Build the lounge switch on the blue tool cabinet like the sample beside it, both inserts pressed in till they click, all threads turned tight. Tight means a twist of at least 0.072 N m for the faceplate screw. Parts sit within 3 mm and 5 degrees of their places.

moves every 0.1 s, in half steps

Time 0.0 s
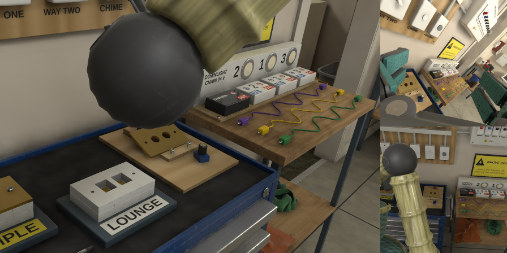C526 R498533381508508599594467494112e577444344

hold
R499500514494498491500
R498502536485494476500
R498504563476488459500
R496506582468482446500
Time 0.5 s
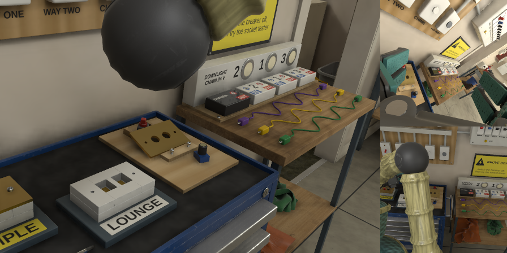C526 R497534391505519598584445506112e581443353

R496512592464476438500
R495516594462468437500
R496520589464462438500
R494522585466456439500
R494526581469452442500
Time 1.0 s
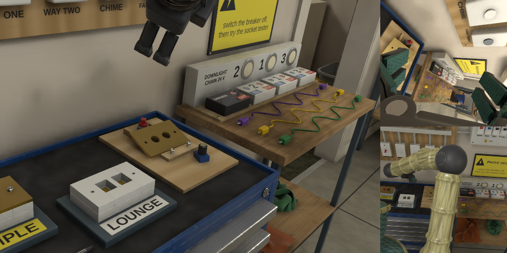C526 R495539416495551586530419550112e599447383

R495532576472448444500
R494534571474442448500
R495536566475440454500
R497540560477438458500
R496544555480436463500
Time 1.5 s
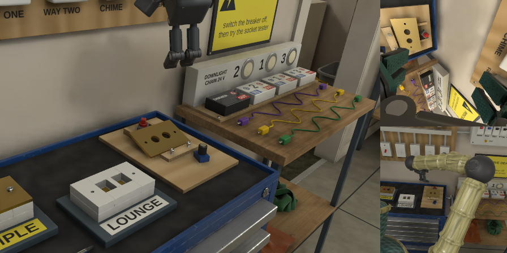C526 R494548434483573566466433566112e614459408

R494546551482432467500
R495548546484432471500
R496550542488432476500
R496548535490434483500
R498544529492442487500
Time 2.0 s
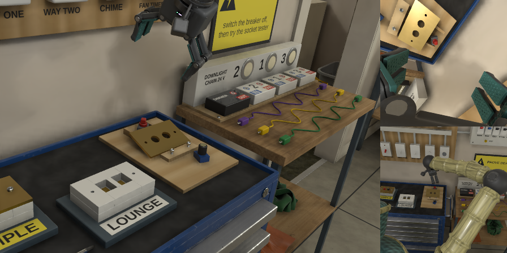C526 R493563447468587538415456530112e626477428

R499536522494454491500
R498526513496468495500
R499512504
R500500500500496500500
hold
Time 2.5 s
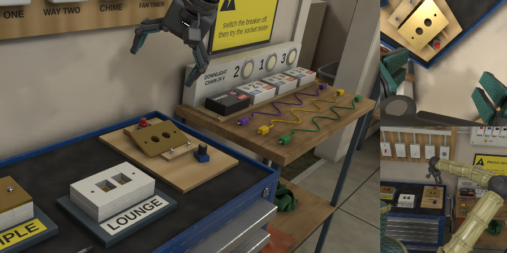C526 R493567450465589529409460514112e630486435

hold
R482510514503500490460
R465522526504498478460
R461540526504496468460
R473550520508496463460
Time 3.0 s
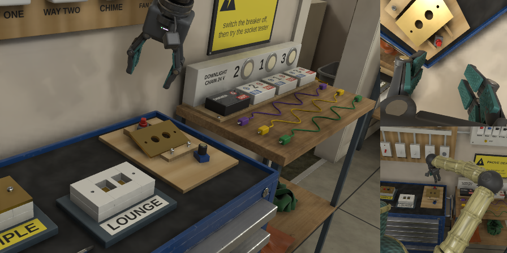C526 R487574455481593531403477510066e617487433

R485556514506498465466
R488560509504498471500
R492562507504498478500
R496558505504498485500
R499550502502498491500
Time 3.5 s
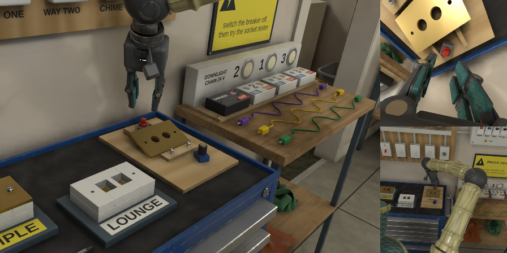C526 R485589457501594534400498508036e598493431

R500542500501500496500
R500524500501500498500
hold
hold
hold
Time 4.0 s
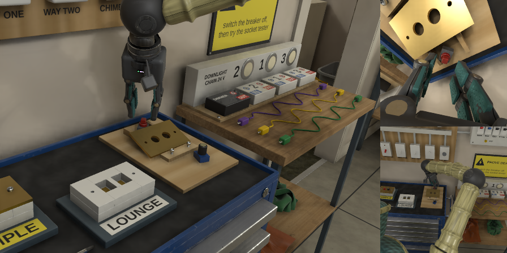C526 R484594457502594534400500508036e595496431

R502508504500500500485
R504514508
R504516505
R502514501
R498508499
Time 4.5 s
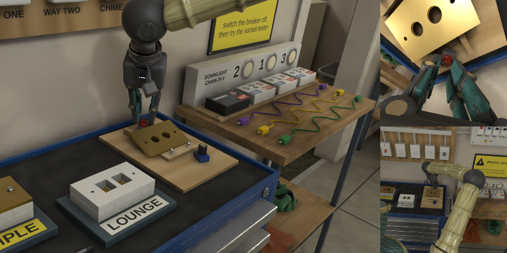C526 R485598458503594534400500508021e595497432

hold
hold
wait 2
R500500500500500500479
hold
hold
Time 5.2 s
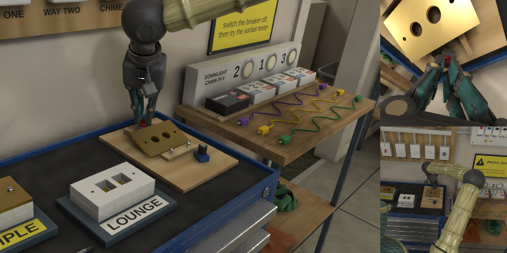C526 R485598458503594534400500508011e595497432

hold
R500496500
R500486500
R501472498
R500452490500496500500
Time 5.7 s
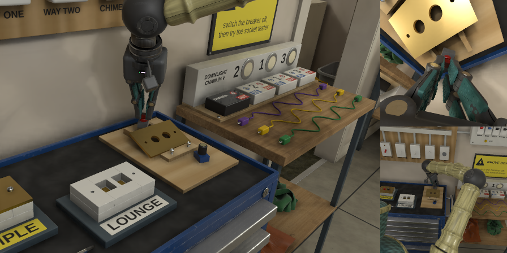C526 R485594458502594534400500507010e595496432

R497440478498490499500
R493442450498482499500
R489456422496474499500
R486472405496466499500
R484482401496460499500
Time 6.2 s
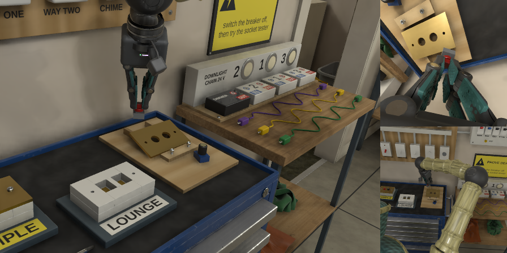C526 R483582442496595532401500487010e599489429

R486492399497458500500
R486496399497456500500
R484498398498456499500
R484502398500456500500
R484504398500458503500
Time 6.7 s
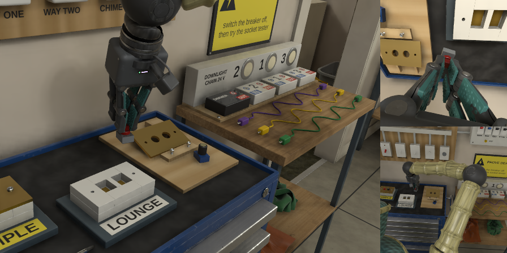C526 R478581411482595527417500445010e598486427

R487504400500462503500
R488506409502468501500
R487508420502476501500
R490512443502484501500
R496516462500490500500
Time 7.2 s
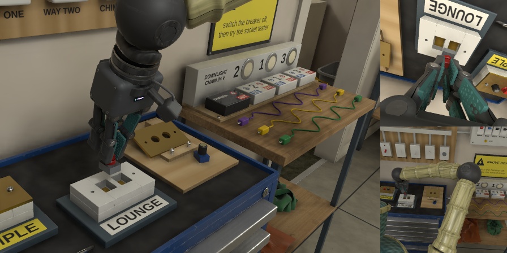C526 R475583390475594523432500426010e592485423

R497510480499494502500
hold
R500498500500500500500
hold
R500502500
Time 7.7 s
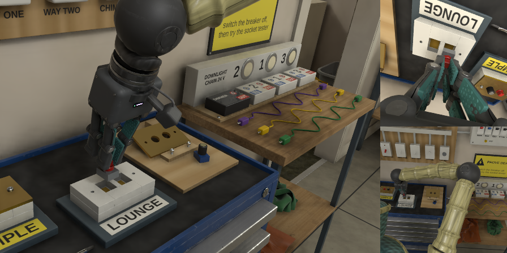C526 R475584388474594523433500425010e591485423

R498510499
R497520500499502502500
R497522500
R500518500
R501514498
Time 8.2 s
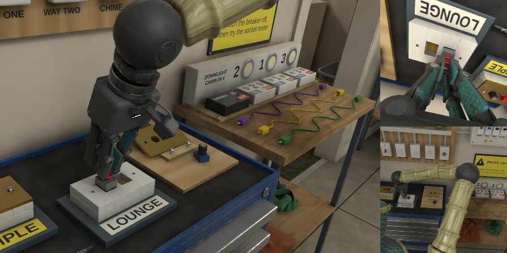C526 R475589388474594522433499426010e590487423

R500514500
R500512500
R500510500
hold
hold
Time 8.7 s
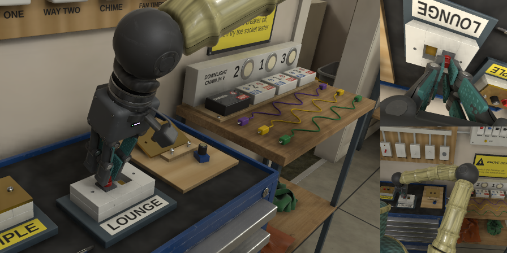C526 R475592388474594522433499426010e589488424

hold
R498508499
R498516499
R499520502
R499528502
R498536503
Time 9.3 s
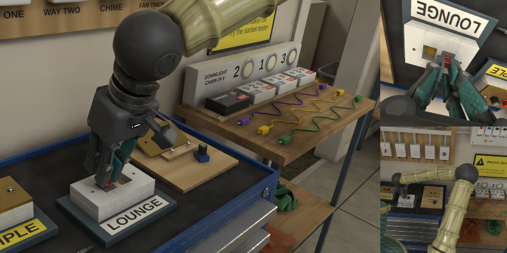C526 R474592388474594523433499426010e588489424

R498542503
R498542503501500498500
hold
hold
R498528503
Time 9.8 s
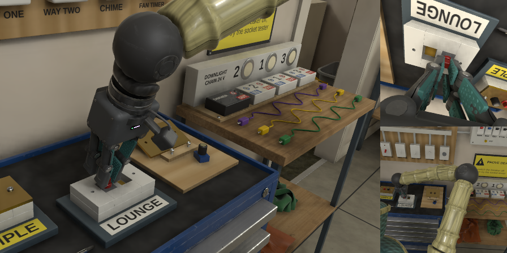C526 R474593388474594523433499426010e588489424

R499516502
R500506500
R500496500
R500494500
hold
hold
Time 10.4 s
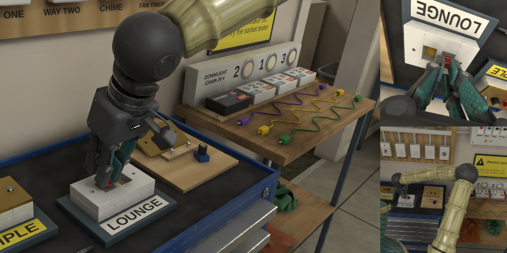C526 R474593388474594523433499426010e588489424

R500494500500500500526
hold
hold
hold
R501496498
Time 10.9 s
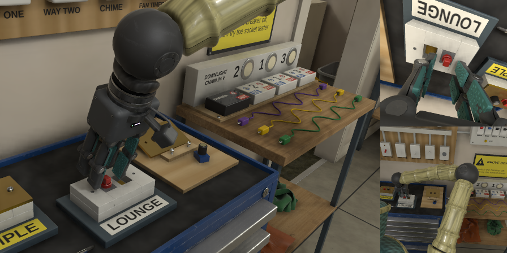C526 R474592388474594523433499426036e588488424

R501482498
R510468510498510503500
R530458530491530508500
R547460550487548520500
R557472560486558535500
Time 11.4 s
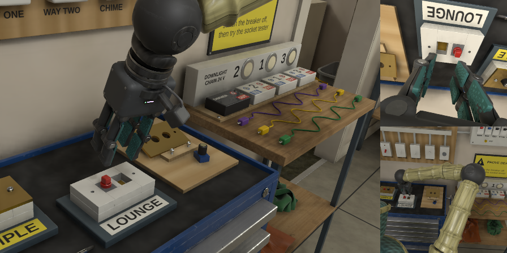C526 R479584393473593523422493438036e599484426

R560486563486564542500
R559492562482566547500
R556496559476568542500
R557500558465570526500
R555504556457570508500
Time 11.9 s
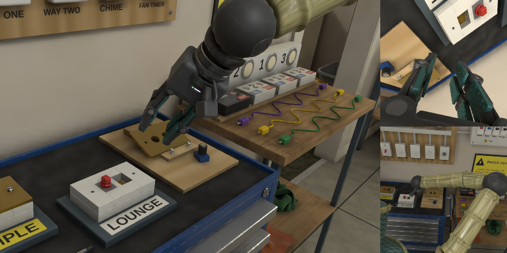C526 R497581412456585529412452506036e626485434

R555508554453568490500
R554512551451568476500
R553518550454566465500e501526516
R550526547461562466500
R545538544472556471500
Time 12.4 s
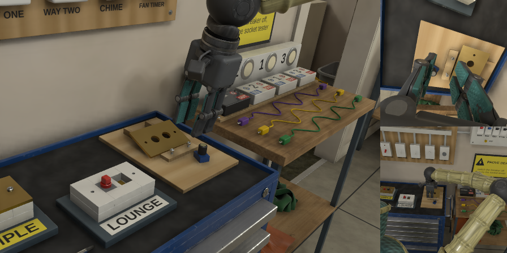C526 R512585426488599508433486573036e632492439

R535544534481546478500
R520542517490532487500
R508534506496520495500
R502514501
hold
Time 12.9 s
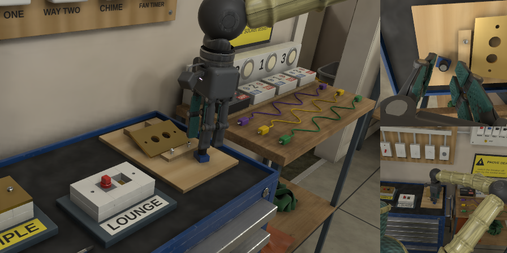C526 R517595431500600500454500589036e630496441

hold
hold
R500508497500500500489
R500516497
R500518500
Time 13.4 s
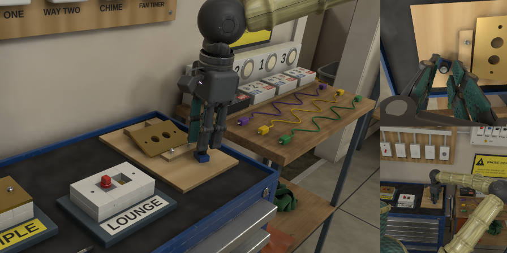C526 R517597431500600500454500589025e630496441

R500516500
R498514499
R498512499
hold
hold
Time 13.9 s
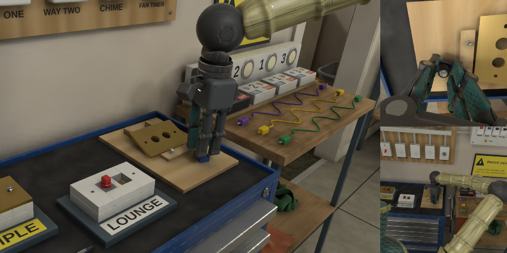C526 R517600431500600500454500589025e629498442

hold
hold
R500500500500502500475
hold
hold
hold
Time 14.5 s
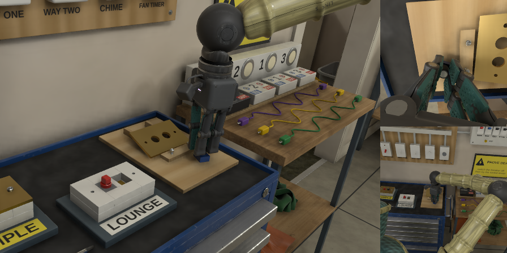C526 R517600431500600500455500589013e629498441

R500496500
R500486500
R498470496500498500500
R491444488501494498500
R482424481501490498500
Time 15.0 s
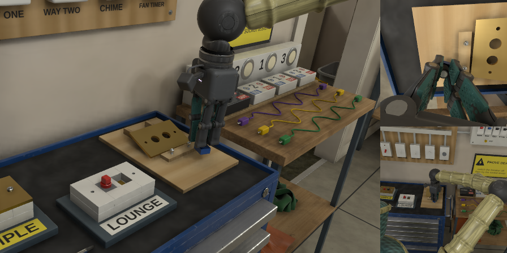C526 R516593430500600500453500588013e630495440

R465428464500486500500
R451444446500484500500
R439466434500482500500
R433480430500480500500
R432492427500480500500
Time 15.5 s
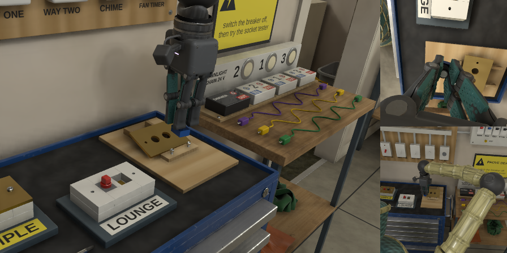C526 R502579415500600500440500580013e617489434

R434500428500480500500
R433506430500482500500
R434512431499484502500
R443524440499486502500
R456534452499490502500
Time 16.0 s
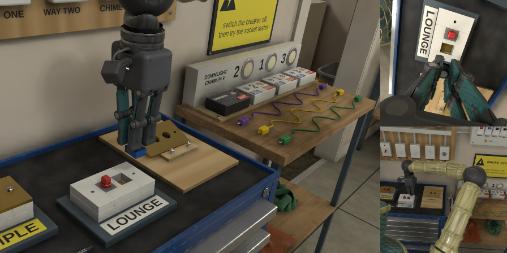C526 R485582396501600500427500569013e596490428

R475530474499494502500
R492524491
R500512500
hold
hold
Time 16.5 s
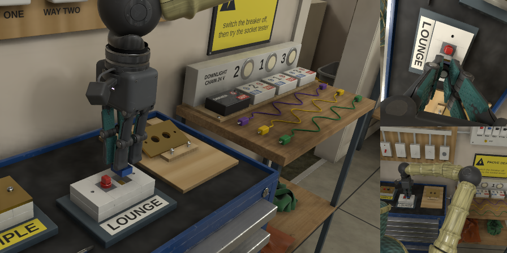C526 R481588393500600500425500567013e591493428

R501508498501500498500
R500516500502500497500
R498516499
R498512499
R500512500
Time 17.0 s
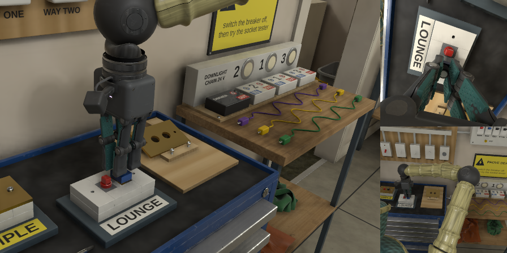C526 R481591393501600501425500567013e589494427

R502512501
R501512498
R500508500
R500504500
hold
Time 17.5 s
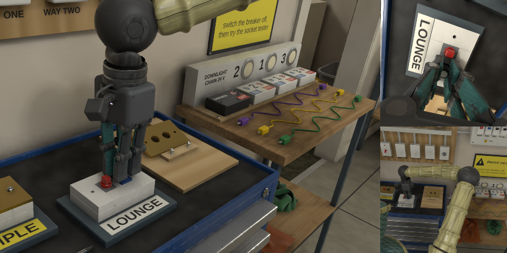C526 R481593393501600501425500567013e589495428

hold
hold
R500506500
R500516500
R498520499
R498526499
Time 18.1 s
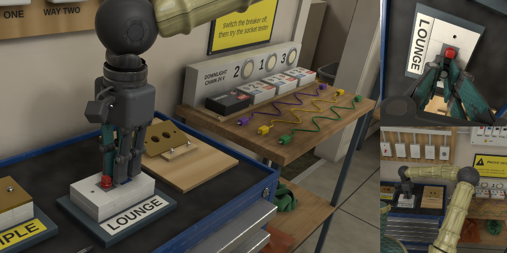C526 R481594393501600501425500567013e588495428

R500534500
R500542500
hold
hold
R500528500
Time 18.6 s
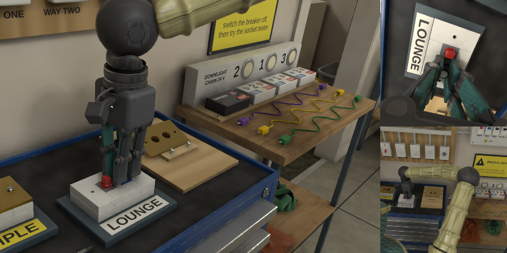C526 R481594393500600501426500567013e588495428

R500516500
R500504500
R500496500
R498494499
hold
hold
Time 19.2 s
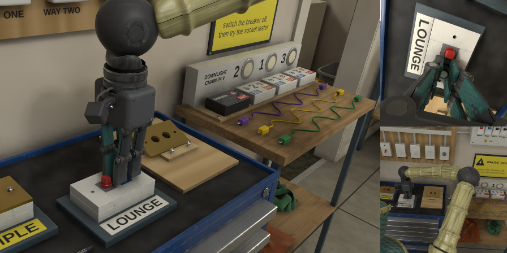C526 R481594393501600501426500567013e588495428

R498494499500500500510
R500494500500500500507
hold
hold
R500494497
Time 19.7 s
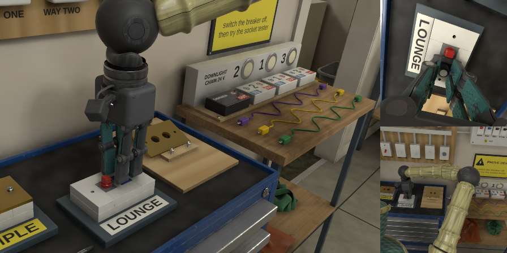C526 R481593393501600501426500567020e589495428

R500482497
R503464512502500501500
R508450539505500506500
R513452562511500518500
R515468576519500534500
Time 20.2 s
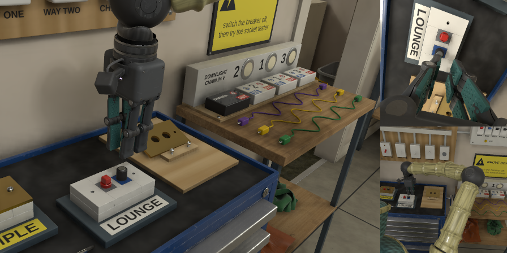C526 R483584401494600505426492567020e597490429

R515484584524502541500e591472516
R515490586524502541500e588478513
R517496588514500525500e571500518
R520502590497500498500
R520510590484502475500
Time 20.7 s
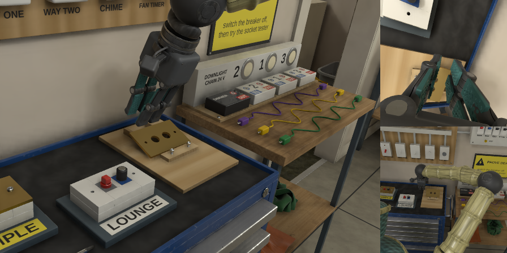C526 R487581425471594518431466565020e617489434

R519516582476502462500
R519520572476502462500
R515532564482500471500
R511538548489500482500
R505538526497500490500
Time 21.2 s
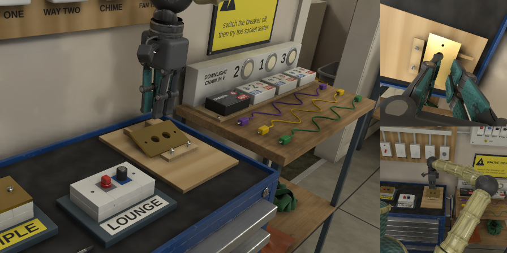C526 R492589444498600500427499569020e610501439

R501528508
R502512501
hold
hold
R498500499
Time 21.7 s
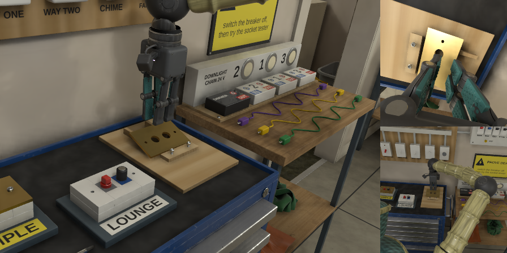C526 R493592446500600500427500568020e609503440

hold
R500502500
R500508500
R500516500
R498522499
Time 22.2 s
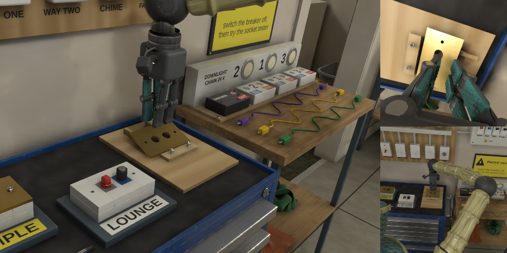C526 R492594446500600500427500568020e609504440

R498522499
R500522500
R502520501
R500518500
R498514499
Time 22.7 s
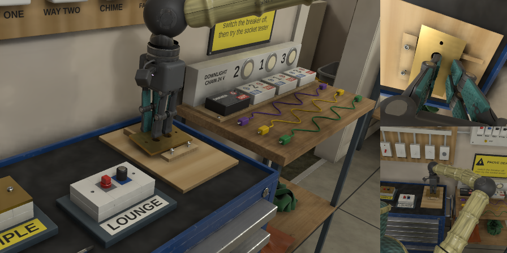C526 R492600446500600500427500568020e608506441

R496508502
R492506507
R487506510
R486506512
R484506515
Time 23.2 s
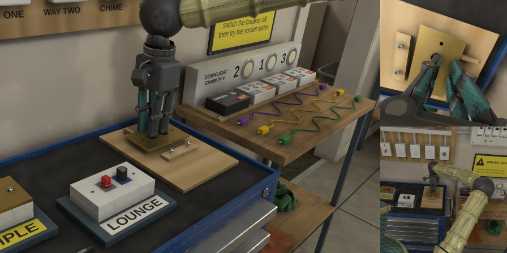C526 R490600447500600500427500568020e605507441

R485504514500500500500
R491496508
R496488505
R500486500
hold
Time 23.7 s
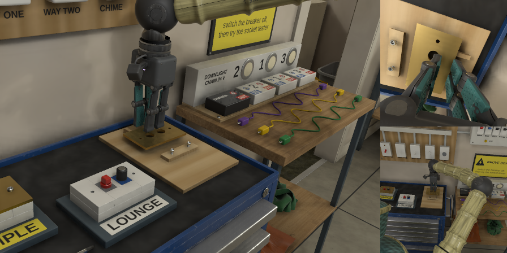C526 R488598450500600500427500568020e604508441

R498500499
hold
hold
hold
R506490495500502500540
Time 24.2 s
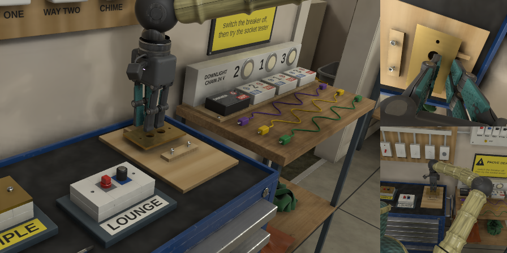C526 R488598450500600500427500569020e604508441

R511482488500502500540
R517484480500500500540
R521494478500500500540
R515500486500500500527
hold
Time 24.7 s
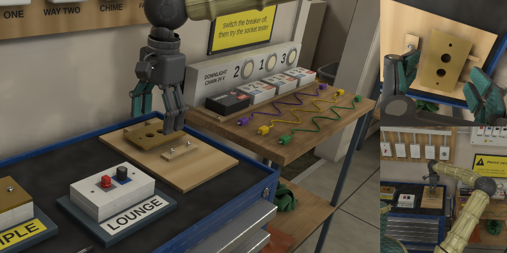C526 R492596446499600500428499569086e608505441

hold
R498500499
hold
hold
R500508500
R500518500
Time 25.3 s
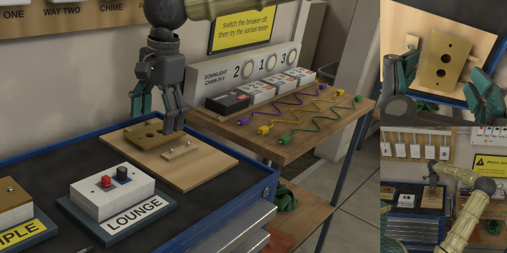C526 R492596445500600500428500569086e608505441

R500522500
R501522498
R501518498
R498514499
hold
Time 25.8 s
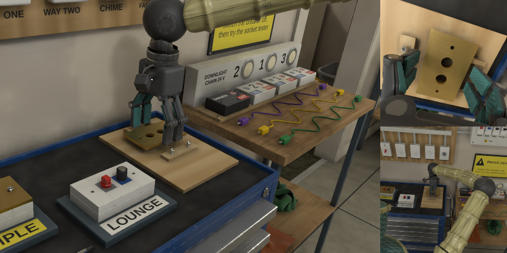C526 R492602445500600500428500569086e607507441

hold
hold
R500500500
R500500500500500500460
R500500500500500500460
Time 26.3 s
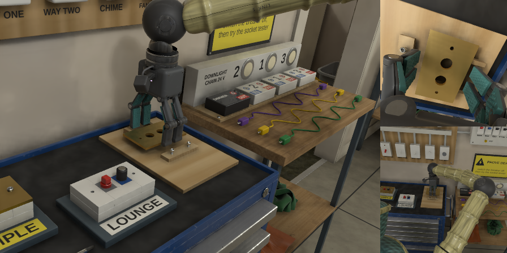C526 R492602445500600500428500569086e607508441

R500500500500500500460
R500500500500500500460
R500498500500500500490
R500488500500500500490
R501474498500500500490
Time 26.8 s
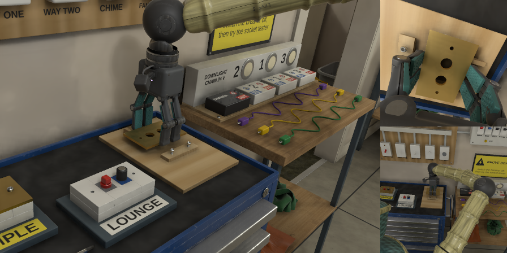C526 R492602446500600500428500569074e607507441

R500458497
R498448493
R495444476
R488448456
R484460438
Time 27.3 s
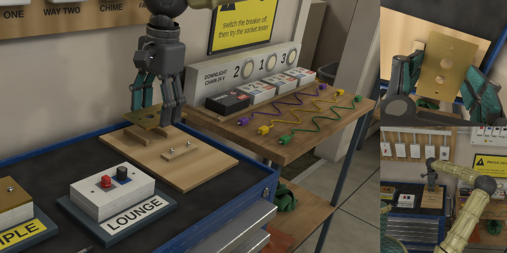C526 R491588440499600500428499569074e608501439

R483474430
R482486427498498499500
R481490426
R480496423500498500500
R482498424
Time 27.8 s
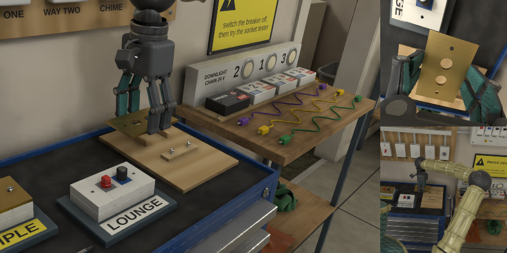C526 R486584422500600500427500568074e602495434

R482500424e470480477
R482502424
R482504424500498500500
R481508428
R484510435
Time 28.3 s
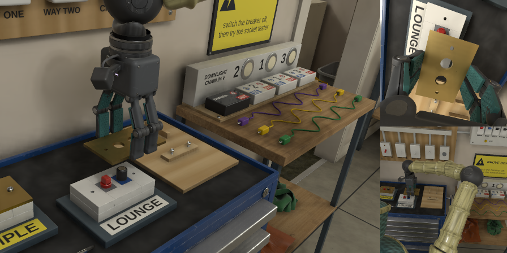C526 R481585399500600501426500567074e592491427

R486514445
R492518461
R494520478
R497512490
hold
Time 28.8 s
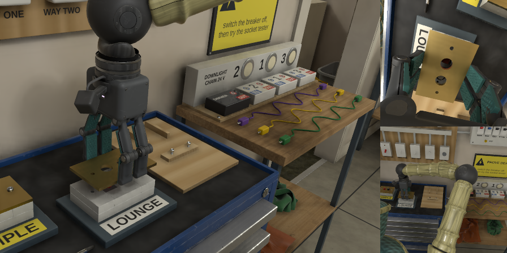C526 R478590390500600500426500567074e587491425

R501498498500498500500
hold
R500500500
hold
R500504500500502500500
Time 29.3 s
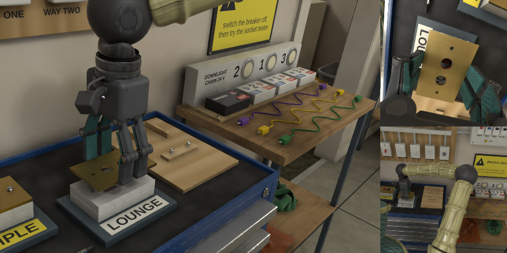C526 R479590390500600500426500567074e587492425

R500510500
R500514500
R500514500
R500514500
R498514499
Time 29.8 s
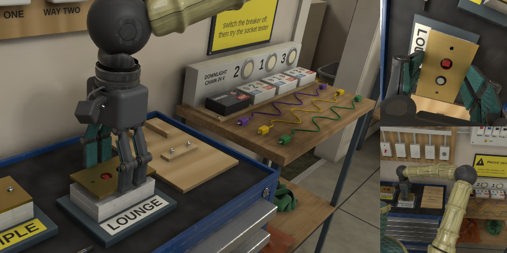C526 R479594390500600500426500567074e586493425

R498514499
R500512500
R501512498
R501510498
hold
hold
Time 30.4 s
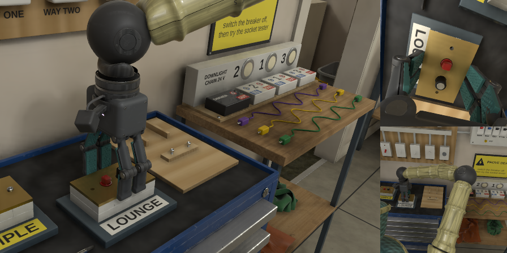C526 R479597390500600500426500567074e585495426

R499504502500500500512
hold
hold
hold
R501496498
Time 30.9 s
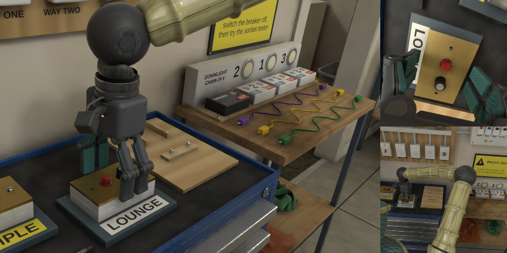C526 R478597390500600500426500567086e585495426

R500486500
R503472502
R511452516502500504500
R522440531504500508500
R535446554510500517500
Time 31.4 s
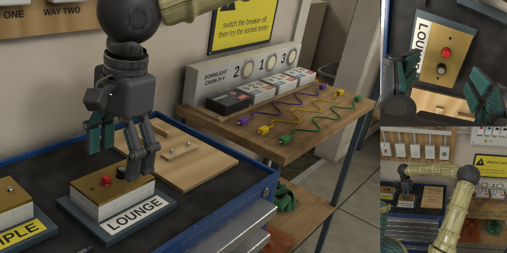C526 R481587394497600502426496567086e592490427

R544464571517500528500
R547478580524502535500e610460513
R549486582524500538500
R550490577516500525500
R553498580506500509500
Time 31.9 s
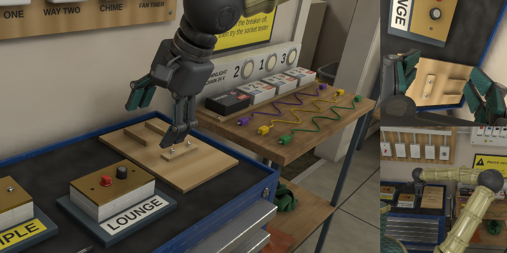C526 R494581415469593519432464564086e620483431

R553506580494500488500
R554512578483500470500
R551518576476500462500
R549528572476500462500
R541540558483500472500
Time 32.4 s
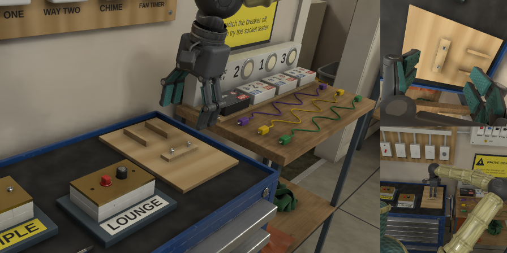C526 R509586437491600505427491567086e629493439

R529546542490500483500
R518544523496500489500
R506538509
R500520503
hold
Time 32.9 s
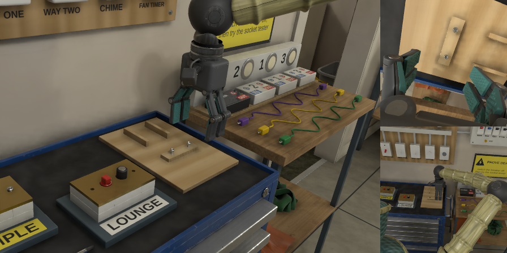C526 R513596443500600500426500567086e627499442

hold
hold
hold
hold
R501506498500500500460
R498514499500500500460
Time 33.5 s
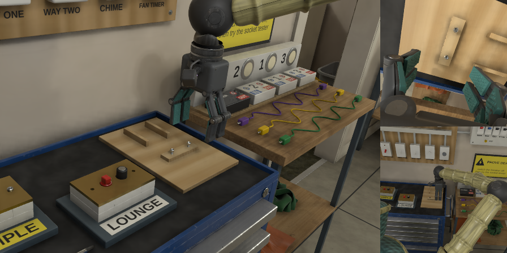C526 R513596443500600500426500567085e627499442

R498518499500500500460
R498516499500500500460
R501514498500500500476
R500514500
R500512500
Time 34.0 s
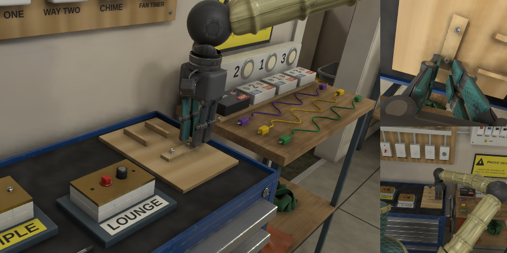C526 R513601443500600500426500567022e626501443

R500510500
R500506500
hold
hold
hold
R501500498500500500479
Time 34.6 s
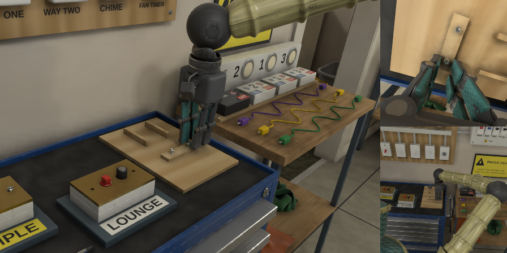C526 R513602443500600500426500567022e626502443

hold
hold
hold
hold
hold
R498492499
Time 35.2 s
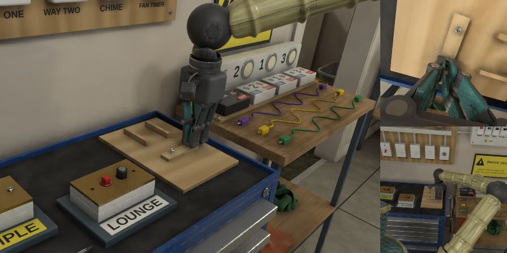C526 R513602443500600500426500567008e626502443

R498478499
R495456494500512500500
R489432482500530500500
R476426459500548500500
R460436437500564500500
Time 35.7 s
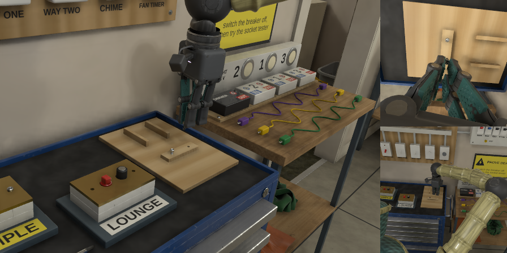C526 R509587437500600500448500585008e625494439

R450456423501574498500
R448472419501582498500
R450484417500586500500
R450490420499588502500e434444438
R450496420500588503500
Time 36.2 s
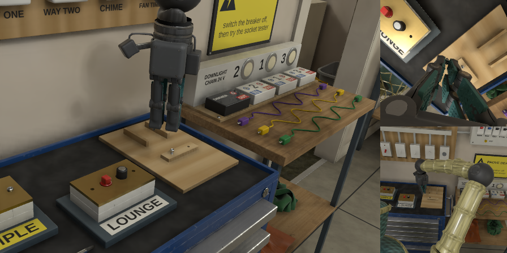C526 R495581414500600500525500597008e607477424

R450498420502586501500
R448500419500586500500
R447502418499588502500
R446504415499584502500e426458409
R446506415500578500500e424468408
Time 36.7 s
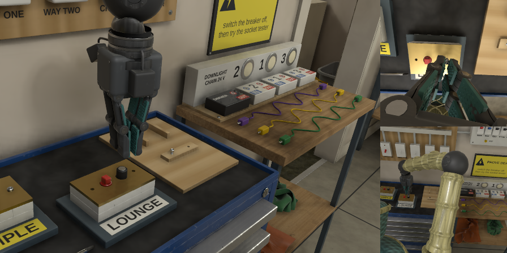C526 R481582391500600500588500548008e587465401

R448514419502568501500e436494439
R456526429502554501500e445512466
R470528453499536502500e463518490
R487524478499516502500e483520510
R496516495499504502500e495516516
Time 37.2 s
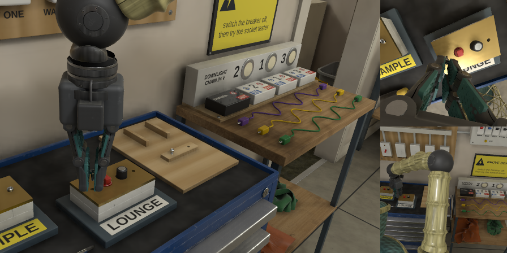C526 R472588378500600501599500514008e574467392

Re500508510
hold
hold
hold
R503506500500500503500
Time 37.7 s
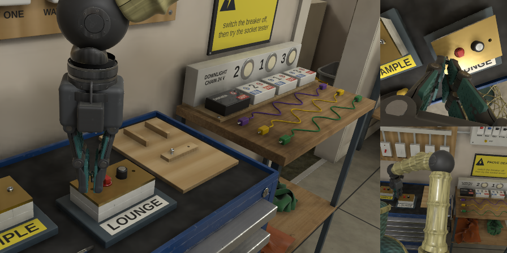C526 R472589378499600500599501514008e574468394

R504510498500500507500
R501510498
R500508500
hold
hold
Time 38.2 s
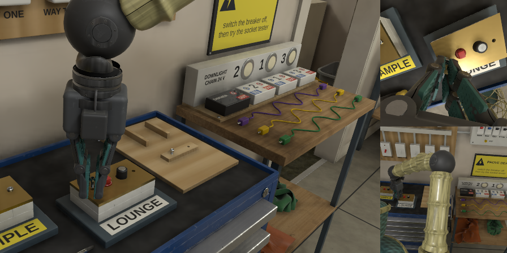C526 R472591378496600500599504514008e574468394

hold
hold
R498504499
R498506499
R500508500
R500506500
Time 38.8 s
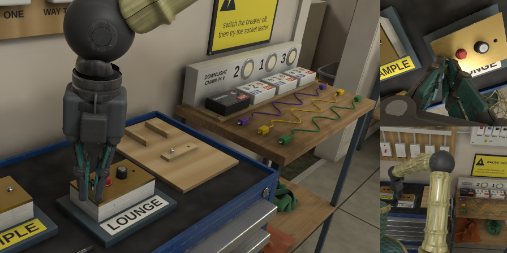C526 R472592378497600500599503514008e574468394

R500506500
R500508500
R500510500
R500508500
R500504500
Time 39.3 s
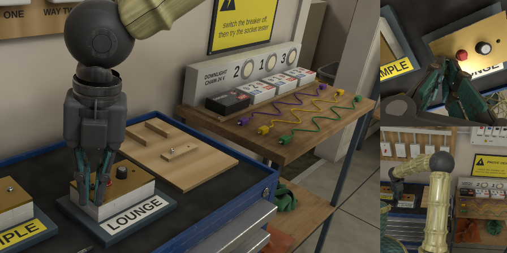C526 R472594378497600500599503514008e573469395

hold
hold
R493500500500548497500
R484498501499590494500
R487498500502566494500
hold
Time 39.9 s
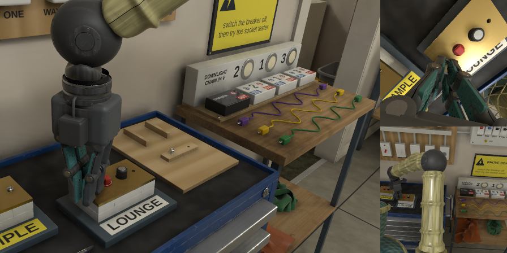C526 R470594378500600500597500474008e568467386

hold
hold
R500496500500500500513
hold
hold
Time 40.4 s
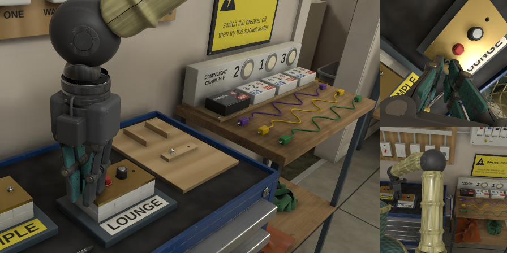C526 R470594378500600500596500471021e568467386

hold
R500494500
R500480500e514502518
R509462514500482503500e536500542
R524448541502452507500e564494561
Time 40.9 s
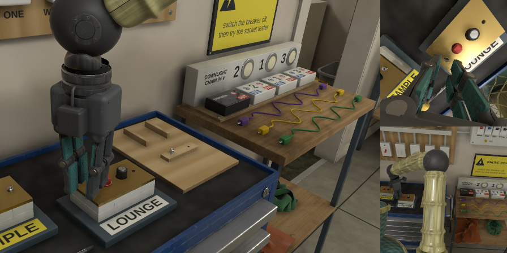C526 R471590379499600500597501476021e572466390

R537452560510430513500e584488565
R543468570520418520500
R540484570529414524500
R538492566534414525500
R536494562536414519500
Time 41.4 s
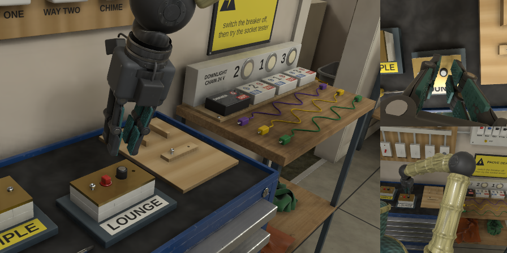C526 R481582397476596513584514552021e597463406

R537496560538416509500e573498530
R535500556534420498500e560504527
R532500551525426486500e551526546
R530502553520430477500
R530506550513434472500
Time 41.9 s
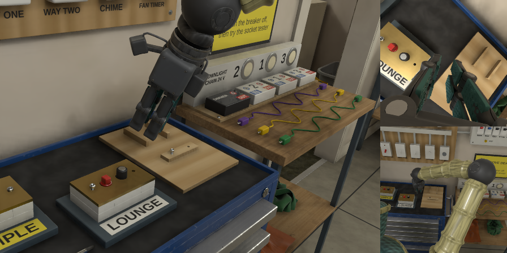C526 R491581413468593516525492596021e614469418

R529506542506438469500
R529508542502438467500
R531514548500434467500
R533520552497430468500
R533534552495430474500
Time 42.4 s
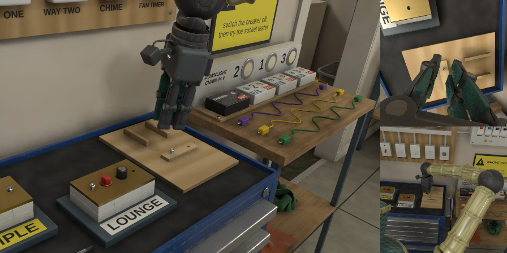C526 R499584425488599505467491594021e618486433

R530546547496434479500
R520548533497448488500
R509542514499466494500
R503524502501482498500
R501508498
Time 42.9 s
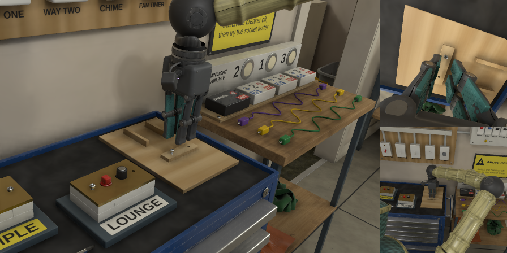C526 R505596434500600500426500568021e618497439

R500500500
hold
hold
hold
R500506500
R498512499
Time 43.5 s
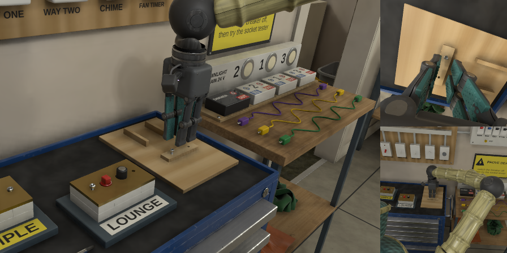C526 R505596434500600500426500567021e618497439

R498516499
R501516498
R501514498
R500514500
R500514500
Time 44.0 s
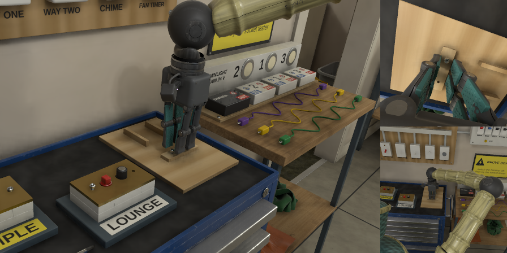C526 R505601434500600500426500567021e617499440

R500510500
R498506499
R498502499
hold
hold
R501498498500500500479
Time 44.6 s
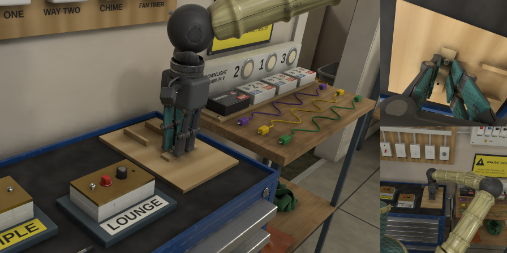C526 R505602434500600500426500567021e616500440

hold
R500500500
hold
hold
hold
R500494500
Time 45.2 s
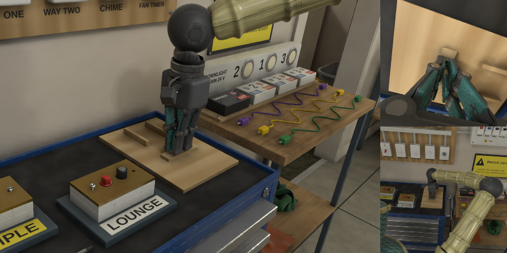C526 R505602434500600500426500567008e616500440

R500482500
R498458496500494500500
R494434491500482500500
R485422476500466500500
R472428457500454500500
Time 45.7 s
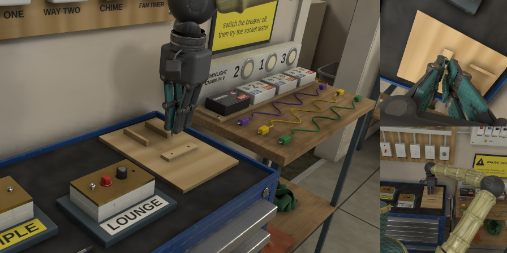C526 R502587430500600500415500552008e618496439

R461448438500446500500
R454470425500442500500
R450490417500442500500
R448504416500444500500e436504485
R454516425500452500500
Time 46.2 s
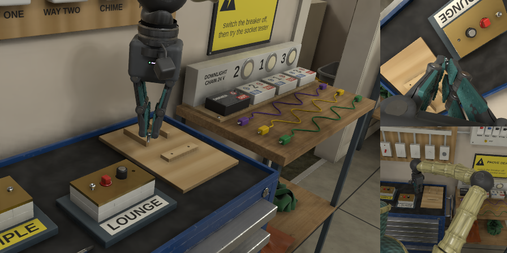C526 R489582409500600500400500501008e605495435

R463528440500462500500
R479534462498476499500
R489526484
R498514496499498502500
hold
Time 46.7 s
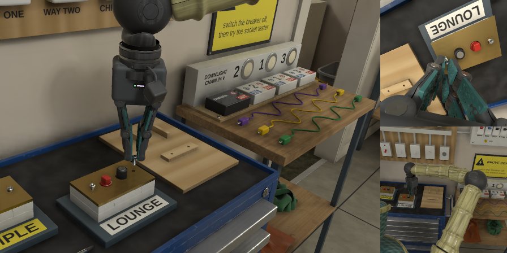C526 R485589402500600500401500486008e597498434

hold
hold
R499504502499500502500
R498512503496500502500
R499514502496500502500
R500510500
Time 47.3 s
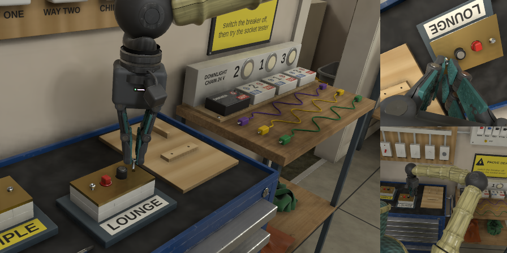C526 R485591402499600498401499486008e597500435

hold
hold
hold
R500502500
R500506500
R500508500
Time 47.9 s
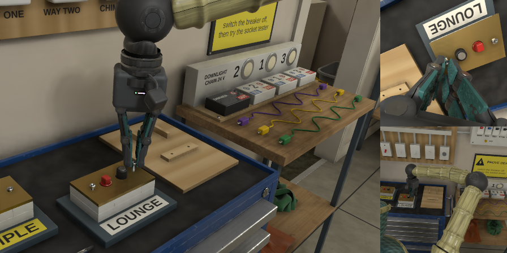C526 R485592402499600498401498486008e597501435

R500506500
R500506500
R498508499
R498510499
R500508500
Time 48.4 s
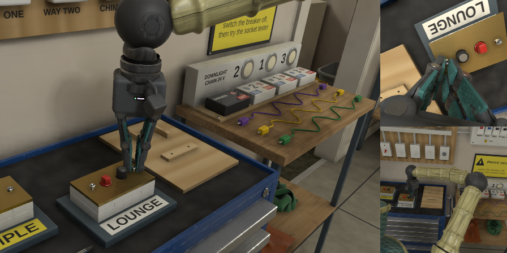C526 R485594402499600498401499486008e597502436

hold
hold
R506502499501542498500
R511500498504584498500
R514498495504600498500
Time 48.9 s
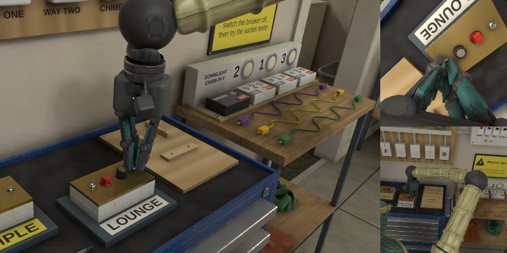C526 R486594402499600499401499517008e597498434

R513498492502602497500e495446466
R513500490500604497500e495446464
R510500487500604500500e493450462
R508500486500604500500e490450460
R505500484500606500500e485448456
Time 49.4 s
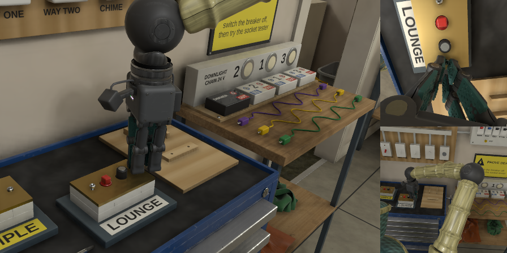C526 R490594399500600500470500595008e596484424

R502500484500594500500e484454458
R499500492500552500500e489474474
hold
hold
R499498502500478500510
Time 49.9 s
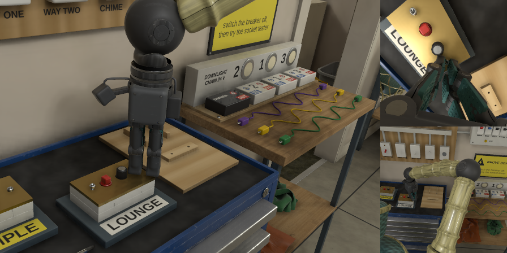C526 R490594398500600500501500600008e593478418

R500498507500454500505
R499498512498426499500
R496498515500404500500e514548541
R492500514500396500500e511550538
R489500512500396500500e508550536
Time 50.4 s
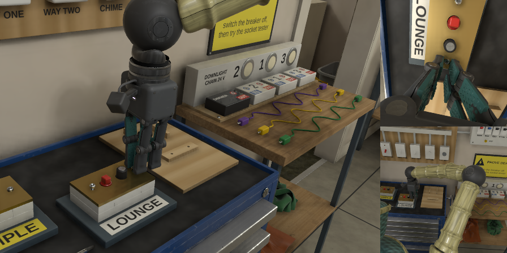C526 R489594401500600500428500570013e597488427

R487500510500396500500e502548531
R484502511498396499500e497548528
R482500507500396500500
R482502501500396500500
R488500499500424500500
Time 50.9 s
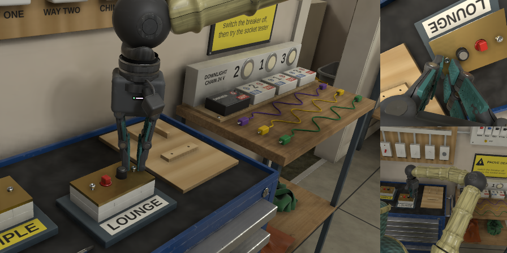C526 R484594403500600500402500480013e596501435

R494500501500468500500
hold
R500500497500500500500
R500500497500500500487
R503500500500516500500
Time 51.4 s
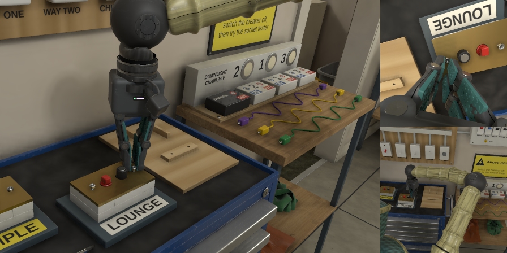C526 R484594403500600500403500475008e595503435

R507500500500540500500
R512500501500566500500
R516500499500588500500
R516500495500602500500
R517500490500606500500e502448471
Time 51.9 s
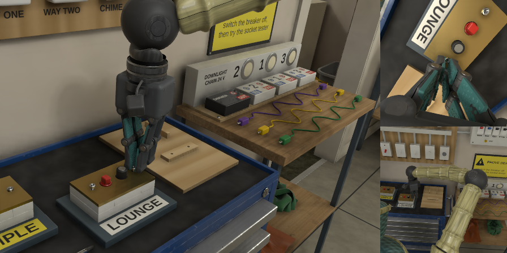C526 R488594402499600500413500549008e597496432

R514500488501606498500e496444465
R511500486501604498500e492448461
R508500483500604500500e490448460
R504500481500606500500e485448454
R502500481500604500500e482448451
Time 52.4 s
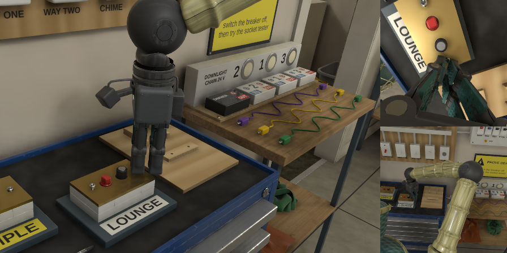C526 R491594398500600501495499600008e595480421

R500500487500570500500e486466465
R498498496498526499500e495488486
hold
hold
R499498504502476501510
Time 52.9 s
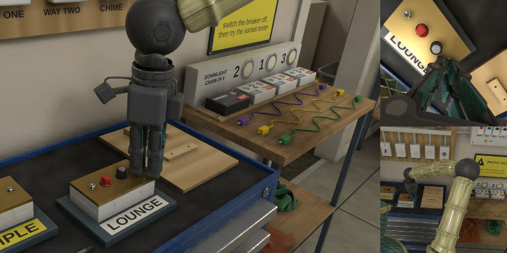C526 R491594397501600500514500599008e593476417

R500498510502448501505
R498498513499422502500
R495498516500402500500
R491498516500394500500e512550541
R488498516500394500500e507550538
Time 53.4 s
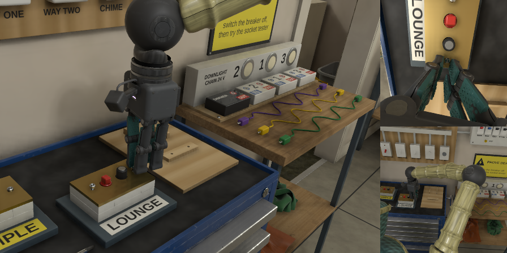C526 R489594401500600500436500576013e597487427

R486500512500394500500e502550534
R484502511500394500500e498548529
R482502507500396500500e495546524
R482500501500396500500
R484500498500408500500
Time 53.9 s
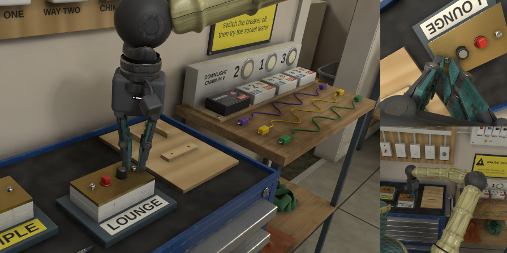C526 R485594403500600500401500488013e596500435

R491502498500448500500
R498502499500484500500
hold
hold
R503498500500524500487
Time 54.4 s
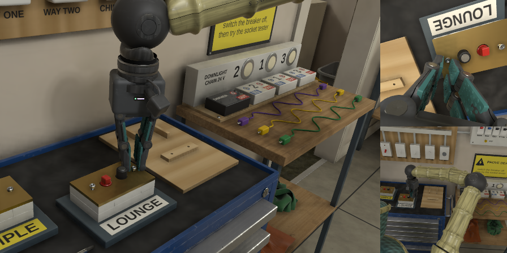C526 R484594403500600500404500473013e596503436

R507498500500552500500
R514498498500578500500
R518500496500596500500
R518500493500604500500e505452474
R516500489500606500500e501448468
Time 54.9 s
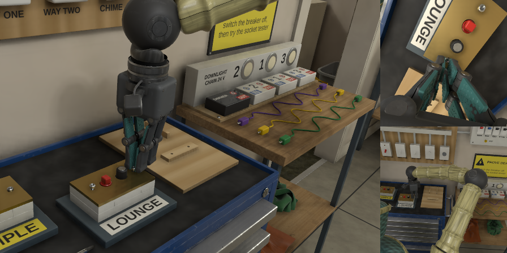C526 R489594402499600500417499556008e598494432

R514500485501606498500e495450466
R512500484498606499500e490448463
R508500483498604499500
R504500481500604500500
R500500483500592500500
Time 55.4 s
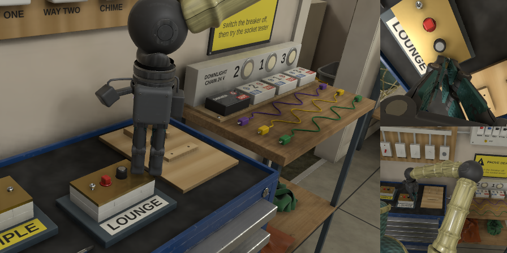C526 R491594398499600500502500600008e595480421

R499500492500552500500
hold
hold
R499498504500476500510
R500498510500448500505
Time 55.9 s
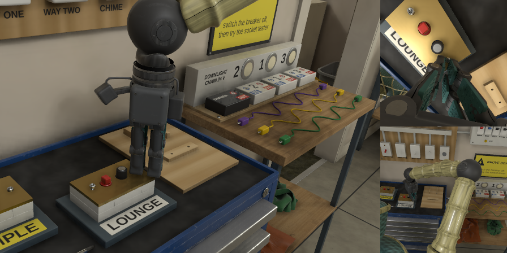C526 R491594398500600500504500600010e594478419

R498498513500422500500
R495498516500402500500e513546540
R492500517500396500500
R488498516500396500500
R486500512501394498500
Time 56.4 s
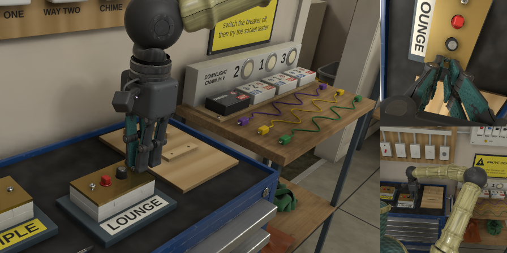C526 R489594402500600500422500562013e598491430

R484502508501394498500
R481502506500394500500
R480502503500394500500
R486502499500408500500
R491500498500448500500
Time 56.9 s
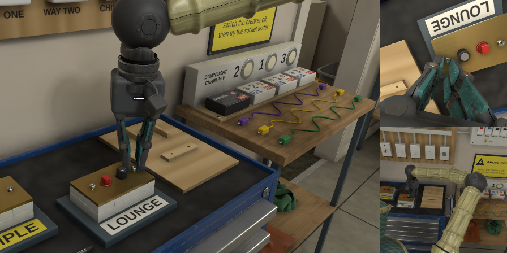C526 R485594403500600500402500480013e596503436

hold
hold
R504500501500526500487e502484494
R509500502500552500500
R514498498500574500500
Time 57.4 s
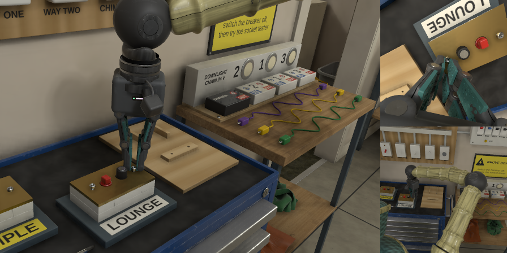C526 R486594403500600500400500499008e596501435

R516498495500592500500
R518498493500600500500
R516498489500602500500
R512498487500602500500e498448466
R510498483500604500500e494446461
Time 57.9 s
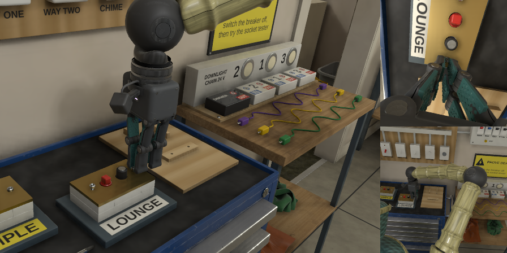C526 R490594401500600500434500575008e597490429

R506498482500606500500e490448460
R503498480500606500500e485446456
R499498482500598500500e482450454
R497498490499560502500e488470469
R497498498499520502500e498490489
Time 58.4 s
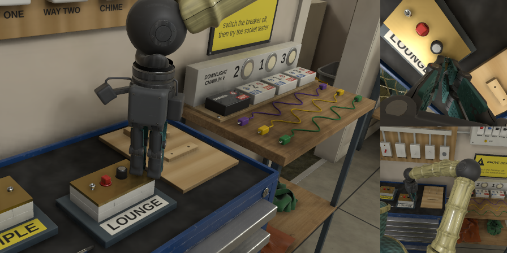C526 R491594397500600500516500599008e594477418

hold
hold
R499498504502476501510
R498498509502448501505
R496496515500422500500
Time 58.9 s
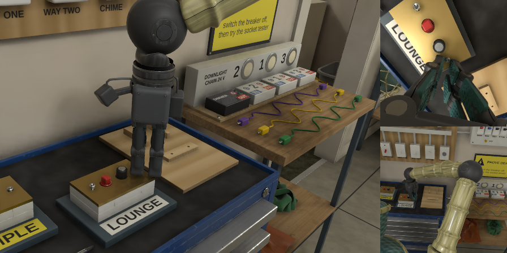C526 R491594398500600500490500599013e595480420

R495498516500402500500
R492502517500394500500
R488500516498394499500e505550536
R486500512498396499500
R484500508500398500500
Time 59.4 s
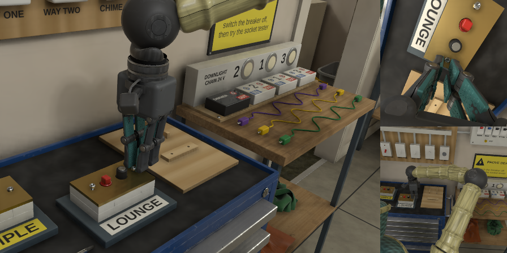C526 R488594402500600500411500545013e597494432

R484502505500398500500
R482502501500396500500
R483502500500406500500
R490500500500444500500
hold
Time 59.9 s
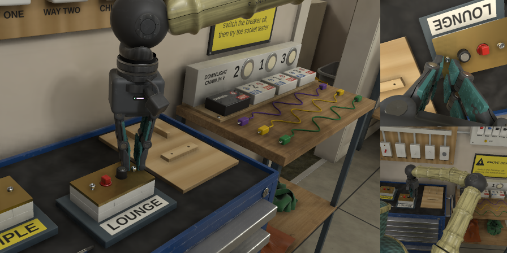C526 R484594403500600500403500474013e596504436

hold
hold
R503500500500524500487
R510500500500552500500
R514500498502576501500
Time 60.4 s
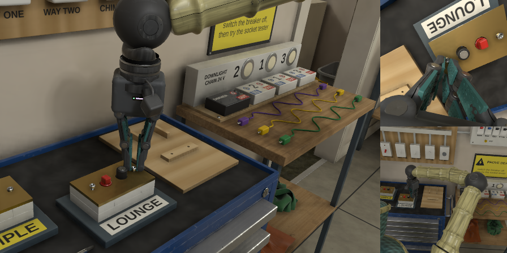C526 R486594403500600500400500500008e596503436

R517500498500592500500e507456480
R518500493500600500500
R517500490500600500500
R514500488500602500500
R512500484498604499500
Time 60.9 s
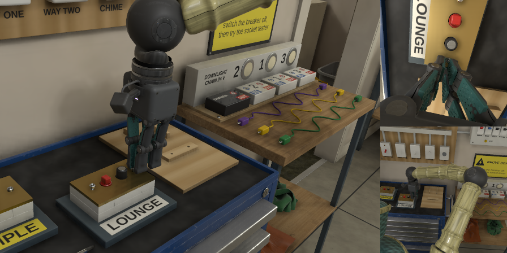C526 R490594401499600500443499582008e598490429

R508500483498604499500
R504500481498604499500e482446451
R500500483501598498500e478446449
R498500489501562498500e486470469
Re496490489
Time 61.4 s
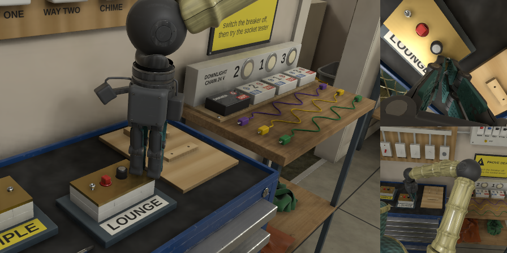C526 R491594397500600500516500599008e594478419

hold
hold
R499498504500476500510
R500498510500448500505
R498498513500422500500
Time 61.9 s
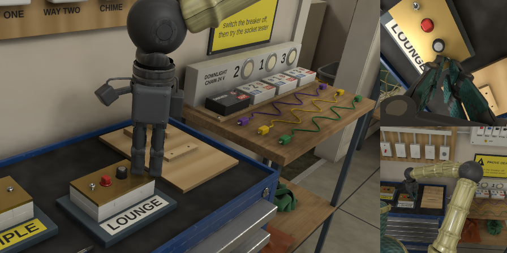C526 R491594399500600500490500599012e595480421

R494498515500402500500
R492500517500396500500e512550541
R491500516500396500500e506548535
R486500512500396500500e503548530
R484500508500396500500e496548525
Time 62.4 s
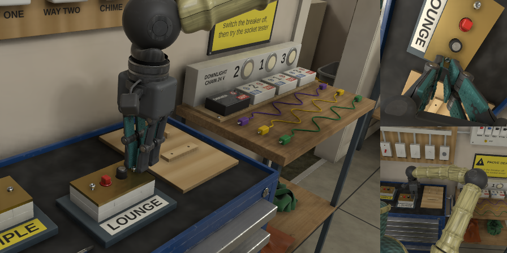C526 R488594402500600500411500546013e598494432

R481500506500398500500e493546522
R480500503500400500500e490542517
R484502498500406500500e489536514
R491502498500442500500
R497500500500480500500
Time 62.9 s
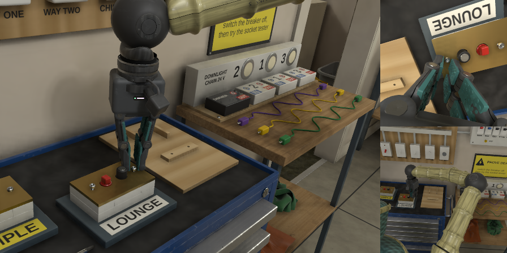C526 R484594403500600500404500473013e596504436

R500500500
hold
R501500498500506500487
R504500501500526500500
R509500502500548500500
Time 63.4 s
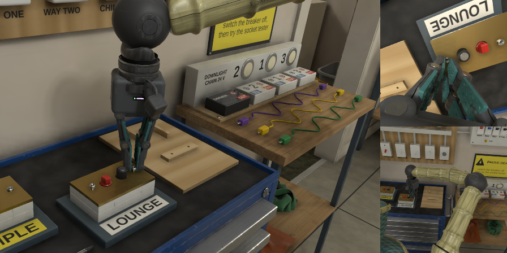C526 R485594403500600500401500486008e596503436

R513500500500574500500
R517500498500592500500
R518500493500600500500
R516500492501600498500
R514500488501602498500e497450468
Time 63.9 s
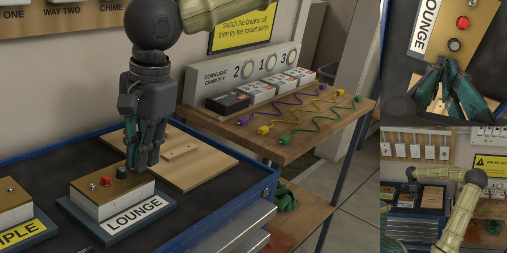C526 R489594402499600500421499561007e598494432

R511500486500604500500e493446462
R508500483500604500500e490448460
R506500482498606499500e485448456
R502500484498598499500
R500500490500560500500
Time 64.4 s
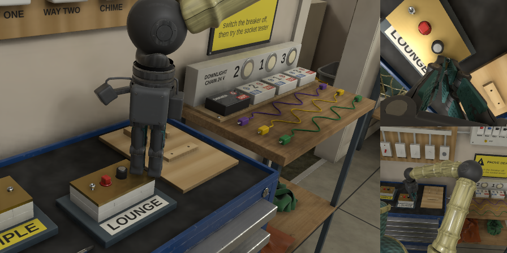C526 R491594397500600500512500599007e595479420

R500500497500520500500
hold
hold
R501500506500476500510
R500498510500448500505
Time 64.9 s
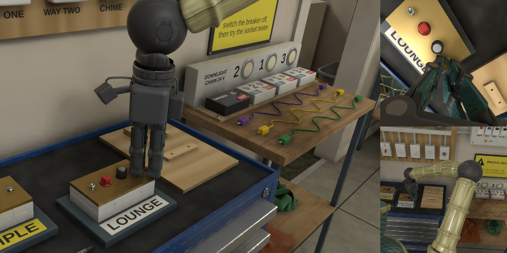C526 R491594398500600500503500600018e595479420

R499500514500422500500
R495500516500404500500
R491500516500398500500
R489500514500398500500e503544530
R486500512500398500500
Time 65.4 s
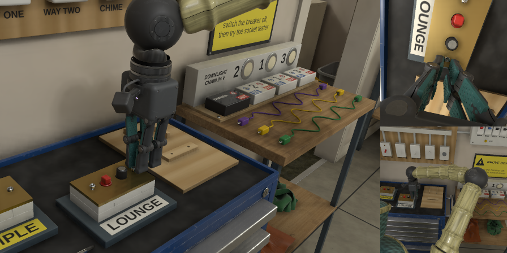C526 R489594402500600500423500563012e598492431

R484500508501400498500
R482500507500400500500
R482500501500398500500
R484502498500404500500
R488502499500438500500
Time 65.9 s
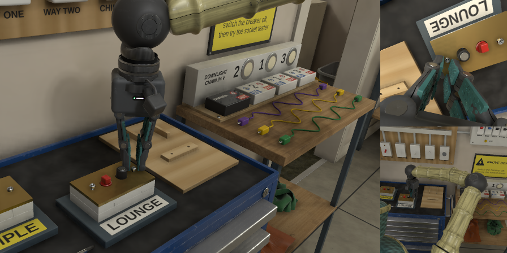C526 R484594403500600500403500477012e596504436

hold
hold
R501500498500500500500
hold
R500500500500502500488
R503498500502522501500
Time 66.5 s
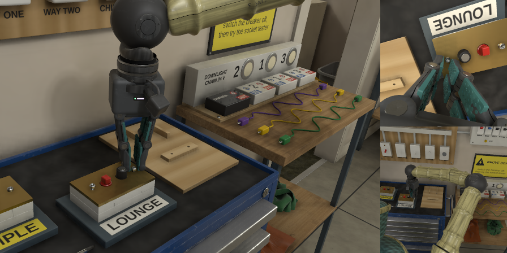C526 R484594403500600500404500474012e596505437

R508500499502548501500
R514500498500572500500
R517500498498590499500
R518500493500600500500e505454476
R516500489500602500500e503450472
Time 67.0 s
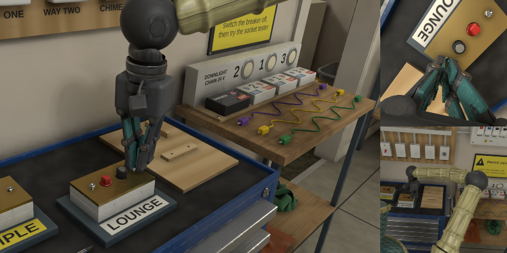C526 R488594403499600500410499543008e598497433

R512500487500602500500e499452472
R511500486498602499500e494452468
R508500483498604499500
R504500481500606500500
R500500483500600500500
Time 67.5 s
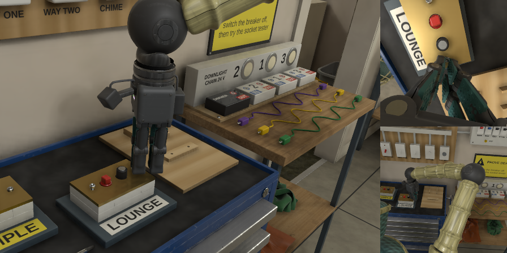C526 R491594399500600500487500599008e596483423

R498500489500566500500
hold
hold
hold
R498500506500476500510
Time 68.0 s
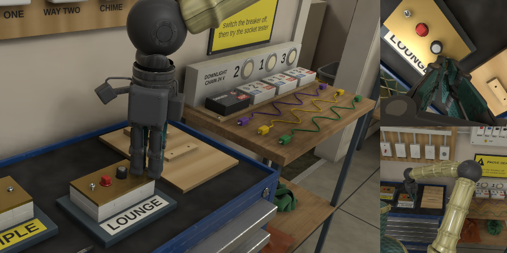C526 R491594397500600500516500599008e594479420

R498498509500448500505
R496498515500422500500
R495500516500402500500e513546540
R492500517500396500500e512546537
R489500514500398500500e508548533
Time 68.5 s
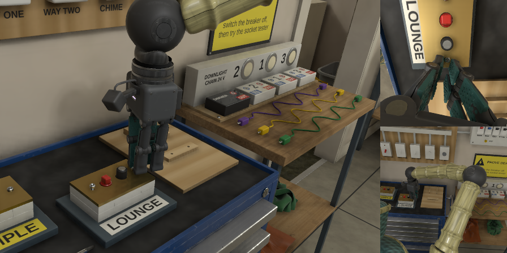C526 R490594401500600500444500583013e597489429

R486500512500398500500e503548530
R484500508500398500500e496546525
R482500507500400500500e494542521
R482500504500400500500
R483502500500404500500
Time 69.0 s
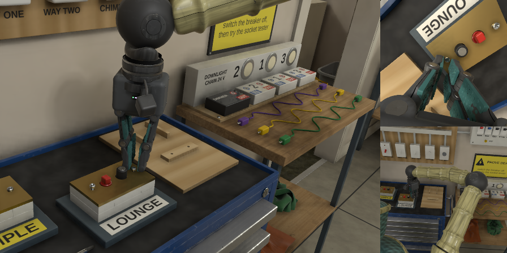C526 R486594403500600500400500501013e597502435

R488502499500438500500
R496500499500478500500
hold
R501500498
hold
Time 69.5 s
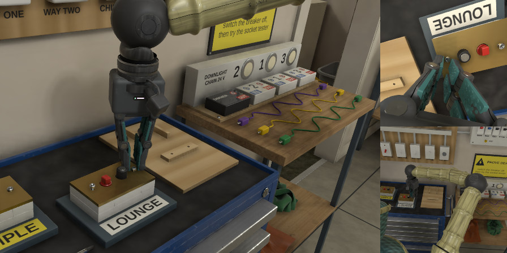C526 R484594403500600500404500473013e596505437

hold
R504500501500524500487
R510500500500552500500
R514498498500576500500
R517498498500592500500
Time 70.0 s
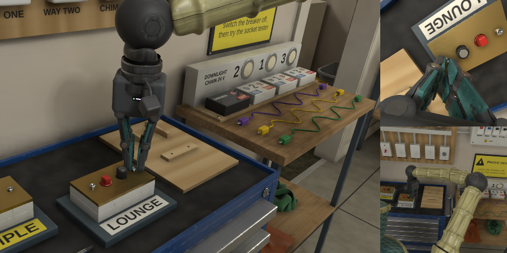C526 R486594403500600500400500509008e597502435

R518498493500598500500
R516498489500600500500
R514498488498602499500e497450470
R511498486498604499500
R508498483500604500500
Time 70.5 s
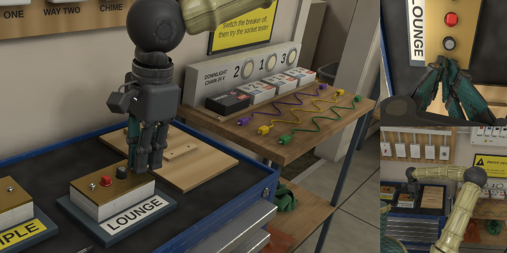C526 R490595400500600500451500587008e598489428

R504498481500606500500
R500498483500598500500
R500498490500560500500
R500498497500520500500
hold
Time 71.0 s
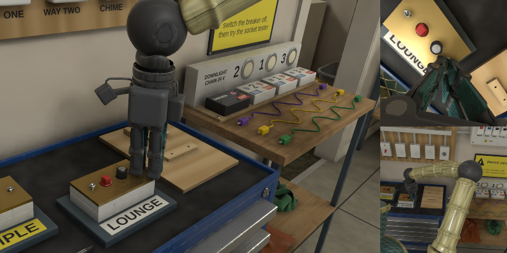C526 R491594397500600500516500599008e595480421

R499498502500500500500
R499498502500496500510
R499498504500476500505
R500498510500450500500
R499500514500424500500e514534531
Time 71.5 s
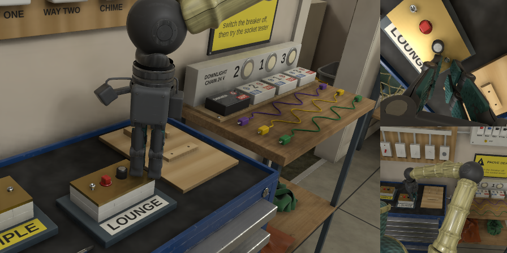C526 R491594398500600500497500600018e596483423

R495500516500404500500e514544535
R492498514500398500500e510550537
R489500514500398500500e505550534
R486500512500398500500e501546528
R484502508500398500500
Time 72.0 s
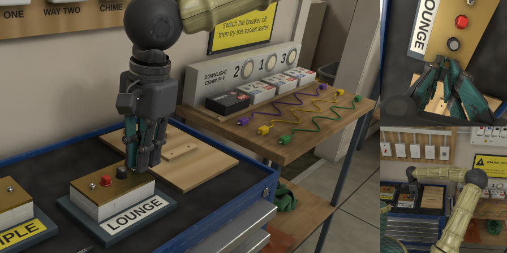C526 R489594402500600500417500555013e598495432

R484500505500400500500
R482500504500400500500
R483502500501404498500
R488502496501438498500
R494500498500478500500
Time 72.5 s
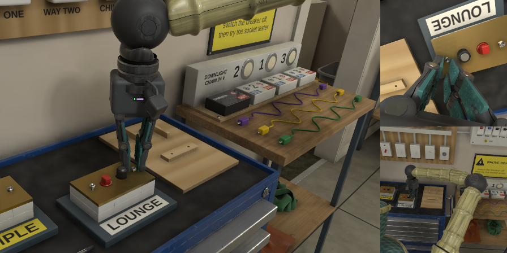C526 R484594403500600500403500475013e596505437

hold
R501500498500500500500
R501500498500502500487
R504500501500522500500
R509500502500548500500
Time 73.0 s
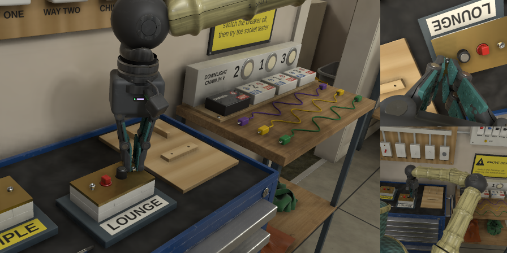C526 R484594403500600500403500476008e596505437

R514500501500572500500
R517500498500590500500
R518500496500600500500
R516500492500602500500e502450474
R514500488501600498500
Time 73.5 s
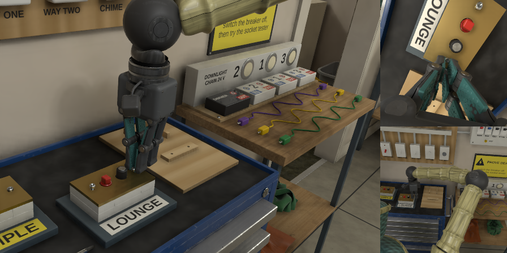C526 R489594402499600500420499560008e598495433

R512500487500600497500
R509500484498602499500
R506500482500602500500
R503500482500602500500e482448454
R501500488500570500500
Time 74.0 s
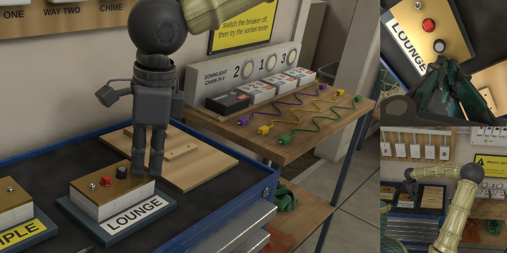C526 R491594398499600500505500600007e595482422

hold
R502500501500504500500
hold
R502500501501498498510
R502500504501480498505
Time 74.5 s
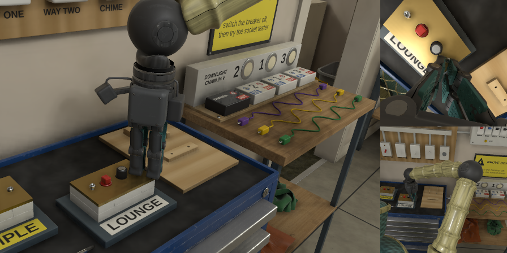C526 R491594397500600500516500599008e595480421

R501500508500456500500
R498500513498428499500
R495498516500406500500
R492498517500398500500
R489498514500398500500
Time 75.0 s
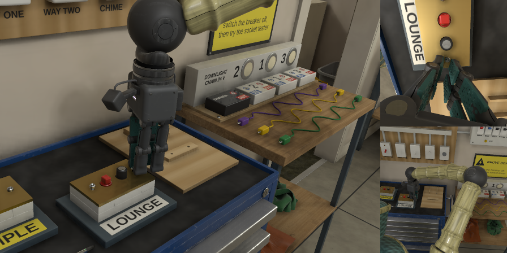C526 R490594400500600500456500590013e598491430

R486500512500398500500e498542523
R484502508501398498500
R484500505501400498500
R482500504500400500500
R482502501500400500500
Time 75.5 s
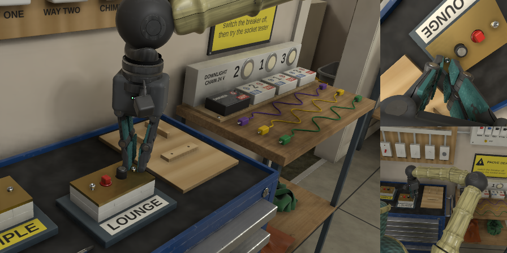C526 R486594403500600500401500515013e597502436

R488502499500430500500
R494500498500472500500
R500500497500494500500
hold
R500500500
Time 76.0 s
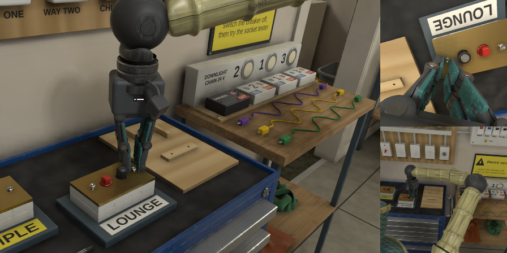C526 R484594403500600500404500473013e596506437

hold
R501500498500508500487
R506500499500530500500
R510498500500554500500
R514498501500578500500
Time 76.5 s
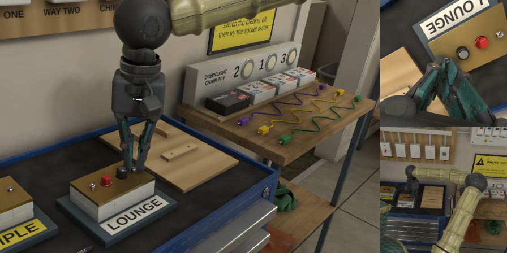C526 R485595403500600500400500495008e596504436

R517498498500594500500
R518500493500600500500
R516500489500600500500
R514500488500600500500e497450470
R511500486500600500500e494448465
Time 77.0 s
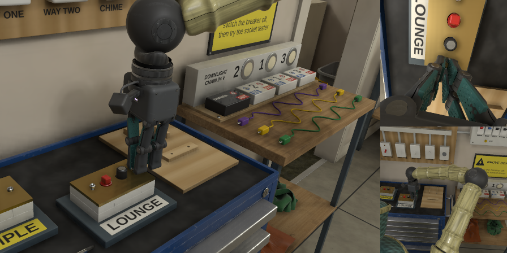C526 R490595401499600500445499583008e598492431

R508500483498602499500e490450463
R503500482498604499500
R502500484500596500500
R500500490500556500500
R500500497500518500500
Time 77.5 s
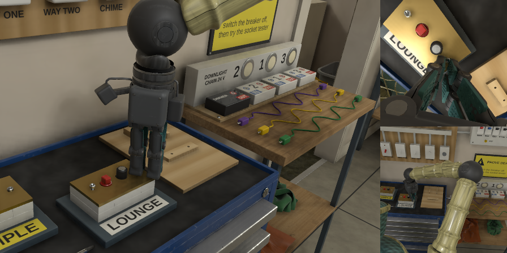C526 R491595397499600500516500599008e595481421

hold
hold
R499498504501476498510
R500498510501448498505
R499498514500422500500
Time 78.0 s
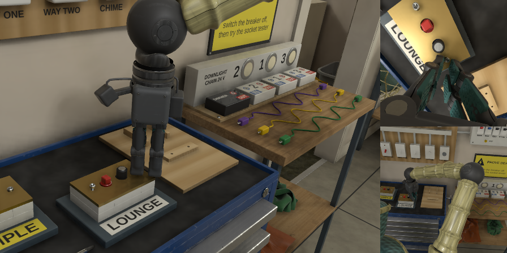C526 R491594399500600500490500599012e596483424

R495500516498402499500
R491500516498398499500
R489500514500398500500e506544529
R487500510500398500500
R484500508500398500500
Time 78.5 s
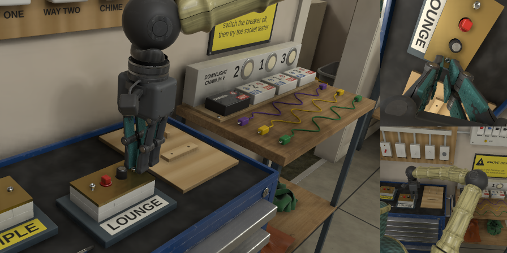C526 R488594402500600500412500547013e598496433

R482502507500400500500
R482500504500400500500
R483500500500404500500
R490502497500438500500
R497502498500476500500
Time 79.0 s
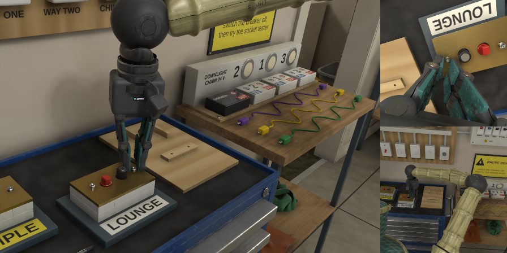C526 R484594403500600500404500474013e596507437

hold
hold
R504500501500526500487
R509500502500554500500
R513500500502576501500
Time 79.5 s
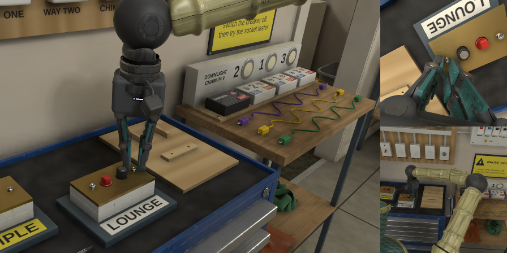C526 R486595403500600500400500500013e597505437

R515500496502592501500
R518500493500598500500e506454479
R517500490498600499500
R514500488500602500500
R511500486500602500500
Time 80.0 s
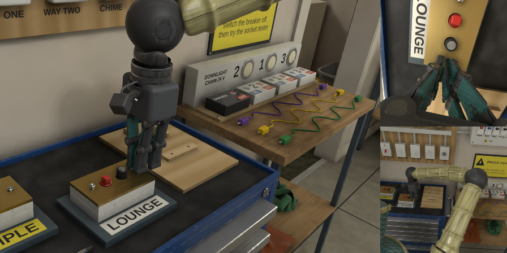C526 R490595401499600500442499582008e598493431

R509500484500600500500
R505500484498602499500
R502500484498600499500e482450457
R501500488500566500500e485464466
hold
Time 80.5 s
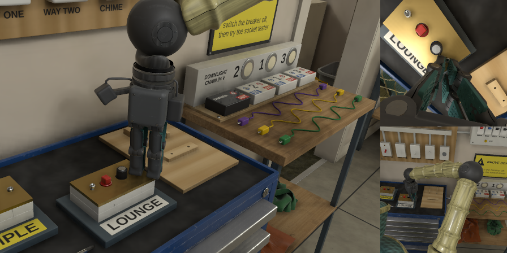C526 R491595397500600500516500599008e595481422

hold
R500500500500500500500
hold
R502500501500498500510
R501498506500478500505
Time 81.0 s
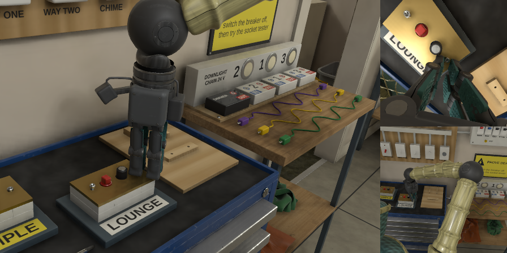C526 R491594397499600500514500599018e595481422

R500498507501452498500
R498500513501426498500
R495500516500406500500
R492500517498398499500
R491500516500398500500
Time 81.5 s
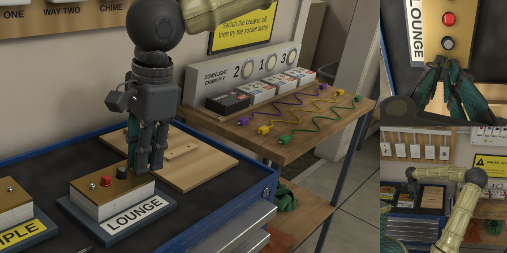C526 R490594401500600500446500584013e598492431

R486500512500398500500
R484498508500398500500e494538518
R484500505500400500500
R483502502500400500500
R483502500500402500500
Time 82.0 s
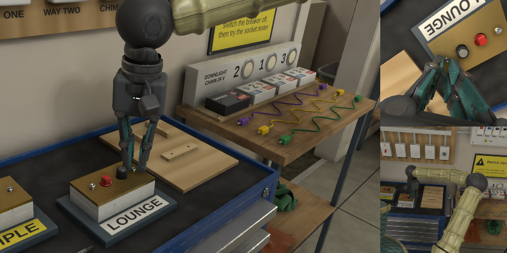C526 R485594403500600499400500494013e597503436

R487502498500434500500
R494500498500474500500
hold
hold
R504500501500524500487
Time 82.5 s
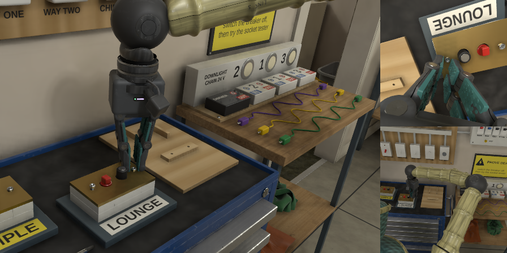C526 R484595403500600499403500476013e596507437

R510500500500552500500
R516500499500576500500
R517500498500592500500
R518500493501600498500
R516500489501602498500
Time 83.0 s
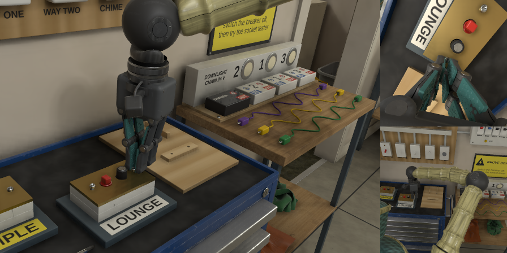C526 R488595403499600500411500545007e598499435

R514500488500600500500
R511500486500600500500e496452469
R508500483498602499500e490448463
R503500482498604499500
R500500483500600500500
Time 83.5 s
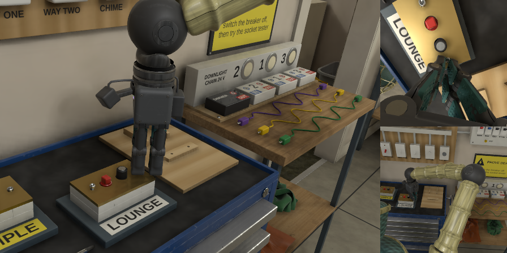C526 R491595398500600500497500600008e597485426

R500500490500564500500
R500500497500524500500
hold
hold
R499498504500474500510
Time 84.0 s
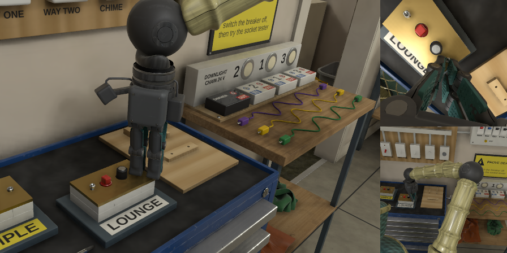C526 R491595397500600500514500599008e595482422

R500498510500446500505
R499500514500422500500
R495498516500404500500
R492500517500398500500
R489500514500398500500e502542527
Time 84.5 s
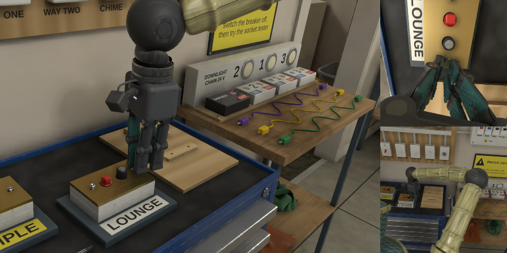C526 R490594401500600500436500577013e599493431

R486500512501398498500
R484500508501400498500
R482502507500400500500
R482502504500398500500
R484502498500404500500
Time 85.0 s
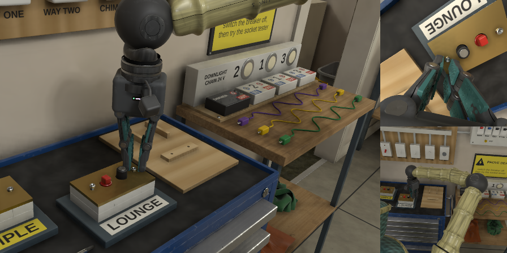C526 R485594403500600500400500491013e597504437

R488500496500438500500
hold
R498500499500496500500
hold
hold
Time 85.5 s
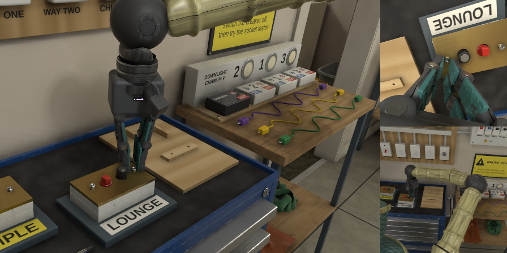C526 R484595403500600500404500473013e596507438

R504500501500526500488
R510500500500552500500
R516500499502576501500
R517500498500592500500
R518500493500600500500
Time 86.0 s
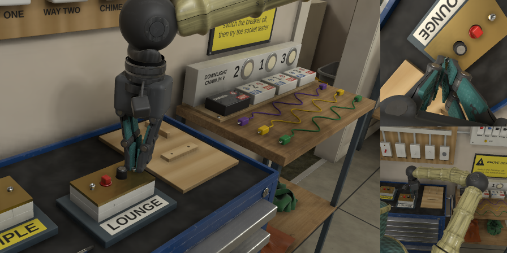C526 R487595403500600500404500527008e598502436

R516500489500600500500
R514500488500600500500e498452473
R511500486498602499500e494450468
R508500483500602500500
R505500484500602500500
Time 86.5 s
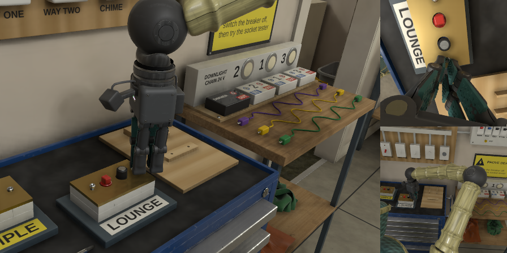C526 R491595399500600500477500597007e598489428

R500500483500600500500
R498500489500566500500
R498500496500524500500
hold
R499500502
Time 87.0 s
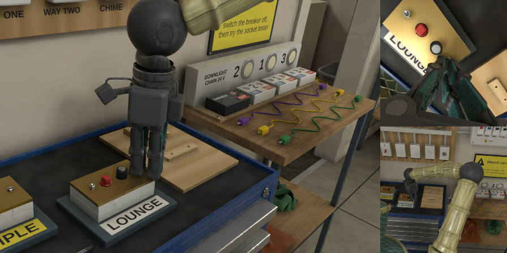C526 R491595397500600500517500599007e595482423

R499500502500496500510
R499498504500478500505
R500500510500452500500
R499500514500426500500
R496498515500406500500
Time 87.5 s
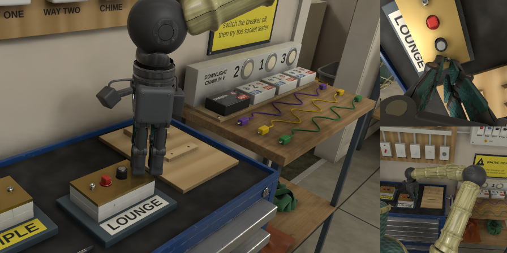C526 R491594399500600500482500598013e597487427

R492500517500398500500e507544530
R489500514500398500500
R486500512500398500500
R486500509500398500500
R482500507500398500500
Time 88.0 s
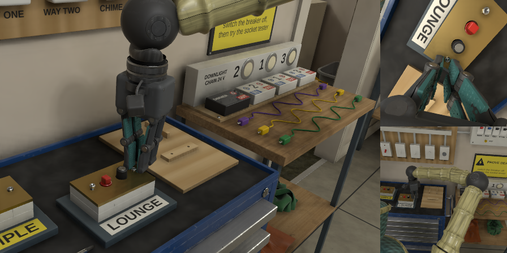C526 R488594403500600500408500540013e598500435

R482500501500400500500
R481502498500402500500
R488502499502434501500
R496502499500474500500
hold
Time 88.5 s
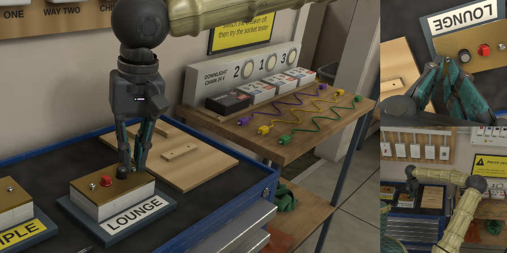C526 R484595403500600499404500473013e596508438

hold
R506500499502526501488
R510500500502552501500
R513500500500576500500
R517500498498594499500
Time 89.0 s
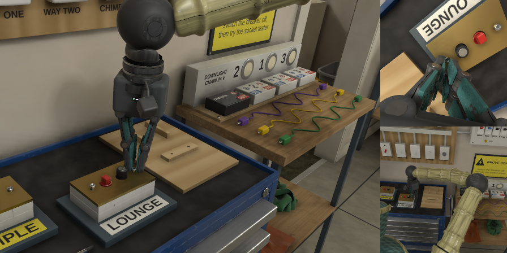C526 R487595403499600500402499518007e597504437

R518500493500600500500
R514500491501600498500e502452477
R514500488498600499500e498450473
R511500486498600499500e496452472
R508500483500602500500e491454468
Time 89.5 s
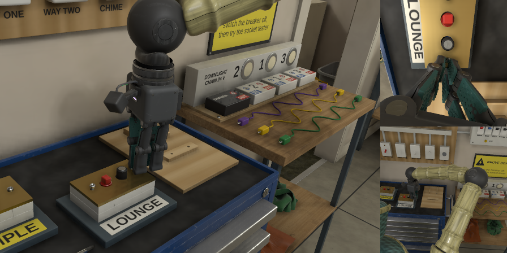C526 R491595400500600500459500591007e598492431

R506500482500604500500e488454463
R500500483500600500500e484454461
R500500490500564500500e489470472
R500500497500524500500
hold
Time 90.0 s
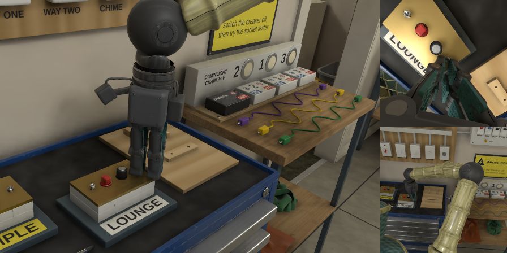C526 R491595397500600500516500599007e596482423

hold
R501498506500474500510
R500498510500448500505
R498498513500424500500
R494500515500406500500
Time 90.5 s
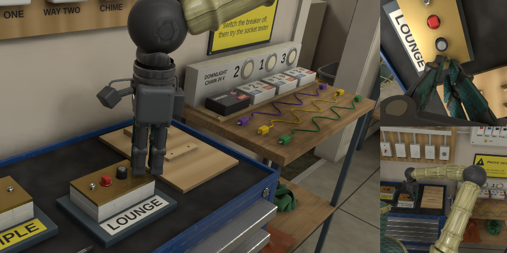C526 R491594399500600500472500596013e597488427

R492500517500400500500
R491500516500400500500
R487500510500400500500
R484500508501400498500
R482500507501398498500
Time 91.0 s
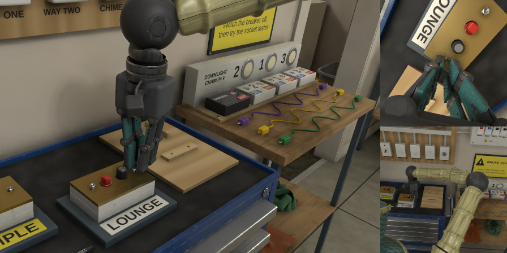C526 R487594403500600500405500531013e598501435

R480502503500398500500
R481502498500402500500
R488502499500434500500
hold
R501500498500496500500
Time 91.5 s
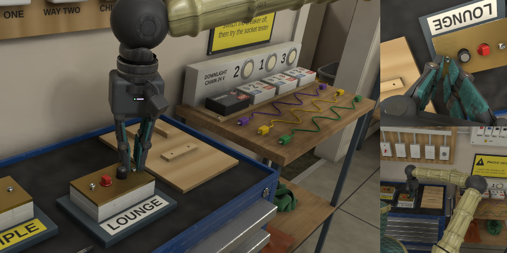C526 R484595403500600500404500473013e596508438

hold
R500500500500502500488
R503500500500520500500
R507500500500544500500e505478494
R513500500500570500500
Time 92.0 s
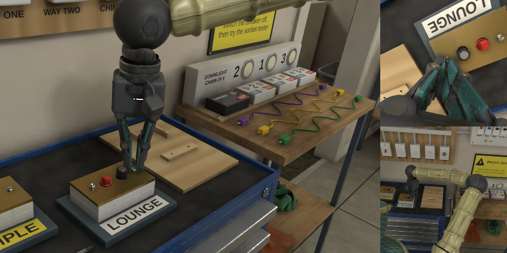C526 R485595403500600500401500489008e597506438

R517500498500590500500
R518500493500598500500
R517500490500600500500
R514500488500600500500
R511500486501600498500
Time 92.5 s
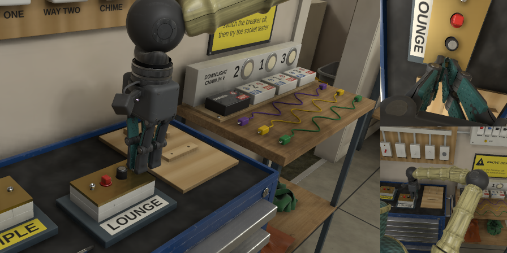C526 R490595401499600500439499579008e599496433

R509500484498602499500
R506500482498604499500e490450463
R502500481500602500500e484446455
R500500487500572500500
R498500496500530500500
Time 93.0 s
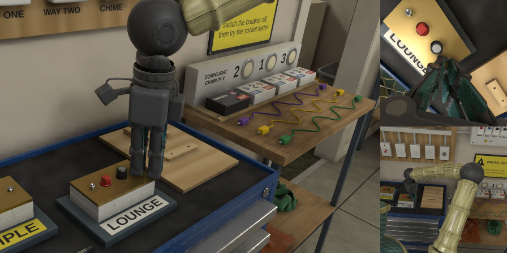C526 R491595397500600500513500599008e596483424

hold
hold
R501498506500476500510
R500498510500448500505
R498498513500424500500
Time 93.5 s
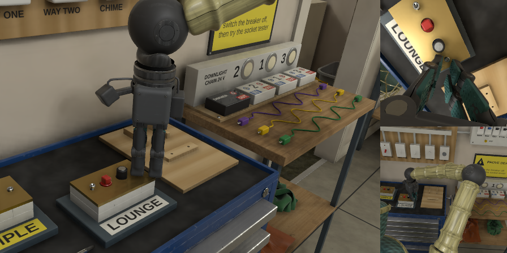C526 R491594398500600500498500600016e597486426

R495500516500406500500
R492500517500400500500
R489500514500400500500
R486500512501400498500
R484500508501398498500
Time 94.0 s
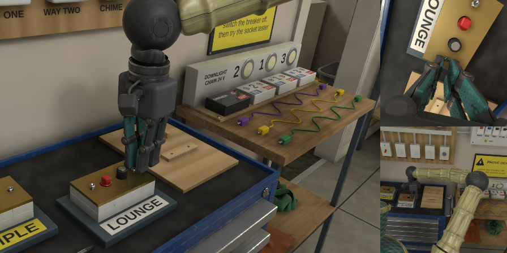C526 R489594402500600500418500557013e599499435

R484500505500398500500
R482502504500400500500
R483502500500402500500
R487502498500434500500
R496500499500474500500
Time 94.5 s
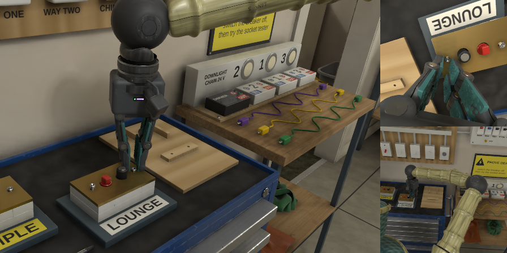C526 R484595403500600500404500474013e596509438

hold
hold
R504500501500526500487
R510500500500552500500
R514500498500576500500e507466488
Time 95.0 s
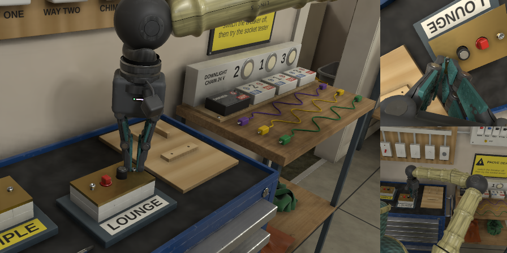C526 R486595403500600500400500499008e597507438

R517500498500592500500
R518500493500600500500
R517500490500600500500
R514500488501600498500
R511500486498602499500
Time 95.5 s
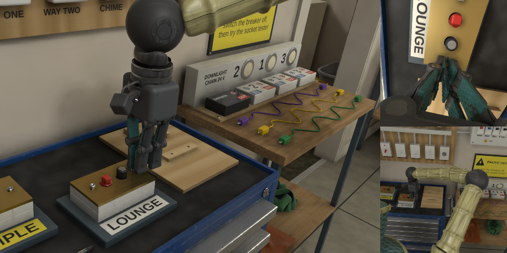C526 R490595401500600500442500581007e599495433

R508500483500602500500
R506500482500602500500
R502500481500600500500e486450459
R498500489500566500500e487464470
R500500497
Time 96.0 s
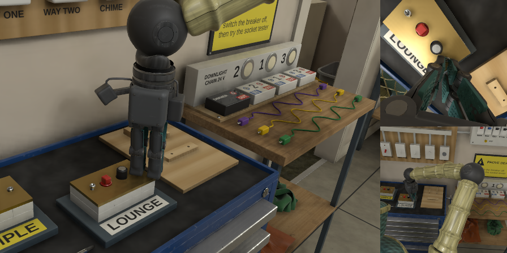C526 R491595397500600500516500599007e596484424

R500500500500504500500
hold
hold
R501498506500474500510
R500498510500448500505
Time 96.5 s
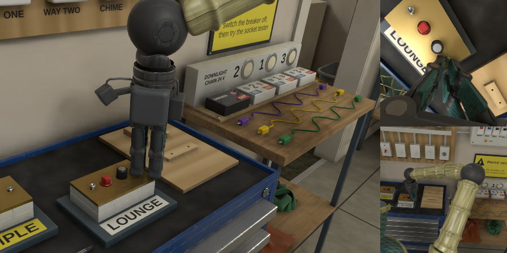C526 R491594398500600500503500600017e596485425

R498498513500424500500
R496500515500408500500
R492500517500400500500
R489500514500398500500
R486500512500400500500
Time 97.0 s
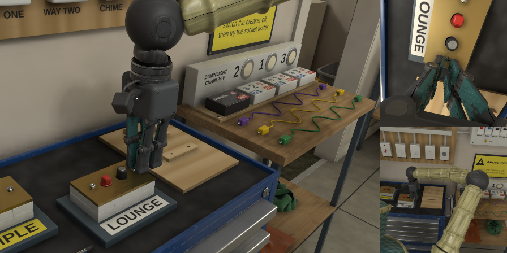C526 R490594402500600500430500572013e599497434

R484500508501400498500
R484500505501398498500
R480502503500398500500
R481502498500402500500
R488502499500434500500
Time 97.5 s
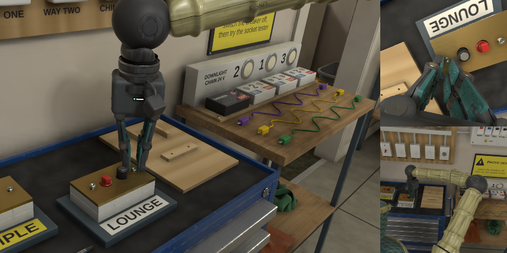C526 R485595403500600500402500478013e596508438

R496500499
R501500498500496500500
hold
R500500500500502500488
R503500500500520500500
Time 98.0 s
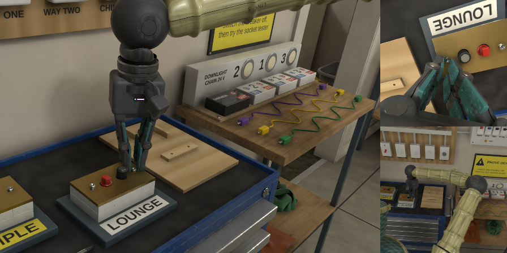C526 R484595403500600500403500476008e596509438

R507500500500544500500
R513500500500570500500
R517500498500590500500e509460484
R516500495500598500500
R517500490500600500500
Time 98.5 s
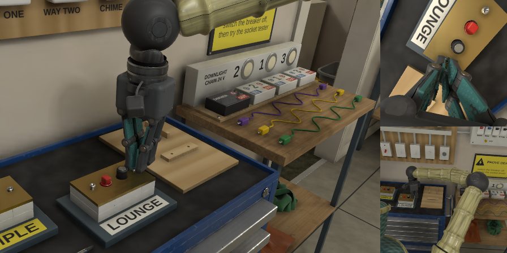C526 R488595402499600500413500550007e598501436

R514500488500602500500
R512500487501600498500
R509500484500600497500
R506500482498602499500
R502500481500604500500
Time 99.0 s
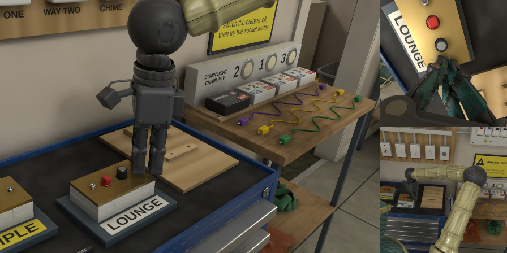C526 R491595398500600500493500600007e598489428

R500500487500574500500
R499500494500530500500
R500500500
hold
R500500500500500500510
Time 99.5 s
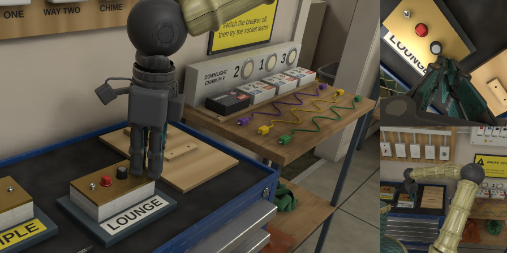C526 R491595397500600500516500599007e596484425

R500500500500500500508
hold
hold
R500500500
R500492500
R500480500500498500500
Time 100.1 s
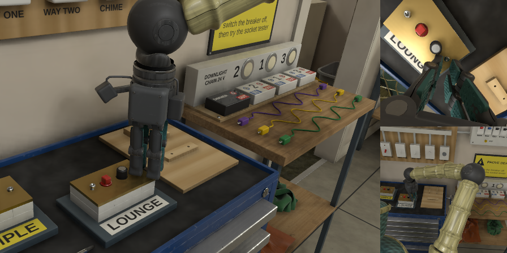C526 R491593397500600500516500599015e596484425

R495470494500478500500
R486466485500448500500
R480474477500428500500
R478486476500420500500e483524510
R478492476501418498500
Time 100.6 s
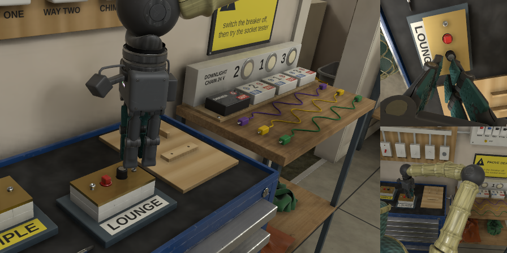C526 R487587392500600500460500591015e596487427

R478496476500418500500
R478500476500418500500
R480500477500418500500
R480498477500418500500
R481500478500418500500
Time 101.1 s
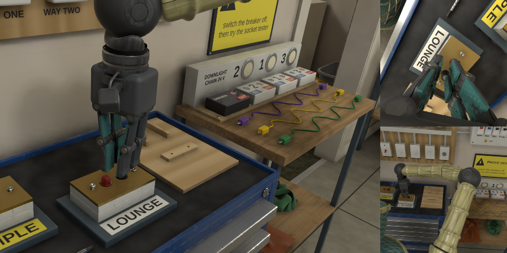C526 R481586386500600500406500535015e590497429

R480502477500418500500
R479504474500418500500
R476510472500418500500
R476516472501420498500
R480524480500440500500
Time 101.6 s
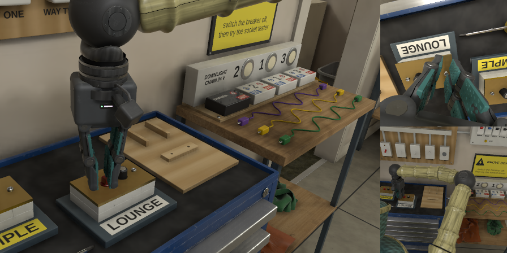C526 R475589379500600500408500461015e582506430

R491528488500466500500
R498526496500486500500
R498518499500496500500
R500514500
hold
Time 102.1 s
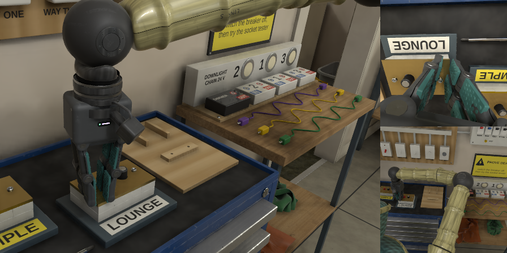C526 R474594378500600500413500451015e579510431

hold
R497500498500522500485
R494500498500546500500
R490500497500572500500
R484500498500594500500
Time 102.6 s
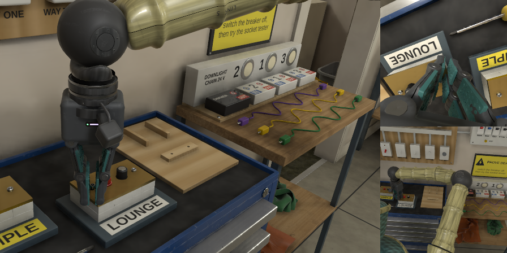C526 R472594377500600500400500492008e578508429

R484500501499604502500
R485500504500606503500
R484500508502608501500e488458469
R487500510502608501500e490456467
R489500514502608501500e493458470
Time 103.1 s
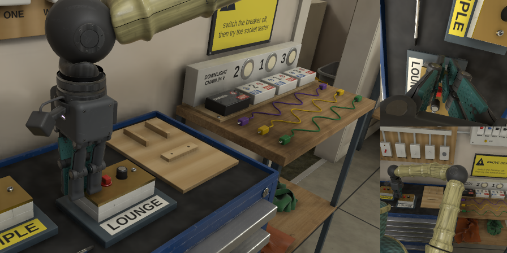C526 R468594379500600499441500581008e575498421

R494500515502608501500e494458468
R497500518503608500500e495456466
R501500518503608500500e496456465
R504500518503608500500e499454464
R507498518503602500500e499454462
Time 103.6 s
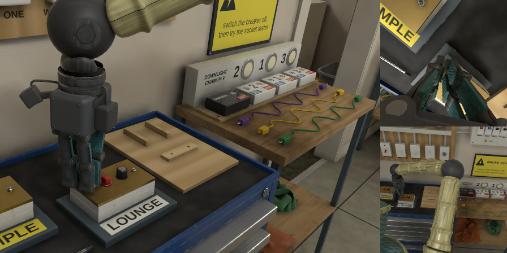C526 R467594384500600499531501595008e573487413

R507498510503566500500e499466472
R504498505501524498500e500486487
hold
hold
R500498497503474500510
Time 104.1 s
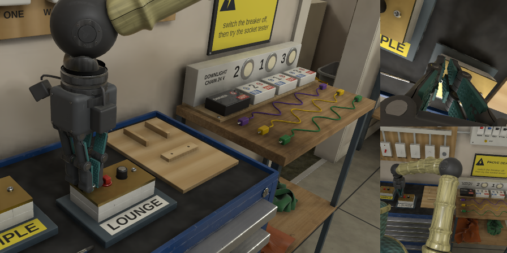C526 R468594385500600499558501581008e573483409

R498498493503446500505
R497498488500418500500
R496500485498396499500
R499500482498390499500
R502500481500390500500e501538528
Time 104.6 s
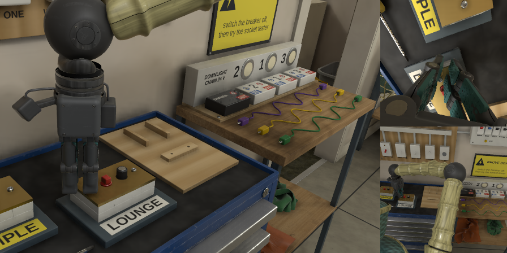C526 R467594381500600500473500596013e574493417

R508500483500390500500
R511500486500390500500
R512500487500390500500
R516500489500392500500
R516500495500394500500
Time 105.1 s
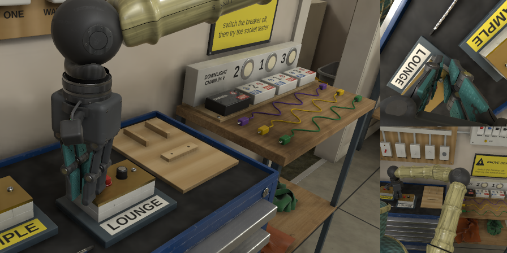C526 R471594378499600500403499524013e576503425

R516500499500394497500
R516500502500396497500
R516502502500398500500
R514502505500406500500
R506502505500442500500
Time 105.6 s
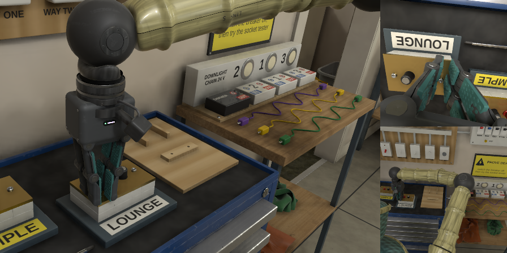C526 R475594379500600500422500437013e580513432

R502500501500480500500
hold
hold
R497500498500526500487
R492500494500552500500
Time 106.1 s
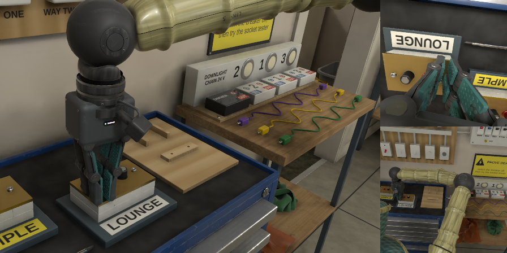C526 R474594378500600500417499445008e580513432

R488500493501578498500
R485498494500596500500
R484498498499604502500e488460473
R484500501502606501500e487456470
R484498505502606501500
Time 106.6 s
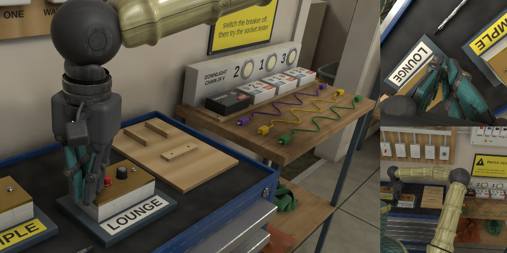C526 R470594378500600500403500525008e576504426

R484498508502608501500
R486498512502610501500
R489498514502610501500
R492498517502610501500
R497498518502610501500e496452465
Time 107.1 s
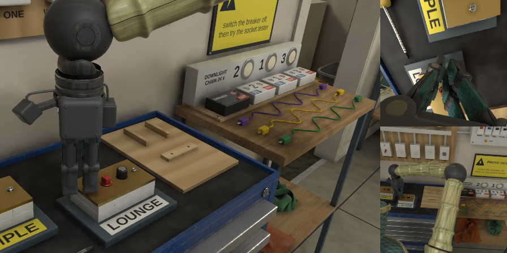C526 R467594381500600499484501599008e574495419

R501498518503612500500e497448460
R506498519503614500500e498448459
R506498515503596500500
R506498509503550500500
hold
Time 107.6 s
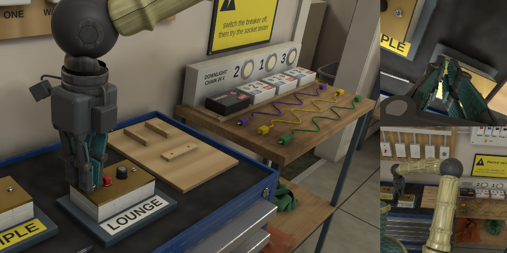C526 R468594385499600499557501582008e574484410

R502498501501500498500
R502498501501500498500
hold
hold
R498498499501474498510
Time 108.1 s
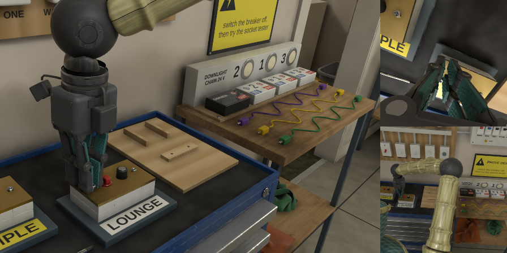C526 R468594385500600500556500583008e574483410

R496498492501444498505
R495498486500418500500
R496500485500398500500
R500500483500390500500e502542531
R504500481500390500500e503538530
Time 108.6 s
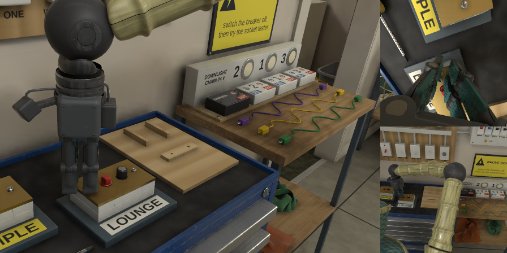C526 R467594381500600500472500596013e574493417

R508498483500390500500e506538529
R510500487498390499500
R512502487500390497500
R514500491501392498500
R516500495500394500500
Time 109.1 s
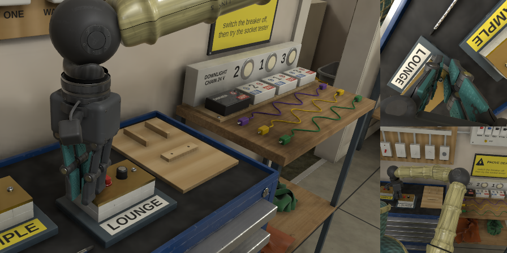C526 R470594378500600500403500524013e576503425

R517500498500394500500
R516500502500396500500
R515502504498398499500
R514502505500406497500
R508502503501442498500
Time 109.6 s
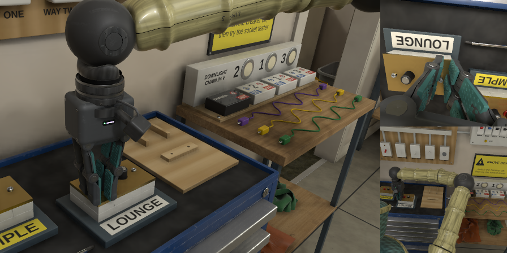C526 R475594379500600500422500437013e580513432

R502500501500480500500
hold
hold
R497500498500524500487
R492498494500552500500
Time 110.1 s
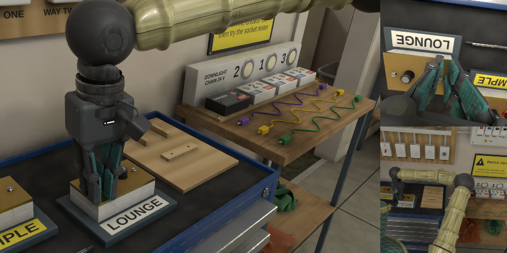C526 R474594378500600500417500445009e580513432

R490500493500576500500
R488500493502592501500
R485500496500602500500
R483500500500604500500
R483500502500606500500e487460470
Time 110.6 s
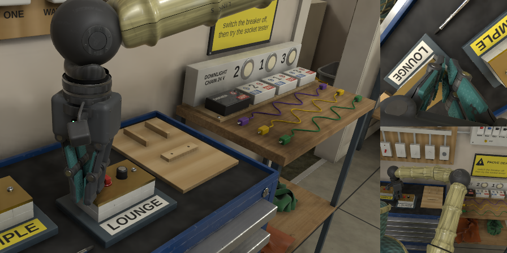C526 R471594378501600500403501522008e576505426

R485500506500608503500
R486500509502610501500
R488500513502610501500
R491500516502612501500
R494500518502612501500
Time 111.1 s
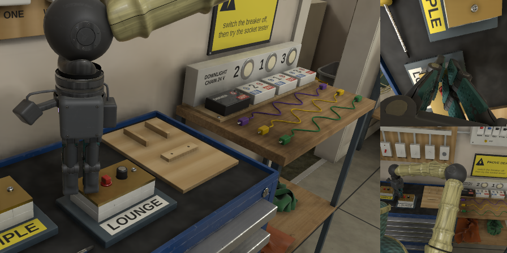C526 R467594381500600499482501598008e574495419

R498500519502610501500
R503500520503612500500e497446460
R505500516503600500500
R504500511503556500500
R502500504503516500500
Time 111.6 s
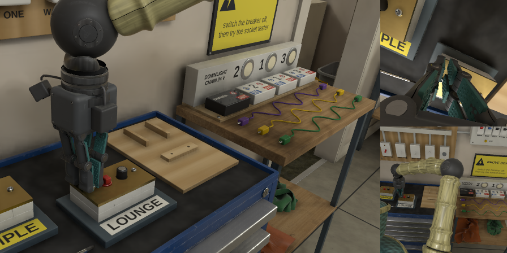C526 R468594385500600499557501582008e574485411

hold
hold
R498498499502474501510
R495498494502446501505
R496498489501420498500
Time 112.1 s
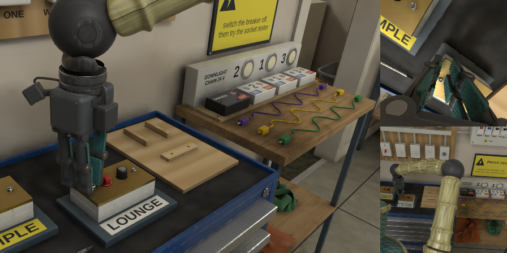C526 R467594384499600500541501591016e574486413

R496500485501398498500
R499500482500390500500
R504500481500390500500e504540528
R508500483500390500500e505536526
R511500486500390500500e507538528
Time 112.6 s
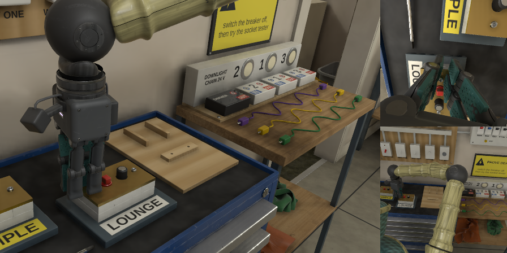C526 R468594380500600500444500583013e574497421

R513500490498390499500e508540529
R514500491498392499500
R515500494500394500500
R517500498500394500500
R516500502501396498500
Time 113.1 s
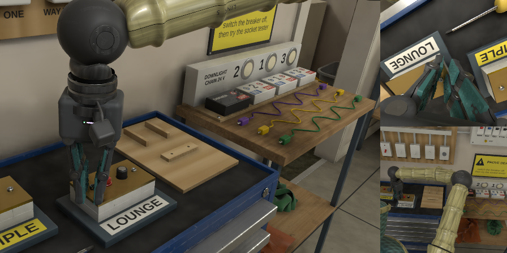C526 R472594378500600500401500484013e578508429

R515502504501398498500
R514502505500406500500
R509502504500442500500
hold
R498500499
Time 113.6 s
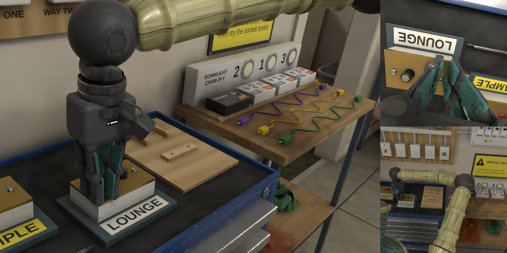C526 R475594379500600500424500435013e580514433

R497500500498500499500
hold
R500500500500500500500
R501498498502504501487
R498498496500524500500
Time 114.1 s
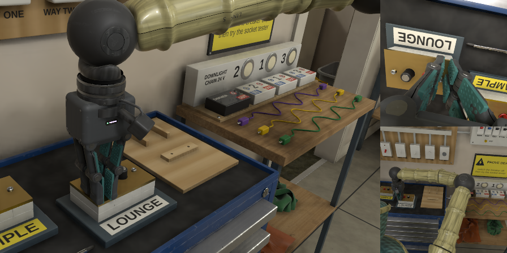C526 R475594379499600500422500437008e580514433

R494500495500550500500
R489500494500574500500
R486500495500592500500
R485500496500600500500
R484500501500604500500
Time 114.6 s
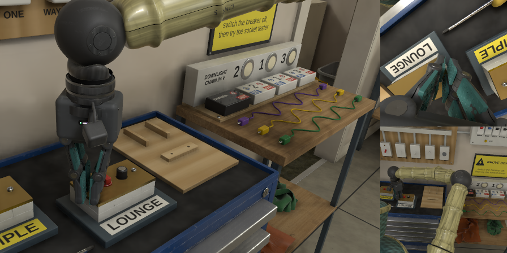C526 R471594378500600500401500512007e577507428

R483500502502608501500
R484500508502610501500
R487500510502610501500e492458471
R489500514502610501500e493456470
R492500517502610501500e496456469
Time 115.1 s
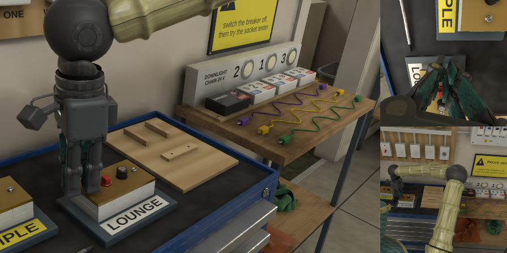C526 R467594380500600499462501592007e574497421

R497500518502610501500
R500500517502610501500
R504500518503610500500
R505500516503598500500
R504500511503558500500
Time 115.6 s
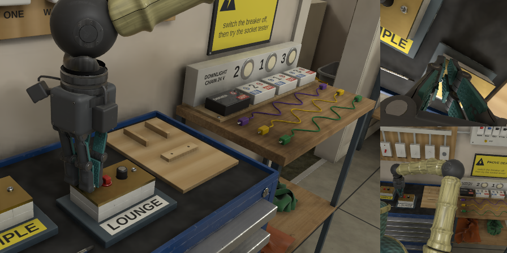C526 R468594384500600499551501586007e574486413

hold
hold
R500500500503494500510
R498498499501474498505
R496498495500450500500e499516512
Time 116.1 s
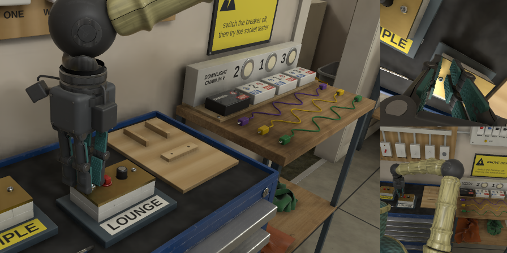C526 R468594384500600500551500586017e574486413

R496500489500420500500
R496498482500398500500
R499500482500390500500
R503500482500390500500
R508500483500390500500
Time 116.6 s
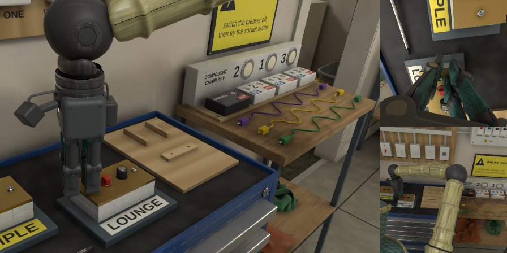C526 R468594380500600500453500588013e574496420

R511500486500390500500
R514500488500390500500e508532523
R514500491500392500500
R515500494500394500500
R517502498500396497500
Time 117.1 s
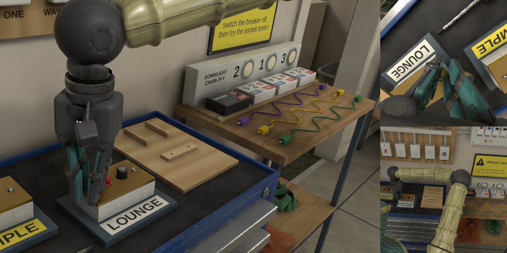C526 R472594378499600500400499504013e577506427

R516500502500396497500
R515500504500396500500
R512502507500406500500
R508502506500442500500
hold
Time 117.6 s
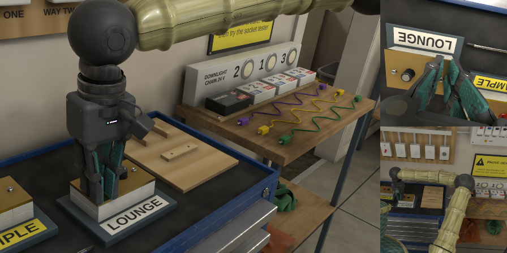C526 R475594379499600500425499434013e580514433

hold
hold
R497500498500524500488
R492500494500552500500
R489500492500576500500
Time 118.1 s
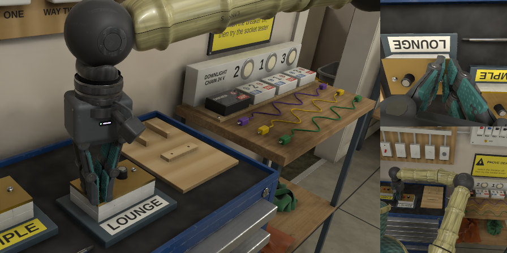C526 R474594378500600500410500457008e579513432

R488500493500592500500
R485500496500600500500
R484500498500604500500
R483500502500606500500
R484500505502606501500
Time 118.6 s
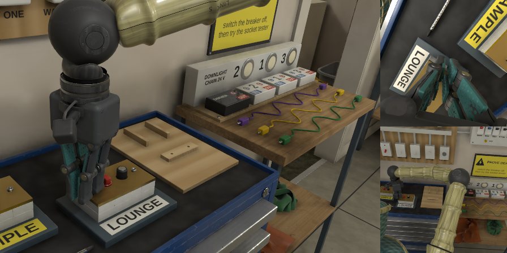C526 R469594378501600500414501551007e576504426

R486500509502606501500
R489498512500608503500e494456471
R491498516500610503500
R495500516502610501500
R497500518503610500500
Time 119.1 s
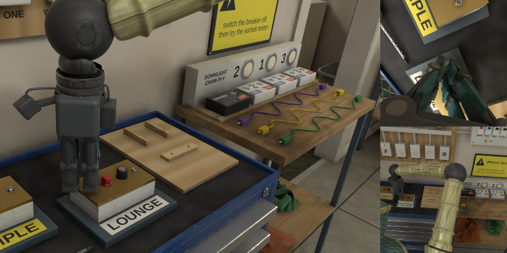C526 R467594382500600499501501600007e574494418

R501500518503610500500
R505500516503602500500
R504498511503562500500
R502498504503522500500
hold
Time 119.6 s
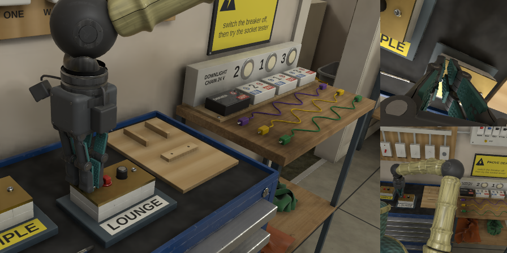C526 R468594385500600500558500582007e574486412

hold
R497498498500474500510e499506504
R495498494500446500505
R496500489500420500500
R496500485500400500500
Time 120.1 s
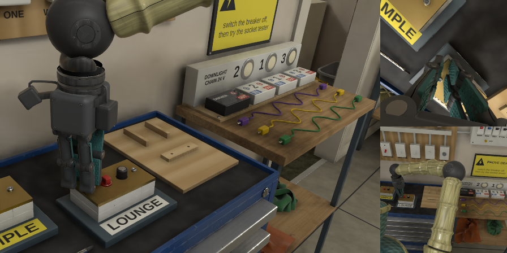C526 R467594383500600500515500599013e574490415

R500500480500390500500
R504500481500388500500
R508500483500390500500e505536526
R511500486500390500500e505534524
R514500488500390500500e509534524
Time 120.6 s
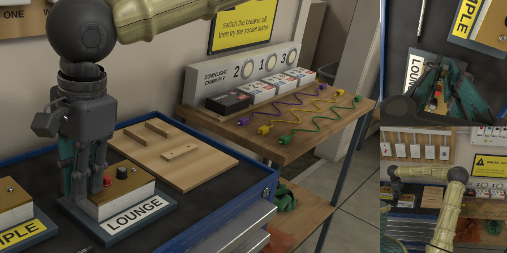C526 R469594378500600500420500561013e575501423

R514502491500394500500
R514500495500396500500
R517500498500394497500
R517500500500394497500
R515502504500398500500
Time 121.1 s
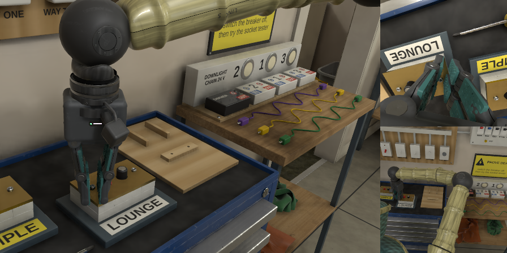C526 R473594378500600500406500465013e578510430

R512502507500406500500
R508500506500442500500
R502500501500480500500
hold
hold
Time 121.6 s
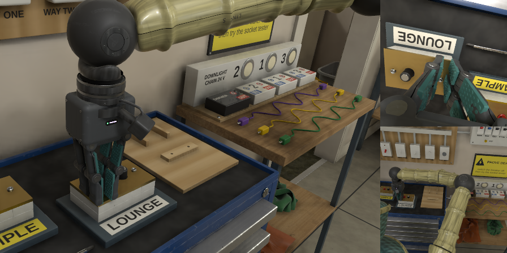C526 R475594379500600500425500434013e580515433

R497500498500526500488
R494500495500552500500
R490500493500574500500
R488500493500592500500
R484500495500602500500
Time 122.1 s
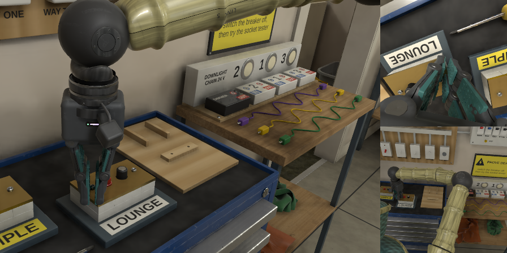C526 R472594378500600500400500492007e578510430

R484500498500604500500
R483500502500606500500
R485500506499606502500
R486500509500606503500
R489500512502608501500
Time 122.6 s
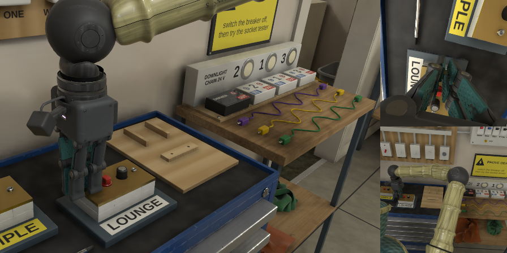C526 R468594380500600499441501581007e575501423

R492500514502610501500e493454470
R495500516502610501500e495452466
R498500516502610501500
R501500518503610500500
R505500516503602500500
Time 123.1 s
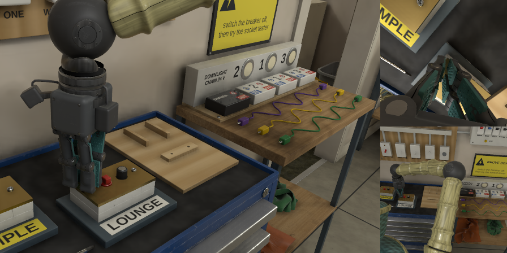C526 R468594384500600499541501591007e574490416

R504500511503564500500
hold
hold
hold
R497500498500474500510
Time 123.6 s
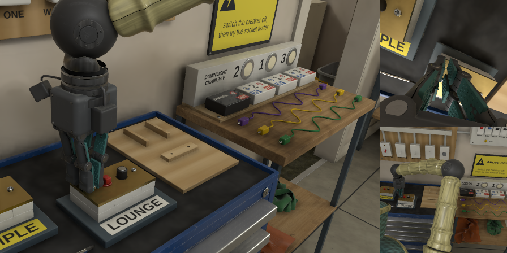C526 R468594385500600500555500583008e574486413

R495500494500446500505
R496500489500420500500
R498500483502400501500e499534524
R499500482500390500500e499536524
R503498482500388500500
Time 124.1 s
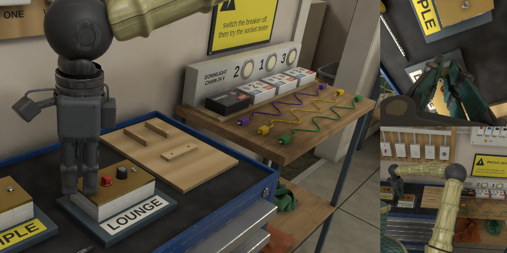C526 R467594381500600500472500596013e574495419

R506500485500390500500
R511500486500390500500
R512500487500390500500
R514500491500394500500
R516502495501394498500
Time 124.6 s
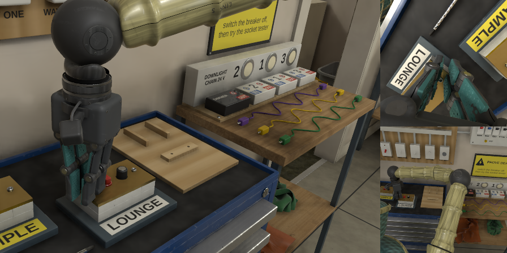C526 R471594378499600500403499524013e576506427

R517500498501394498500
R517500500498396499500
R515500506498398499500
R512502507501406498500
R508502503501442498500
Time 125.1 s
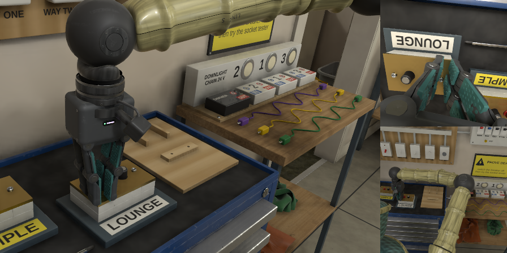C526 R475594379500600500422500437013e580514433

R503502500500480500500
R500500500
hold
R500500500500504500488
R497500498500524500500
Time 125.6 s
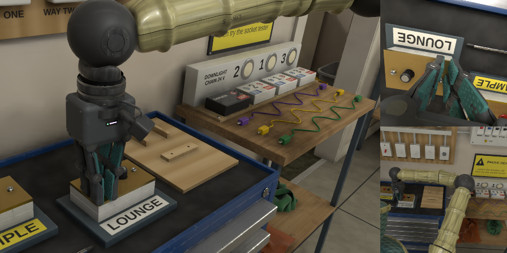C526 R475594379500600500422500437008e580515433

R494500495500550500500
R489500494500576500500
R486500495500592500500
R484500498500600500500
R484500501500604500500
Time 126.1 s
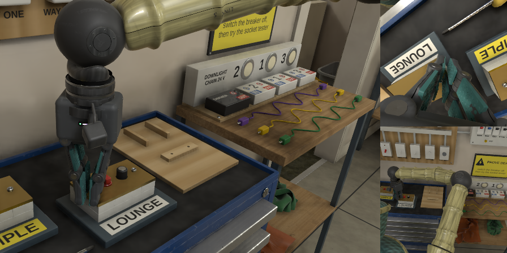C526 R472594377500600500400500502007e577509429

R485500504502606501500
R485500506502606501500
R487500510502606501500e492460474
R490500513502608501500e494456471
R494500515502610501500e496456472
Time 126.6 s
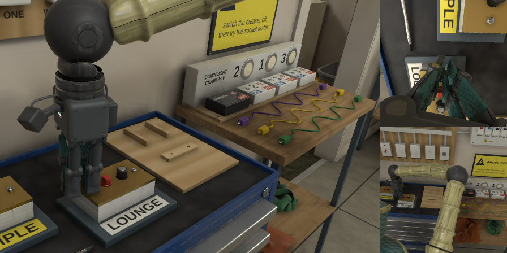C526 R467594380500600499459501591007e574499422

R497500518502610501500e497456470
R500500517503610500500
R504500518503610500500
R508500516503604500500
R507500510503564500500
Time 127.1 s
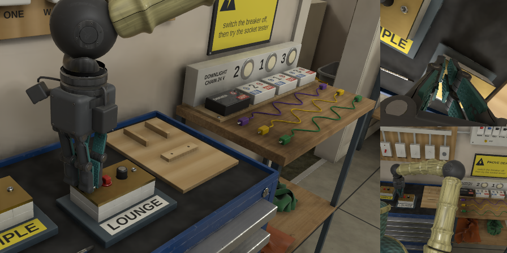C526 R468594385499600499555501584007e574488414

R503500502501520498500
R502500501
hold
R500500500500494500510
R500500497500474500505
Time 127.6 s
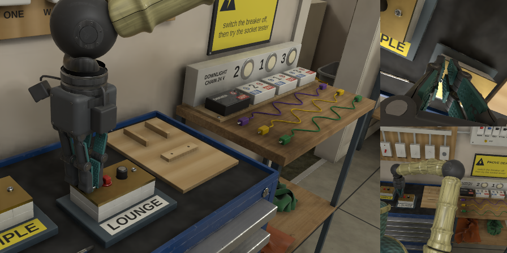C526 R468594385500600499557501582009e574487414

R498500493501450498500
R496502489501422498500
R495498484500398500500
R499500482499390502500e502538527
R503502482499390502500
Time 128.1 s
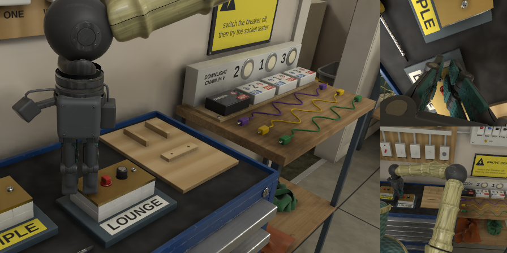C526 R467594381500600500473500596013e574496420

R508500483500388500500
R511500486500388500500
R514500488500392500500
R514500491501394498500
R515500494501394498500
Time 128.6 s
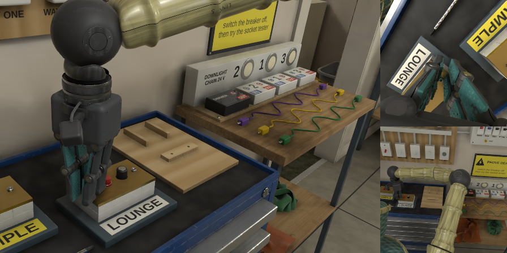C526 R471594378500600501403500524013e576506427

R517500498498394499500
R517500500498396499500
R515500504500398500500
R512502507500406500500
R508502506500442500500
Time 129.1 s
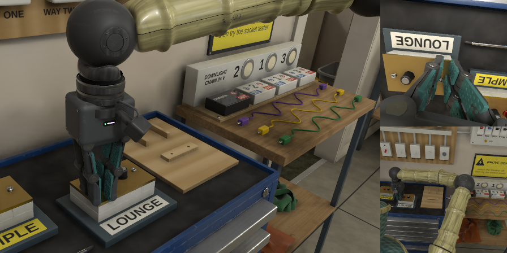C526 R475594379499600500422499437012e580515433

R502502501501480498500
hold
hold
R498500499500524500488
R494500495500552500500
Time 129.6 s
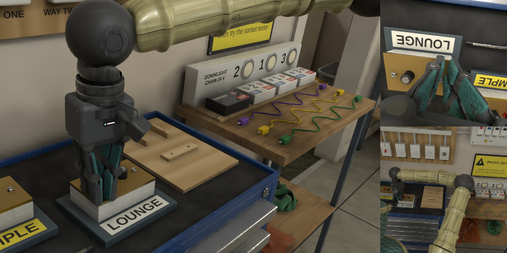C526 R474595378500600500417500444008e580515433

R489500492500576500500
R486500495499594502500
R485500496499602502500
R484500501500604500500
R485500504502604501500
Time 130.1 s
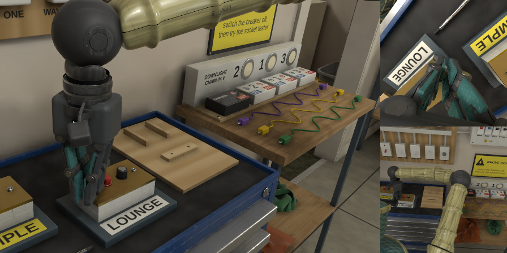C526 R471595378500600499403500523008e576508428

R485500506502606501500
R487500510502606501500
R489500512502608501500e493458472
R492500514502610501500e494454471
R495500516502610501500e497456470
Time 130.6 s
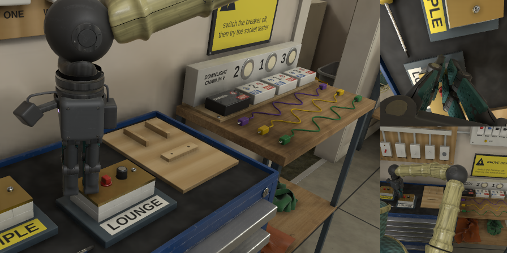C526 R467595381500600499480501598008e574498421

R500500517502610501500e497456470
R504500518503610500500e498454469
R505500516503602500500e500456467
R504500511503564500500e500472477
Re498488489
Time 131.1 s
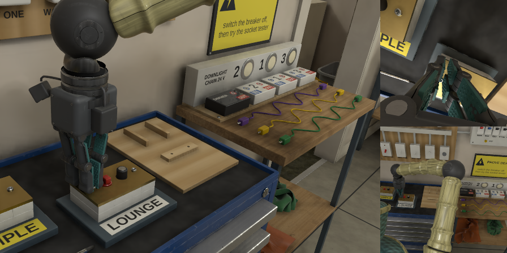C526 R468595385500600500557500582008e574488414

hold
R502500501500500500500
hold
R500500500500494500510
R498498499500474500505
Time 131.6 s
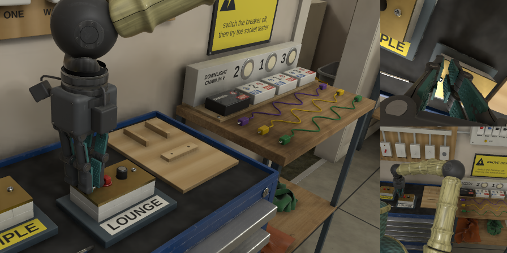C526 R468594385500600500555501584017e574487414

R496500492500448500500
R494500488500420500500
R496500482501398498500
R499502482500390500500
R503500482500390500500e504536525
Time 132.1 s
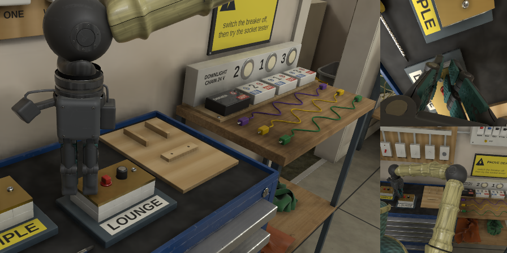C526 R467594381500600500472500596013e574497420

R506498485500390500500e505532524
R509498484500388500500e506536525
R514502488500390500500e510538527
R516502492500394500500e511536526
R515500494498394499500e510534523
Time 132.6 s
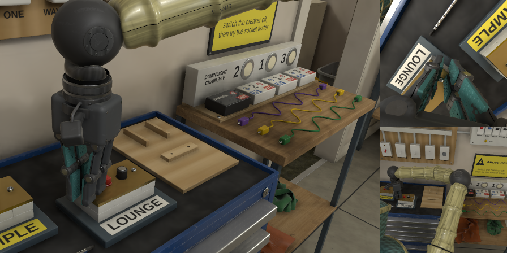C526 R471594378499600500403499524013e576506427

R517500498500394497500
R516500502500396500500
R515500504500398500500
R512502507501406498500
R508502503501442498500
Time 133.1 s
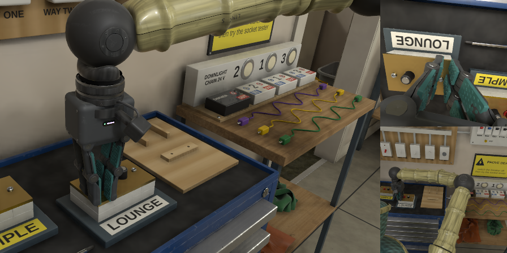C526 R475594379500600500422500437013e580515433

R502502501500480500500
hold
hold
R497500498500524500488
R494500495500552500500
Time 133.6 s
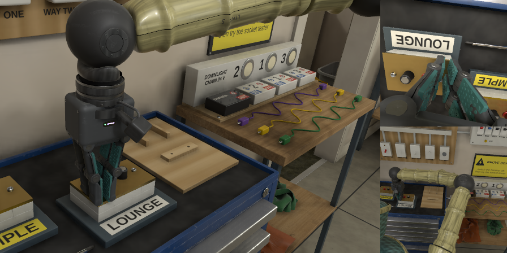C526 R474595378500600500417500445008e580515433

R490500493500576500500
R486500495500592500500
R485500496500600500500
R484500501499604502500
R485500504500606503500
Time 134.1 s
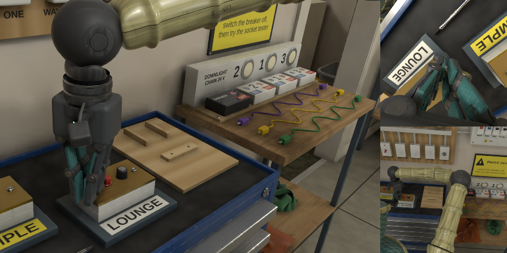C526 R470595378500600500405500532008e576508428

R485500506502606501500
R487500510502606501500
R489500512502608501500
R491500516502610501500
R495500516502610501500
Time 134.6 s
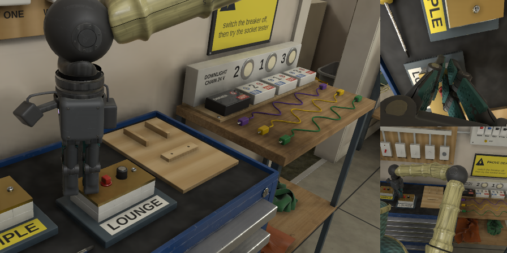C526 R467595381500600499480501598008e574499422

R498500519502610501500
R504500518502610501500e500450467
R505500516503602500500e499450464
R504500511503564500500e498468476
hold
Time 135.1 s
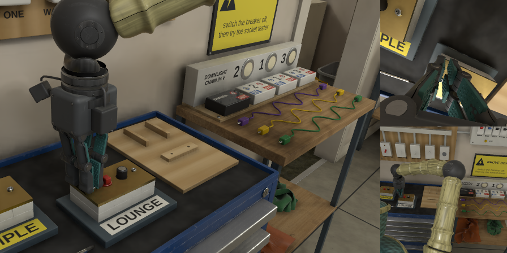C526 R468595385500600500557501582008e574488415

R500500503501502498500
hold
hold
R498498496502474501510
R495498494500446500505
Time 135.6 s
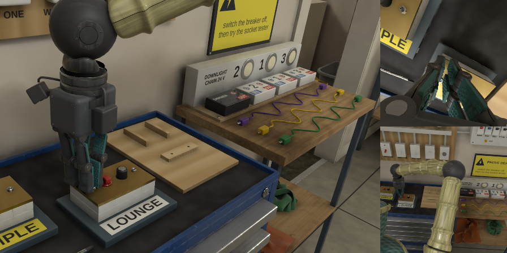C526 R468594385500600500551500586009e574489415

R496498489500420500500
R498502486500398500500
R499500482500390500500
R502500481500390500500
R506500482500390500500
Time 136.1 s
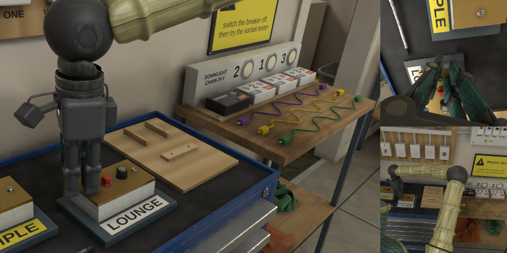C526 R467594380500600500453500588013e574499422

R512500484500388500500
R514500488500390500500
R514500491500394500500
R516500495501394498500
R517500498500394497500
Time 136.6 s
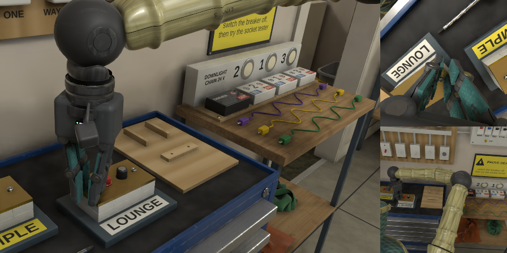C526 R471594378500600500401499514013e577509429

R516500502498396499500
R514502505500398500500
R512502507501406498500
R508504503501442498500
R503502502500480500500
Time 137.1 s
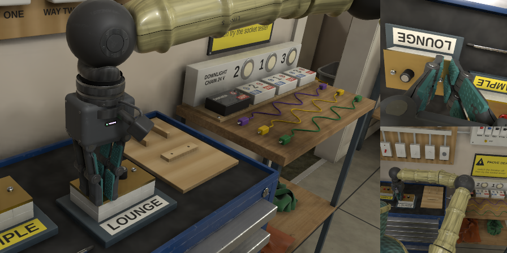C526 R475594379500600500424500434013e580516434

hold
R500500500
R498500499500506500488
R497500498500524500500
R494500495500548500500
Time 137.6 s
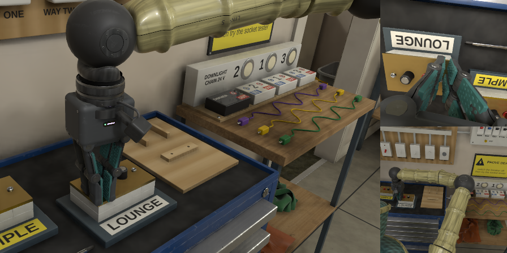C526 R474595378500600500417500445008e580516433

R489500494500574500500
R486500495500594500500
R484500498500602500500
R483500500500604500500
R485500504502604501500
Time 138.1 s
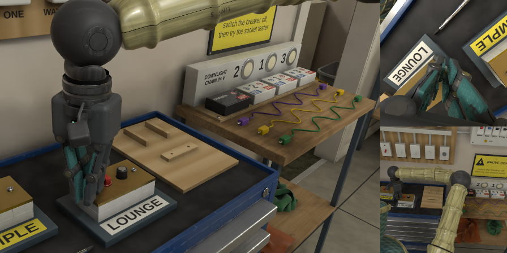C526 R470595378501600500405501532007e576509428

R485500506502604501500
R487500510502606501500e494460475
R488500513502608501500e495458474
R491500516502610501500e498458473
R495500516502610501500
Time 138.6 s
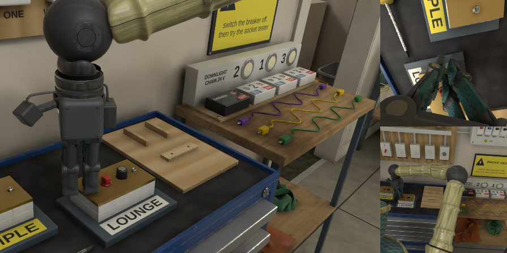C526 R467595381500600499480501598007e574499422

R500500517502610501500
R504500518503610500500
R505500516503602500500
R504500511503564500500
hold
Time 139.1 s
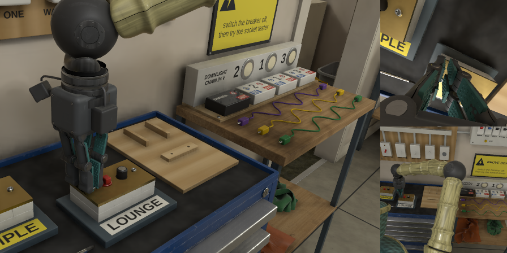C526 R468595385500600499558501582007e575489416

hold
hold
R497500498501474498510
R496498492501446498505
R496498489500420500500
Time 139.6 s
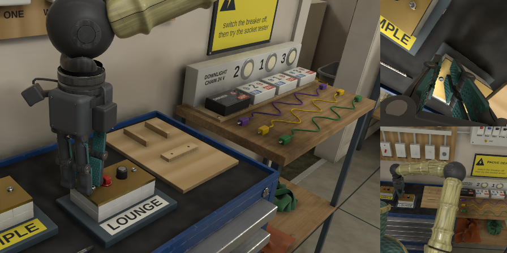C526 R467594384501600500534500594014e574491417

R496500485500398500500e499536524
R499500482500390500500e500536523
R504500481500388500500e504538525
R508500483500390500500e505540526
R510500487500390500500e506536525
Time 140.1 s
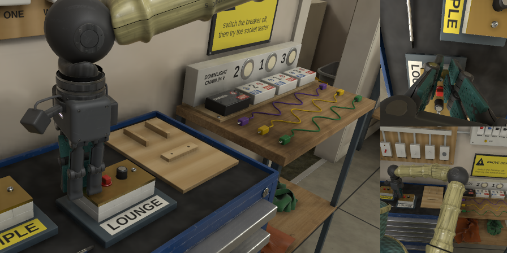C526 R468594379500600500435500576013e575502423

R512500487500390500500
R514500491498392499500
R516500495498394499500
R517502498500396500500
R516500502500396500500
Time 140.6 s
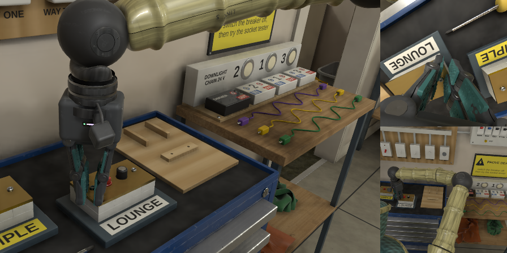C526 R473594377500600500401500484013e578511430

R515500504501398498500
R512502507501406498500
R508502503498442499500
R503502502500480500500
hold
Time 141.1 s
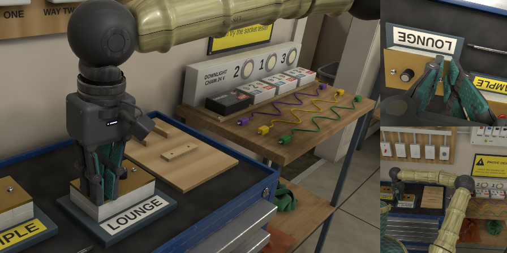C526 R475594379499600500425500434012e580517434

hold
R497500498498526499488
R494500495498552499500
R489500494500576500500
R486500495502592501500
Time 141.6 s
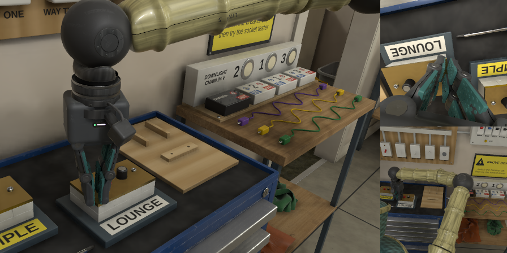C526 R473594378500600500406500465008e579514432

R484500498500600500500
R483500500500604500500
R483500502502606501500
R485500506502606501500
R487500510500606503500
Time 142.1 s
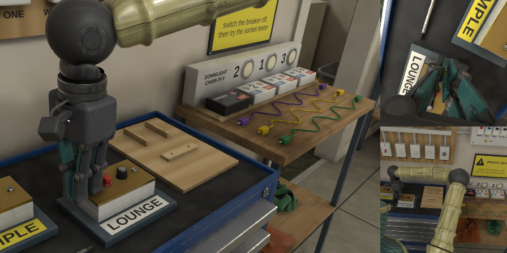C526 R469595379501600499426501567008e575505426

R489500514502608501500
R492500517502610501500
R495500516502610501500
R498500519503610500500
R504500518503610500500e500450467
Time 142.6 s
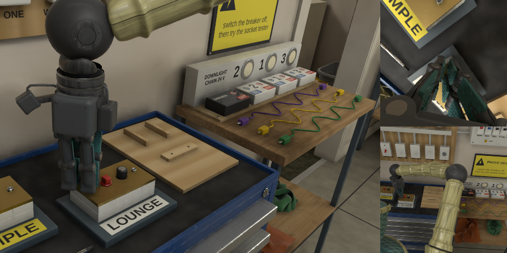C526 R467595383500600499511501599008e574496420

R505500516503602500500e501450466
R504500511503564500500
R502500504
hold
hold
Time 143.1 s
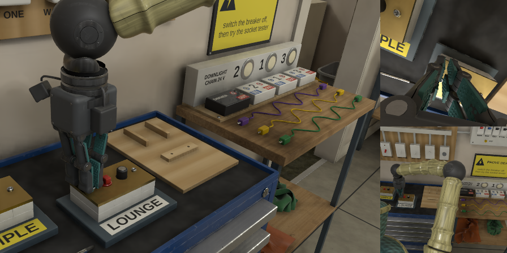C526 R468595385500600500558500582008e575489415

R498498499500480500515
R496498495500458500500
R497498490500432500500
R498502486502410501500
R498502486500400500500
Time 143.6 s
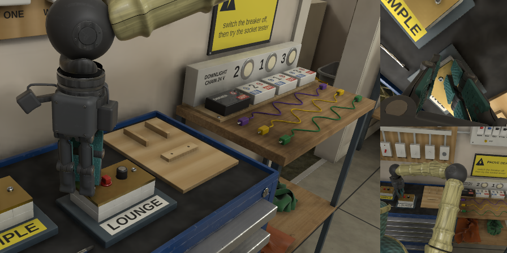C526 R467594383500600500513500599022e575495419

R502500484500398500500
R505500484500398500500
R508500486500398500500
R508500489500398500500
R512500491500400500500
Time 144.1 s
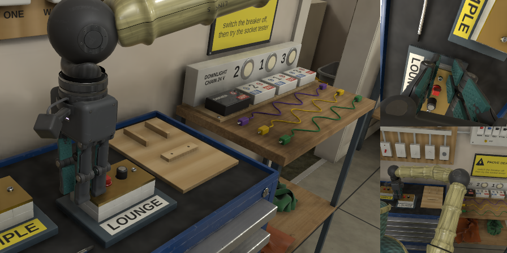C526 R469594379500600500419500559023e576505426

R514502491501400498500
R514502495501406498500
R508502499500442500500
hold
R500502500500498500500
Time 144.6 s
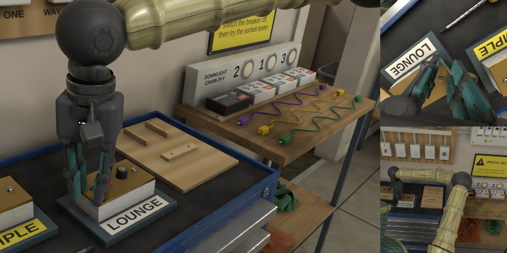C526 R471594378499600500400499508023e577511430

hold
R500502500500500500477
hold
hold
hold
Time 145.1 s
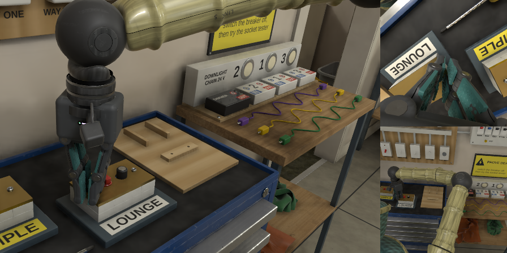C526 R471595378500600500400500507007e577511430

R498502499500508500500
R493502500500544500500
R488502503500584500500
R485502506500602500500
R486502509500608500500e491462476
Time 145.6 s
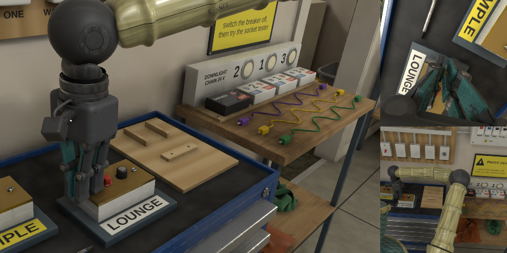C526 R469595379501600500424501565007e576507427

R489502512502608501500e492458474
R492502514502608501500e496460475
R496502512502580501500
R498502506502536501500
hold
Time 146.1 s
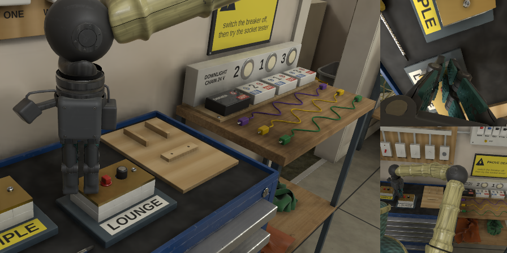C526 R467595381500600500482500598008e574498421

hold
R501500498500482500515
R501498496500460500500
R504498491500432500500
R507500488500410500500
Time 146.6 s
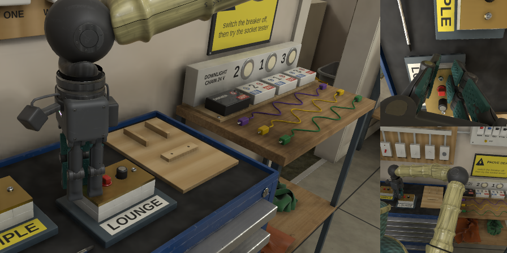C526 R468594380500600500446500584023e575501423

R508500489500402500500
R510500490500400500500
R513502492500400500500
R514502495500408500500
R508502499498442499500
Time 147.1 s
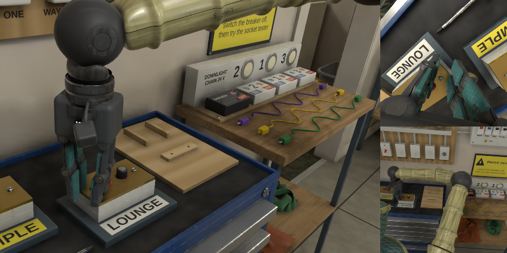C526 R471594378500600500401500511023e577510429

hold
hold
hold
R500502500500500500478
hold
hold
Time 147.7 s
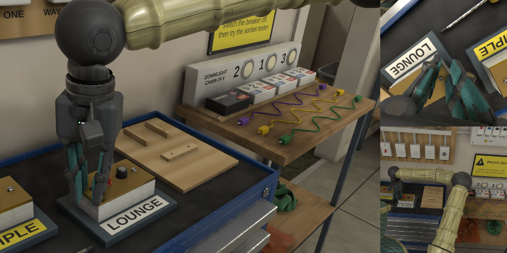C526 R471595378500600500400500507009e577511430

hold
hold
hold
R496500499502524501500
R490502500502566501500
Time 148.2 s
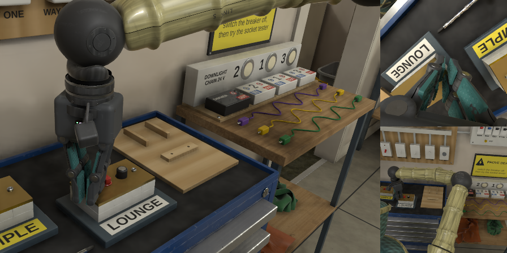C526 R471595378500600500402500522008e577510429

R485502504500596500500
R487502508500606500500
R489502512502608501500
R490502513502608501500
R493502512502598501500
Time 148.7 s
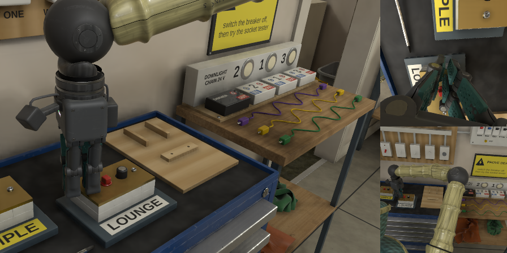C526 R468595381501600500465501594008e574502423

R496502509502558501500
R499502504500520503500
hold
R502502501500500500500
R500502500500500500515
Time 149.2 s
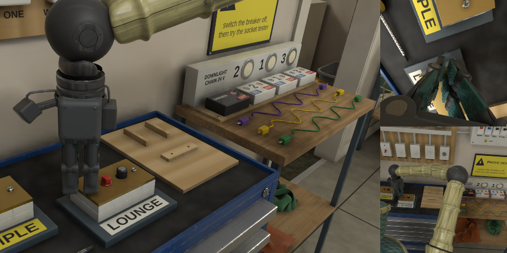C526 R467595381500600500482500598007e575499422

R500500500
hold
hold
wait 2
R500488500500498500494
R503474502500494500500
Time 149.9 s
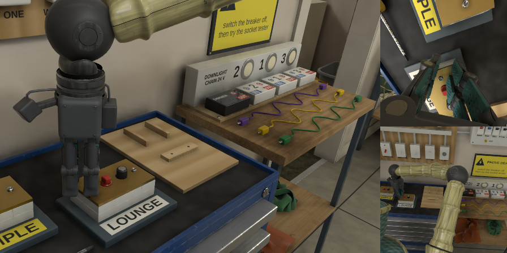C526 R467594381500600500482500598022e575499422

R517464518500468500500
R532466537500438500500
R539478544500424500500
R540490543500418500500
R537498540501416498500
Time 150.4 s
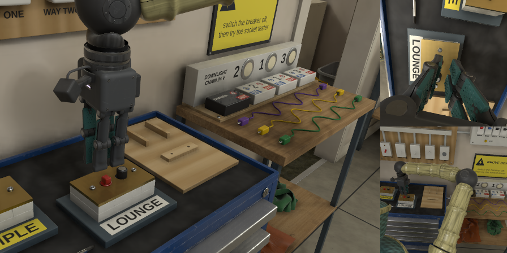C526 R474587389499600500439500579017e586502431

R538502543501418498500
R539508544498418499500
R541516546500422500500
R529526532501444498500
R515532514501470498500
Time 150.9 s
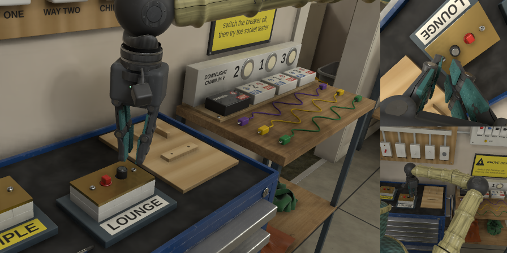C526 R486590402500600500401500513017e598511440

R503528502
R500518500500498500500
R500508500
hold
hold
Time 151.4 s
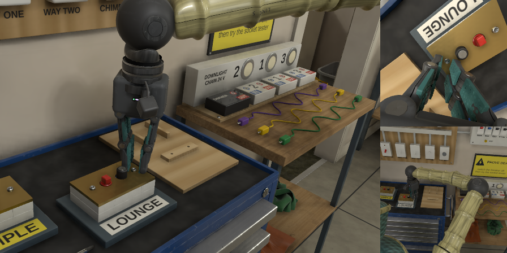C526 R486594402500600500400500507017e598513441

R498502499500500500484
hold
hold
R501500498
R504500498500524500500
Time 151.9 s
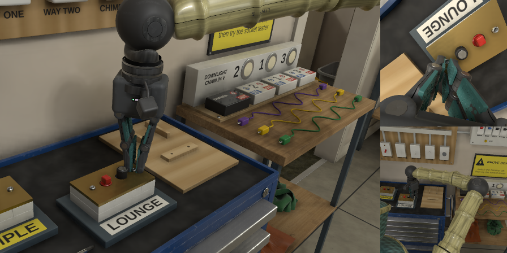C526 R486595402500600500400500507007e598513441

R510500497500564500500
R514502495500590500500
R513502492500596500500
R513502490500598500500
R510502487500598500500
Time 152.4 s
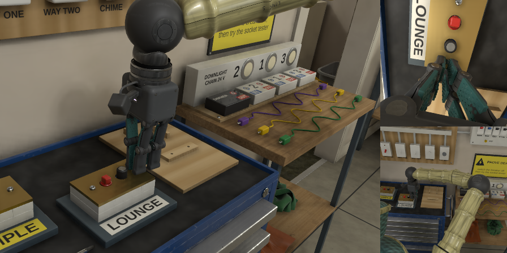C526 R490595400499600500443499582008e600505438

R507502488498598499500
R504502491498574499500
R501502496500534500500
hold
hold
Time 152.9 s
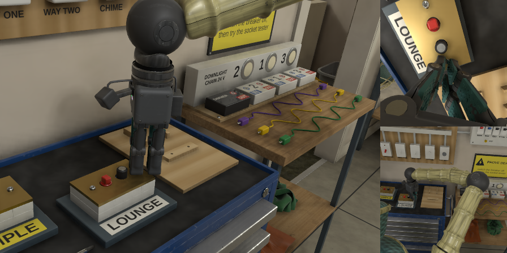C526 R490595399500600500482500598007e599500435

R499500504500482500510
R498498506501460498500
R496498509500434500500
R492500511500412500500
R490500513500402500500
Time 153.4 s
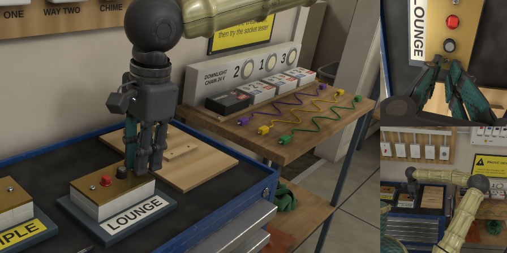C526 R489594401500600500439500579018e600505438

R488500509500400500500
R485502506500400500500
R485502504501406498500
R492502501501442498500
hold
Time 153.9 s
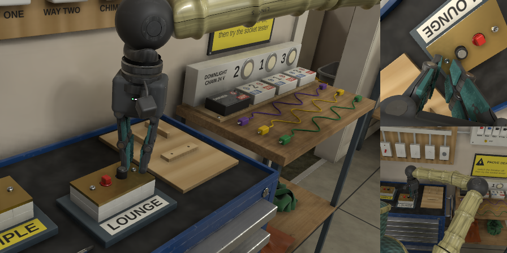C526 R486594402500600500400500508018e598513440

R501502498500498500500
hold
R498502499500500500482
hold
hold
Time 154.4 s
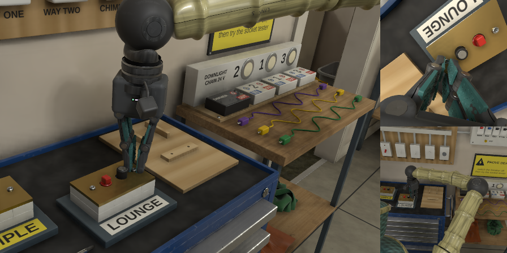C526 R486595402500600500400500507008e598513441

hold
R501500498500508500500
R507500498500544500500
R512502497500580500500
R514502495500596500500
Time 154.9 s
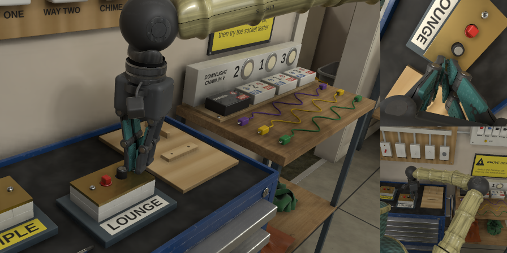C526 R488595402500600500411500546008e599510440

R513502492500600500500
R511502488500600500500
R508502486501600498500
R505502486498590499500
R502502494498552499500
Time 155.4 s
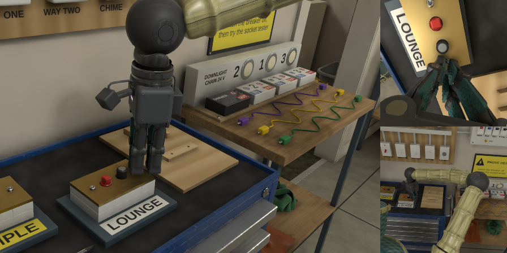C526 R490595399500600500479500598008e599500435

hold
R500502500500504500500
hold
hold
R500502500501500498510
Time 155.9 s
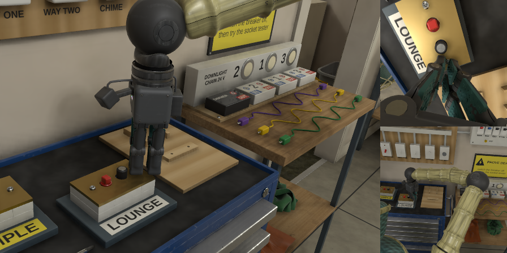C526 R490595399500600500482500598008e599499435

R500500500
hold
R500500500500498500500
hold
hold
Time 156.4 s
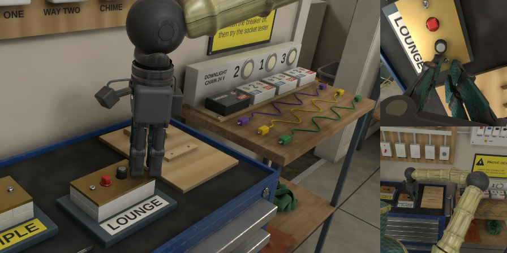C526 R490594399500600500482500598018e599499435

R500488500500500500513
R500472500
R498448499504500508500
R498430496507500518500
R499414492511500528500
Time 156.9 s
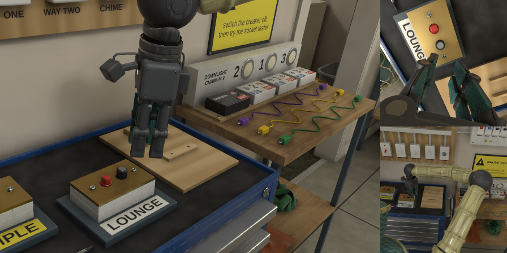C526 R490584399493600503482496598031e604494434

R498412483514500538500
R495432464514500538500
R493458450513500532500e525464484
R492482451509500522500
R493494462506498512500
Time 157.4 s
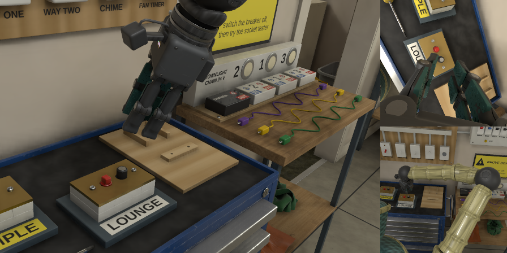C526 R488568388463592515486479597031e614482430

R497500480
R499500492499500502500
hold
hold
R500500500
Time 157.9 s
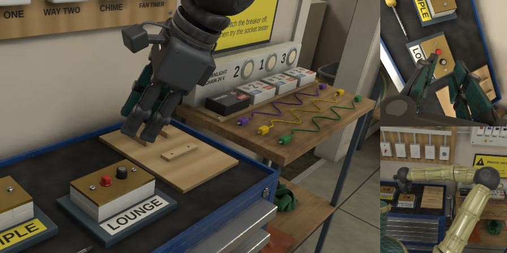C526 R488568386462591515486478597031e614481429

hold
hold
hold
hold
hold
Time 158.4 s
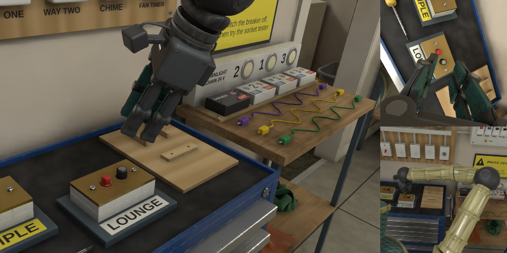C526 R488568386462591515486478597031e614481429

done
